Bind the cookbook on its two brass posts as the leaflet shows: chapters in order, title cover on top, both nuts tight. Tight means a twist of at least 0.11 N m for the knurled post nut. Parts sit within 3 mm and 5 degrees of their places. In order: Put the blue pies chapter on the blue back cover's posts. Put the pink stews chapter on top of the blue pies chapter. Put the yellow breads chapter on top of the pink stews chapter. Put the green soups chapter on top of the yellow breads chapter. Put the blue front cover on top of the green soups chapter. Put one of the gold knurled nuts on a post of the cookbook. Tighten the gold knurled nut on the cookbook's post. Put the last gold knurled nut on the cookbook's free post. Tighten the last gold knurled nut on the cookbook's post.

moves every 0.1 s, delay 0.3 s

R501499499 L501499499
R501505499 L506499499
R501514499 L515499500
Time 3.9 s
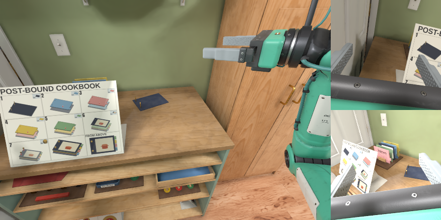C535 R530518344421511560560494580110e611597319 L333564313480507598598497520110e372636215 E494535

R501525498 L527499502
R502535498 L537499503
R502540498 L541499504
R501539499 L541499504
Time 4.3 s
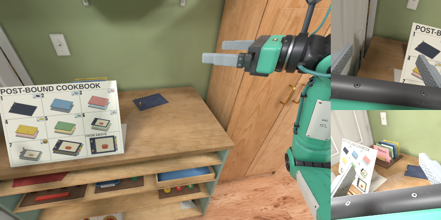C535 R530522344421511560560494580110e612599318 L337564313480507598598497520110e372636215 E494535

R500532499 L534499503
R500523499e498524481 L525499502
R500513498e497515489 L514499500
R500505498
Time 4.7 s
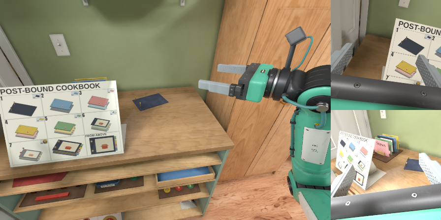C535 R530538344421510561560494580110e613614307 L353564315480507598598497520110e375639216 E494535

L501499499
hold
hold
hold
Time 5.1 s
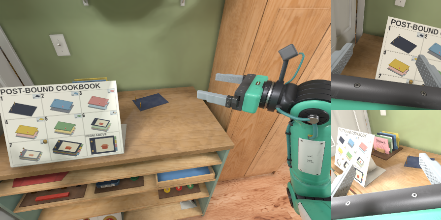C535 R530543344421510561560494580110e613621302 L358564315480507598598497520110e376640216 E494535

hold
R501499498 L501498498
hold
hold
R501499499
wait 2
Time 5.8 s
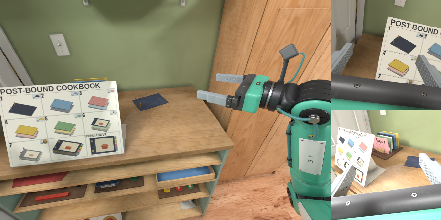C535 R530543344421511561560494580110e613621302 L358563315481507598598497520110e376640216 E494535

R501497499 L501497499
R501493499e500494500 L500493499e499494500
R501489499e500490499 L500488499e500489500
R501484499e500486499 L501484498e501484500
R500481498e499483499 L501481498e501482500
R500477499e499479500 L501477499e499478500
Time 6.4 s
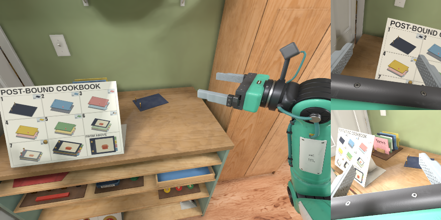C535 R530543344421511560560494580110e613621302 L358563315481507598598497520110e376640217 E494535

R500474499e500475502 L500474499e497475502
R501472499e500474504 L501472499e495475503
R501474499e500475503 L500473499e496475503
R501476499e500478500 L501476499e499477501
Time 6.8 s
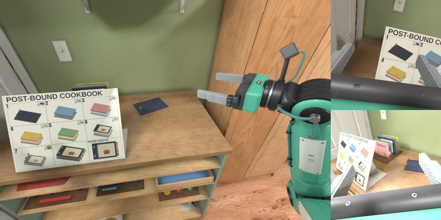C535 R530542344421511560560494580110e613622302 L358563315481507598598497520110e376641217 E494535

R501477499e500478500 L501477499e500477500
R501476498e500478500 L501476499e499477500
R501478499e500479499 L500478499e500478500
R501478499e500479499 L500478499e500479500
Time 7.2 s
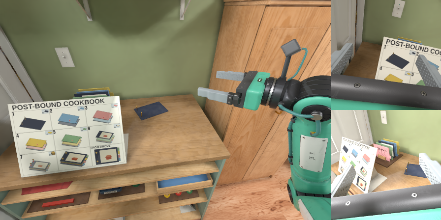C535 R530541344421511560560494580110e613620304 L358562315481507598598497520110e374640217 E494535

R501479499e499480499 L501479498e501479500
R501477498e499479500 L501477498e499478501
R500478498e499479500 L501477499e500479501
R500478499e500480499 L500478499e500479501
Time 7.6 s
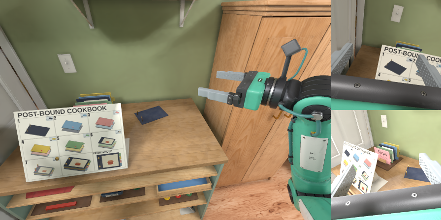C535 R530541344421511560560494580110e613620303 L358562315481507598598497520110e374640217 E494535

R501478499e500479500 L500477499e500478501
R501478499e500479500 L501477499e500478500
R501477499e500478500 L501476499e499477500
R501478499e500479499 L501478498e501479500
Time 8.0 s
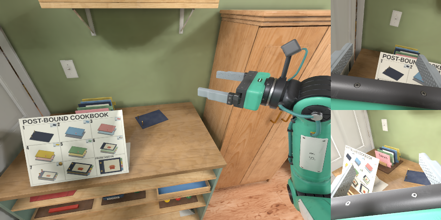C535 R530541344421511560560494580110e613620304 L358562315481507598598497520110e374640217 E494535

R501477498e499479500 L501477498e500478501
R501478498e499480499 L501478499e501479500
R500476499e499478501 L501476499e499477501
R500476499e500477501 L500477499e499477501
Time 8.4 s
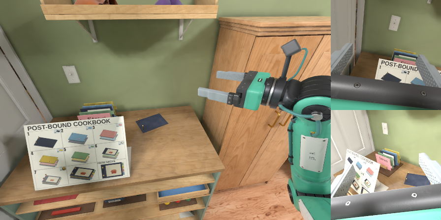C535 R530541344421511560560494580110e613620303 L358562315481507598598497520110e374640217 E494535

R501477499e500478500 L500477499e499478500
R501479498e500480498 L501479499e501479500
R501478498e500480499 L501478498e501478500
R501478499e499479499 L501477498e500478500
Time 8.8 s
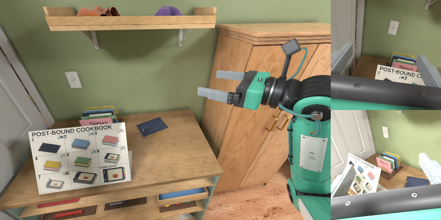C535 R530541344421511561560494580110e613620304 L358561315481507598598497520110e374639217 E494535

R501478499e499479500 L501477498e500478501
R501477499e500479500 L501477499e499478501
R501477498e500478500 L500477499e499478501
R501479499e500480498 L500479499e501479500
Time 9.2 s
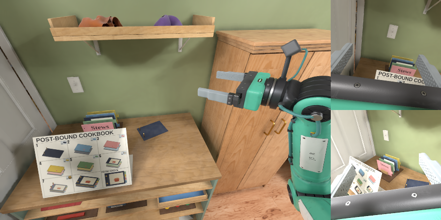C535 R530541344421511560560494580110e613620303 L358562315481507598598497520110e374640217 E494535

R501483499e499484495 L501482498e505482498
R501487498e499488495 L501487498e505486498
R501491498e499493498 L501491498e502491499
Re500497500
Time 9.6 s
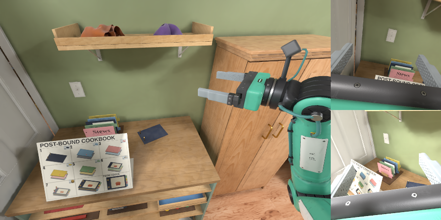C535 R530542344421511561560494580110e613620303 L358562315481507598598497520110e375640217 E494535

hold
hold
L501498499
hold
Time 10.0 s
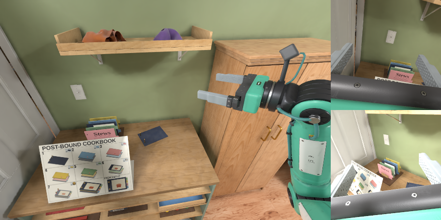C535 R530543344421511561560494580110e613621302 L358564315481507598598497520110e376640216 E494535

hold
B502499504
B505498513
B510497524
B515497534
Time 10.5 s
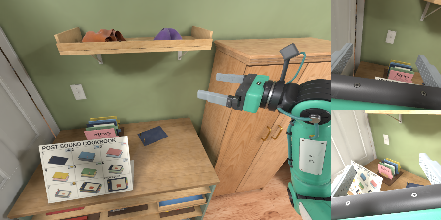C535 R530543344421511561560494580110e613621302 L358563315481507598598497520110e376640216 E494535

B519496543
B522494552
B526493561
B529493568
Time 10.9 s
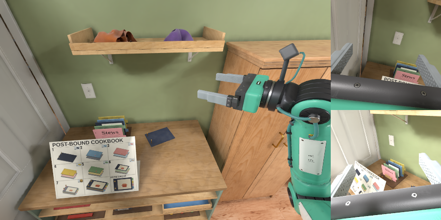C535 R530543345421511561560494580110e614621300 L358563315480507598598497520110e376640218 E494535

B531493573
R499499499 B533493578
B535492582
B536492584
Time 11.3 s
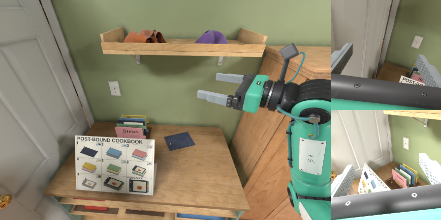C535 R530543344421511561560494580110e615621298 L358563315481507598598497520110e375640218 E494535

B536492585
B536492584
B535492581
B534493578
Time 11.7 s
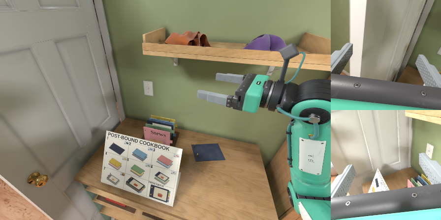C535 R530543344421511560560494580110e615621297 L358563315481507598598497520110e375640218 E494535

B531493574
B529493568
B525494560
B522495552
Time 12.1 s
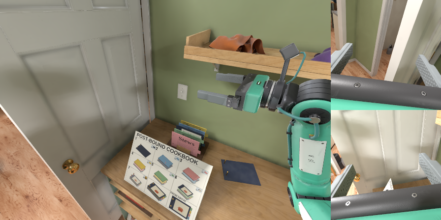C535 R530543344421511560560494580110e615621297 L358563315481507598598497520110e375640218 E494535

B518495543
B515496534
B510497524
B505498513
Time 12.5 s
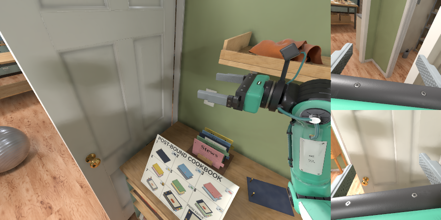C535 R530543344421511560560494580110e615620299 L358563315481507598598497520110e376640217 E494535

hold
hold
hold
hold
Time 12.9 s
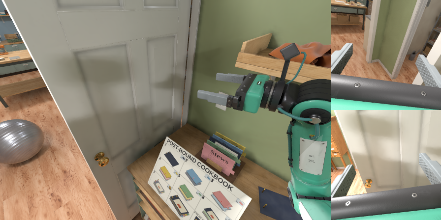C535 R530543344421511560560494580110e614620301 L358563315481507598598497520110e376640215 E494535

hold
E492501
R501499498 E469505
E436511
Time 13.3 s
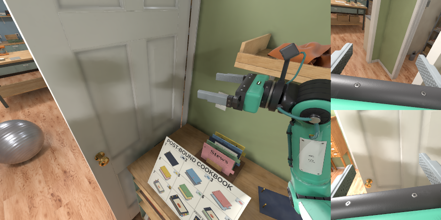C535 R530543344421511561560494580110e613621302 L358563315481507598598497520110e376640216 E494535

E402518
E377522
E367524
E375522
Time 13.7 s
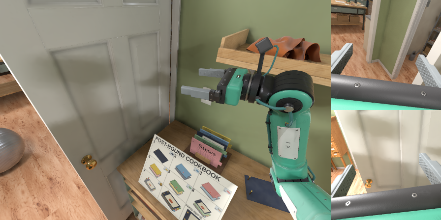C536 R513542347413511548548494588110e601620318 L347563294466507594594497534110e379639198 E485537

E399518
E436511
hold
hold
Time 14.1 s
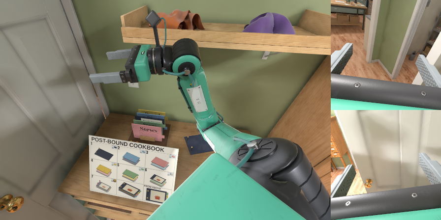C542 R451540338401511498497494600110e543618358 L335561208424507564564497577110e411637142 E455542

hold
hold
hold
hold
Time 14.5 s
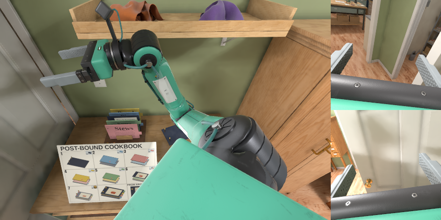C543 R434540329402511482481494598110e521617363 L341560183414507551551497586110e426637130 E446544

R502511504500499499500
R502524510501499497500
R503539516501499496500
R503547520501498495500
R503553522501497494500
R503553523501497494500e534522477
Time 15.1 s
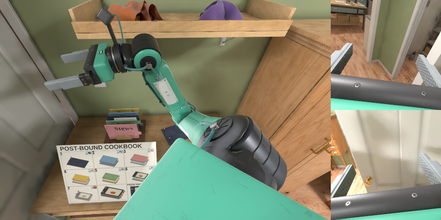C543 R434544331403513481480494598110e525621362 L341560182414507551551497586110e426637129 E445544

R503554522501498494500e531519477
R504554522501498494500e530515478
R507554523502498493500e530510480
R510553523501498494500
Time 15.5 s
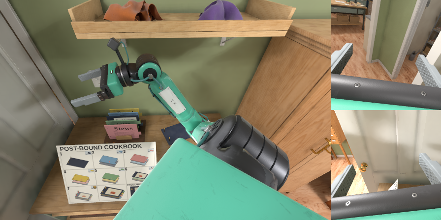C543 R435565340405520478476494597110e541630352 L341560182414507551551497586110e426637129 E445544

R514552522501498494500
R517551522501498494500
R521550523501498494500
R524550522501498494500e524503484
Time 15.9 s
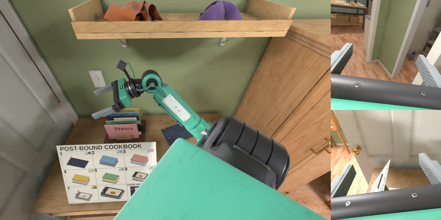C543 R437588350407529475473495596110e554636343 L341560182414507551551497586110e426637129 E445544

R527547522501498495500
R529546521501498495500
R532544521501498495500
R534543520501499495500
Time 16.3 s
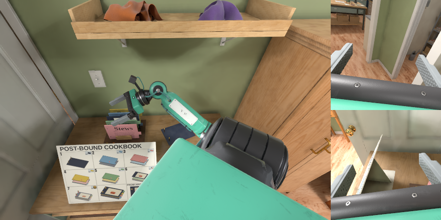C543 R445610359411536473469496595110e565637336 L341560182414507551551497586110e426637129 E445544

R535543520501499495500e518498487
R535543520501498496500e514498489
R535542521501498496500e513497492
R535542521501498495500e512496494
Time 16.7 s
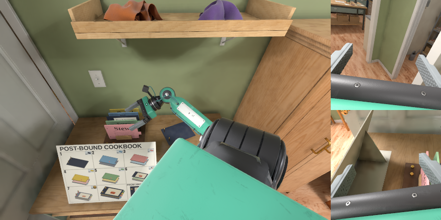C543 R458629368414542471467497594110e574637330 L341560182414507551551497586110e426637129 E445544

R535542521501499495500e510496497
R536543520501499495500e508496498
R536543520501498495500e506497500
R535542520501498496500
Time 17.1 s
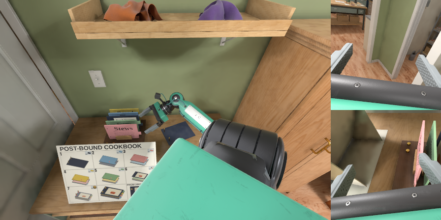C543 R472647377418548469464498593110e580636326 L341560182414507551551497586110e426637129 E445544

R534541520501498496500
R532538519501499496500
R525529515501499496500
R518520509501499497500
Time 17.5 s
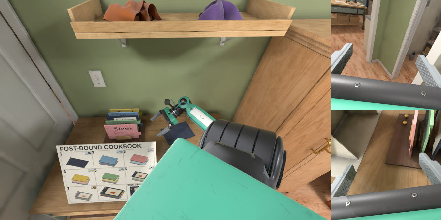C543 R486665386421553468462499592110e582634326 L341560182414507551551497586110e426637129 E445544

R509510504
hold
hold
R501499499
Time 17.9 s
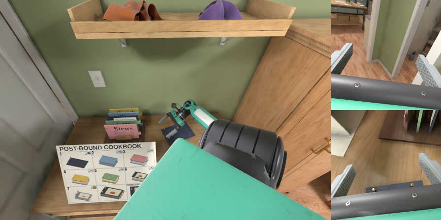C543 R497678392424556467460500592110e582633329 L341560182414507551551497586110e425636129 E445544

R501501499
R500510500
R499520501500501500500
R500527501
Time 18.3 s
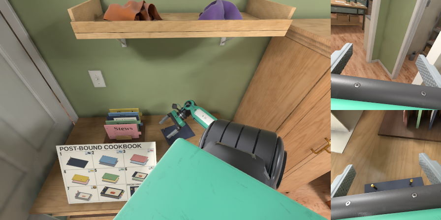C543 R498679392425557467460500592110e582633329 L341560182414507551551497586110e426637129 E445544

R500528501e486509499
R500524500
R500516500
R501508499
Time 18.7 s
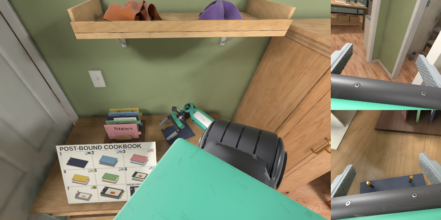C543 R497686393425557467460500592110e579634329 L341560182414507551551497586110e425637129 E445544

hold
hold
R501499499500500500471
hold
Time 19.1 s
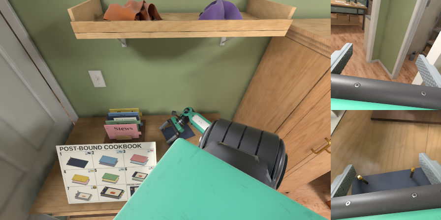C543 R497694393424557467460500592110e576637329 L341560182414507551551497586110e426636129 E445544

hold
hold
hold
R500499500500500500495
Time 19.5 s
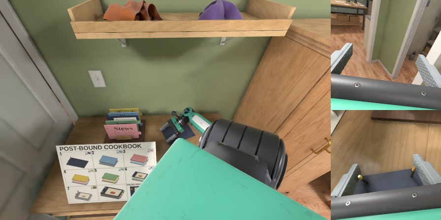C543 R497694393425557467460500592085e576637329 L341560182414507551551497586110e426636129 E445544

hold
hold
R501499499
hold
hold
R500499499
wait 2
R499499502500503500500
R499499505500507500500
R498499508500510500500
R498498510500512500500
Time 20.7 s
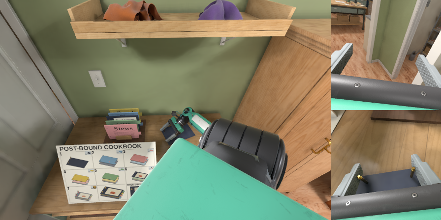C543 R497694393425557467460500592085e576637329 L341560182414507551551497586110e425636129 E445544

R497498511500513500500
R498499510500513500500
R498499507501510500500
R499499505501507500500
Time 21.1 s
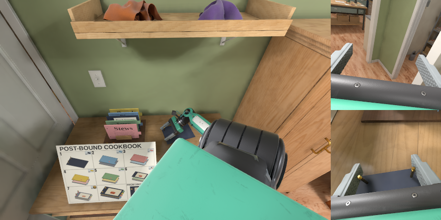C543 R496694396421557477472500596085e576638326 L341560182414507551551497586110e425637129 E445544

R500499503
hold
hold
hold
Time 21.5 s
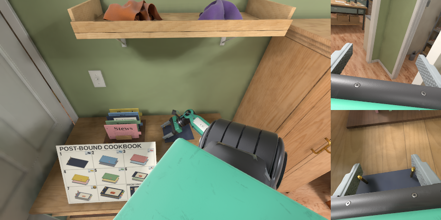C543 R495694400419557489487500599085e577639323 L341560182414507551551497586110e425636129 E445544

R501499499500500500515
hold
hold
R500499499
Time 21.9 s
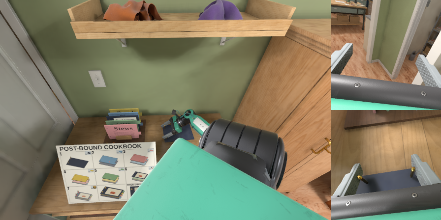C543 R495694400419557490488500599087e577639323 L341560182414507551551497586110e425636129 E445544

R500493499
R500482499e504498498
R500467499
R499455499500500501500
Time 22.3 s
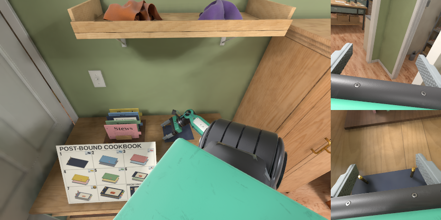C543 R495693400419558490488500599100e577639323 L341560182414507551551497586110e425636129 E445544

R491449501500500503500
R478451505499501505500
R464457508499501508482e484503512
R455466511499501510500e472509513
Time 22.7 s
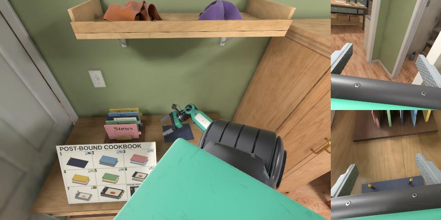C543 R494679400418557490488500599100e581637323 L341560182414507551551497586110e426637129 E445544

R451471511499502512469
R450472512499502512500
R451472511499502512478
R451472511499502512500
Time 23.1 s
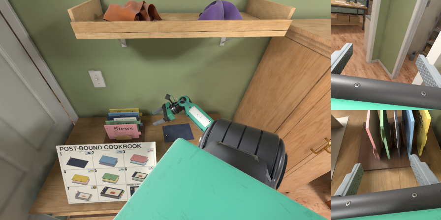C543 R479663404412547491489500599072e576637328 L341560182414507551551497586110e426637129 E445544

R451472512499503512479e458508510
R450472512500503511500e455507509
R459483512500503510500
R474503513500502508500
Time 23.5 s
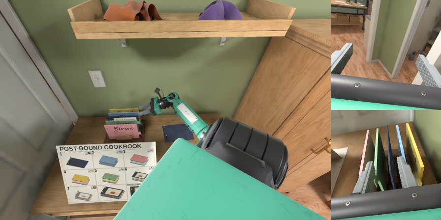C543 R458652409405532492492500600029e562640333 L341560182414507551551497586110e426637129 E445544

R490518512499501506500
R502521509
R507516504
R505508501
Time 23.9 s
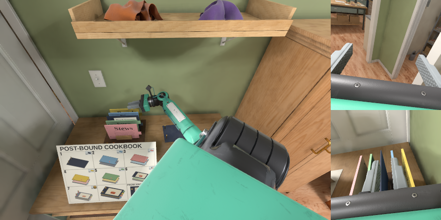C543 R443648415402519495495500600019e546642336 L341560182414507551551497586110e426637129 E445544

hold
hold
hold
R500509501
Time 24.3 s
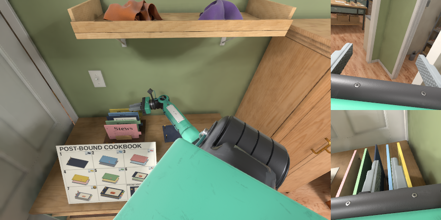C543 R444654416402517495495500600019e543643336 L341560182414507551551497586110e426637129 E445544

R500520501
R500529500
R500532500
R501533500
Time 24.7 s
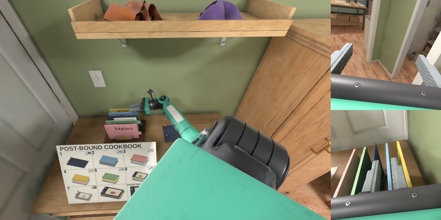C543 R444657417402517495495500600019e542643337 L341560182414507551551497586110e426637129 E445544

R501533500
R501533500
R501532499e482498503
R501527499
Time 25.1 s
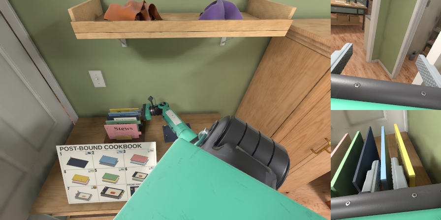C543 R444670417402517495495500600019e538643336 L341560182414507551551497586110e426637129 E445544

R501521499
R501511500
hold
hold
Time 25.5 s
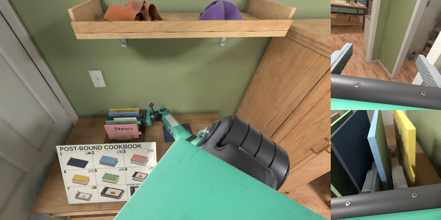C543 R444683417402517495495500600019e532643337 L341560182414507551551497586110e426637129 E445544

R501499499501500500481
hold
hold
hold
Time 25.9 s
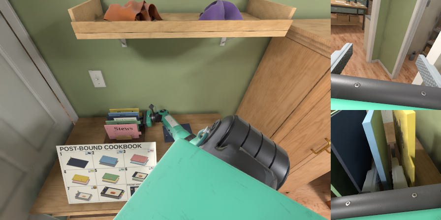C543 R444685417402517495495500600019e530642338 L341560182414507551551497586110e426637129 E445544

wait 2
R501488500
R500475500
R501461500
R501452500
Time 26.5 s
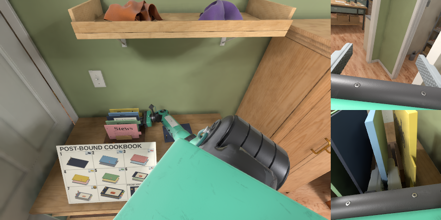C543 R444685417402517495495500600007e530642338 L341560182414507551551497586110e426637129 E445544

R501446500e516501497
R501445499e514499500
R501447499e512497503
R500451499
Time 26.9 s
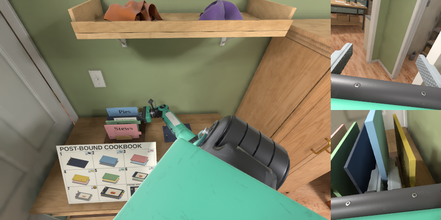C543 R444672417402518495495500600007e537643336 L341560182414507551551497586110e426637129 E445544

R500462499
R501474499
R501486499
hold
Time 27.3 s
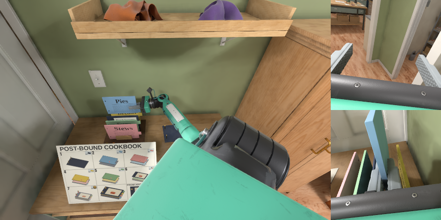C543 R444650417402518496495500600007e543642337 L341560182414507551551497586110e426637129 E445544

hold
hold
R509499498496500500500
R519498497491500499500
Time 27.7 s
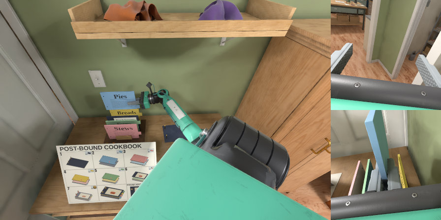C543 R444644417402518495495500600007e545641338 L341560182414507551551497586110e426637129 E445544

R529498495487500499500
R535498493484500499500
R539498493483500498500e525498494
R540497493482500498500
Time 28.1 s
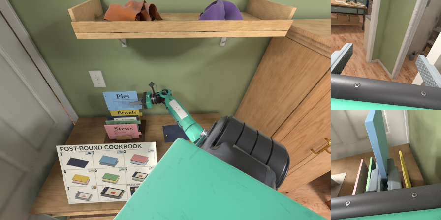C543 R449643416402518494495508600007e548641338 L341560182414507551551497586110e426637129 E445544

R540497493481500498500
R539498493481500498500
R539498493482500498500
R540498493482500498500
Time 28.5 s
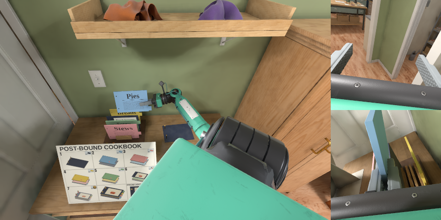C543 R464643414402519490497533594007e558640336 L341560182414507551551497586110e426637129 E445544

R540498492482500497500
R540499493482500497500e521492494
R540502493481500498500e519493494
R540507493481500498500e518494494
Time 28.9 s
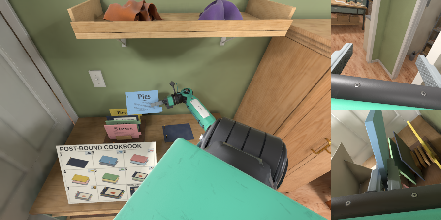C543 R481643411403519485498557582007e570637334 L341560182414507551551497586110e426637129 E445544

R539512493482500498500
R540517493482500498500
R540523493481500498500
R540528493481500498500
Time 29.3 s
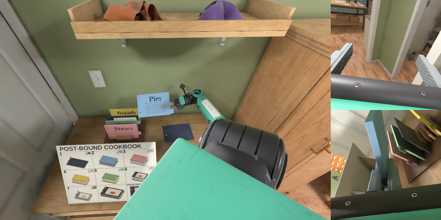C543 R497645408404518480501577564007e578634331 L341560182414507551551497586110e426637129 E445544

R539533493482500498500
R538536493483500497500
R538537494483500497500
R537536494483500498500
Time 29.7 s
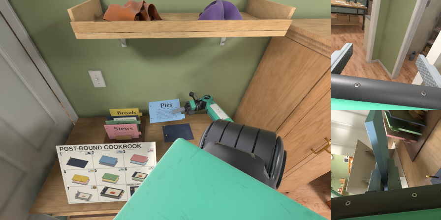C543 R514656406404515476504591541007e584631329 L341560182414507551551497586110e425637129 E445544

R536536494483500498500
R533533494485500497500
R526525495489500498500
R517517497492500499500
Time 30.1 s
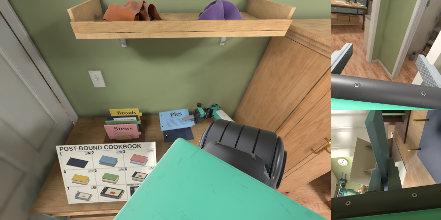C543 R529671403405511472507598517007e584629332 L341560182414507551551497586110e425637129 E445544

R509508498
hold
hold
R500498499500500500500
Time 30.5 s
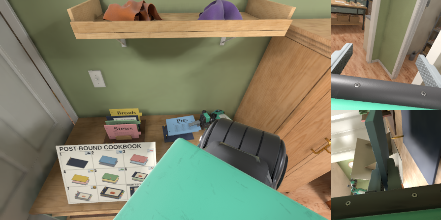C543 R539681402405509471509600501007e579628339 L341560182414507551551497586110e425637129 E445544

hold
R498499498
R491500495
R485501492500499500500
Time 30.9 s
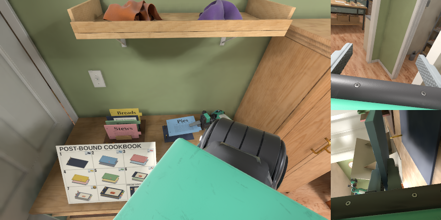C543 R539682402405509471509600501007e578627340 L341560182414507551551497586110e425637129 E445544

R484503492
R489504495
R494503497500500501500
hold
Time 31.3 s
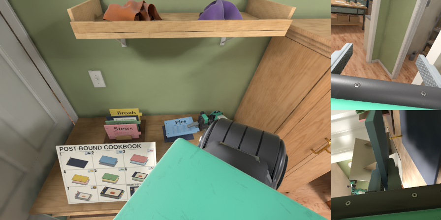C543 R535682400405510470510600501007e579629337 L341560182414507551551497586110e425637129 E445544

hold
R501498499
hold
hold
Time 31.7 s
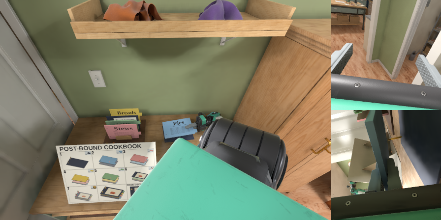C543 R532684399405509470509600501007e578630337 L341560182414507551551497586110e425637129 E445544

R501499500
hold
hold
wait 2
R501499499
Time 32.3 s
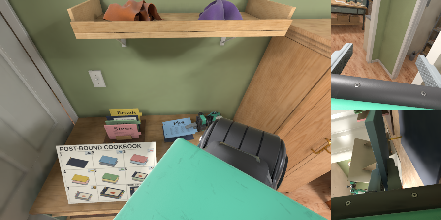C543 R533684400405509470509600501007e577630337 L341560182414507551551497586110e425637129 E445544

R501500500
R500501501
R500501501
R500501501
R501501501
R501501499
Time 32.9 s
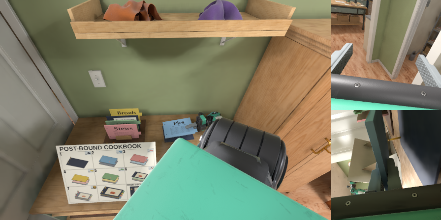C543 R533684400405509470509600501007e577630338 L341560182414507551551497586110e425637129 E445544

R501501497
R500502497501500498500
R500503498501500496500
hold
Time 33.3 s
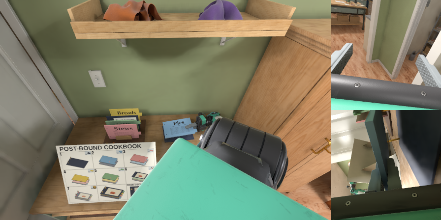C543 R533685401405509470509600501007e575629340 L341560182414507551551497586110e425637129 E445544

hold
hold
R500501499
R500499499
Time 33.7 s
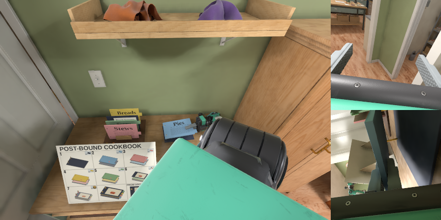C543 R533686400405511470511599502007e576630339 L341560182414507551551497586110e425637129 E445544

R500497499
R500496499
R501495500
R501498500
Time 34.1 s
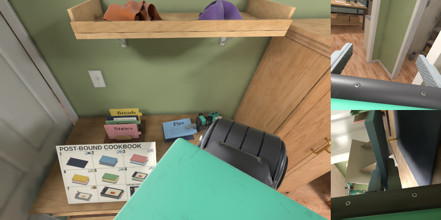C543 R533686400405512470512599502007e576630339 L341560182414507551551497586110e425637129 E445544

R500500500
R500503500
R500503499
R500502499
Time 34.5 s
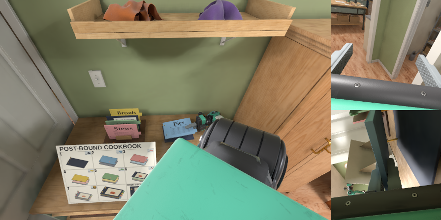C543 R533686401406513470513599502007e577629338 L341560182414507551551497586110e425637129 E445544

hold
hold
hold
R501498499500500500540
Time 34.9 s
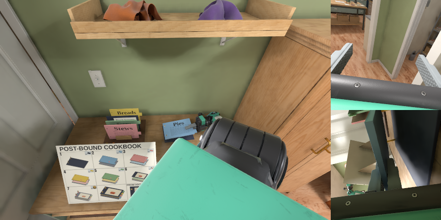C543 R533687401405513470513599502007e576629339 L341560182414507551551497586110e425637129 E445544

R501498499500500500540
R500498499500500500540
R500499499500500501529
hold
hold
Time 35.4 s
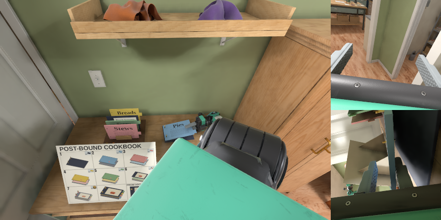C543 R533687401406513470513599502041e576629339 L341560182414507551551497586110e425637129 E445544

R503499499501502498500
R507499499502504495500e515502484
R512499499502506491500e524501477
R517500501503508487500
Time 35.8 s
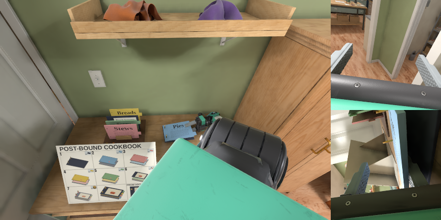C543 R533687401405513470513599502059e575629340 L341560182414507551551497586110e425637129 E445544

R519500501504509484500
R518500501504507482500
R516493501503505484487
R513480502503504487500
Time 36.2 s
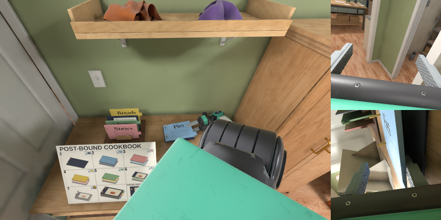C543 R538688401406528480528596503059e585629331 L341560182414507551551497586110e426637129 E445544

R509465501502503491472
R505452499
R498445498502499500500
R488444497505498502500e515487490
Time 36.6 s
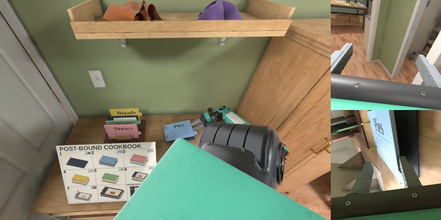C543 R544683402413548488548588504036e598623323 L340560182414507551551497586110e425637129 E445544

R475453496510496504500
R463469494515495505500
R456482494518494506500
R454489494518494506500
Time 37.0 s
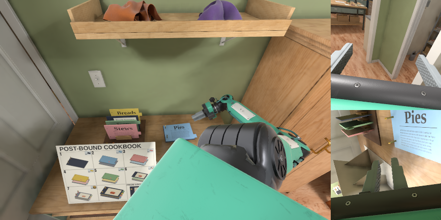C543 R541661402414550490549587510019e608614319 L340560183414507551551497586110e425637129 E445544

R454492494518494506500
R454493493518494506500
R455494493518494506500
R455493493519494506500
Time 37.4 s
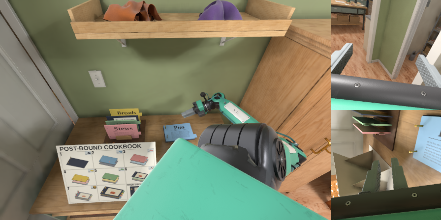C543 R524654400411546494541584535019e606618316 L340560183414507551551497586110e425637129 E445544

R455493493519494505500
R455493493519494505500
R455492493518494505500
R455493493518494506500
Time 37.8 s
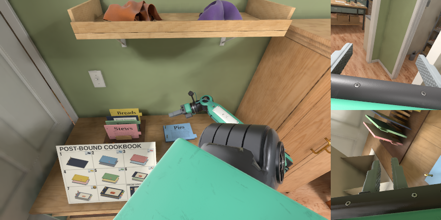C543 R504652398408539498531574559019e599626316 L341560182414507551551497586110e425637129 E445544

R455493493518494506500
R455493493518494505500e472518504
R456492493518494505500
R455492492519494505500
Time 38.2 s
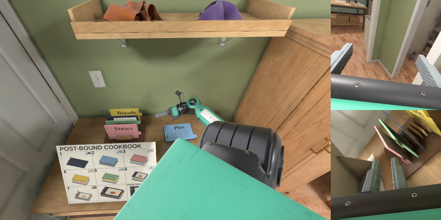C543 R485649395406533499520558579019e590633318 L341560183414507551551497586110e426637129 E445544

R455493492519494506500
R455493493518494506500
R456493493518494505500
R456493493518494505500
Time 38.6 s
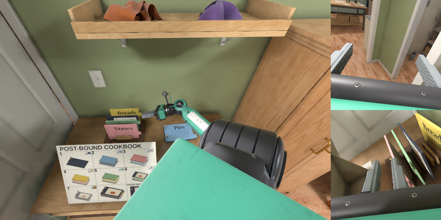C543 R466646392404527499509535593019e579640320 L341560182414507551551497586110e426637129 E445544

R464502495516495505500
R478518500513496504500
R494527503508498502500
R504526504504499501500e489507492
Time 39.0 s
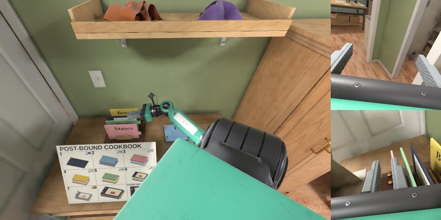C543 R447644390402520496498510599019e565644323 L341560182414507551551497586110e426637129 E445544

R507518503
R505508502
hold
hold
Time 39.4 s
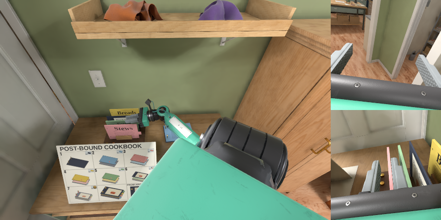C543 R444654391402517495495500600019e558648321 L341560182414507551551497586110e426637129 E445544

hold
R501510500
R501520500
R501528500
R501531500
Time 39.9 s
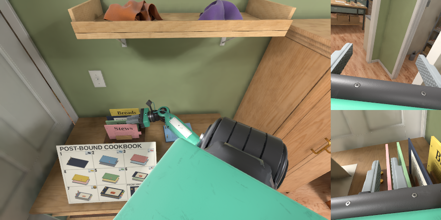C543 R445655391402518495495500600019e557648321 L341560182414507551551497586110e426637129 E445544

R501533499
R501532499
R501532500500501500500
R501532500
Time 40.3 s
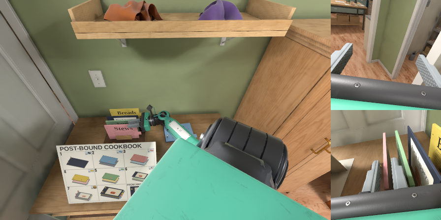C543 R445666392402517495495500600019e554650319 L341560182414507551551497586110e426637129 E445544

R501528500
R501520500
R501510500
hold
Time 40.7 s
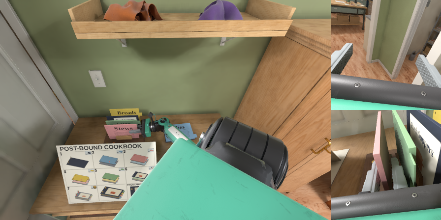C543 R445679392402517496496500600019e550651318 L341560182414507551551497586110e426637129 E445544

hold
R502500500500500500481
hold
R501499500
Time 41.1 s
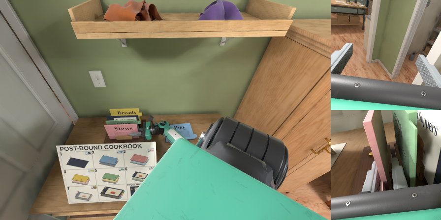C543 R445685391402517496496500600019e547652317 L341560182414507551551497586110e426637129 E445544

hold
hold
hold
hold
R501488500e501500498
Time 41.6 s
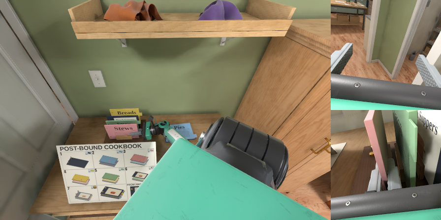C543 R445685391402517495495500600007e547651318 L341560182414507551551497586110e426637129 E445544

R501476500
R501461500
R501453500
R500447500
R500446499e514494508
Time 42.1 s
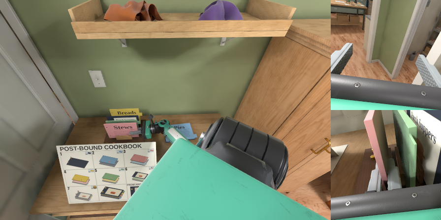C543 R445681391402518495495500600007e549651317 L341560182414507551551497586110e426637129 E445544

R500447499e511493510
R501452499e510493511
R501463499
R501474499
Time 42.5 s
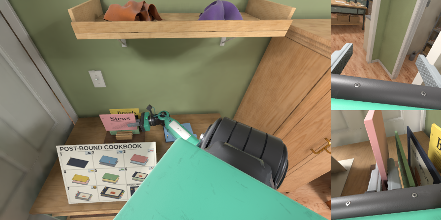C543 R445661392402518496496500600007e556649320 L341560182414507551551497586110e426637129 E445544

R501486499
hold
hold
hold
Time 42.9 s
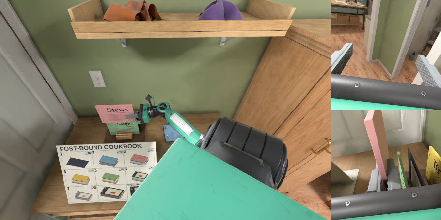C543 R445645392402518496496500600007e560646324 L341560182414507551551497586110e426637129 E445544

R511501500496500500500
R523503502491500499500
R536506503486500499500
R543508504483500498500
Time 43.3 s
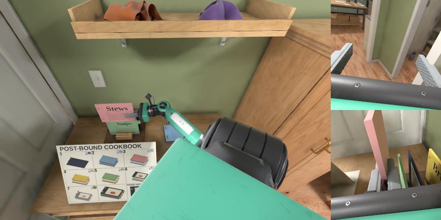C543 R445644392402518496496500600007e560646324 L341560182414507551551497586110e426637129 E445544

R547509504481500498500
R548508504480500497500e524491496
R549509504480500497500
R548509504480500498500
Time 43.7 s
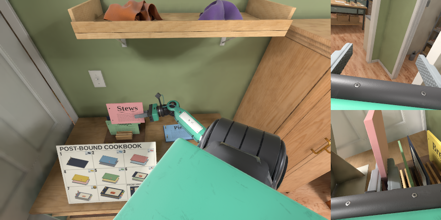C543 R460647393402519492496521598007e568643323 L341560182414507551551497586110e426637129 E445544

R548509504480500498500
R548508504480500498500
R549509504480500497500
R549509504480500497500
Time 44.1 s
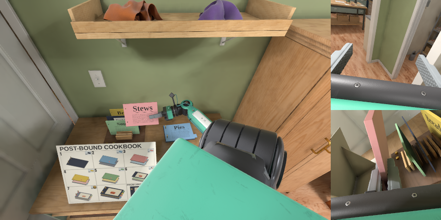C543 R480651395403519487498549587007e579639321 L341560182414507551551497586110e426637129 E445544

R548509504480500497500
R547509504481500498500
R545512503481500498500
R543515504480500497500
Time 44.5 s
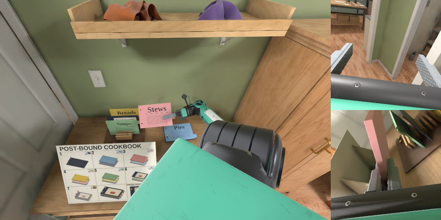C543 R500655397404518481500572570007e587633321 L341560182414507551551497586110e425637129 E445544

R539519503480500497500
R536522503480500497500
R533526502480501497500
R531528502481500497500
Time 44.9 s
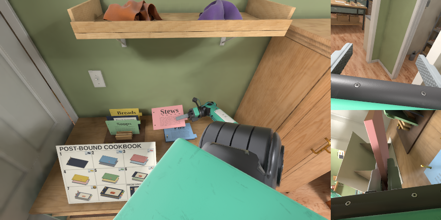C543 R518661399404516476503589546007e592628324 L341560182414507551551497586110e425637129 E445544

R528530501481500498500
R526528502482500498500
R520523501486500498500
R514515501491500498500
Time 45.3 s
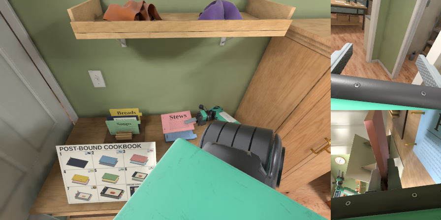C543 R532673400405512473507598520007e590626330 L340560182414507551551497586110e425637129 E445544

R507507500496500499500
hold
hold
hold
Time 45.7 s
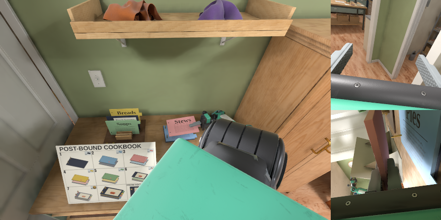C543 R539681401405509471509600501007e582626338 L341560182414507551551497586110e425636129 E445544

hold
hold
R499499499
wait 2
R500498498
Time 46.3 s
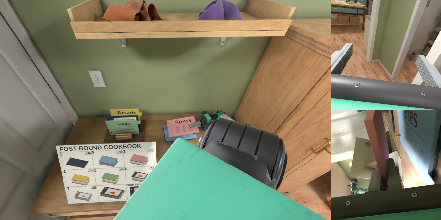C543 R540682401405509471509600501007e581626339 L341560182414507551551497586110e425637129 E445544

hold
hold
R493500497
R486502496
R486504496
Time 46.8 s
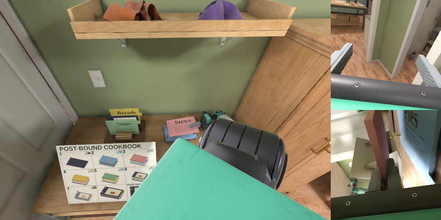C543 R539682400405509471509600501007e582626339 L341560182414507551551497586110e425637129 E445544

R491504497
R496503498
hold
hold
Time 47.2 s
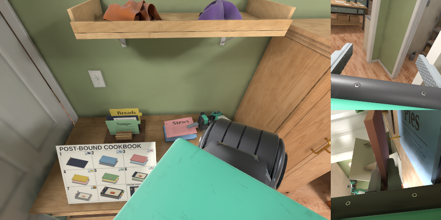C543 R535683400405509471509600501007e581627338 L341560182414507551551497586110e425637129 E445544

hold
R500499499
R500500500
R500501501
R501501501
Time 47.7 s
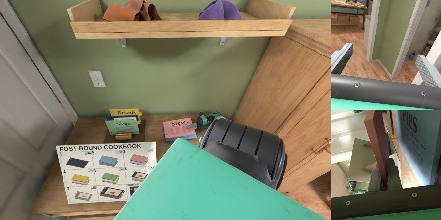C543 R534684399405509471509600501007e580628337 L341560182414507551551497586110e425637129 E445544

R501501501500499500500
R500501501
R500501500
R501501498
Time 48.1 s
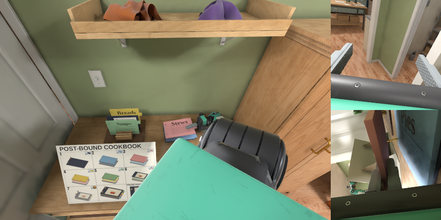C543 R534685400405509471509600501007e579628339 L341560182414507551551497586110e425637129 E445544

R500501498500500499500
R500502498501500497500
R500502498501500497500
hold
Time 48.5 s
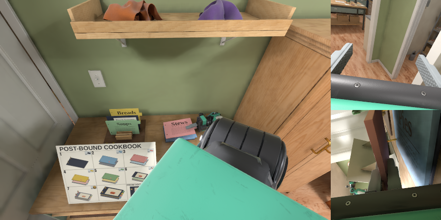C543 R534686400405509470510600501007e577628340 L341560182414507551551497586110e425637129 E445544

R500500499
hold
hold
R500498499500500500539
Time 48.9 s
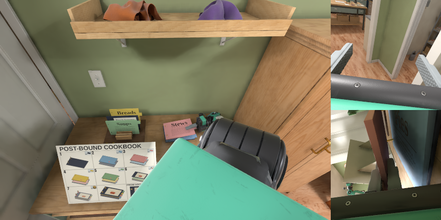C543 R534687400405513470513599502007e578628340 L341560182414507551551497586110e425637129 E445544

hold
hold
hold
R501499499
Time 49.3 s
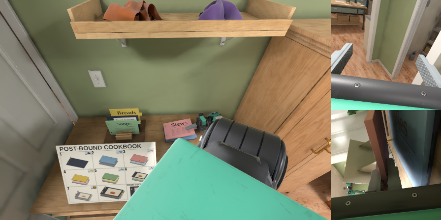C543 R534687400406513470513599502007e578627340 L341560182414507551551497586110e425637129 E445544

hold
R505499499501502498500
R512499500501504495500
R521499501502507491500e526495482
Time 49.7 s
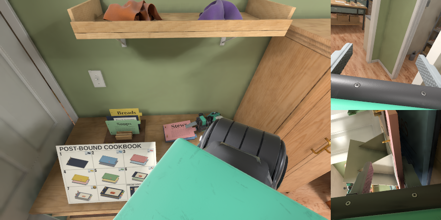C543 R534687400405513470513599502046e578627340 L341560182414507551551497586110e425637129 E445544

R527499502503508487500e534490477
R528499502504508484500
R523500502504507482500
R517492502503505485491
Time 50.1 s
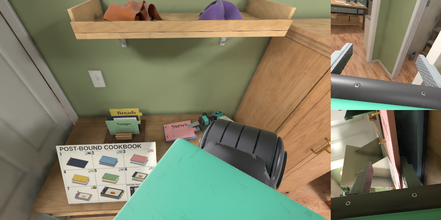C543 R539687401405522477522597502046e584627336 L341560182414507551551497586110e426637129 E445544

R513478501502504491500
R509461500501503499482
R504448499499501507500
R497441500500500512500
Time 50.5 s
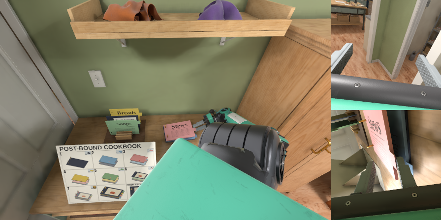C543 R548685402411544487544590504037e599619328 L340560182414507551551497586110e425637129 E445544

R489439501503499514500
R478447503507497512500
R464461505513496510500
R454476508517496508500
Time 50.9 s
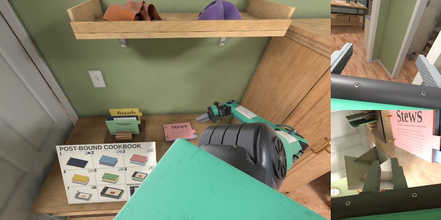C543 R549665403407536489536593504019e607612323 L340560183414507551551497586110e425637129 E445544

R451487508519496506500
R451493508520496504500
R451496508520496503500
R451496508520497503500e476519510
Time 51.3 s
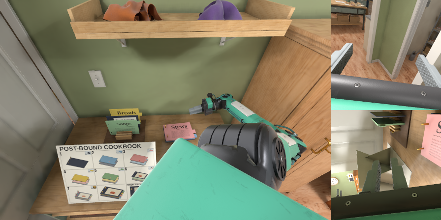C543 R534650406404526489523594523019e607614322 L340560183414507551551497586110e425637129 E445544

R451495508520497503500
R451495508520497503500
R451495508520497503500
R451495508519497503500
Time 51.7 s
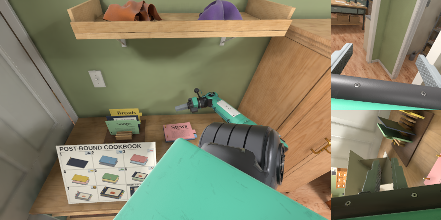C543 R513649409403525491517585550019e598621327 L340560182414507551551497586110e425637129 E445544

R452495508519497503500
R452495508520497502500
R452496508520497502500
R452495508520496503500
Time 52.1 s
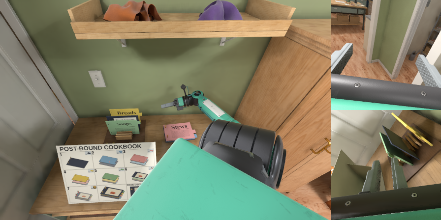C543 R492647413403523493511568573019e587627332 L341560182414507551551497586110e426637129 E445544

R452496508520496503500
R451495508520497503500
R451495508519497503500e459509512
R452495508519497503500e457507512
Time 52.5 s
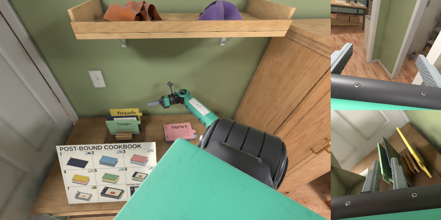C543 R471646417402521494504544590019e574631338 L341560182414507551551497586110e426637129 E445544

R452495508520497502500e456504512
R460504509518497502500
R475520510514498502500
R492529510508499501500
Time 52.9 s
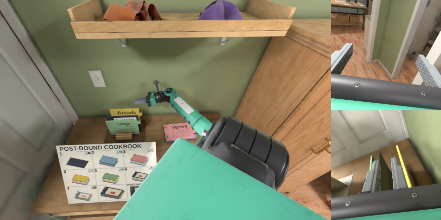C543 R451644421402518495498518598019e558634344 L341560182414507551551497586110e426637129 E445544

R503527507
R507517504501500500500
R505508501
hold
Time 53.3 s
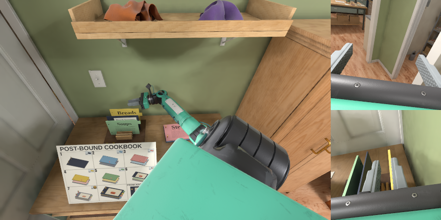C543 R442652425402517495495501600019e544635346 L341560182414507551551497586110e426637129 E445544

hold
R501508499
R501519499
R501528499
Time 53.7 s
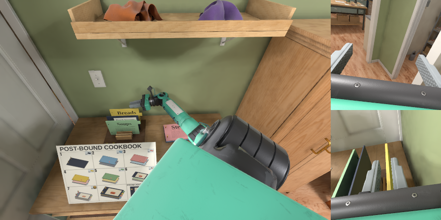C543 R443656425402517495495500600019e542635347 L341560182414507551551497586110e426637129 E445544

R501530500
R501532500
R501531499
R501532499
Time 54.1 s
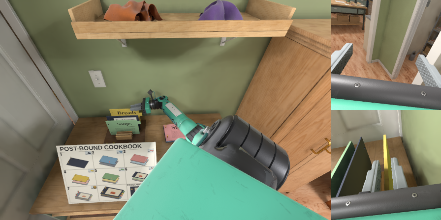C543 R443664425402517495495500600019e539636346 L341560182414507551551497586110e426637129 E445544

R501530500
R501526499
R501520499
R501511499
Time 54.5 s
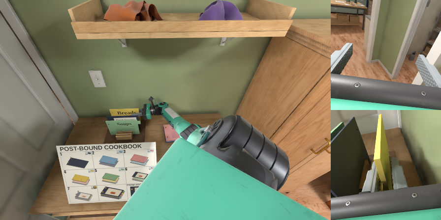C543 R443678425402517495495500600019e533635347 L341560182414507551551497586110e426637129 E445544

hold
hold
R501498500500500500481
hold
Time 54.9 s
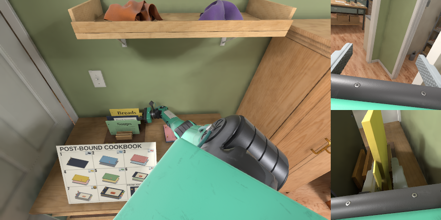C543 R443685425402517495495500600019e526633350 L341560182414507551551497586110e426637129 E445544

hold
hold
hold
hold
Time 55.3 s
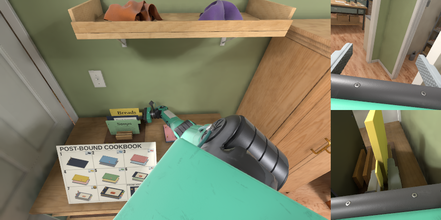C543 R443685425402517495495500600007e526632350 L341560182414507551551497586110e426637129 E445544

hold
hold
hold
hold
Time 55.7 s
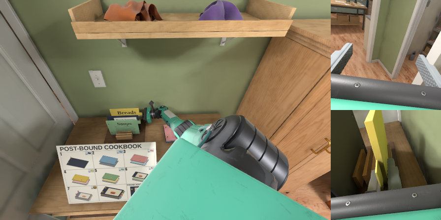C543 R443685425402517495495500600007e526632351 L341560182414507551551497586110e426637129 E445544

R502488500
R502475500
R501460499e525512488
R501451499e525509490
R501447498e524503495
R501446499e521498500
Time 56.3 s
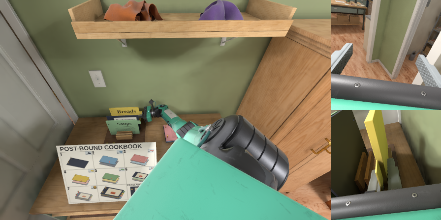C543 R444681425402518495495501600007e530634349 L341560182414507551551497586110e426637129 E445544

R500448498
R500451499
R500461498
R501473499
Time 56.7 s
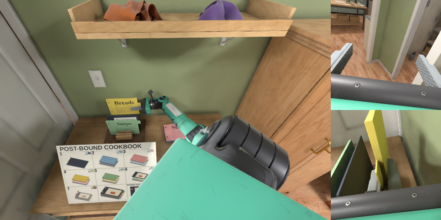C543 R443660425402518495495500600007e541636346 L341560182414507551551497586110e426637129 E445544

R501487499
hold
hold
R509498497497500500500
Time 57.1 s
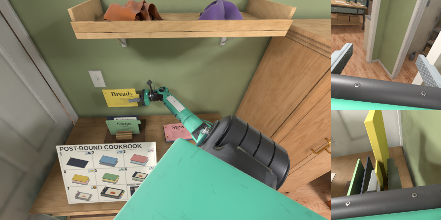C543 R443644425402518495495500600007e546634348 L341560182414507551551497586110e426637129 E445544

R518498494492500499500
R529498492487500499500
R536498490484500498500
R540497489482500498500
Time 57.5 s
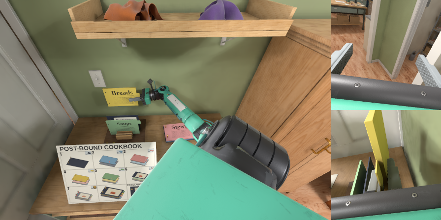C543 R446643425402518495495504600007e548633348 L341560182414507551551497586110e426637129 E445544

R540498489482500498500
R540498489482500498500e527495492
R540498489481500498500e527495491
R541498489481500498500e527493492
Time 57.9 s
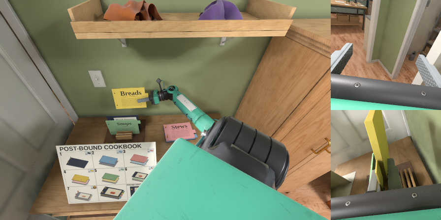C543 R460643421402519491496527596007e559632346 L341560182414507551551497586110e426637129 E445544

R540498488481500498500e527492492
R540498488482500498500e526491492
R540499489482500498500e525491492
R540502489482500498500e523491492
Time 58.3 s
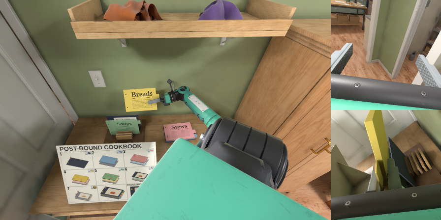C543 R477643417403519486498552586007e572630342 L341560182414507551551497586110e426637129 E445544

R540506489481500497500e520492492
R541513489481500497500
R541518489481500498500
R540524489482500498500
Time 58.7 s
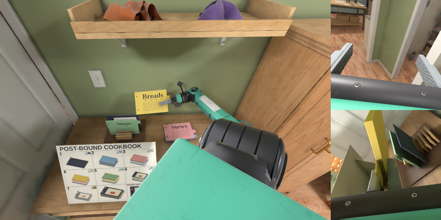C543 R493644413403518481500572569007e583626338 L341560182414507551551497586110e426637129 E445544

R540528489482500498500
R539533489482500498500
R538536489482500498500
R538537490483500498500
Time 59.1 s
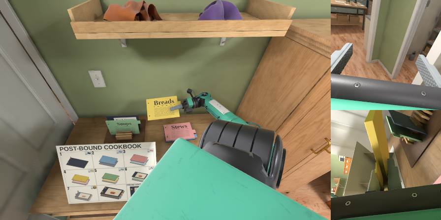C543 R510653409404516477503588547007e589623335 L341560182414507551551497586110e426637129 E445544

R537537490483500497500
R536535490484500497500
R533532491485500498500
R526525493488500499500
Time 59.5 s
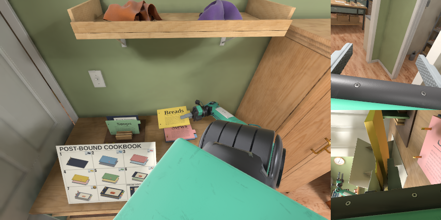C543 R526668405404512473506597523007e589623334 L341560182414507551551497586110e425637129 E445544

R517517495492500499500
R509508497
R503501498499499499500
R500498499
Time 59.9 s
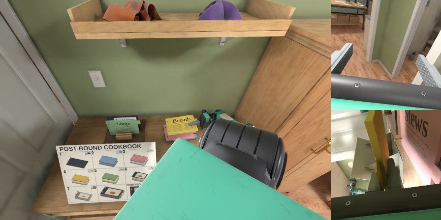C543 R538680401405509472508600503007e583625339 L341560182414507551551497586110e425637129 E445544

hold
R499499498
R492500497
R486502495
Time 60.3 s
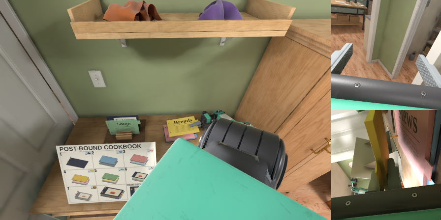C543 R539682401405510470510600501007e581624341 L341560182414507551551497586110e425637129 E445544

R486503495
R491504496
R496503497
hold
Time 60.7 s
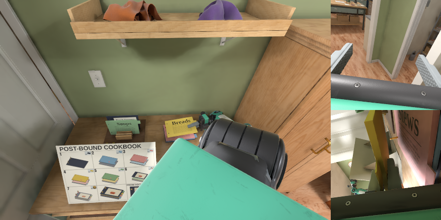C543 R536683400405510470510600501007e582625339 L341560182414507551551497586110e425637129 E445544

hold
hold
R500499500
hold
R500500501
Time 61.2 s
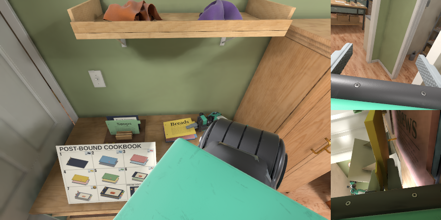C543 R534684399405510471510600501007e581627339 L341560182414507551551497586110e425637129 E445544

R501501501
R501501501
R501501501
R501501500
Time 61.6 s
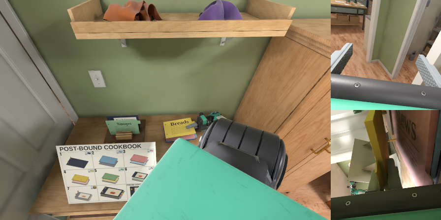C543 R534684400405509470510600501007e580627339 L341560182414507551551497586110e425637129 E445544

R500501499
R500502498501500499500
R500503498501500498500
R500503498501500498500
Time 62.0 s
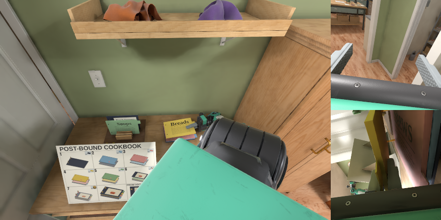C543 R534685401405509470510600501007e578626341 L341560182414507551551497586110e426637129 E445544

R500501498500500499500
hold
hold
R500499499500500500525
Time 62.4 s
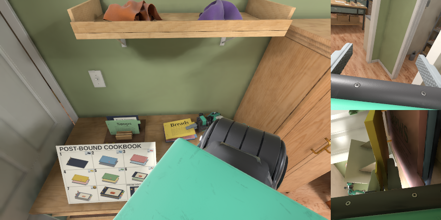C543 R534687400405512470512599502007e578627341 L341560182414507551551497586110e425637129 E445544

hold
hold
R501499499
R505499500501501498500
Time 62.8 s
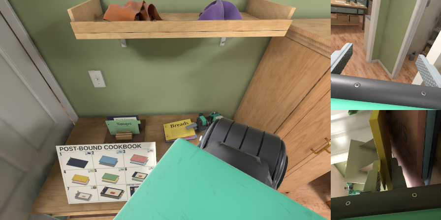C543 R534687400405512470513599501028e578627341 L341560182414507551551497586110e425637129 E445544

R513499501502504495500
R522499501502506491500
R529499502503508488500
R529498502504508485500e539484478
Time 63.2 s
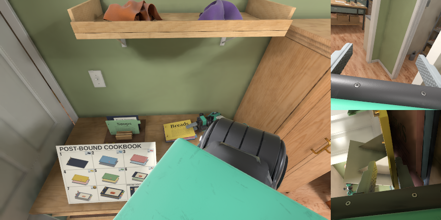C543 R535687401405515471515599502032e579626341 L341560182414507551551497586110e426637129 E445544

R524499502504507482500
R518493502503506485503
R514481501502504492500
R509467500500503502487
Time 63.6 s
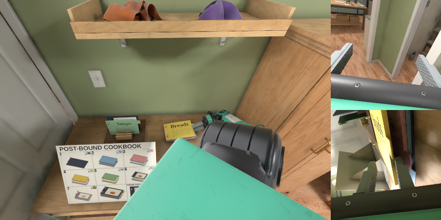C543 R546687402407533482533594504032e592621333 L341560182414507551551497586110e425637129 E445544

R504454500498501512500
R500447499498500518497
R499444499498500521500
R492445498500499521500
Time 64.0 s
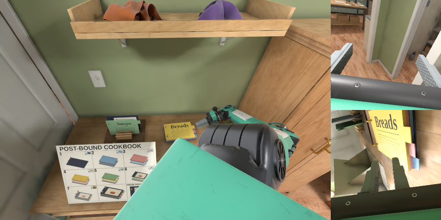C543 R551678403409540488540592503022e604613327 L340560183414507551551497586110e425637129 E445544

R483447497504498519500
R471456497510498516500
R461470496515498511500
R454484496518498507500
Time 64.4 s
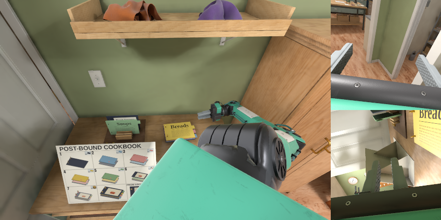C543 R549656403402514487514599502019e606612324 L340560182414507551551497586110e425637129 E445544

R452492496520498503500
R452497496520499501500
R452498496520499501500
R452497496520499501500
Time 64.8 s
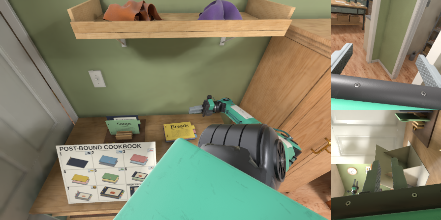C543 R532645402401504486500597524019e604617322 L340560183414507551551497586110e425637129 E445544

R452498496520500500500e482517501
R453498497520500500500
R453498497520499501500
R453497497520499501500
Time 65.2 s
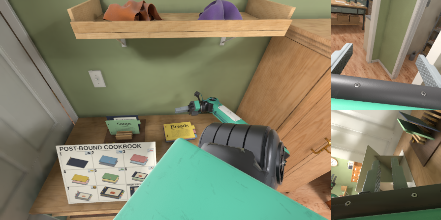C543 R512644401401507486499586551019e598624322 L340560182414507551551497586110e425637129 E445544

R453498497520499500500
R453498496520500500500
R453498496520500500500
R453498497520499500500
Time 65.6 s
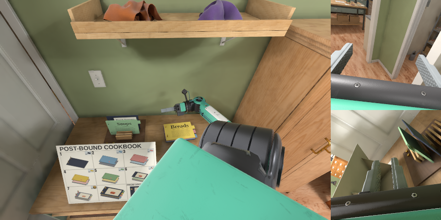C543 R492644400401511487498568573019e590630324 L341560182414507551551497586110e425637129 E445544

R453498497520499500500
R453498497520499500500
R453498497520500500500
R453497498520500501500
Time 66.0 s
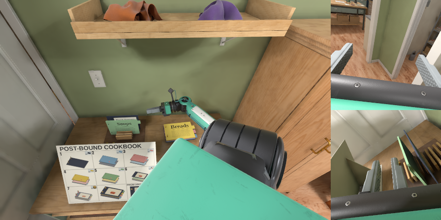C543 R472644399402514490497544590019e581635327 L341560182414507551551497586110e426637129 E445544

R453497497519499501500
R462506499517499500500
R478522503514500500500e474511498
R494530506509500500500e481511493
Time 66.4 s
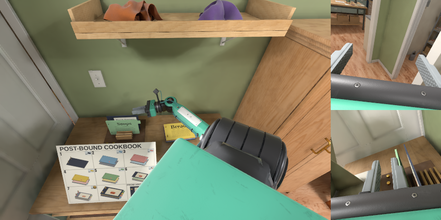C543 R452643398402516493496517598019e569638331 L341560182414507551551497586110e426637129 E445544

R504528505e489507493
R507517504e495503496
R505508501
R502501500
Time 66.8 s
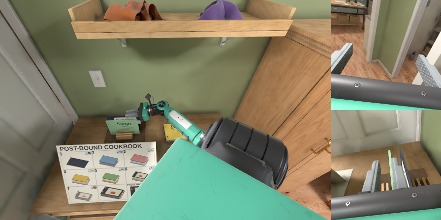C543 R443651399402517495495500600019e559642331 L341560182414507551551497586110e426637129 E445544

hold
hold
R501509500
R502519501
R502528501
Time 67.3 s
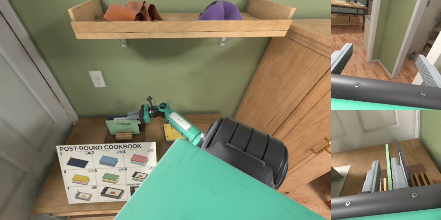C543 R444655400402517495495500600019e558643330 L341560182414507551551497586110e426637129 E445544

R501531501
R501533500
R501532499
R501532499
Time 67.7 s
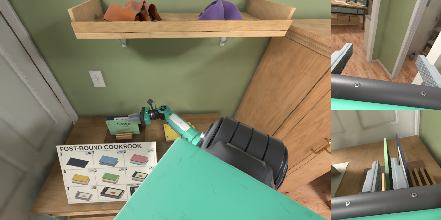C543 R445662401402517495495500600019e555645329 L341560182414507551551497586110e426637129 E445544

R501532500
R501527500
R501520500
R501511500
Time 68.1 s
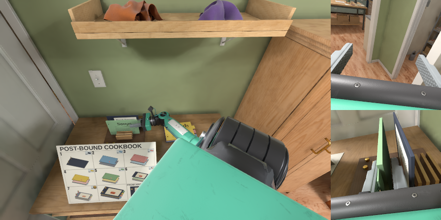C543 R445676401402517495495500600019e550647327 L341560182414507551551497586110e426637129 E445544

R501503499
hold
R501499499500500500481
hold
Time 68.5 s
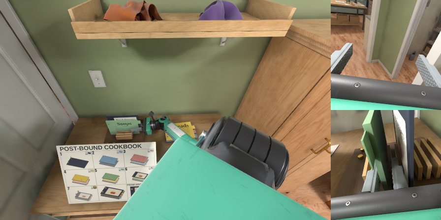C543 R445685401402517495495500600019e546647327 L341560182414507551551497586110e426637129 E445544

hold
hold
hold
hold
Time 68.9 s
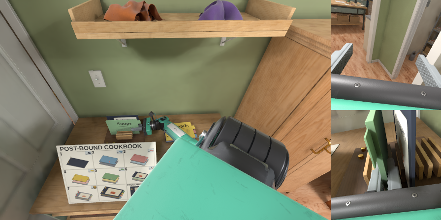C543 R445685400402517495495500600007e546647327 L341560182414507551551497586110e426637129 E445544

R501488500
R501476500
R501461500e514497501 L502499499
R501452500e517496502
R500446499e518493506
R500447499e518491509
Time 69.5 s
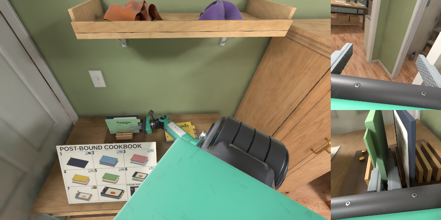C543 R445681400402518495495500600007e549647327 L341560182414507551551497586110e426637129 E445544

R500448499e515490511
R501452499e513490511
R501462499
R501474499
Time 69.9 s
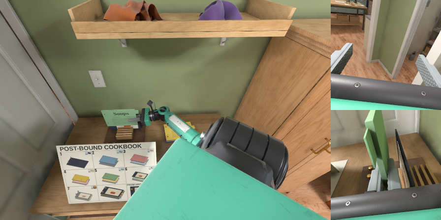C543 R445660401402518495495500600007e556644330 L341560182414507551551497586110e426637129 E445544

R501486499
hold
hold
hold
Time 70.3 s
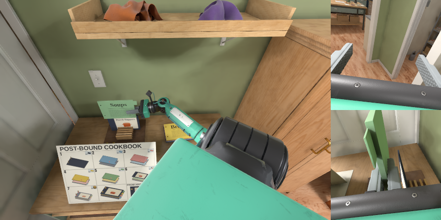C543 R445645401402518495495500600007e561640333 L341560182414507551551497586110e426637129 E445544

R510501499496500500500
R520504500491500499500
R531507500486500498500
R538509500483500498500
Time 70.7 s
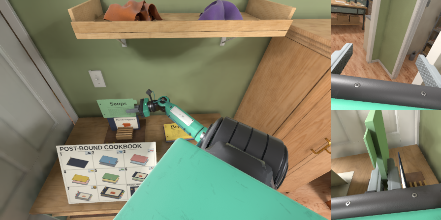C543 R445644401402517495495501600007e562640334 L341560182414507551551497586110e426637129 E445544

R542511499481500498500
R543511500480500498500
R543511500480500497500
R542511500480500497500
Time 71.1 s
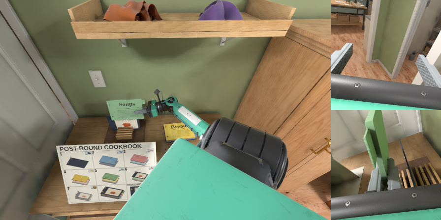C543 R458647401402519491496522598007e569638332 L341560182414507551551497586110e426637129 E445544

R542511500480500497500
R542511499480500498500e516493495
R543511500481500498500e515493496
R542512499481500498500e514491498
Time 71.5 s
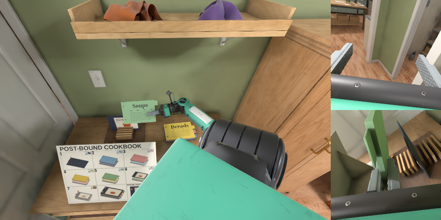C543 R476653401403519486497549587007e579634331 L341560182414507551551497586110e426637129 E445544

R542513500480500497500e513490500
R542515500480500497500
R543516500480500497500
R543518499480500497500
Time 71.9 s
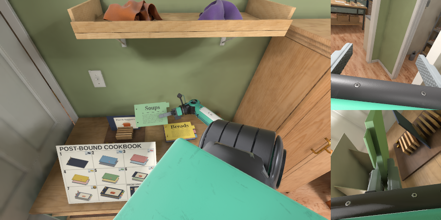C543 R493658401404518481499571570007e586630329 L341560182414507551551497586110e426637129 E445544

R542520499481500497500
R542522500481500497500
R542522500480501498500
R542523500480501498500
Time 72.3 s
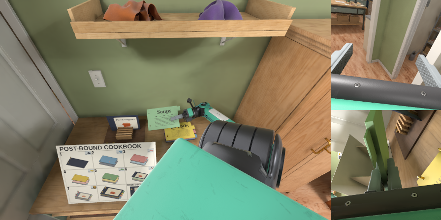C543 R511665401404516476503589546007e590626330 L341560182414507551551497586110e426637129 E445544

R540523500481500497500
R537521500483499497500
R530516500486500498500
R521511500491500499500
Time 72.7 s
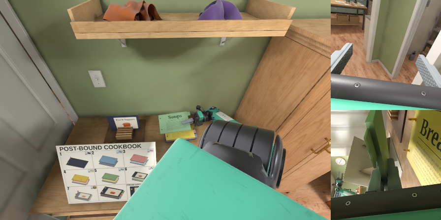C543 R528675401404512473506598519007e589624334 L341560182414507551551497586110e425637129 E445544

R510505499495500499500
R503501498
hold
hold
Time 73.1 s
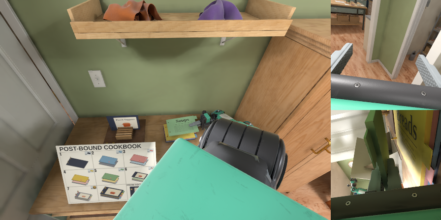C543 R539682402405509471509600501007e582624341 L341560182414507551551497586110e425637129 E445544

hold
hold
R499499499
hold
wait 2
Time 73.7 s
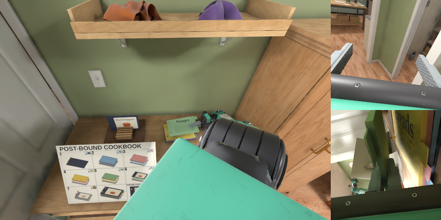C543 R540682402405509471510600501007e581624342 L341560182414507551551497586110e425637129 E445544

R493499496
R486501494501499500500
R487503494
R492503496
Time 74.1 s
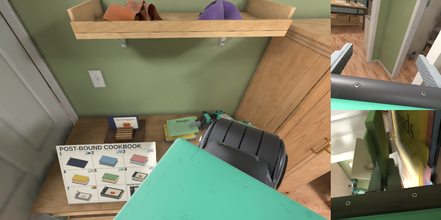C543 R539682402405509471510600501007e581624342 L341560182414507551551497586110e425637129 E445544

R496502498500500501500
R499500499
hold
hold
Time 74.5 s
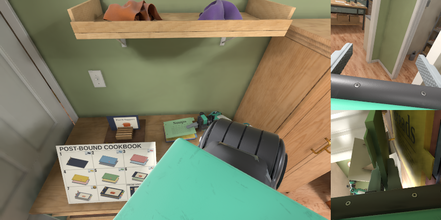C543 R534684400405510470510600501007e581625340 L341560182414507551551497586110e426637129 E445544

hold
hold
hold
R501498499
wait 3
R500499499
R500501500
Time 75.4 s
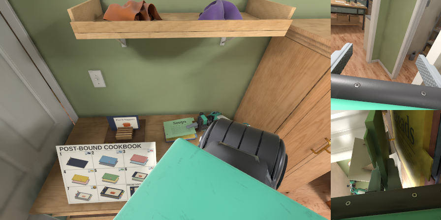C543 R534684400405509470509600501007e581625340 L341560182414507551551497586110e425637129 E445544

R501502500
R501502501
R500501501
R500501501
R500501500
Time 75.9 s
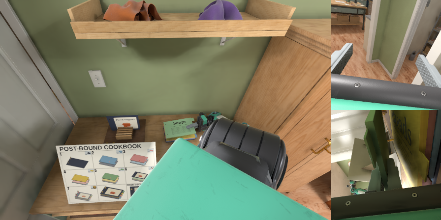C543 R535685400405509470509600501007e579626341 L341560182414507551551497586110e426637129 E445544

R501501498
R500502498500501499500
R500503498500501497500
R500502498501500497500
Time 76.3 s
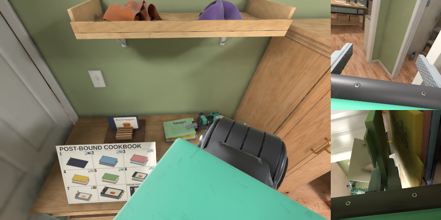C543 R534686401405509470509600501007e577626343 L341560182414507551551497586110e426637129 E445544

hold
hold
R500499499500500500514
R500499499500500500510
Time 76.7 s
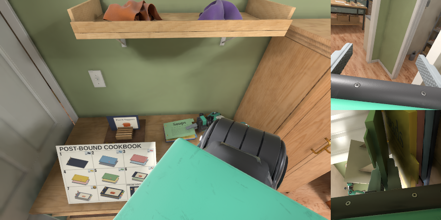C543 R534687401405513470513599502007e578626342 L341560182414507551551497586110e425637129 E445544

hold
hold
R502499499
R506499500501503497500
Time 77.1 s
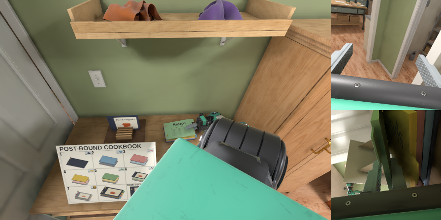C543 R534687401405513470513599502017e578626342 L341560182414507551551497586110e426637129 E445544

R512499501502505493500
R519499500503508488500
R523498501503509485500
R523498501504508483500
R521497501504506483500e533478483
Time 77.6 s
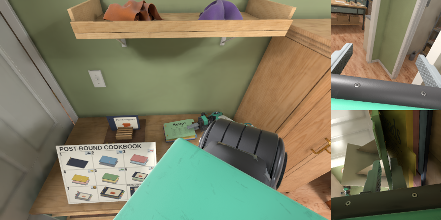C543 R538687401405520475519598503017e583625339 L341560182414507551551497586110e426637129 E445544

R517488497502504490500
R512476492500503499504
R507464486499502509500
R503457483498501517500
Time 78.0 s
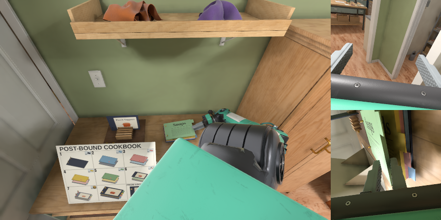C543 R546687402410542486542591504017e599616331 L341560182414507551551497586110e425637129 E445544

R501453481497500520500
R500453481497500521500
R500453481497500521500
R498453482498499522503
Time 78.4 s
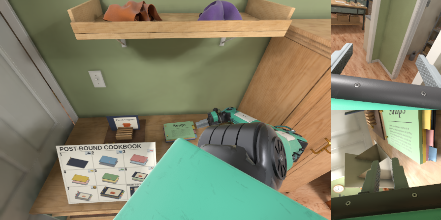C543 R549672397405529488529596501021e607612323 L341560182414507551551497586110e425637130 E445544

R490454484503499521500
R479458487507499518497
R466469493513499513500
R457481500517499508500
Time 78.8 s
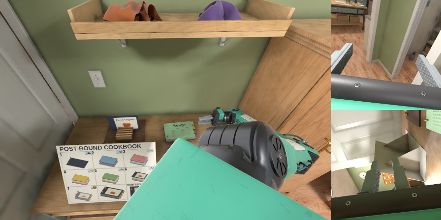C543 R548653390401500487501600499024e610614314 L341560182414507551551497586110e425637130 E445544

R453492505520500503500
R452498507520501500500
R453500508520501499500
R453499507520501499500
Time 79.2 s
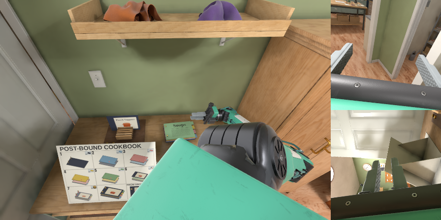C543 R533642388402488484485597519019e607620310 L341560183414507551551497586110e426637130 E445544

R453499508521501498500
R453500508521501498500
R454499508520501498500
R454499508520501499500
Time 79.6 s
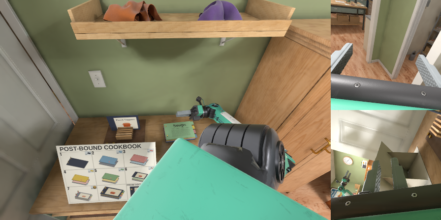C543 R513642392402494483487588546019e600626314 L341560182414507551551497586110e426637129 E445544

R453499508520501499500
R453500508520501498500
R454500508520501498500
R454499509520501498500
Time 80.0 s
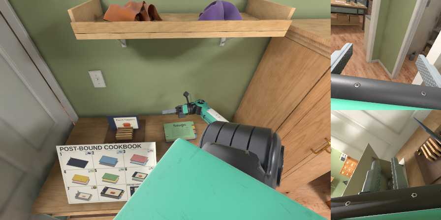C543 R494642395401501483489571570019e591631321 L341560182414507551551497586110e426637129 E445544

R454499509520501499500
R454499509520502499500
R454500509520502498500
R453499509520501498500
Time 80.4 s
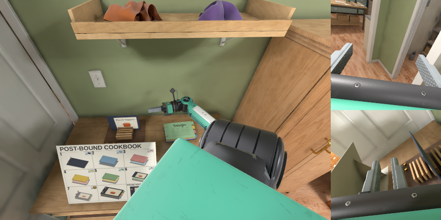C543 R474642399401508486492548587019e581634328 L341560182414507551551497586110e426637129 E445544

R453499509520501498500
R456502509520501499500e465507511
R470515510516501499500e469509505
R485528511512501499500e475509500
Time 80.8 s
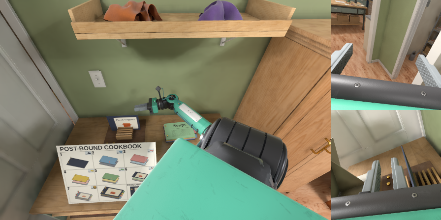C543 R454642403401514490494522597019e569636335 L341560182414507551551497586110e426637129 E445544

R499531509
R506524505
R507513502
hold
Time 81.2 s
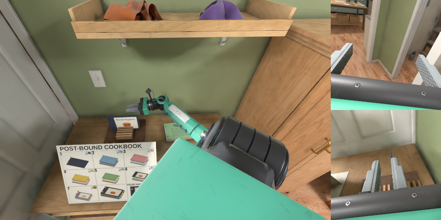C543 R443649408402517495495500600019e557639338 L341560182414507551551497586110e426637129 E445544

hold
hold
R500509500
R500520500
R500528500
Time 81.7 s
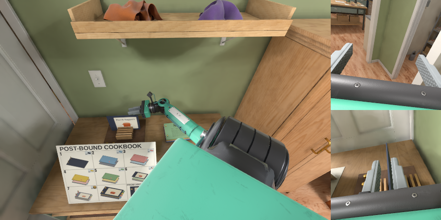C543 R444654409402517495495501600019e554640337 L341560182414507551551497586110e426637129 E445544

R500530500
R500532500
R501533499
R501533499
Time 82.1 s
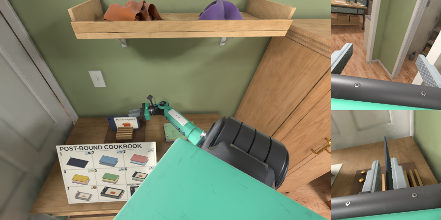C543 R444661409402517495495500600019e552642336 L341560182414507551551497586110e426637129 E445544

R502532500
R501526500
R501519500
R501511499
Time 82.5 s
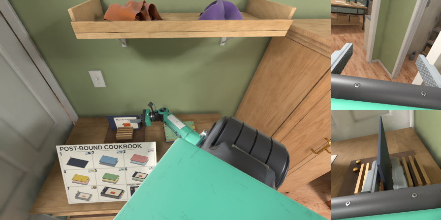C543 R444675409402517495495500600019e546644334 L341560182414507551551497586110e426637129 E445544

hold
hold
R501499500501500500481
R501499500
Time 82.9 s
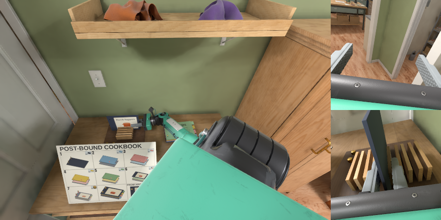C543 R444684409402517495495501600019e542644335 L341560182414507551551497586110e426637129 E445544

R501499500500500500500
hold
hold
hold
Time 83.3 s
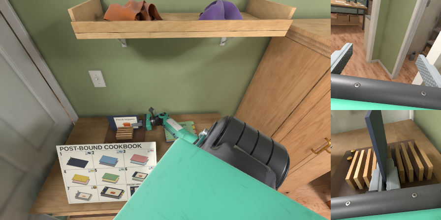C543 R444684409402517495495500600004e541644335 L341560182414507551551497586110e426637129 E445544

hold
hold
R501499501
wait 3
R501488500
R501476500
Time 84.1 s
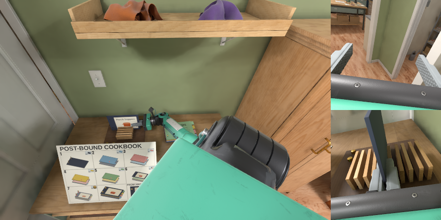C543 R444684409402517495494500600004e541644335 L341560182414507551551497586110e426637129 E445544

R501461500e516498499
R501453499e518497500
R501447499e519494503
R501447499e519492507
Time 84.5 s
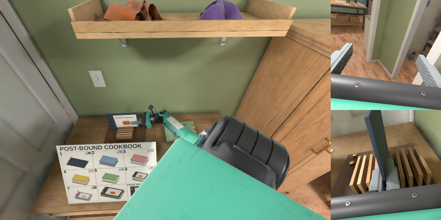C543 R444678409402518495495500600004e544643335 L341560182414507551551497586110e426637129 E445544

R500447499e516491509
R500452499
R500462499
R501474499
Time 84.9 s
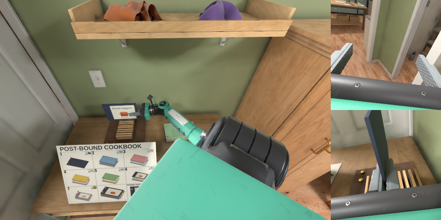C543 R444657410402518495495500600004e552641336 L341560182414507551551497586110e426637129 E445544

R501486499
hold
hold
hold
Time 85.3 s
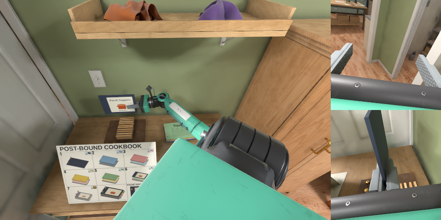C543 R444644409402517495495500600004e557638340 L341560182414507551551497586110e426637129 E445544

R510502498496500500500
R520505497491500499500
R532508496486500498500
R539509496483500498500
R543511496481500498500
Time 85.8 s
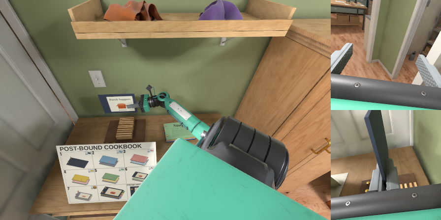C543 R445643409402517495495502600004e559637339 L341560182414507551551497586110e426637129 E445544

R543511496480500497500
R543511496480500497500
R543511496480500497500
R543512496480500498500e519494493
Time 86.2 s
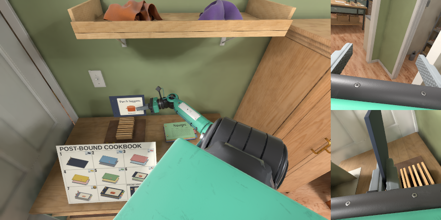C543 R460648408402519491496525597004e569635337 L341560182414507551551497586110e426637129 E445544

R543512495480500498500e517494493
R543511495481500497500
R543511496481500497500
R543514496480500497500
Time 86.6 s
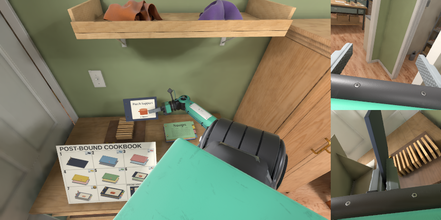C543 R478653407403519486498552585004e578631335 L341560182414507551551497586110e426637129 E445544

R543516495480500498500
R543517495481500497500
R542518495481500497500
R543520496480500497500
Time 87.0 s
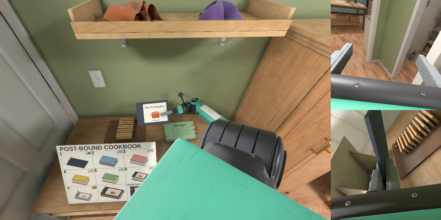C543 R495659405404518480500574567004e586628333 L341560182414507551551497586110e426637129 E445544

R543522496480500497500
R543522496480500497500
R542522496481500498500
R541522496481500498500
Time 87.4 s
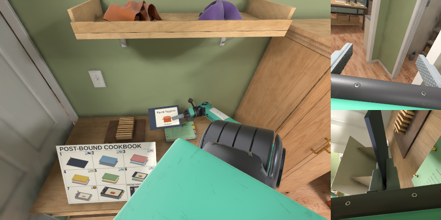C543 R513667403404516476504590543004e589625333 L341560182414507551551497586110e426637129 E445544

R538521497482500497500
R530516497486500497500
R521511497491500498500
R511506498
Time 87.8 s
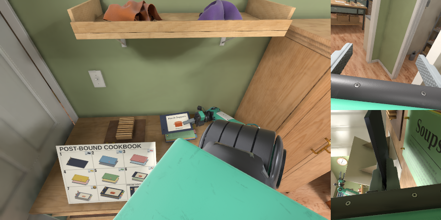C543 R531676402405511472507598516004e587623337 L341560182414507551551497586110e426637129 E445544

R503501499499499500500
hold
hold
hold
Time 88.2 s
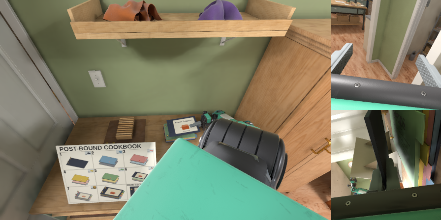C543 R540682401405510471510600501004e582623341 L341560182414507551551497586110e425637129 E445544

hold
R500499498
R500499497
hold
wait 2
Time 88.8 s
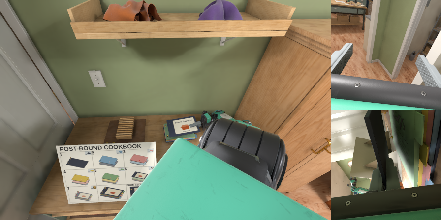C543 R540682401405510470510600501004e581623342 L341560182414507551551497586110e426637129 E445544

R492500497
R484502496
R484504495
R490505497
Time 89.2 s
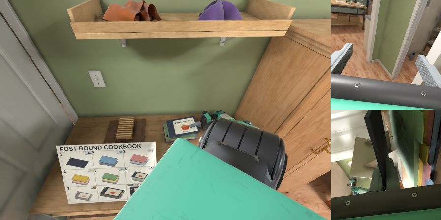C543 R540682401405510470510600501004e582623342 L341560182414507551551497586110e426637129 E445544

R495503498
hold
hold
hold
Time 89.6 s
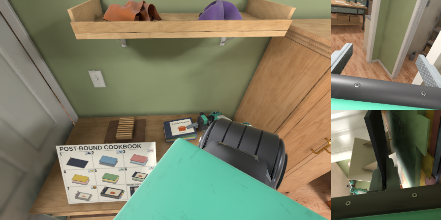C543 R534684400405510470510600501004e581625340 L341560182414507551551497586110e426637129 E445544

R501498499
R502499499
hold
hold
hold
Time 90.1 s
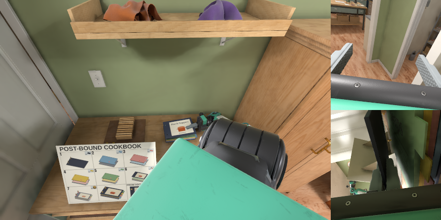C543 R534684400405510470510600501004e581625340 L341560182414507551551497586110e426637129 E445544

hold
R500500500
R500501500
R500501501
R501501501
R501501501
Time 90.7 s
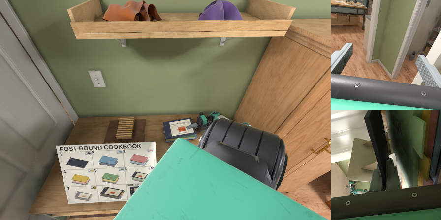C543 R534685400405510470510600501004e580625341 L341560182414507551551497586110e426637129 E445544

R500501500
R500501499500501500500
R500501498500501499500
R500501498500501497500
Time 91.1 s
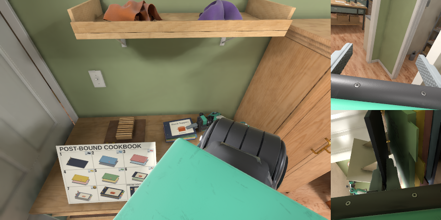C543 R534686401405509470509600501004e578626342 L341560182414507551551497586110e426637129 E445544

R500500498
hold
hold
hold
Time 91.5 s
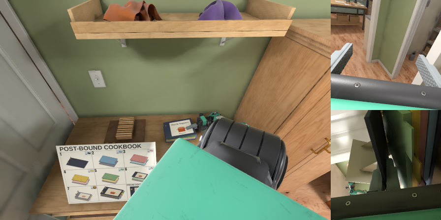C543 R534686400405511471511599501004e579626341 L341560182414507551551497586110e426637129 E445544

R500499499500500499500
hold
R501500499
R501501499
hold
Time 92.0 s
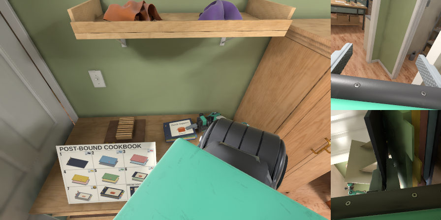C543 R534687400405512471512599501004e580625341 L341560182414507551551497586110e426637129 E445544

hold
hold
R500500500500500499515
R500500500500500499507
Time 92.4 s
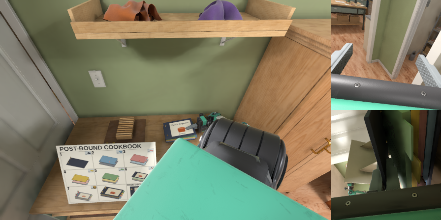C543 R534687400405512471512599501004e580626341 L341560182414507551551497586110e426637129 E445544

hold
hold
R504498499501501498500
R510497500501503496500
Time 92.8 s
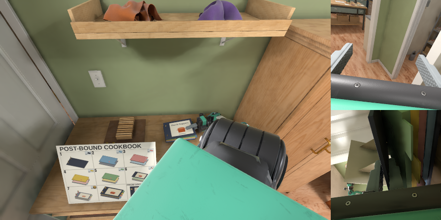C543 R534687400405513471513599501011e579626341 L341560182414507551551497586110e426637129 E445544

R516496500502506492500
R520497501503508488500e537487478
R522498501504508485500
R522499502504507483500
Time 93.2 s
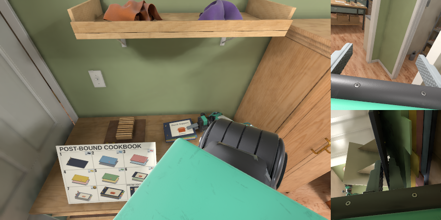C543 R537687401405517474517599502011e583625339 L341560182414507551551497586110e426637129 E445544

R519493502503506482505
R517484501503504484500
R513470500502503487505
R507455500501501491500
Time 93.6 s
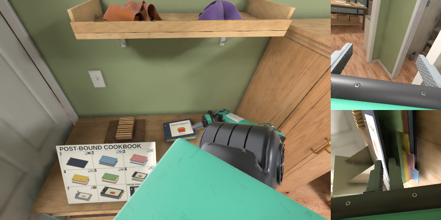C543 R545687402409539485539592504011e598617332 L341560182414507551551497586110e425637129 E445544

R497448497501500494500e524465493
R485451494501500495500e517481487
R471468491501500495500e506503485
R457489489501500495500e496516492
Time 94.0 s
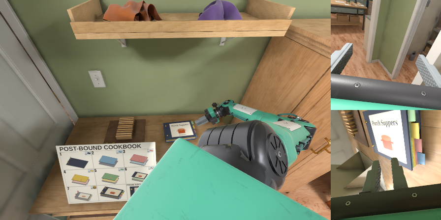C543 R549672403417555489555584504019e611602328 L341560182414507551551497586110e425637129 E445544

R448506488501500496503e492514503
R446512486500500496500e491506512
R446513486500500496500
R446513486501500496500
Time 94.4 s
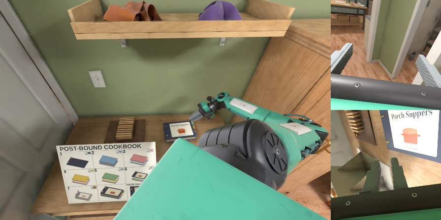C543 R536663399421561490561579505021e615599323 L341560183414507551551497586110e425637130 E445544

R447513486501500495504
R447513485501500495500
R447513486501500495500
R446512487501500495500
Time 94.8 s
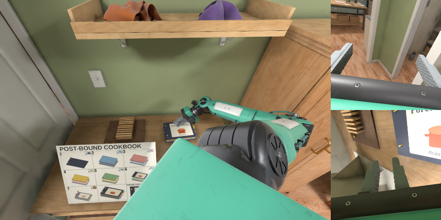C543 R513668394425566491566575506026e611601330 L341560182414507551551497586110e425637129 E445544

R446510487501500493500e468498537
R447509488501500492500e464504533
R449507489501500490500e461513527
R450506491502500489500e457523520
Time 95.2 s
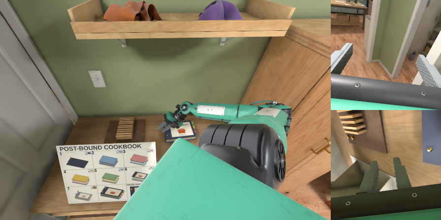C543 R490674388431571491571570507026e602599344 L341560182414507551551497586110e426637129 E445544

R449504492502500487500e452532514
R448502492502500485500
R448499493503501483500
R448497494503501482500
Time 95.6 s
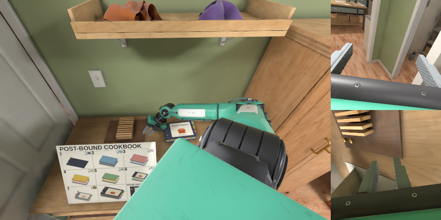C543 R468677384442581492580559508026e586604355 L341560182414507551551497586110e426637129 E445544

R449495495503500481500
R450494495503500480500
R450494496503500480500
R451495495503500480500
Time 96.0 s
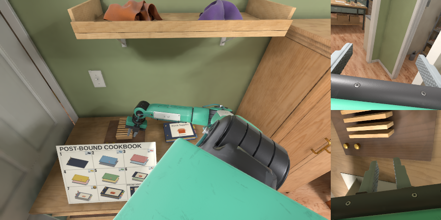C543 R446677382463593495592537509026e561617359 L341560182414507551551497586110e426637129 E445544

R457503496503500483500
R469521496502500488500
R484533498501500493500
R495532499
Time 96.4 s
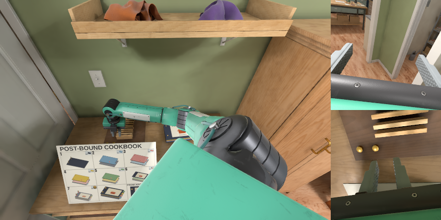C543 R426675380491600499599509510026e527621361 L341560182414507551551497586110e426637129 E445544

R501522500
R503511500
hold
hold
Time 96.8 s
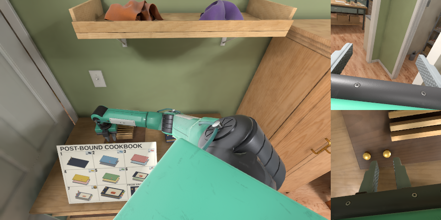C543 R419686379500600500599500510026e510622357 L341560182414507551551497586110e427637129 E445544

hold
hold
hold
R502499500
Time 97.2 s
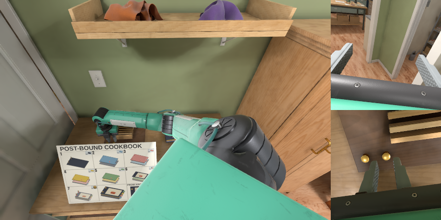C543 R419688379500600500599500510026e510622356 L341560182414507551551497586110e427637129 E445544

hold
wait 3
Re497491507
Re498484513
Re497481515
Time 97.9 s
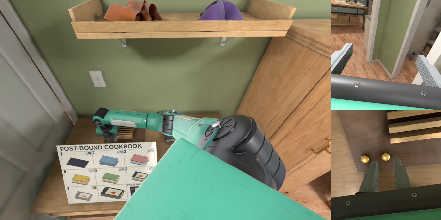C543 R419688380500600500599500510026e510622357 L341560182414507551551497586110e427637129 E445544

R501500499e497483512
R501499500500500500500e497487509
hold
hold
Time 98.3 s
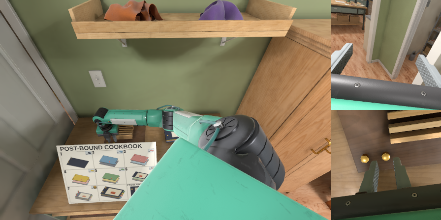C543 R419688380500600500599500510026e510617361 L341560182414507551551497586110e427637129 E445544

hold
hold
R502507500
R502514500
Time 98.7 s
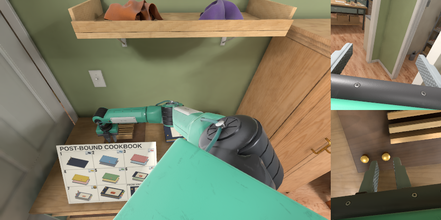C543 R419688380500600500599500510026e510614363 L341560182414507551551497586110e426637129 E445544

R501516500
R500513500
R501509499
R502506500
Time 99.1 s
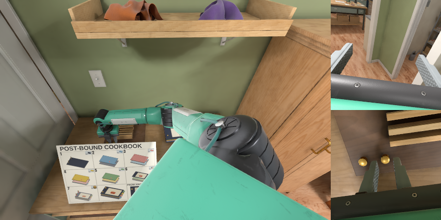C543 R420692380500600500599500510026e510615362 L341560182414507551551497586110e426637129 E445544

R501504500500500500500
R501503500
hold
R501500500
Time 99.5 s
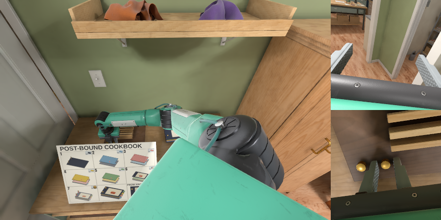C543 R420696380500600500599500510026e508616361 L341560182414507551551497586110e426637129 E445544

R501500500500500500474
hold
hold
hold
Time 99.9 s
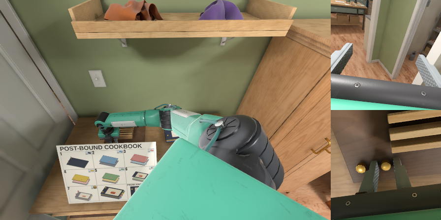C543 R419697380500600500599500510026e508617360 L341560182414507551551497586110e426637129 E445544

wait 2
R502488499500490500500
R502475499500478500500
R501459501500464500500
R504453502499455500500
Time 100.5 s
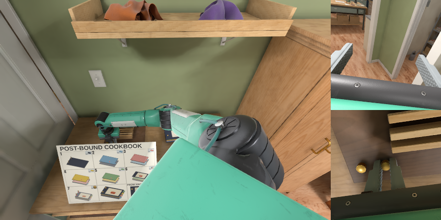C543 R419696380500600500599500511014e508617360 L341560182414507551551497586110e426637129 E445544

R518458507499450500500
R534469513499449500500
R546483517499449500500
R551493519499449500500
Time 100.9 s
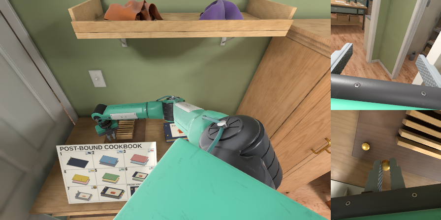C543 R421680380500600500579500561014e511610366 L341560182414507551551497586110e426637129 E445544

R553499520499449500500
R553499521499449500500
R553499520500449500500
R552499520500449500500
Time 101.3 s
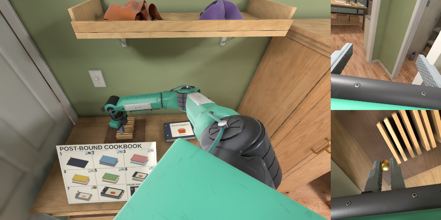C543 R439674387500600500518500598014e527601374 L341560182414507551551497586110e426637129 E445544

R552499520499449500500
R552499520499449500500
R552499519499449500500
R552499519500448500500
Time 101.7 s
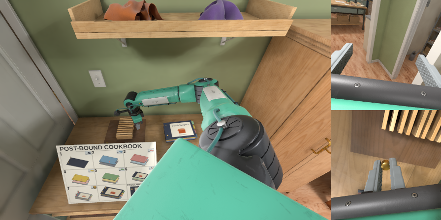C543 R460674396500600500447500585014e546593376 L341560182414507551551497586110e426637129 E445544

R552499519500448500500
R551500520499449500500
R547504518499449500500
R540510515499451500500
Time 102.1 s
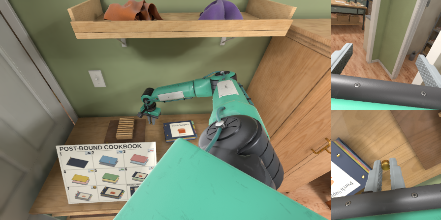C543 R482675404500600500404500528014e561584376 L341560182414507551551497586110e426637129 E445544

R524515508500459500500
R509518503500470500500
R500512499501483500500
hold
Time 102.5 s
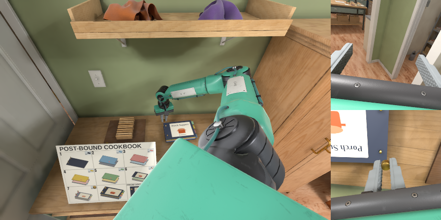C543 R499678412500600499409500459014e571578373 L341560182414507551551497586110e426637129 E445544

R500499498500499500500
hold
hold
hold
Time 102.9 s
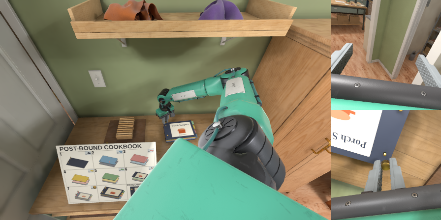C543 R500682412501600500419500441014e571580373 L341560182414507551551497586110e426637129 E445544

hold
hold
R500498499
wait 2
R500499499
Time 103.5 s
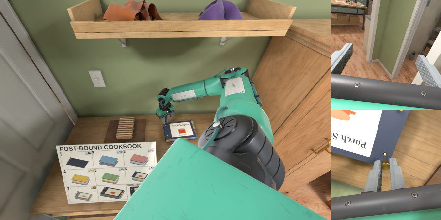C543 R500682412501600500419500441014e571580373 L341560182414507551551497586110e426637129 E445544

hold
R501503498
R503509497
R504513497
R503512498
R502508498
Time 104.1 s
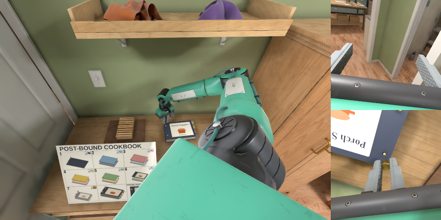C543 R500682412501600500419500441014e571580373 L341560182414507551551497586110e426637129 E445544

R501506498
R500504499
R500504499
hold
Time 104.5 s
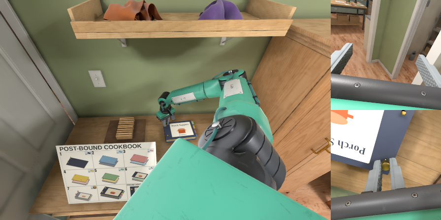C543 R501687411501600499419500441014e570582373 L341560182414507551551497586110e426637129 E445544

R501501499
hold
hold
R500500499500523500500
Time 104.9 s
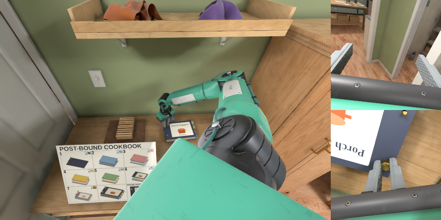C543 R501689411500600500419500441014e569583373 L341560182414507551551497586110e426637129 E445544

R500500499500546500500
R499500499501558500500
R499500499501559500500e499500500
R498500499500559500500
R498500499500559500500
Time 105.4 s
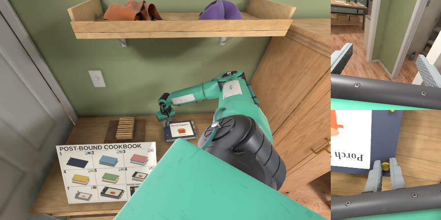C543 R501689411500600499405500468014e569583373 L341560182414507551551497586110e426637129 E445544

R498500499500559500500
R498500500501559500500
R498500500501559500500
R498500501501559501500
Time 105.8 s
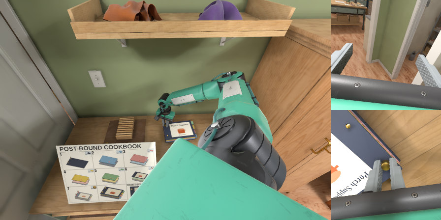C543 R500689411500600500413500549014e569584373 L341560182414507551551497586110e426637129 E445544

R498500501501559501500
R499500501501559500500e498500501
R500500501500559500500
R500500501500559500500
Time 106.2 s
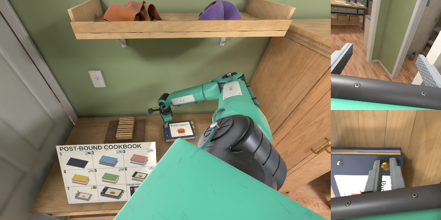C543 R500689411500600500478500598014e569585373 L341560182414507551551497586110e426637129 E445544

R501500501501559500500
R501499501501559500500
R502499501501559500500
R502499501501558500500
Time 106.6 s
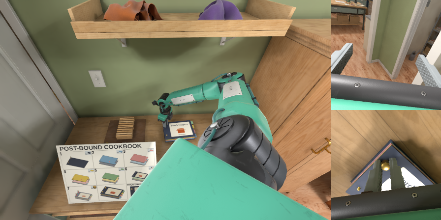C543 R500689412500600500558500582014e569585373 L341560182414507551551497586110e426637129 E445544

R502499501500558499500
R503499500500558499500
R503499499500558499500
R503499498501559499500e500499500
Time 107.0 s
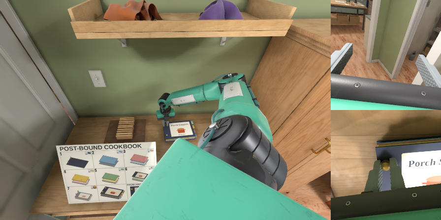C543 R500689412499600500599501511014e570585372 L341560182414507551551497586110e426637129 E445544

R502499498500559499500
R502499498500559500500
R501499497500558500500
R501499497500554500500
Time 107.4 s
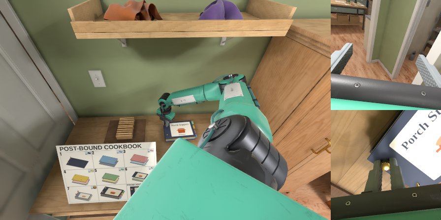C543 R501689412500600500575500434014e570586372 L341560182414507551551497586110e426637129 E445544

R501499498500535500500
R501499498500514500500
hold
hold
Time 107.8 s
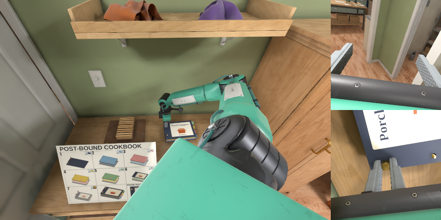C543 R501689412500600500503500400014e571586371 L341560182414507551551497586110e426637129 E445544

hold
R501498499
hold
hold
R501497499500500500514
R501497499500500500512
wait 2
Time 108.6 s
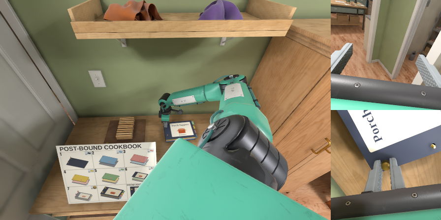C543 R501689411500600500490500400014e571586371 L341560182414507551551497586110e426637129 E445544

R499499499500488500500
R499500499500467500500
R500500499500451500500
R500499499500445500500
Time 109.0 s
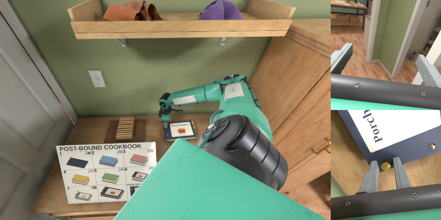C543 R501689412500600500490500400026e571586372 L341560182414507551551497586110e426637129 E445544

R500499499500445500500
R500499499500445500500
R500500499500445500500e497497502
R500499499499445500500
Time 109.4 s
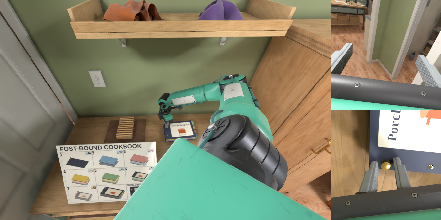C543 R501689412500600500548500412026e571586372 L341560182414507551551497586110e426637129 E445544

R500499499499444500500
R501499499500444501500
R500499499500445501500
R501499499500445500500
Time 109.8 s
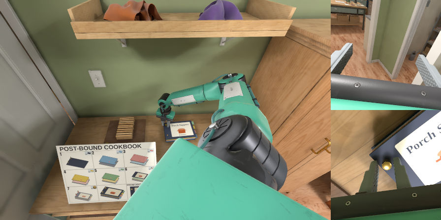C543 R501689412500600500596500472026e570585372 L341560182414507551551497586110e426637129 E445544

R500499499500445500500
R500499499500445501500
R500499499500445501500
R501499499500445500500
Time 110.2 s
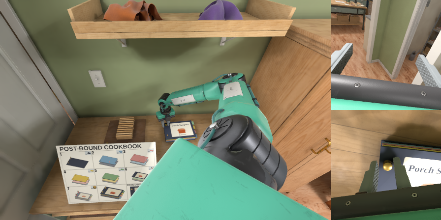C543 R501689411500600500587500549026e570585372 L341560182414507551551497586110e426637129 E445544

R501498500500445500500
R500499499500444500500
R500499499499445500500
R501499499499445500500e497497502
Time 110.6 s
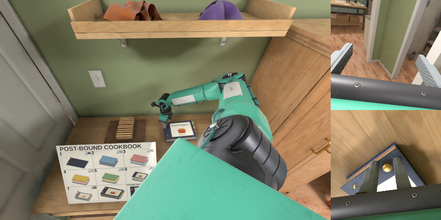C543 R501689411500600500526500596026e570585372 L341560182414507551551497586110e426637129 E445544

R501499499500445501500
R500499499500444501500
R501499499500445500500
R501499499500445500500
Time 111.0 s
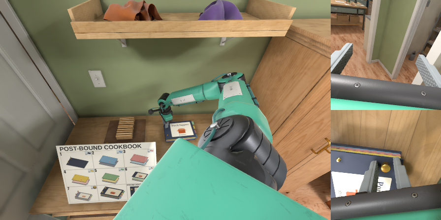C543 R501689411501600500450500586026e569584373 L341560182414507551551497586110e426637129 E445544

R501499499500445500500
R500499499499445500500
R500498499500445500500
R500499499500444500500
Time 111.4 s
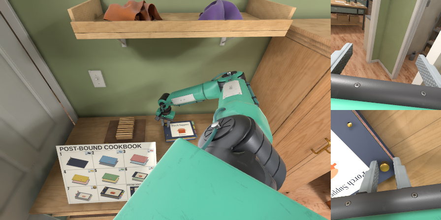C543 R501689412500600500403500525026e569583373 L341560182414507551551497586110e426637129 E445544

R501499499500456500500
R501499499500478500500
R501499499500494500500
hold
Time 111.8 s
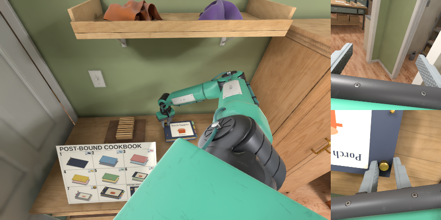C543 R501689411500600500415500448026e569583373 L341560182414507551551497586110e426637129 E445544

R500499499500500500474
hold
hold
hold
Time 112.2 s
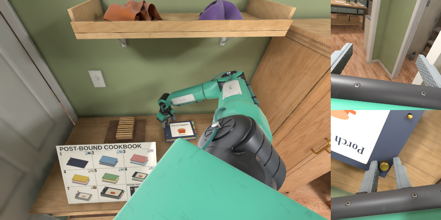C543 R501689411500600500427500432026e569583373 L341560182414507551551497586110e426637129 E445544

R500498499500513500500
R500498499500535500500
R500498499500551500500
R500498499501557500500e498499501
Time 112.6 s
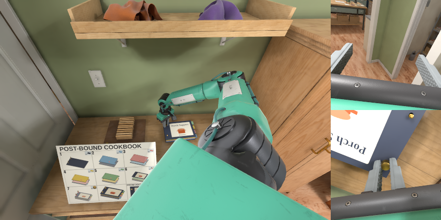C543 R501689411500600500427500432014e569583373 L341560182414507551551497586110e426637129 E445544

R500498499501558500500
R500498499500557500500
R500498499500557500500
R500498499500558500500
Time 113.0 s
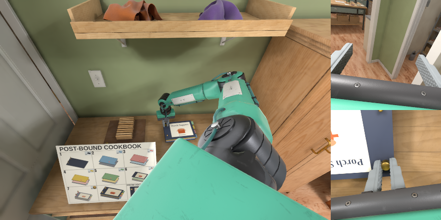C543 R501690411500600500401500488014e569583373 L341560182414507551551497586110e426637129 E445544

R500498499501558499500
R500498499501558499500
R500498499500558500500
R500498499500558500500
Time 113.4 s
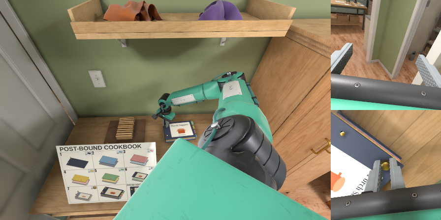C543 R501690411500600500424500565014e569584373 L341560182414507551551497586110e426637129 E445544

R500498499501558500500
R500498499501558500500
R500498499501557500500e499499501
R500498499500557500500
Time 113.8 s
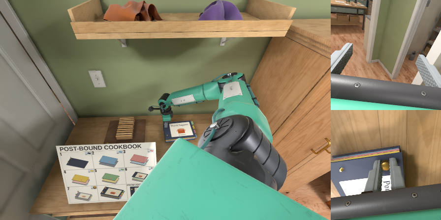C543 R501690411500600500496500600014e569585372 L341560182414507551551497586110e426637129 E445544

R500498499500558500500
R501498499500558499500
R501498499501558499500
R501498499501558499500
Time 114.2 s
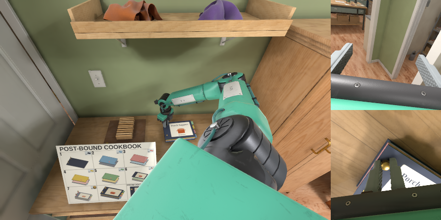C543 R501690411500600500571500571014e569584373 L341560182414507551551497586110e426637129 E445544

R501498499501558500500
R501498499500557500500
R501498499500557500500
R501498499500558499500
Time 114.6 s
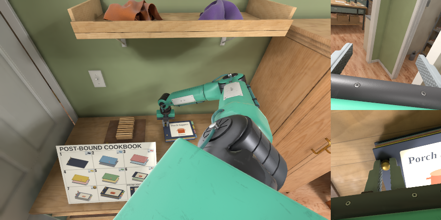C543 R501690411500600500600500495014e570585372 L341560182414507551551497586110e426637129 E445544

R501498499500558499500e498500501
R501498498500558499500
R501498498500545500500
R501498498500523500500
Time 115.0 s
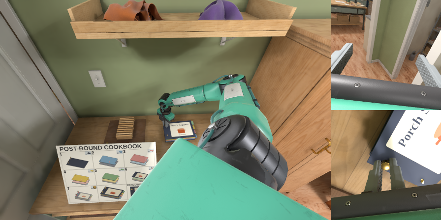C543 R501690411500600500564500423014e570586372 L341560182414507551551497586110e426637129 E445544

R501498499500507500500
hold
hold
R500498499500500500514
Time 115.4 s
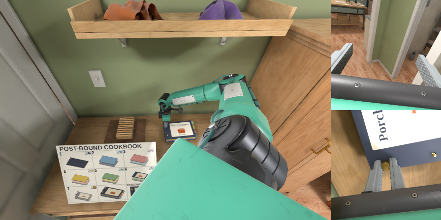C543 R501689411500600500508500400014e571586372 L341560182414507551551497586110e426636129 E445544

R500498499500500500512
hold
hold
R501499499500487500500
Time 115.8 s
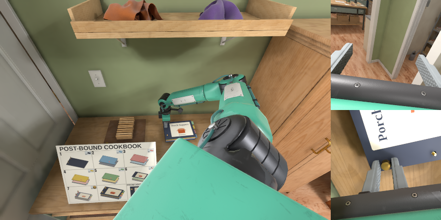C543 R501689412500600500507500400027e570586372 L341560182414507551551497586110e426637129 E445544

R501499499500465500500
R501499499500449500500
R500499499500443500500
R500499499500443500500
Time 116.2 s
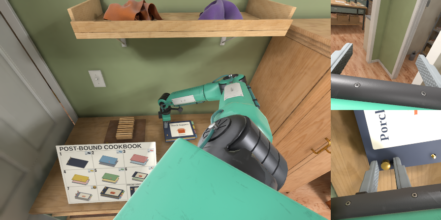C543 R501689411500600500520500402026e570586372 L341560182414507551551497586110e426637129 E445544

R500499499500443500500
R501499499500442501500
R501499499500442501500
R501498499500442500500
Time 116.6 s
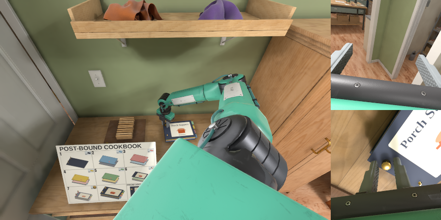C543 R501689411501600500584500446026e570586372 L341560182414507551551497586110e426637129 E445544

R500498499500442500500
R500499499500443500500e497497502
R501499499499443500500
R501499500499442500500
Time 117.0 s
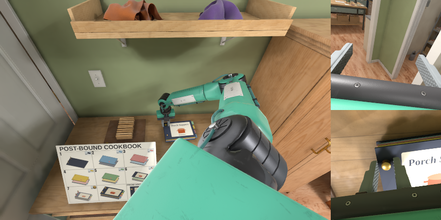C543 R501689411500600500596500526026e570585372 L341560182414507551551497586110e426637129 E445544

R501499499500442501500
R500499499500442501500
R501499499500443500500
R500499499500443500500
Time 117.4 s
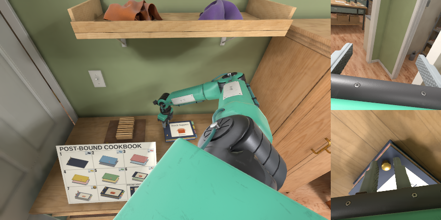C543 R501689412501600500546500589026e569584373 L341560182414507551551497586110e426637129 E445544

R500499499500443500500
R500498499499442500500
R500499499499442500500
R501499499499442501500
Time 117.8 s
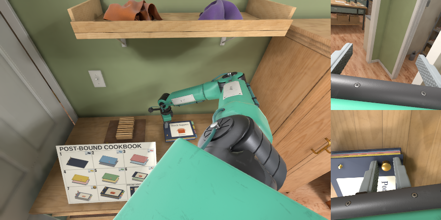C543 R501689411500600500467500594026e569584373 L341560182414507551551497586110e426637129 E445544

R501499499500442501500
R501499499500443500500e497496502
R500499499500443500500
R500498500500442500500
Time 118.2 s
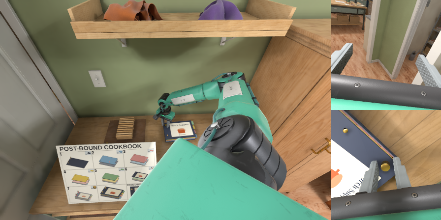C543 R501689411500600500408500539026e569584373 L341560182414507551551497586110e426637129 E445544

R501499499500442500500
R501499499500455500500
R501499499500477500500
R501499499500493500500
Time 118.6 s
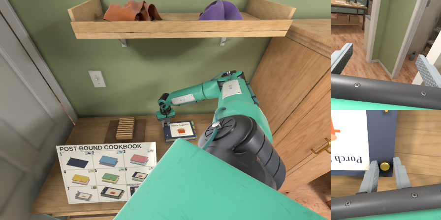C543 R501689412500600500409500458026e569583373 L341560182414507551551497586110e426637129 E445544

hold
R500499499500500500474
hold
hold
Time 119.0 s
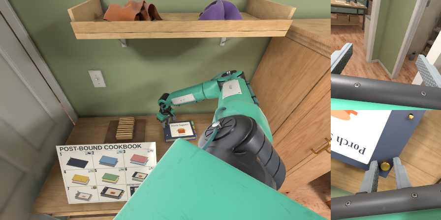C543 R501689411500600500426500432026e569583373 L341560182414507551551497586110e426637129 E445544

hold
R500499499500513500500
R500499499500535500500
R500499499500551500500
R500499499500557500500
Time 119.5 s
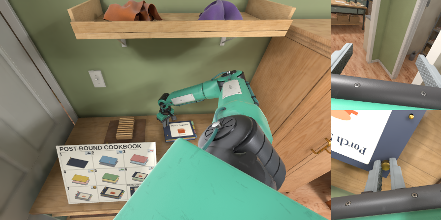C543 R501689411500600500426500432014e569583373 L341560182414507551551497586110e426637129 E445544

R500499499501558500500
R500499499501558500500
R500499499500557500500
R500499499500557500500
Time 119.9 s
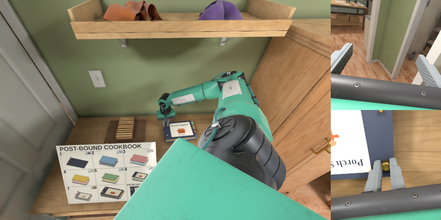C543 R501690411500600500401500488014e569583373 L341560182414507551551497586110e426637129 E445544

R500499499500558500500
R500499499500558500500e498499501
R500499499500558500500
R500499499500557499500
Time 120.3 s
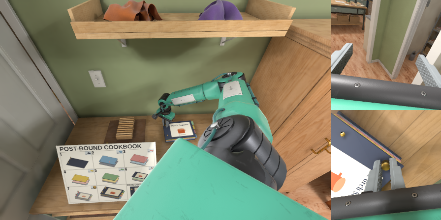C543 R501690411500600500424500565014e569584373 L341560182414507551551497586110e426637129 E445544

R500499499500558499500
R500499499501558500500
R500498499501558500500
R500498499501557500500
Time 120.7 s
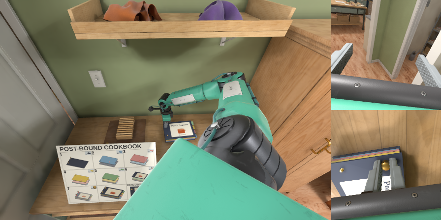C543 R501690411500600500497500600014e569584373 L341560182414507551551497586110e426637129 E445544

R500498499501558500500
R500498499501558500500
R500498499500557499500
R500498499500557499500
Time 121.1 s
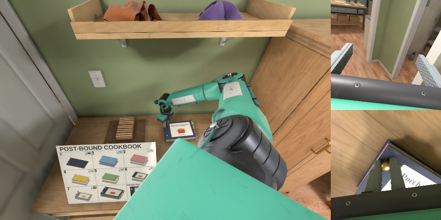C543 R501690411500600500571500570014e570585372 L341560182414507551551497586110e426637129 E445544

R500498499500558500500
R500498499501558500500e499499501
R500498499501558500500
R500498499500558500500
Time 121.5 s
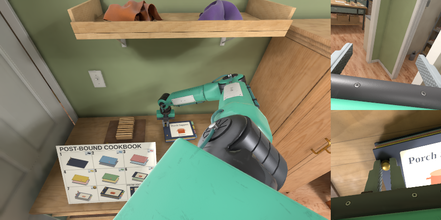C543 R501690411500600500600500495014e570586372 L341560182414507551551497586110e426637129 E445544

R500498499500558500500
R500498499500558499500
R501498499500545499500
R501498499500523500500
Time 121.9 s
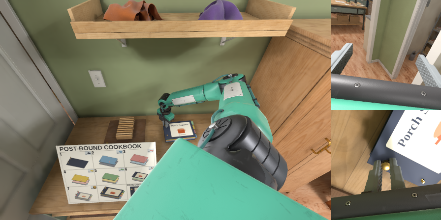C543 R501690411500600500564500423014e570586372 L341560182414507551551497586110e426637129 E445544

hold
hold
hold
hold
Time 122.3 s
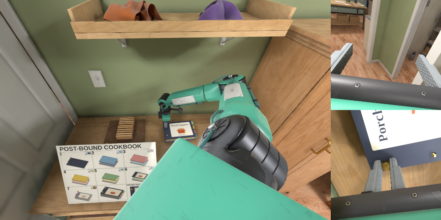C543 R501690411500600500508500400014e570586372 L341560182414507551551497586110e426637129 E445544

hold
R501497499
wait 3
R501498498500500500514
R501498499500500500512
hold
hold
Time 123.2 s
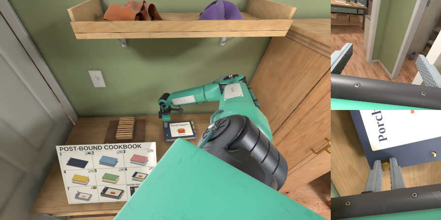C543 R501689411500600500507500400014e571586371 L341560182414507551551497586110e426637129 E445544

R500499499500488500500
R500499499500466500500
R501499498500449500500
R501499498500443500500
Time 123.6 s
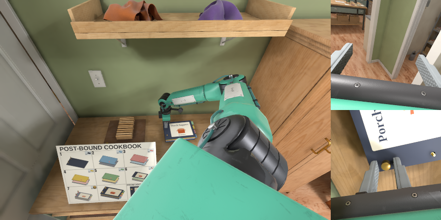C543 R501689412500600500509500400026e571586372 L341560182414507551551497586110e426637129 E445544

R501499499500443500500
R500499499500442501500
R500499499500442501500e496497503
R501499499500443500500
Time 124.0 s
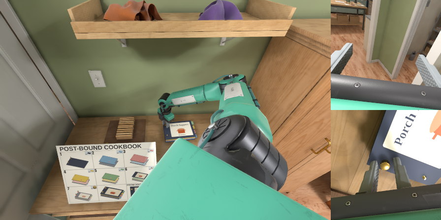C543 R501689411500600500571500430026e570586372 L341560182414507551551497586110e426637129 E445544

R501499500500443500500
R501499499500442500500
R500498499500442501500
R500498499500442501500
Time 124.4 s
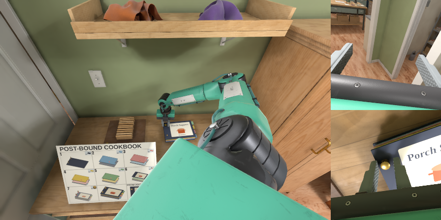C543 R501689411501600500600499505026e570585372 L341560182414507551551497586110e426637129 E445544

R500499500500443500500
R501499499500443500500
R501499499499443500500
R501499499499442500500
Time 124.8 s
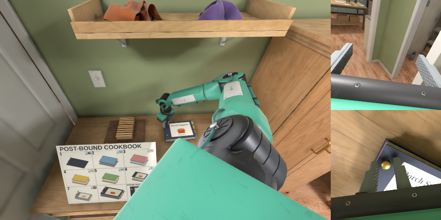C543 R501689411500600500564500577026e570584372 L341560182414507551551497586110e426637129 E445544

R500499499500442500500
R500499499500442501500
R501499499500443501500
R501499499500443500500
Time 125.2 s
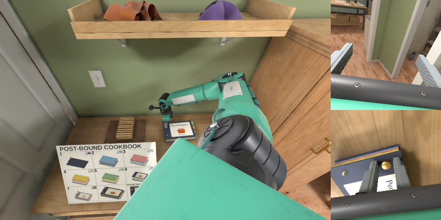C543 R501689411501600500487500599026e570584373 L341560182414507551551497586110e426637129 E445544

R501499499500442500500
R500499499499442500500e497496502
R500499499499443500500
R500498499500443500500
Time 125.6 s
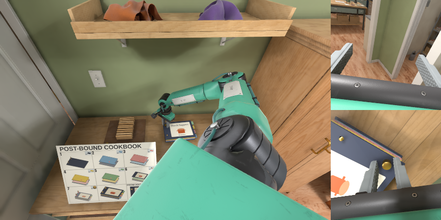C543 R501689411500600501418500558026e570584373 L341560182414507551551497586110e426637129 E445544

R501499499500442500500
R501499499500442500500
R501499499500455500500
R500499499500477500500
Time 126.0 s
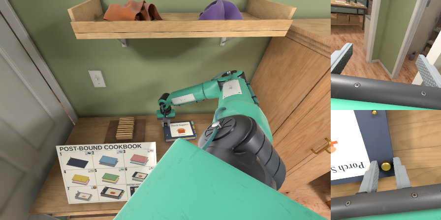C543 R501689411500600500402500479026e569583373 L341560182414507551551497586110e426637129 E445544

hold
hold
R501499499500500500474
hold
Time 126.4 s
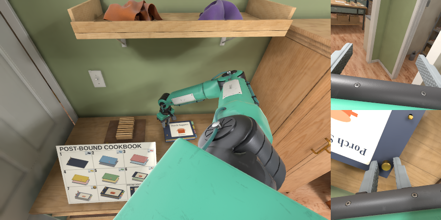C543 R501689411500600500426500433026e569583373 L341560182414507551551497586110e426637129 E445544

hold
hold
R501499499500512500500
R501499499500533500500
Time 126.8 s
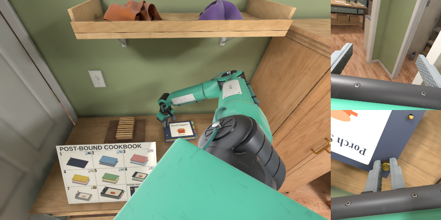C543 R501689411500600500426500433015e569583373 L341560182414507551551497586110e426637129 E445544

R501499499500549500500
R501499499500554500500
R501499500500555500500
R501499500501555499500
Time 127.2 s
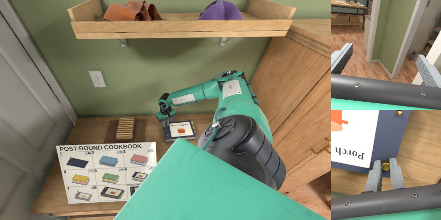C543 R501689411500600500409500458014e569583373 L341560182414507551551497586110e426637129 E445544

R501499500501555499500
R501499499500555500500
R501499499500555500500
R502499499500555500500e499499501
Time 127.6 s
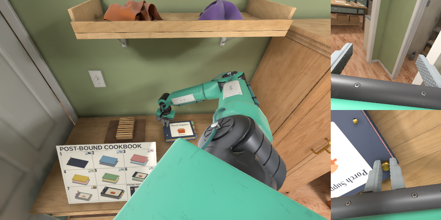C543 R501689411500600500406500535014e569584373 L341560182414507551551497586110e426637129 E445544

R502499499501555499500
R501499499501555499500
R501499499500555500500
R501499498500556500500
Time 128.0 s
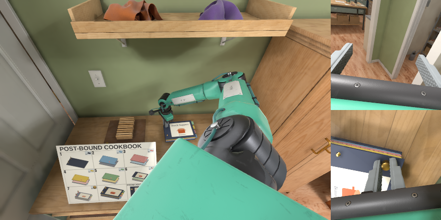C543 R501689411500600500458500591014e570584373 L341560182414507551551497586110e426637129 E445544

R501499498500556500500
R500499499501555500500
R500499499501555499500
R500499499500555499500
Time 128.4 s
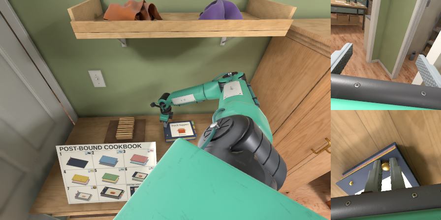C543 R501689411500600500536500593014e570584372 L341560182414507551551497586110e426636129 E445544

R500498498500555500500
R500498498501555500500
R500498499501555500500e498499501
R500498499500555500500
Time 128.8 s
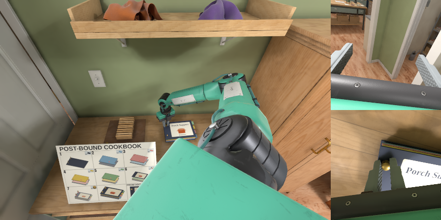C543 R501689412500600500592500540014e570585372 L341560182414507551551497586110e426637129 E445544

R500498499500555500500
R500498499500555500500
R500498499500555500500
R500498499501555499500
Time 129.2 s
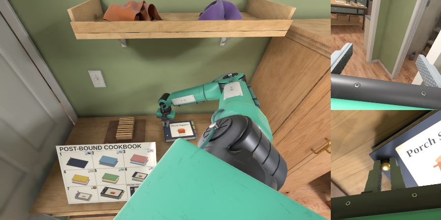C543 R501689411500600500593500463014e570585372 L341560182414507551551497586110e426637129 E445544

R500498499500548499500
R500498499500537500500
R500498499500525500500
R500498499500516500500
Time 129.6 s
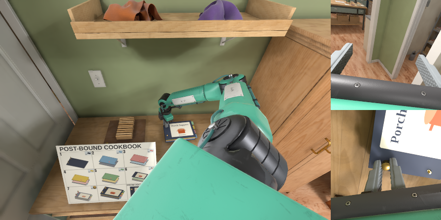C543 R501690411501600500540500408014e570586372 L341560182414507551551497586110e426637129 E445544

R500498499500509500500
hold
hold
hold
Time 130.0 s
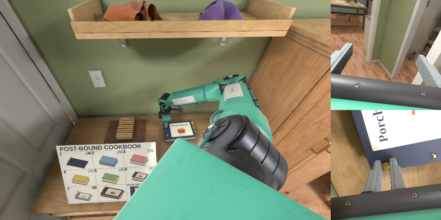C543 R501690411500600500508500400014e570586372 L341560182414507551551497586110e426637129 E445544

hold
R499498499
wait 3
R500498499500500501515
R500498499500500501512
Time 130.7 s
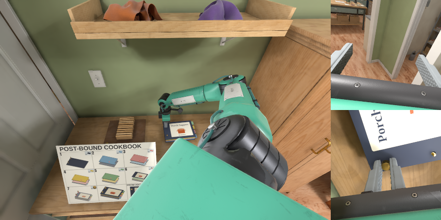C543 R501690411501600500506500400014e570587372 L341560182414507551551497586110e426637129 E445544

R501499499
hold
R501499499500488500500
R501499499500466500500
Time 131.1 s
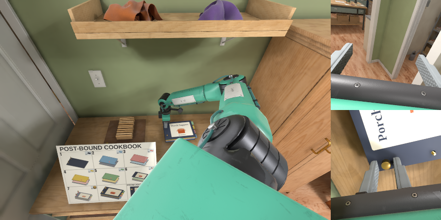C543 R501689411500600500506500400026e571586372 L341560182414507551551497586110e426637129 E445544

R500499499500449500500
R500499499500443500500
R501499499500442500500e497497502
R501499499500442500500
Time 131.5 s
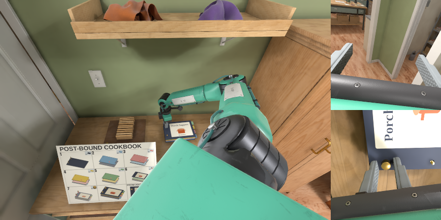C543 R501689411500600500537500407026e570586372 L341560182414507551551497586110e426637129 E445544

R501499499500442501500
R501499499500443501500
R501499499500443500500
R500499499500442500500
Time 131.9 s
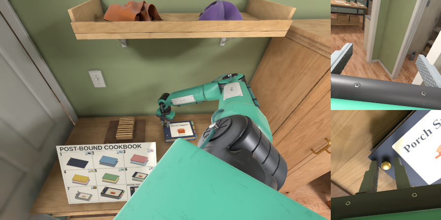C543 R501689411500600500593500464026e570585372 L341560182414507551551497586110e426637129 E445544

R500499499500442500500
R501499499500442501500
R501499499500442501500
R501499499500442500500
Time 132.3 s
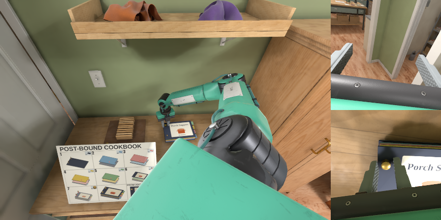C543 R501690411500600500590500544026e570585372 L341560182414507551551497586110e426637129 E445544

R500498500500443500500
R500498500500443500500
R500499499499442500500e497497502
R500499499499442500500
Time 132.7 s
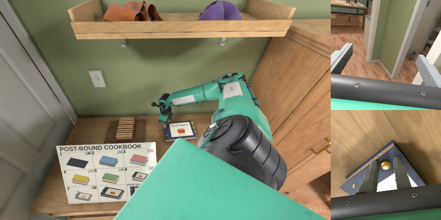C543 R501690411500600500528500596026e570585372 L341560182414507551551497586110e426637129 E445544

R501499499500442501500
R501499499500442501500
R501499499500443500500
R500499499500443500500
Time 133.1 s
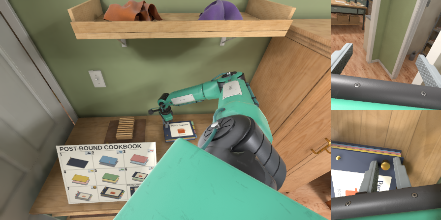C543 R500689412500600500448500585026e569584373 L341560182414507551551497586110e426637129 E445544

R501499499500442500500
R501499499499442500500
R501499499499442500500
R500499499500442500500
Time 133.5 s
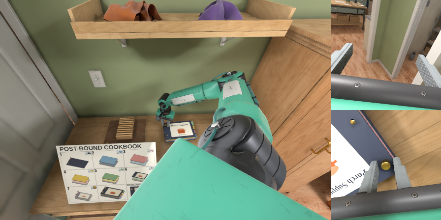C543 R501689411500600500402500520026e569583373 L341560182414507551551497586110e426637129 E445544

R500499499500455500500
R500499499500477500500
hold
hold
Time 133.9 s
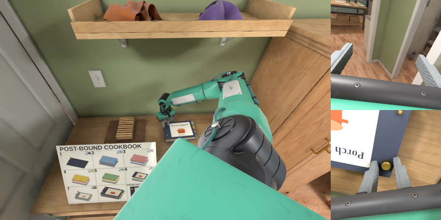C543 R501689411500600500419500442026e569583373 L341560182414507551551497586110e426637129 E445544

R501498499500500500474
hold
hold
hold
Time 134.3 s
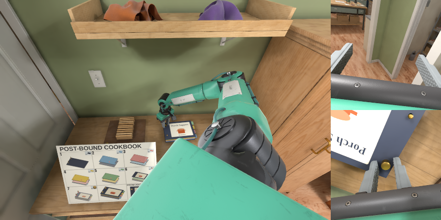C543 R501690411500600500426500433026e569583373 L341560182414507551551497586110e426637129 E445544

R501499499501512500500
R501499499501533500500
R501499499500549500500e498499501
R501499499500554500500
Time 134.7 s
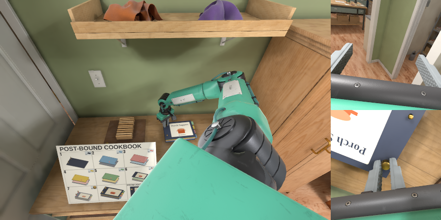C543 R501689411500600500425500434014e569583373 L341560182414507551551497586110e426637129 E445544

R500499499500555500500
R501499499500555500500
R501499499500555500500
R501499499500555499500
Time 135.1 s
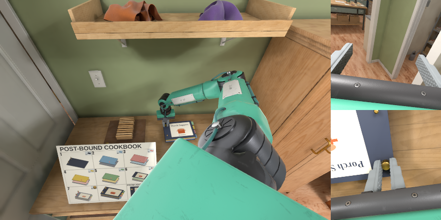C543 R501690411500600500400500495014e569583373 L341560182414507551551497586110e426637129 E445544

R501499499500555499500
R501499499501555499500
R501499499501555500500
R501499499500555500500
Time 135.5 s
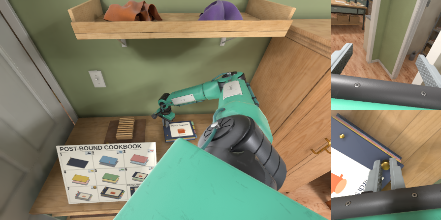C543 R501690411500600500427500568014e569584373 L341560182414507551551497586110e426637129 E445544

R501499499500555500500
R501499499500555500500
R501499499500555499500e498499501
R501499499500555499500
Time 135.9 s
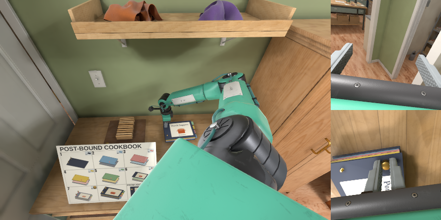C543 R501690411500600500496500600014e570584372 L341560182414507551551497586110e426637129 E445544

R501499499501556499500
R501499499501555500500
R500499499501555500500
R500499500500555500500
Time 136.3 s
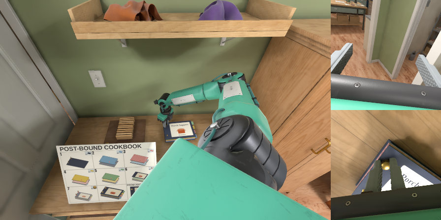C543 R501690411500600500568500573014e570584373 L341560182414507551551497586110e426637129 E445544

R500499500500556500500
R500498500500556500500
R501498499500556499500
R501498499500555499500
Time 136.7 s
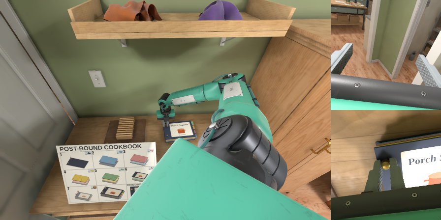C543 R501690412500600500600500503014e570585372 L341560182414507551551497586110e426637129 E445544

R501499499501555500500
R500499499501556500500
R500499498500549500500e498500501
R500499498500537500500
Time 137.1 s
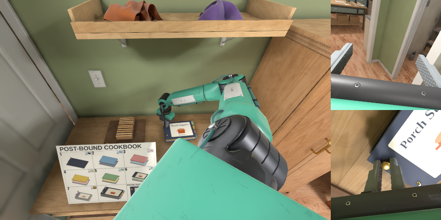C543 R501689411500600500573500431015e570586372 L341560182414507551551497586110e426637129 E445544

R501499499500525500500
R501499499500517500500
R501499499500510500500
hold
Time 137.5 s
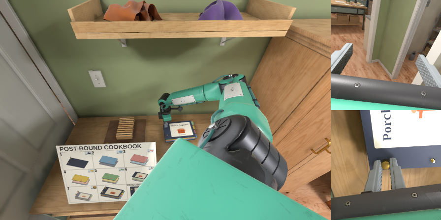C543 R501689411500600501519501402015e570586372 L341560182414507551551497586110e426637129 E445544

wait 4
R501500499
hold
hold
R501500499500511500500
R501500499500520500500
R501500498500520500500
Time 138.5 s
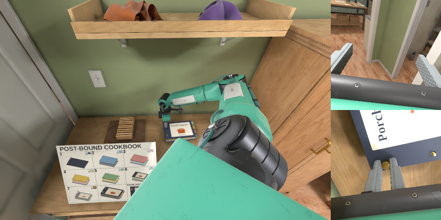C543 R501689412500600500507500400014e570586372 L341560182414507551551497586110e426637129 E445544

R500500498500513500500
R500500499500507500500
hold
hold
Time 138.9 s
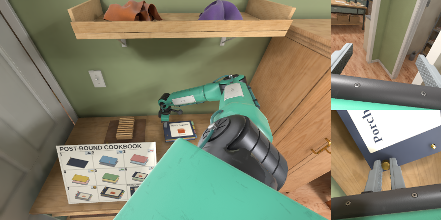C543 R501689412500600500487500401014e571586372 L341560182414507551551497586110e426637129 E445544

hold
R500500499500500500515
R500500499500500500512
R500499499
hold
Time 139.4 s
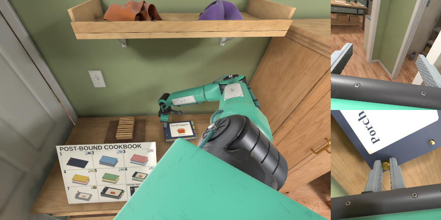C543 R501689412500600500481500402014e571586372 L341560182414507551551497586110e426637129 E445544

R501498499500488500500
R501499499500466500500
R501499499500450500500
R500499499500444500500
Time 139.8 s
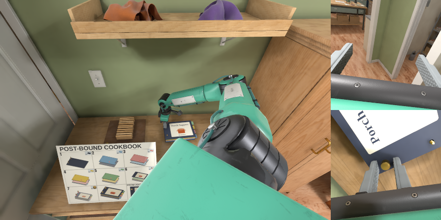C543 R501690411500600500481500402026e570586372 L341560182414507551551497586110e426637129 E445544

R500499499499443500500
R500499499499443500500
R501499499500443501500
R501499499500443501500
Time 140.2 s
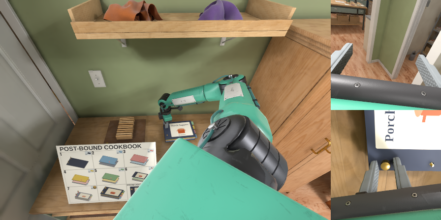C543 R501690411500600500540500409026e570586372 L341560182414507551551497586110e426637129 E445544

R501499499500455500500
R500499499500477500500
hold
hold
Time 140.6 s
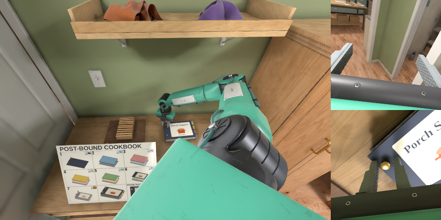C543 R501690411500600500594500467026e570586372 L341560182414507551551497586110e426637129 E445544

R501498500500500500474
hold
hold
R500499499
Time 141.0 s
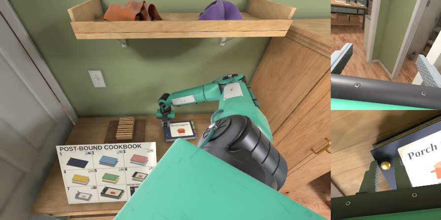C543 R501690411500600500599500487026e570586372 L341560182414507551551497586110e426637129 E445544

R500499499501507500500
R500499499501518500500e499498501
R500499499500525500500
R500499499500526500500
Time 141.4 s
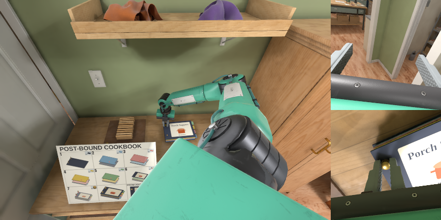C543 R501690411500600499599500487014e570586372 L341560182414507551551497586110e426637129 E445544

R501499499500522500500
R501499499500516500500
R501499499500510500500
hold
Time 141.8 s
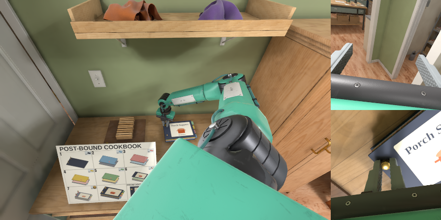C543 R501689412500600500591500459015e570585372 L341560182414507551551497586110e426637129 E445544

hold
hold
R501499499500508500500
R501499499500515500500
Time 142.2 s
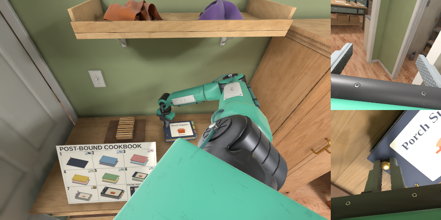C543 R501689411500600500583500445014e570585372 L341560182414507551551497586110e426637129 E445544

R501499499500515500500
R501499499500512500500
hold
hold
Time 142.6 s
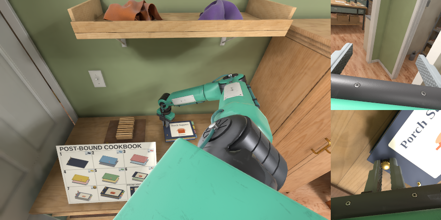C543 R501689411500600500577500437015e570585372 L341560182414507551551497586110e426637129 E445544

hold
R501499499500508499500
R501499499500515499500
R501499499500516500500
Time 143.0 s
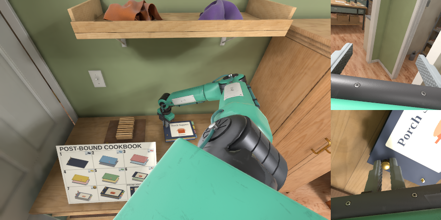C543 R501689411500600500570500429014e570586372 L341560182414507551551497586110e426637129 E445544

R501499499500512500500
hold
R500499498500502500500
hold
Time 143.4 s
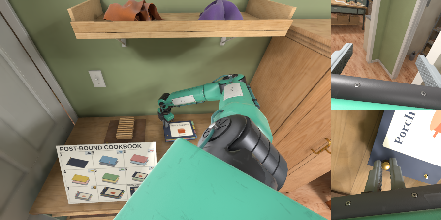C543 R501690412500600500558500419014e570586372 L341560182414507551551497586110e426637129 E445544

hold
R500499498500508500500
R500499498500515500500
R501499499500516500500
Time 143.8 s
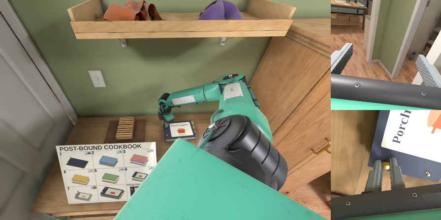C543 R501690411500600500554500416014e570586372 L341560182414507551551497586110e426637129 E445544

R501499499500512500500
hold
hold
R501499499500501500500
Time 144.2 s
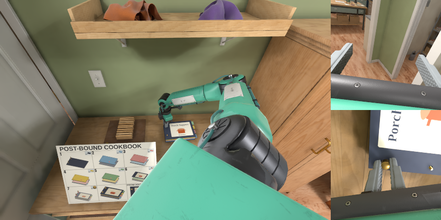C543 R501690411500600500538500408014e570586372 L341560182414507551551497586110e426637129 E445544

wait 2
R501499499500506500500
R501499499500512500500
R501499499500513500500
R500499498500511500500
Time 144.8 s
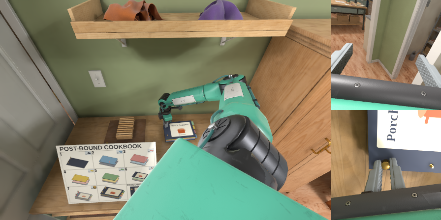C543 R501690412500600500535500406014e570586372 L341560182414507551551497586110e426637129 E445544

hold
hold
hold
R500499499500506500500
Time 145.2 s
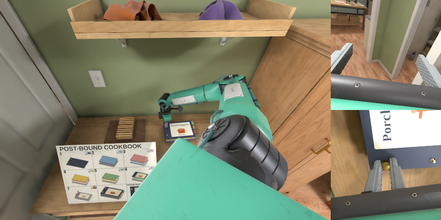C543 R501690412500600500520500402015e571586372 L341560182414507551551497586110e426637129 E445544

R500499499500512500500
R501499499500513500500
R501499499500511500500
hold
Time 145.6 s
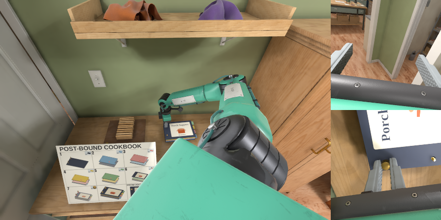C543 R501690411500600500516500401015e570586372 L341560182414507551551497586110e426637129 E445544

hold
hold
R500499499500500500514
R500499499500500500512
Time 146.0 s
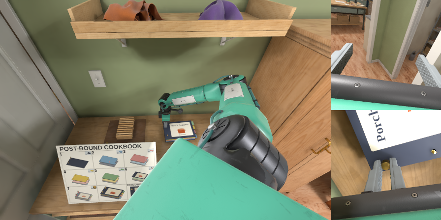C543 R501690412500600500501500400014e571586371 L341560182414507551551497586110e426637129 E445544

hold
hold
R500492499500496500500
R500482499500488500500
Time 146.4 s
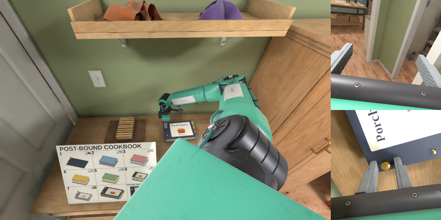C543 R501690412500600500501500400027e571587372 L341560182414507551551497586110e426637129 E445544

R497470498500477500500
R490462495500466500500
R477466490500460500500
R462481486500458500500e482505506
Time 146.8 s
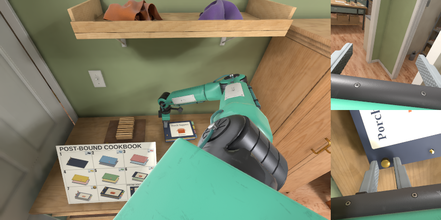C543 R501687411500600500508500400026e571585372 L341560182414507551551497586110e426637129 E445544

R451494482500457500500
R448499482500457500500
R449500481499458500500
R450499481500458500500
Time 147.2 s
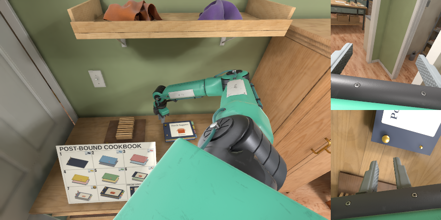C543 R491674408500600500558500419026e569582373 L341560182414507551551497586110e425637129 E445544

R451498480500458501500
R450499480500458501500
R450500481500458500500
R449499481500458500500
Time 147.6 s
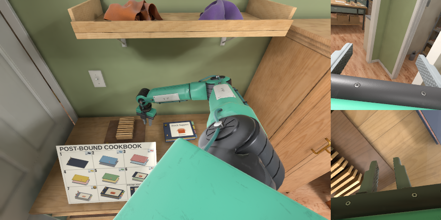C543 R470674401501600500594499467026e555590375 L341560182414507551551497586110e426637129 E445544

R449499481500458501500
R450499481500457501500
R450499482500457501500e451503495
R450499482500458501500
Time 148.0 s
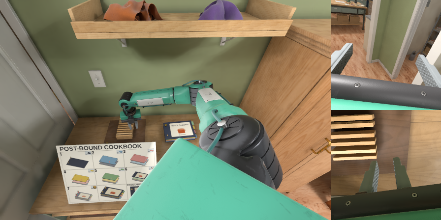C543 R449674393501600500596499527026e538596376 L341560182414507551551497586110e426637129 E445544

R450500482500458501500
R450501481500458500500
R458509484500458501500
R471525488500457501500
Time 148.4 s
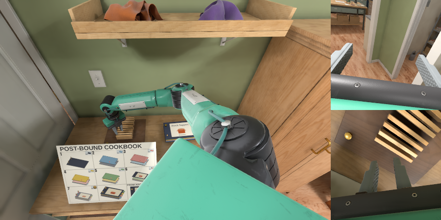C543 R428674386500600500563500577026e518598374 L341560182414507551551497586110e426637129 E445544

R487533494500462501500
R496528497500470501500
R501517500500481501500
R502508500
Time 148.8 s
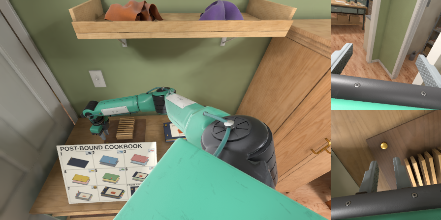C543 R411679380501600500507500600026e500600368 L341560182414507551551497586110e427637129 E445544

hold
hold
hold
hold
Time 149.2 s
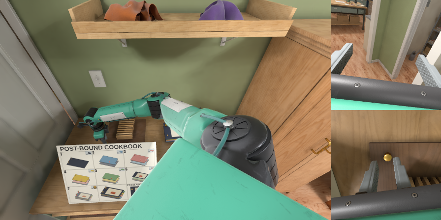C543 R409688379500600500477501597026e497603365 L341560182414507551551497586110e427637129 E445544

hold
R503499501
hold
R502499500
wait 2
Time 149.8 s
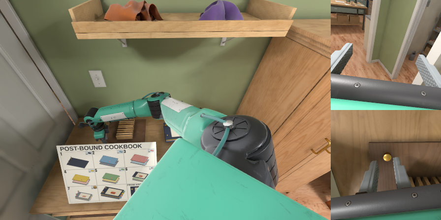C543 R409688379500600500478500597026e497603365 L341560182414507551551497586110e427637129 E445544

R501507501
R502514502
R502517501
R501514501
R501509500
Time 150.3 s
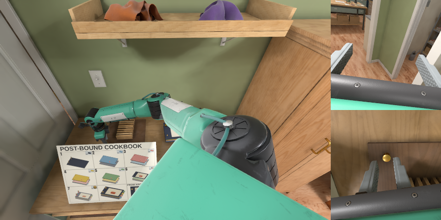C543 R409690380500600500478500597026e497603365 L341560182414507551551497586110e427637129 E445544

R502506500
R501504500
R501504500
hold
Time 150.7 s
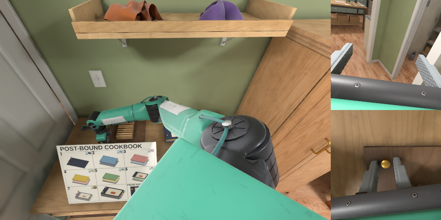C543 R410695380500600500478501597026e495606362 L341560182414507551551497586110e427637129 E445544

hold
hold
R501500499500500500474
hold
hold
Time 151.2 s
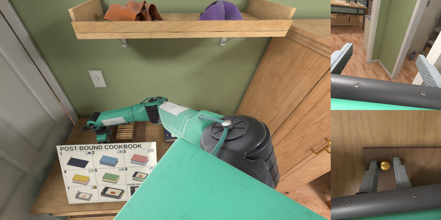C543 R409697380500600500478500597026e494607362 L341560182414507551551497586110e427637129 E445544

hold
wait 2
R501488499500493500500
R502473499500486500500
R503457501500479500500
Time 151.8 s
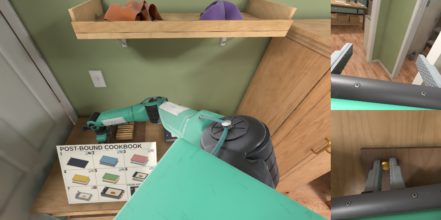C543 R409697380500600500478500598014e494606362 L341560182414507551551497586110e427637129 E445544

R508450501499473500500
R523457503499470500500
R541471506500469500500
R554486508500469500500
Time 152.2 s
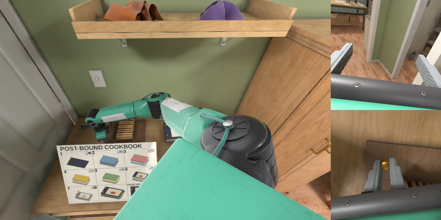C543 R410687380500600501461500592014e498602366 L341560182414507551551497586110e427637129 E445544

R559495508499469500500
R560499508499469499500
R560499508499469499500
R559499508499470500500
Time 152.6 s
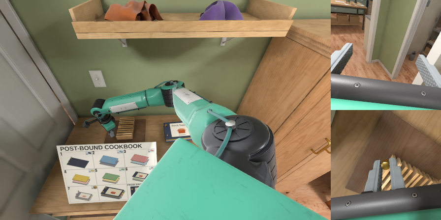C543 R424674382500600501425499567014e514594375 L341560182414507551551497586110e427637129 E445544

R559500508500470500500
R559499508500469500500
R559499507500469500500
R559499508499469500500
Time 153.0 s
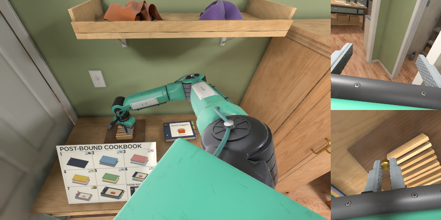C543 R448674385500600500404500528014e536588379 L341560182414507551551497586110e427637129 E445544

R558499508499470499500
R558499508500470499500
R557500507500469500500
R554503506500469500500
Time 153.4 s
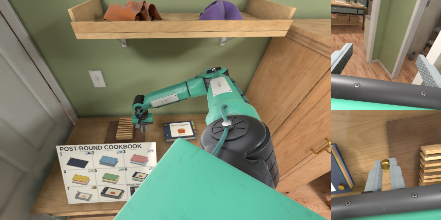C543 R472674389499600500401500484014e556581378 L341560182414507551551497586110e426637129 E445544

R547508505500470500500
R529515503500475500500
R512519501500482500500
R501514499500491500500
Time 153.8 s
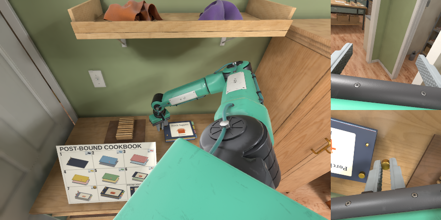C543 R495675392500600500418500443014e573573374 L341560182414507551551497586110e426637129 E445544

R499505500500497500500
hold
hold
hold
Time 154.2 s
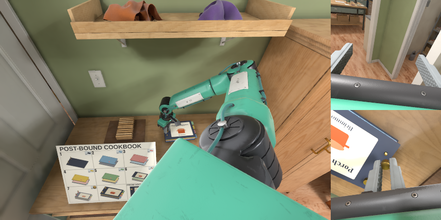C543 R502682393500600500436500423014e575572373 L341560182414507551551497586110e426637129 E445544

hold
R499499499
hold
hold
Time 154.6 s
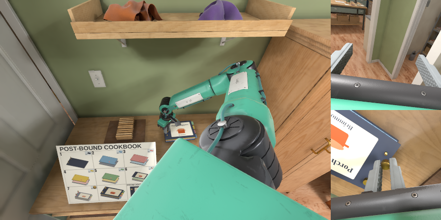C543 R502682393500600500436500423014e575573373 L341560182414507551551497586110e426637129 E445544

R500498499
hold
hold
R502506498
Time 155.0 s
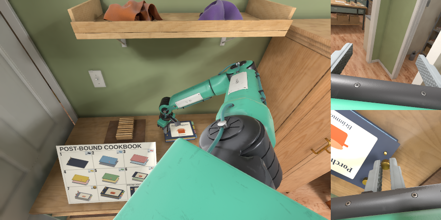C543 R502682393500600500436500423014e575573373 L341560182414507551551497586110e426637129 E445544

R503513497
R503514497
R503511497
R502507498
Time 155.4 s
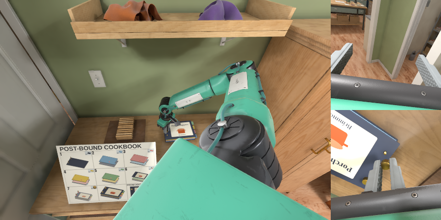C543 R502683393500600500436500423014e575573373 L341560182414507551551497586110e426637129 E445544

R501505499
R501504499
R501504499
hold
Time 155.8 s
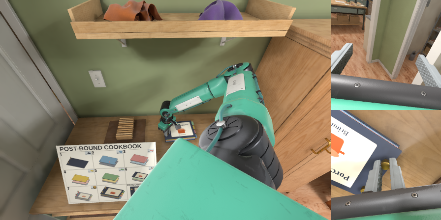C543 R503688392500600500436500423014e574575373 L341560182414507551551497586110e426637129 E445544

hold
hold
R500500499
hold
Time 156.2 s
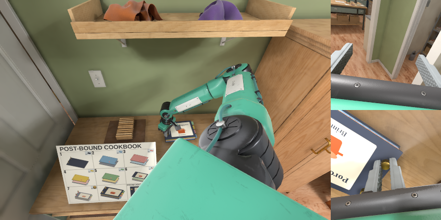C543 R503689392500600500436500423014e573576373 L341560182414507551551497586110e426637129 E445544

R500501499
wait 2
R500501499500523500500
R500501499500546500500e498500501
R500501499500558500500
R499501498500559500500
R499501498500559500500
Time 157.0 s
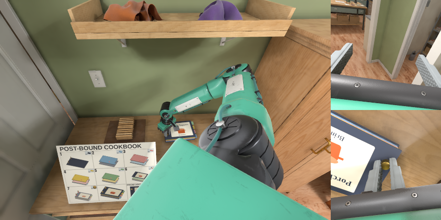C543 R503689392500600500421500438014e573576373 L341560182414507551551497586110e426637129 E445544

R498501498500559500500
R498500499500559500500
R497500499500559500500
R498500499501559500500
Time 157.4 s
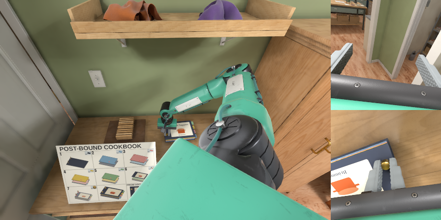C543 R503689392500600500401500516014e573576373 L341560182414507551551497586110e426637129 E445544

R499500499501559500500e497501501
R499500500500559500500
R499500500500559500500
R499500500501559500500
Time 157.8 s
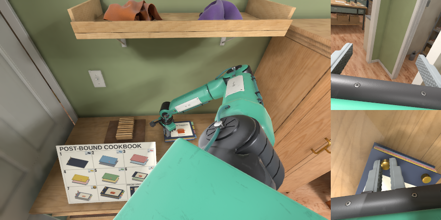C543 R502689392500600500446500584014e573577373 L341560182414507551551497586110e426637129 E445544

R499500500501559500500
R500500501501559500500
R500500501501559500500
R501500502501559500500
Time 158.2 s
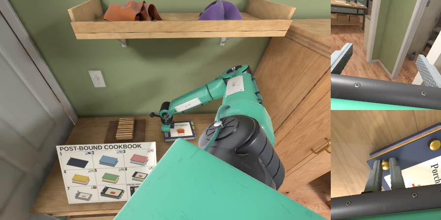C543 R502690392500600500526500596014e573577373 L341560182414507551551497586110e426637129 E445544

R501500501500559500500e498500501
R502500501500559499500
R502500501501559499500
R502500501501559499500
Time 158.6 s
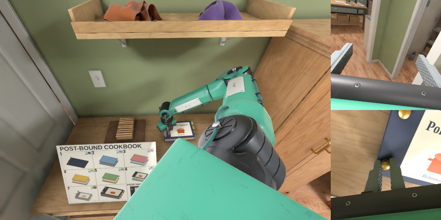C543 R502690392500600500589500545014e574578373 L341560182414507551551497586110e426637129 E445544

R503500501501559499500
R503500500500559499500
R503500500500559499500
R503500499500559499500
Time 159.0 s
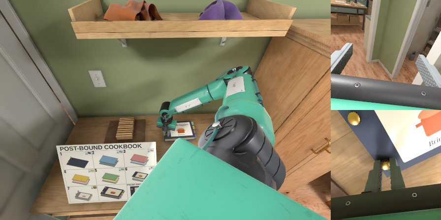C543 R502689392500600500593500464014e574578373 L341560182414507551551497586110e426637129 E445544

R503500499500555499500
R503500499500536499500
hold
hold
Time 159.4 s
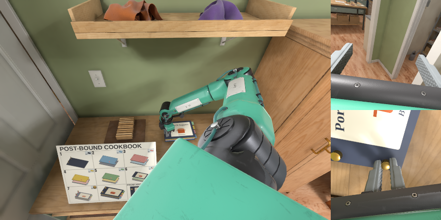C543 R502690392500600500535500406014e575579372 L341560182414507551551497586110e426637129 E445544

hold
R503498499
R503497499
hold
hold
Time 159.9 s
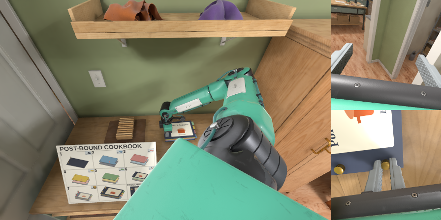C543 R502690392500600500515500401014e575579372 L341560182414507551551497586110e426637129 E445544

hold
R500499499
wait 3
R501499498500500500514
R501499498500500500512
R501499499
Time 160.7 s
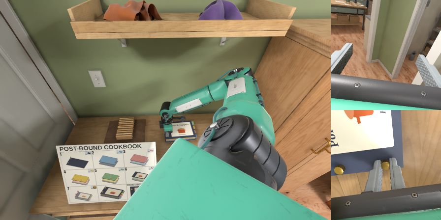C543 R503690392500600500515500401014e575579372 L341560182414507551551497586110e426637129 E445544

hold
R500499500500492500500
R499498500500471500500
R499498499500453501500
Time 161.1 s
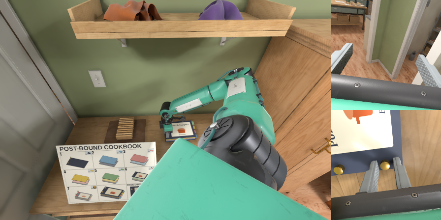C543 R503689392500600500515500401026e575579372 L341560182414507551551497586110e426637129 E445544

R500498499500445501500
R501499499500444500500
R500499499500444500500
R500499499500444501500
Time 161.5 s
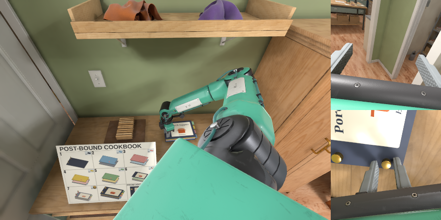C543 R502689392500600500549500413026e575579372 L341560182414507551551497586110e426637129 E445544

R500499499500445501500
R500499499500445500500
R500500499500444500500e496499502
R500500500500444500500
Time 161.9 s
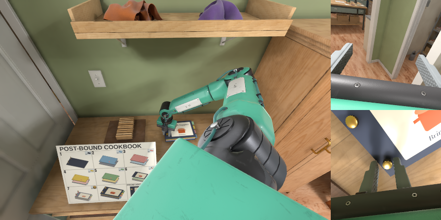C543 R502689392500600500597500475026e575579372 L341560182414507551551497586110e426637129 E445544

R501499500500444501500
R501499499500444500500
R501499499500444500500
R500499498499444500500
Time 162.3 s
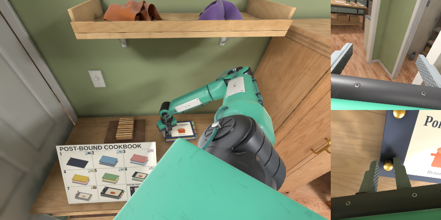C543 R502689392500600500586500551026e574578372 L341560182414507551551497586110e426637129 E445544

R501499499499444501500
R501499499500444501500
R501499499500444500500
R500499499500444500500e495497503
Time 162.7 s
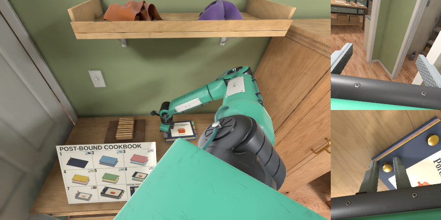C543 R502689392500600500523500597026e574578372 L341560182414507551551497586110e426637129 E445544

R500499500500444500500
R500498500500444501500
R501499498499445500500
R501499499499445500500
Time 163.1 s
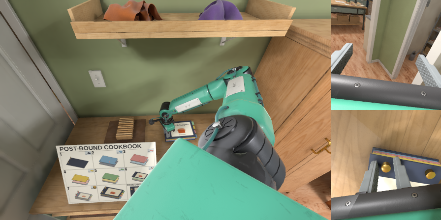C543 R502689392500600500445500584026e573577373 L341560182414507551551497586110e426637129 E445544

R500499499500444500500
R500499499500444501500
R501499499500444501500
R501499499500444500500
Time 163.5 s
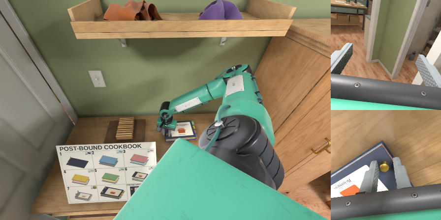C543 R502689392500600500402500520026e573577373 L341560182414507551551497586110e426637129 E445544

R501499499500444500500
R500499499500452500500
R500499500500473500500
hold
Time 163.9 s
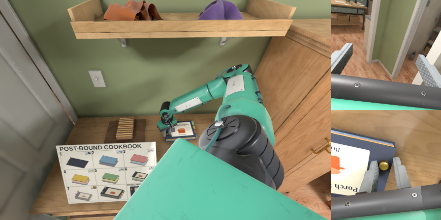C543 R502689392500600500418500443026e573576373 L341560182414507551551497586110e426637129 E445544

hold
R501499499500500500474
hold
hold
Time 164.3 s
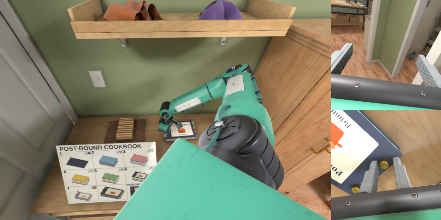C543 R502689392500600500450500413026e573576373 L341560182414507551551497586110e426637129 E445544

hold
R500499499500509500500
R500499499500530500500
R500499499500549500500e498499501
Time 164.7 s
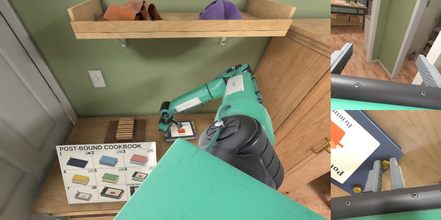C543 R502689392500600500451500413014e573576373 L341560182414507551551497586110e426637129 E445544

R500499498500557500500
R500499498500559500500
R500499498501559500500
R500499498501559500500
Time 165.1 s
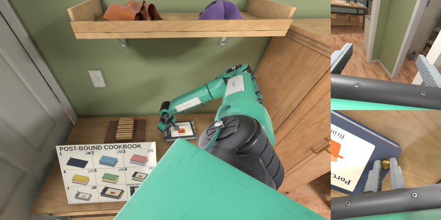C543 R502689393500600500422500437014e573576373 L341560182414507551551497586110e426637129 E445544

R499499498500559500500
R499499499500559500500
R499499499500558500500
R499499499500558500500
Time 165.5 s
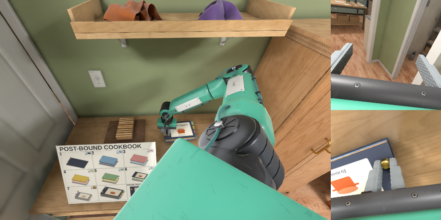C543 R503689392500600501401500516014e573577373 L341560182414507551551497586110e426637129 E445544

R499499499500558500500
R500499499501558500500e498500501
R500499500501559500500
R500499500501559500500
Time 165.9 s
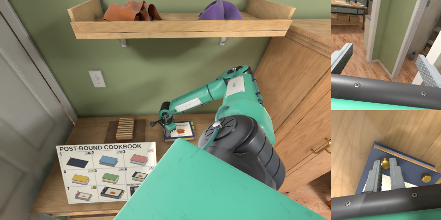C543 R502689392500600500446500584014e574578372 L341560182414507551551497586110e426637129 E445544

R501499500500558500500
R501499500500558500500
R502499500500559499500
R502499499500559499500
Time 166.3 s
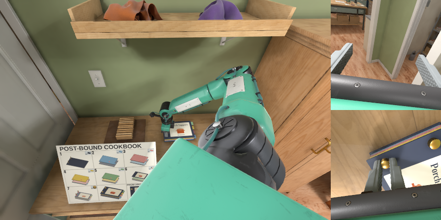C543 R502689392500600500527500596014e574578372 L341560182414507551551497586110e426637129 E445544

R502499500500559499500
R501499500501558499500e498500501
R501499500501558499500
R501499499501558500500
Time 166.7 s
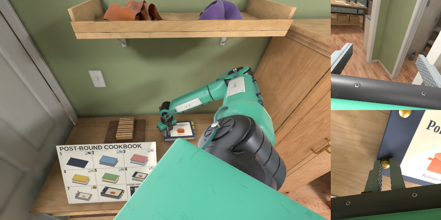C543 R502689392500600500590500544014e575579372 L341560182414507551551497586110e426637129 E445544

R502499499500559500500
R502499499500559499500
R501499499500559499500
R501499499500550500500
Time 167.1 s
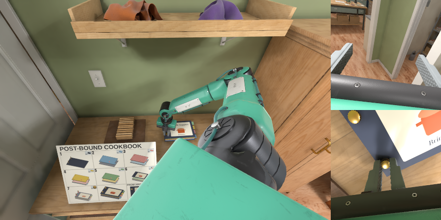C543 R502689392500600500593500464014e575579372 L341560182414507551551497586110e426637129 E445544

R501499499500528500500
hold
hold
R500499499500500500514
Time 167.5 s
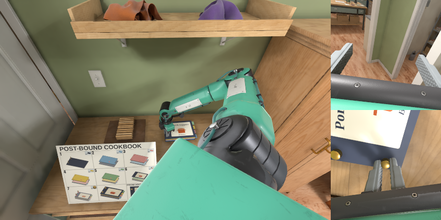C543 R502689392500600500539500408014e575579371 L341560182414507551551497586110e426637129 E445544

R500499499500500500512
hold
hold
R501498499500498500500
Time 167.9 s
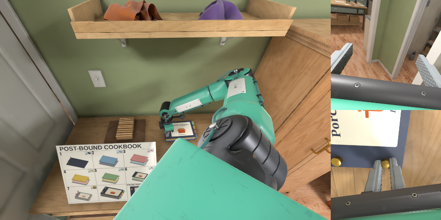C543 R502689392500600500531500405018e575579371 L341560182414507551551497586110e426637129 E445544

R501499499500481500500
R501499499500459500500
R500499499500446500500e497497502
R500499499500442501500
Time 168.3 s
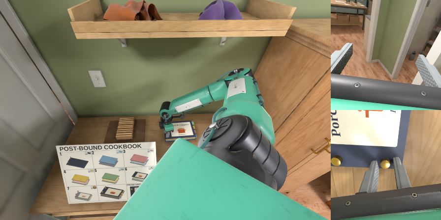C543 R502689392500600500534500406026e575579371 L341560182414507551551497586110e426637129 E445544

R500499500500442501500
R501499499500442500500
R501499499500441500500
R501499499500441500500
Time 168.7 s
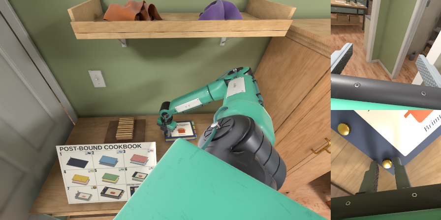C543 R502689392500600500590500456026e575579372 L341560182414507551551497586110e426637129 E445544

R501499499500442500500
R500499499500442500500
R500499499500442501500
R500499499499442501500e497497502
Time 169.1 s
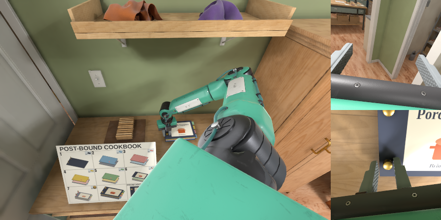C543 R502689392500600500593500537026e574579372 L341560182414507551551497586110e426637129 E445544

R501499499499441500500
R500499500500441500500
R501500499500442500500
R501499499500442501500
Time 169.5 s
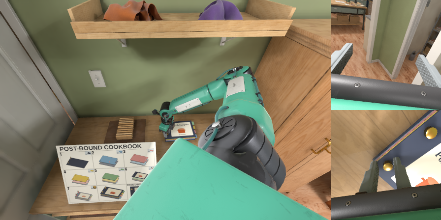C543 R502689392500600500535500594026e574578372 L341560182414507551551497586110e426637129 E445544

R501499499500442501500
R501499499500442500500
R500499499500442500500
R500499499499441500500
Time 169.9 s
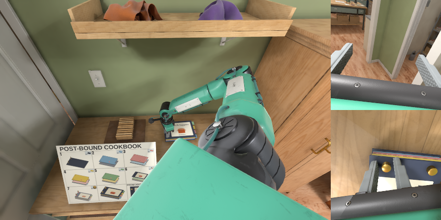C543 R502689392500600500454500589026e574578373 L341560182414507551551497586110e426637129 E445544

R500499499499441500500
R500499499500442501500e497497502
R501499499500442501500
R501498500500442500500
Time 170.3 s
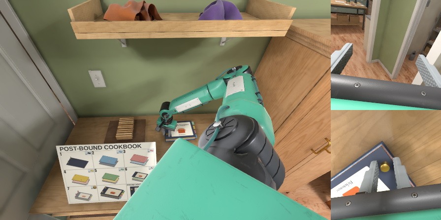C543 R502689392500600500403500525026e574577373 L341560182414507551551497586110e426637129 E445544

R501499499500442500500
R500499499500443500500
R501499499500460500500
hold
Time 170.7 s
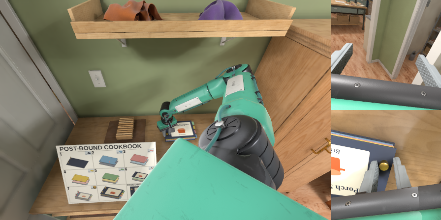C543 R502689392500600500417500445026e573576373 L341560182414507551551497586110e426637129 E445544

R501499499500497500500
R500499499500500500474
hold
hold
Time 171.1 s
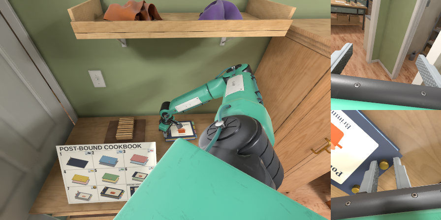C543 R502689392500600500450500414026e573576373 L341560182414507551551497586110e426637129 E445544

hold
R500499499500502500500
R500499499500519500500
R500499499500541500500
R500499499500554500500
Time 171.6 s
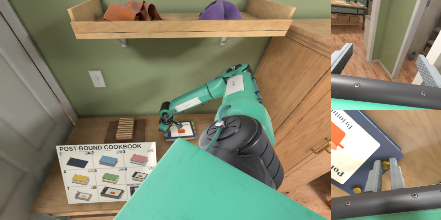C543 R502689392500600500450500414014e573576373 L341560182414507551551497586110e426637129 E445544

R500499499500558500500
R500499499501559500500
R499499499501559500500e498500501
R499499498500558500500
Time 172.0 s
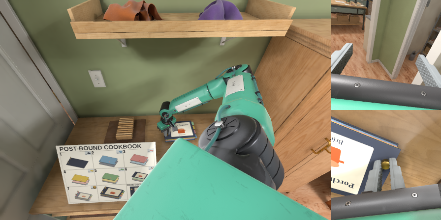C543 R502689392500600500416500446014e573577373 L341560182414507551551497586110e426637129 E445544

R499499498500558500500
R500499499500559500500
R500499499500559500500
R500499499500558500500
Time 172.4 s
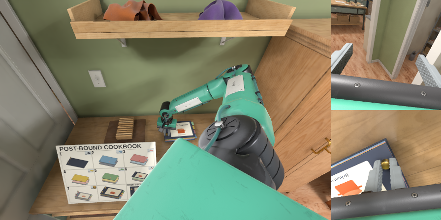C543 R502689393500600500404500527014e573577373 L341560182414507551551497586110e425637129 E445544

R500499499501558500500
R500499499501558499500
R500499499500558499500e498500501
R500499500500559500500
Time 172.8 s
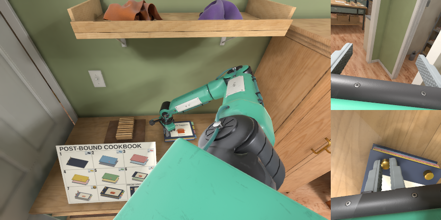C543 R502689392500600500456500590014e574577373 L341560182414507551551497586110e426637129 E445544

R500499500501559500500
R501499499501558500500
R501499499501558500500
R501499499500559500500
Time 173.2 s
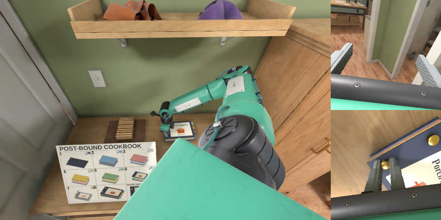C543 R502689392500600500537500593014e574578373 L341560182414507551551497586110e426636129 E445544

R502499500500559499500
R502499500500558499500
R502499500500558499500
R501499499501559499500e498499501
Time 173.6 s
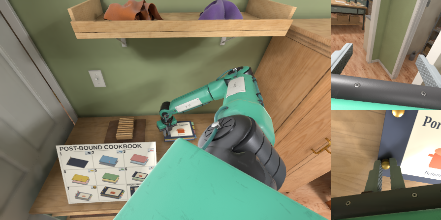C543 R502689392500600500594500535014e575578372 L341560182414507551551497586110e426636129 E445544

R501499499501559499500
R501499499500558499500
R501499499500557500500
R501499499500540500500
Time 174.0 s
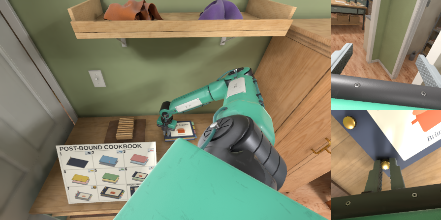C543 R502689392500600500588500453014e575579372 L341560182414507551551497586110e426637129 E445544

R501498499500518500500
hold
hold
R501498499500500500514
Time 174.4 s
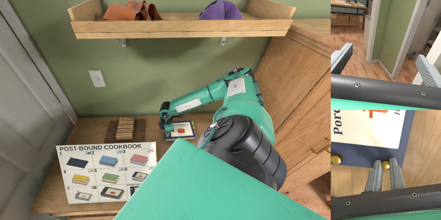C543 R502689392500600500534500406014e575579372 L341560182414507551551497586110e426637129 E445544

R501498499500500500512
hold
hold
R500500499500498500500
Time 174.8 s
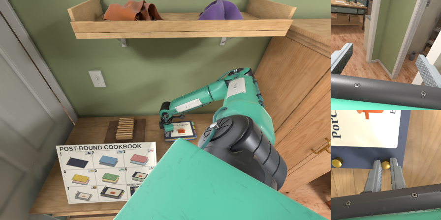C543 R502689392500600500530500405026e575579372 L341560182414507551551497586110e426637129 E445544

R500500499500482500500
R500499499500462500500
R501499499500449500500
R501499499500446500500
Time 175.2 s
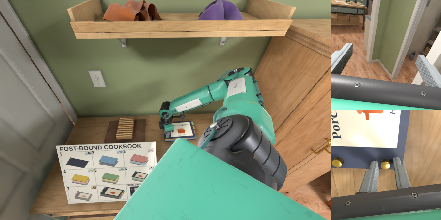C543 R502689392500600500531500405026e575579372 L341560182414507551551497586110e426637129 E445544

R501499499500446501500
R500499500500446501500
R501499500500445500500
R500499499500445500500e496499502
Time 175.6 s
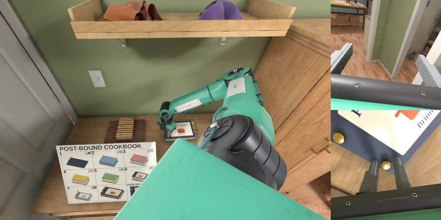C543 R502689392500600500582500442026e575579372 L341560182414507551551497586110e426637129 E445544

R500499499500446500500
R500499499500446501500
R501500499500446500500
R501499499500446500500
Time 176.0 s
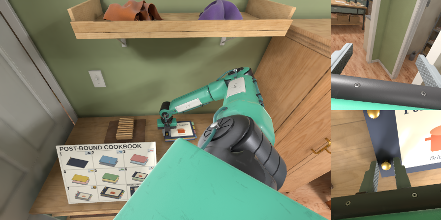C543 R502689392500600500599500517026e574579372 L341560182414507551551497586110e426637129 E445544

R500499499500446500500
R501499499499446501500
R501499499499445500500
R501499500500446500500e497497502
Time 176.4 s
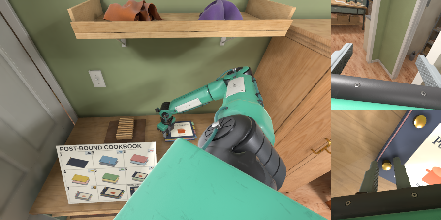C543 R502690392500600500559500581026e574578372 L341560182414507551551497586110e426637129 E445544

R500499499500446501500
R500499499500446501500
R501499499500446500500
R501499499500446500500
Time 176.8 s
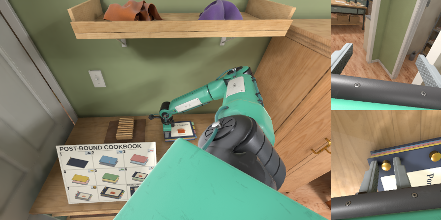C543 R502690392500600500485500599026e574578372 L341560182414507551551497586110e426637129 E445544

R500499499500445500500
R500499499500445500500
R500499499499446500500
R501499499499446500500
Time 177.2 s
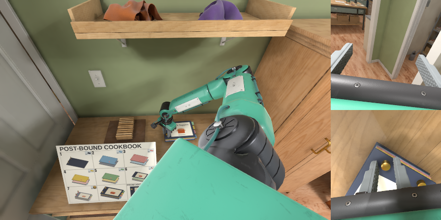C543 R502689392500600500420500560026e574577373 L341560182414507551551497586110e426637129 E445544

R501499499500446500500
R501499499500446501500e497497502
R500499499500446501500
R500499500500447500500
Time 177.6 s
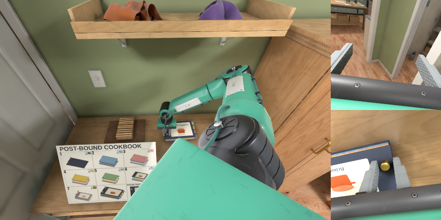C543 R502689392500600500401500486026e573577373 L341560182414507551551497586110e426637129 E445544

R501499499500463500500
R501499499500484500500
hold
R500499499500500500474
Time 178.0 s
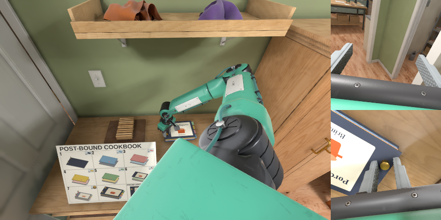C543 R502689392500600500439500421026e573576373 L341560182414507551551497586110e426637129 E445544

hold
hold
hold
R500499499500502500500
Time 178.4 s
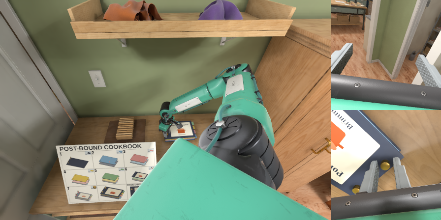C543 R502689392500600500451500413016e573576373 L341560182414507551551497586110e426637129 E445544

R500499499500518500500
R500499499500539500500
R500499499500552500500
R500499499500555500500
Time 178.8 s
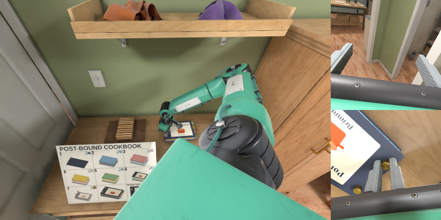C543 R502689392500600500448500415014e573576373 L341560182414507551551497586110e426637129 E445544

R500499499500556500500
R500499499500556499500
R500499499500556499500
R500499499501556500500e498499501
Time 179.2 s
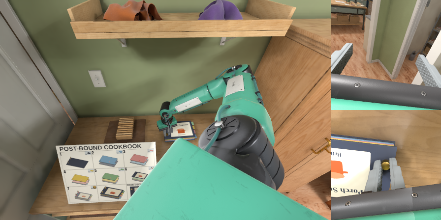C543 R502689392500600500404500471014e573577373 L341560182414507551551497586110e426637129 E445544

R500499499501556500500
R500499499500556500500
R500499499500555500500
R500499499500555500500
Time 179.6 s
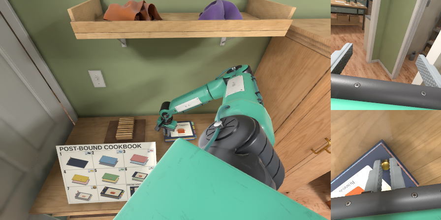C543 R502689392500600500413500549014e573577373 L341560182414507551551497586110e426637129 E445544

R500499499500556499500
R500499499500556499500
R500499499501556500500
R501499499501556500500
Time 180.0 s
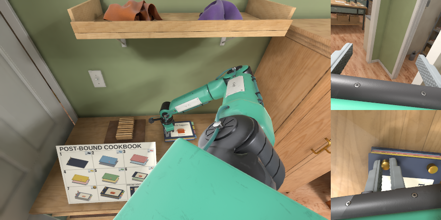C543 R502690392500600500473500596014e574577373 L341560182414507551551497586110e426637129 E445544

R501499499500556500500
R501499499500556500500
R501499499500556499500e499498501
R501499500500556499500
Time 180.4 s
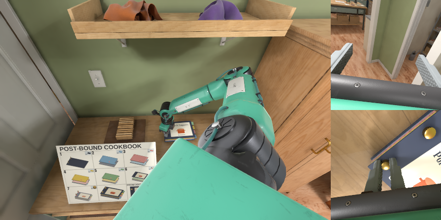C543 R502690392500600500551500586014e574578372 L341560182414507551551497586110e426637129 E445544

R501499500500556499500
R501499499501555499500
R501499499501555499500
R501499499500556499500
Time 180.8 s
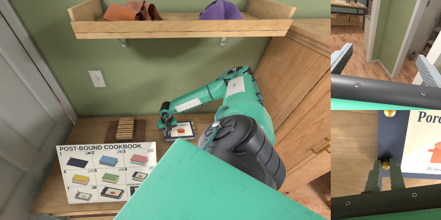C543 R502689392500600500597500523014e574578372 L341560182414507551551497586110e426637129 E445544

R501498499500556500500
R501498499500555500500
R501498499500546499500
R501498500500533499500
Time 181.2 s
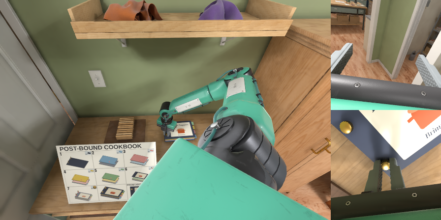C543 R502690392500600500584500446014e575579372 L341560182414507551551497586110e426637129 E445544

R501498500500521500500
R501498499500514500500
R501498499500508500500
hold
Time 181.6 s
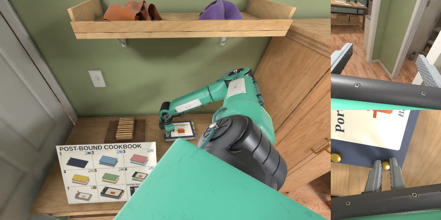C543 R502690392500600500540500409014e575580371 L341560182414507551551497586110e426637129 E445544

hold
R500498499500500500514
R500498499500500500512
hold
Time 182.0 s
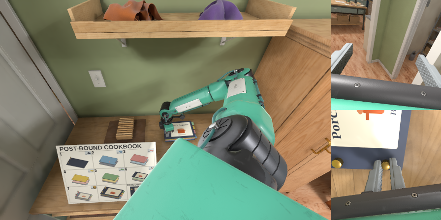C543 R502690392500600500531500405014e575580371 L341560182414507551551497586110e426637129 E445544

hold
R501500499500498500500
R501500499500481500500
R501499499500459500500e497497502
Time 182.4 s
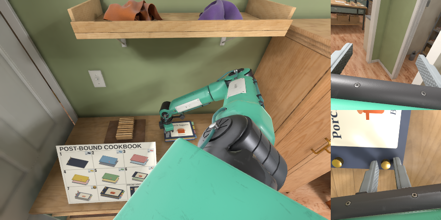C543 R502689392500600500531500405026e575580371 L341560182414507551551497586110e426637129 E445544

R500499499500445500500
R500499500500442501500
R500499499500442501500
R501498499500442501500
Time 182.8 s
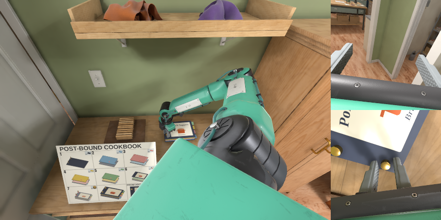C543 R502689392500600500564500423026e575579372 L341560182414507551551497586110e426637129 E445544

R501499499500441500500
R501499499500441500500
R500499499500442500500
R500499499500442501500
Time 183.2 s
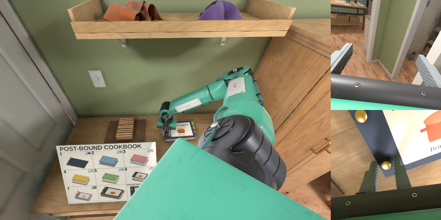C543 R502689392500600500600500496026e575579372 L341560182414507551551497586110e426637129 E445544

R501500499500442501500
R501499499500442500500e497498502
R501499499500441500500
R500498500500441501500
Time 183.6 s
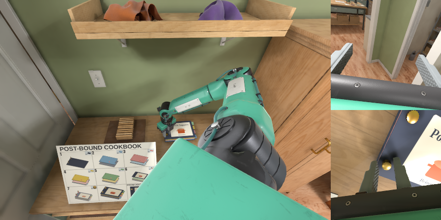C543 R502690392500600500570500572026e574579372 L341560182414507551551497586110e426637129 E445544

R501499499499442500500
R501499499500442500500
R500500499500442500500
R500499499500442500500
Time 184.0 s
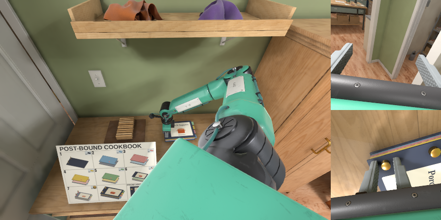C543 R502689392500600500493500600026e574578372 L341560182414507551551497586110e426637129 E445544

R500499499499442500500e497497502
R501499499499441501500
R500499500500441501500
R501499499500442500500
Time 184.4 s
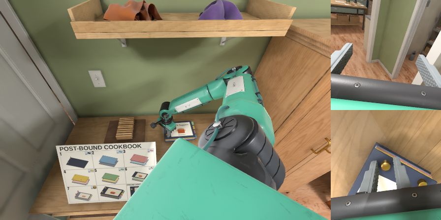C543 R502689392500600500421500562026e574578373 L341560182414507551551497586110e426637129 E445544

R501499499500442500500
R500499499500442500500
R500499499500442500500
R500499499499443500500
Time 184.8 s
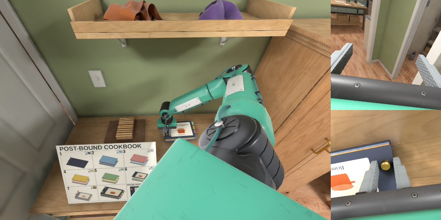C543 R502689392500600500401500483026e573577373 L341560182414507551551497586110e426637129 E445544

R501499499499460500500
R501499499500482500500
hold
R500499499500500500474
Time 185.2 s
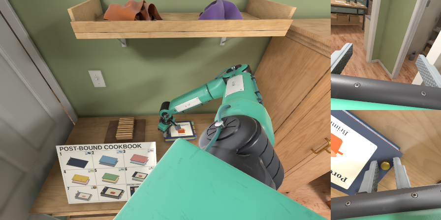C543 R502689392500600500444500417026e573577373 L341560182414507551551497586110e426637129 E445544

hold
hold
hold
R500499499500502501500
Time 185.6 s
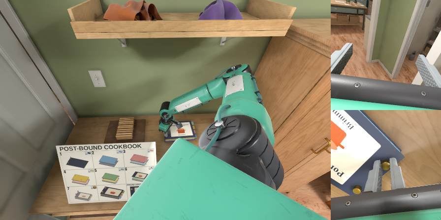C543 R502689392501600500451500413014e573577373 L341560182414507551551497586110e426637129 E445544

R500499499501519500500
R500499499501541500500
R500499499500554500500e498499501
R500499499500557500500
R500499499500558500500
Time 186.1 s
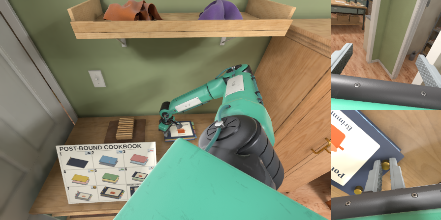C543 R502689392500600500442500418014e573577373 L341560182414507551551497586110e426637129 E445544

R500499499501558500500
R500499499501558500500
R500499499500558500500
R500499499500558500500
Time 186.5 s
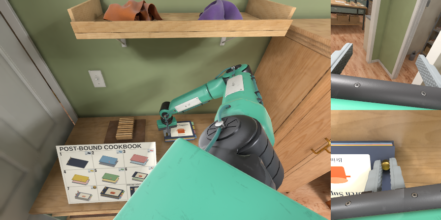C543 R502689392500600500401500484014e573577373 L341560182414507551551497586110e426637129 E445544

R500499499500558500500
R500499499500557500500
R500499499500557500500e499498501
R500499499500558499500
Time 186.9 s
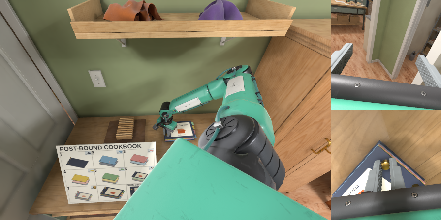C543 R502689392500600500422500562014e574577373 L341560182414507551551497586110e426637129 E445544

R500499499500558499500
R501499499501558500500
R501499499501558500500
R501499499500558499500
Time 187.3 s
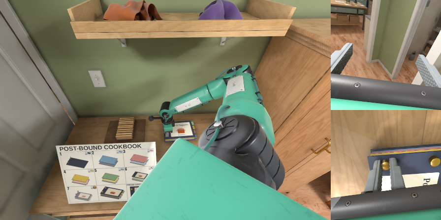C543 R502689392500600500492500600014e573577373 L341560182414507551551497586110e426637129 E445544

R501499499500557499500
R501499499501558500500
R501499499501558500500
R501499499500558499500
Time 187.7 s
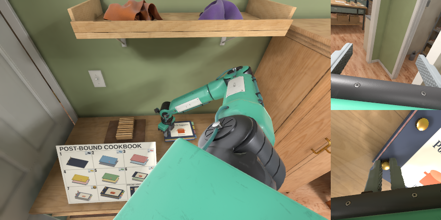C543 R502689392500600500569500573014e574578372 L341560182414507551551497586110e426637129 E445544

R501499499500558499500
R501499500500548500500
R501499500500534500500e498499501
R501499499500522500500
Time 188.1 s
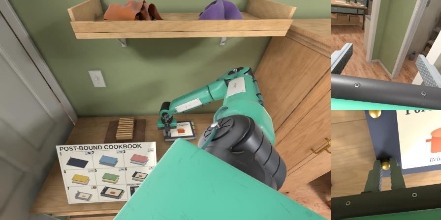C543 R502689392500600500600500500015e575579372 L341560182414507551551497586110e426637129 E445544

R501499499500514500500
R501499499500508500500
hold
hold
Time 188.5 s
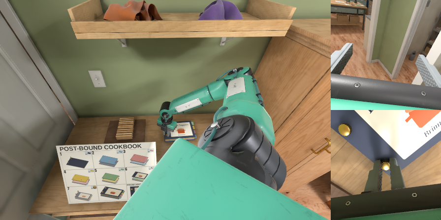C543 R502690392500600500586500449014e575579372 L341560182414507551551497586110e426637129 E445544

R501499499500508499500
R501499499500515499500
R501499499500515500500
R501499499501512500500
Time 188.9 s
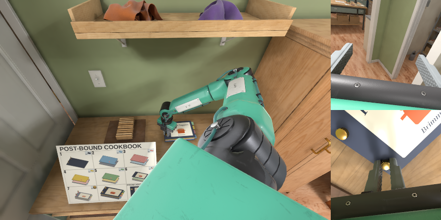C543 R502690392500600500582500443014e575579372 L341560182414507551551497586110e426637129 E445544

hold
R500499499500503500500
hold
hold
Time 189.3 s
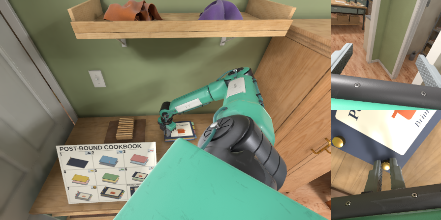C543 R502690392500600500570500429015e575579372 L341560182414507551551497586110e426637129 E445544

R500499499500507500500
R501499499500515500500
R501499499500516500500
R501499499500512500500
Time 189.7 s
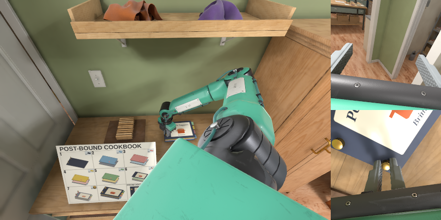C543 R502690392500600500568500427014e575579372 L341560182414507551551497586110e426637129 E445544

hold
R500499499500502500500
hold
hold
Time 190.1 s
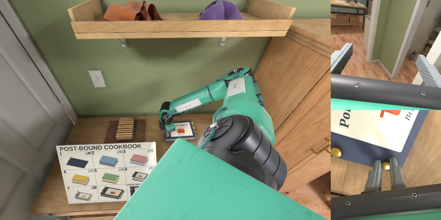C543 R502690392500600500553500415014e575579372 L341560182414507551551497586110e426637129 E445544

R500499499500508500500
R501499499500515500500
R501499499500515500500
R501499499500511500500
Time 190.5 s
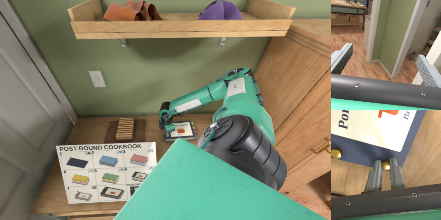C543 R502690392500600500551500414014e575579372 L341560182414507551551497586110e426637129 E445544

R501499499500507500500
hold
hold
hold
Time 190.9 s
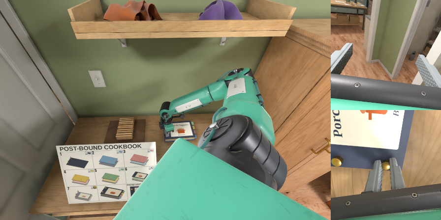C543 R502690392500600500534500406014e575579372 L341560182414507551551497586110e426637129 E445544

hold
hold
R502499499
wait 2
R502499499500508500500
R502499499500515500500
R501499499500516499500
R501499499500512499500
hold
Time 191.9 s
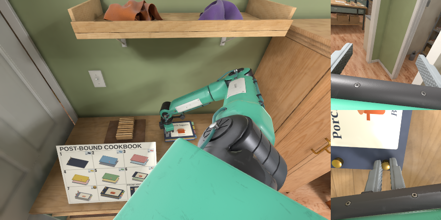C543 R503690392500600500529500404014e575579371 L341560182414507551551497586110e426637129 E445544

hold
R501499499500501500500
hold
hold
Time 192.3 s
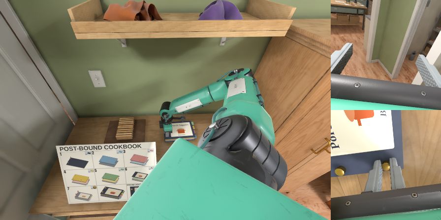C543 R503690392500600500513500401014e575580371 L341560182414507551551497586110e426637129 E445544

R500499499500500500515
R500499499500500500512
hold
hold
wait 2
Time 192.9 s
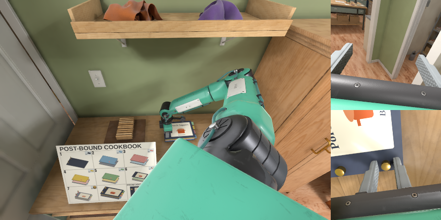C543 R503690392500600500513500401028e575580371 L341560182414507551551497586110e426637129 E445544

R501486499
R500472499
R496458499
R489451498501500500511
R475452498
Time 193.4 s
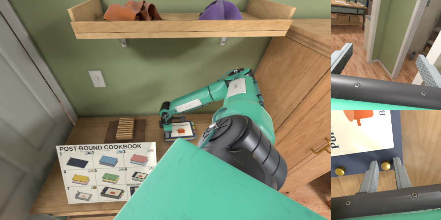C543 R503688392500600500513500401026e576579371 L341560182414507551551497586110e426637129 E445544

R463458498500500500528
R456465498e476509510
R457469497500500500512
R466475497
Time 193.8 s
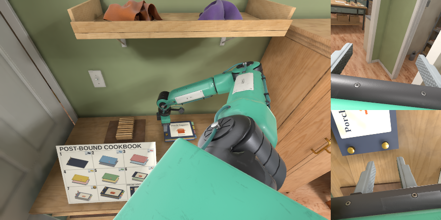C543 R497670392500600501513501401037e578573371 L341560182414507551551497586110e426637129 E445544

R477482497
R489491498
hold
R501499500
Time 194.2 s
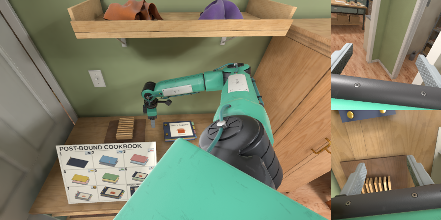C543 R481656391500600500513500401070e570576375 L341560182414507551551497586110e426636129 E445544

hold
hold
hold
hold
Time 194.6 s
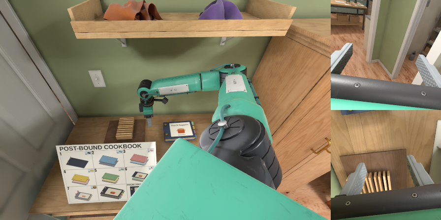C543 R478654391500600500513500401070e567577375 L341560182414507551551497586110e426636129 E445544

hold
hold
hold
hold
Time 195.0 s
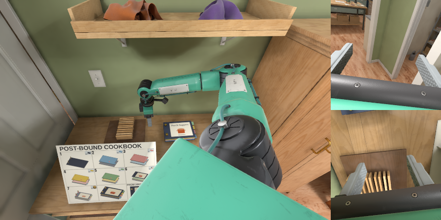C543 R478654391500600500513500401070e567577375 L341560182414507551551497586110e426636129 E445544

hold
hold
hold
hold
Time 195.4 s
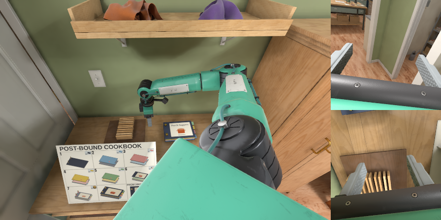C543 R478654391500600500513500401070e567577375 L341560182414507551551497586110e426636129 E445544

done
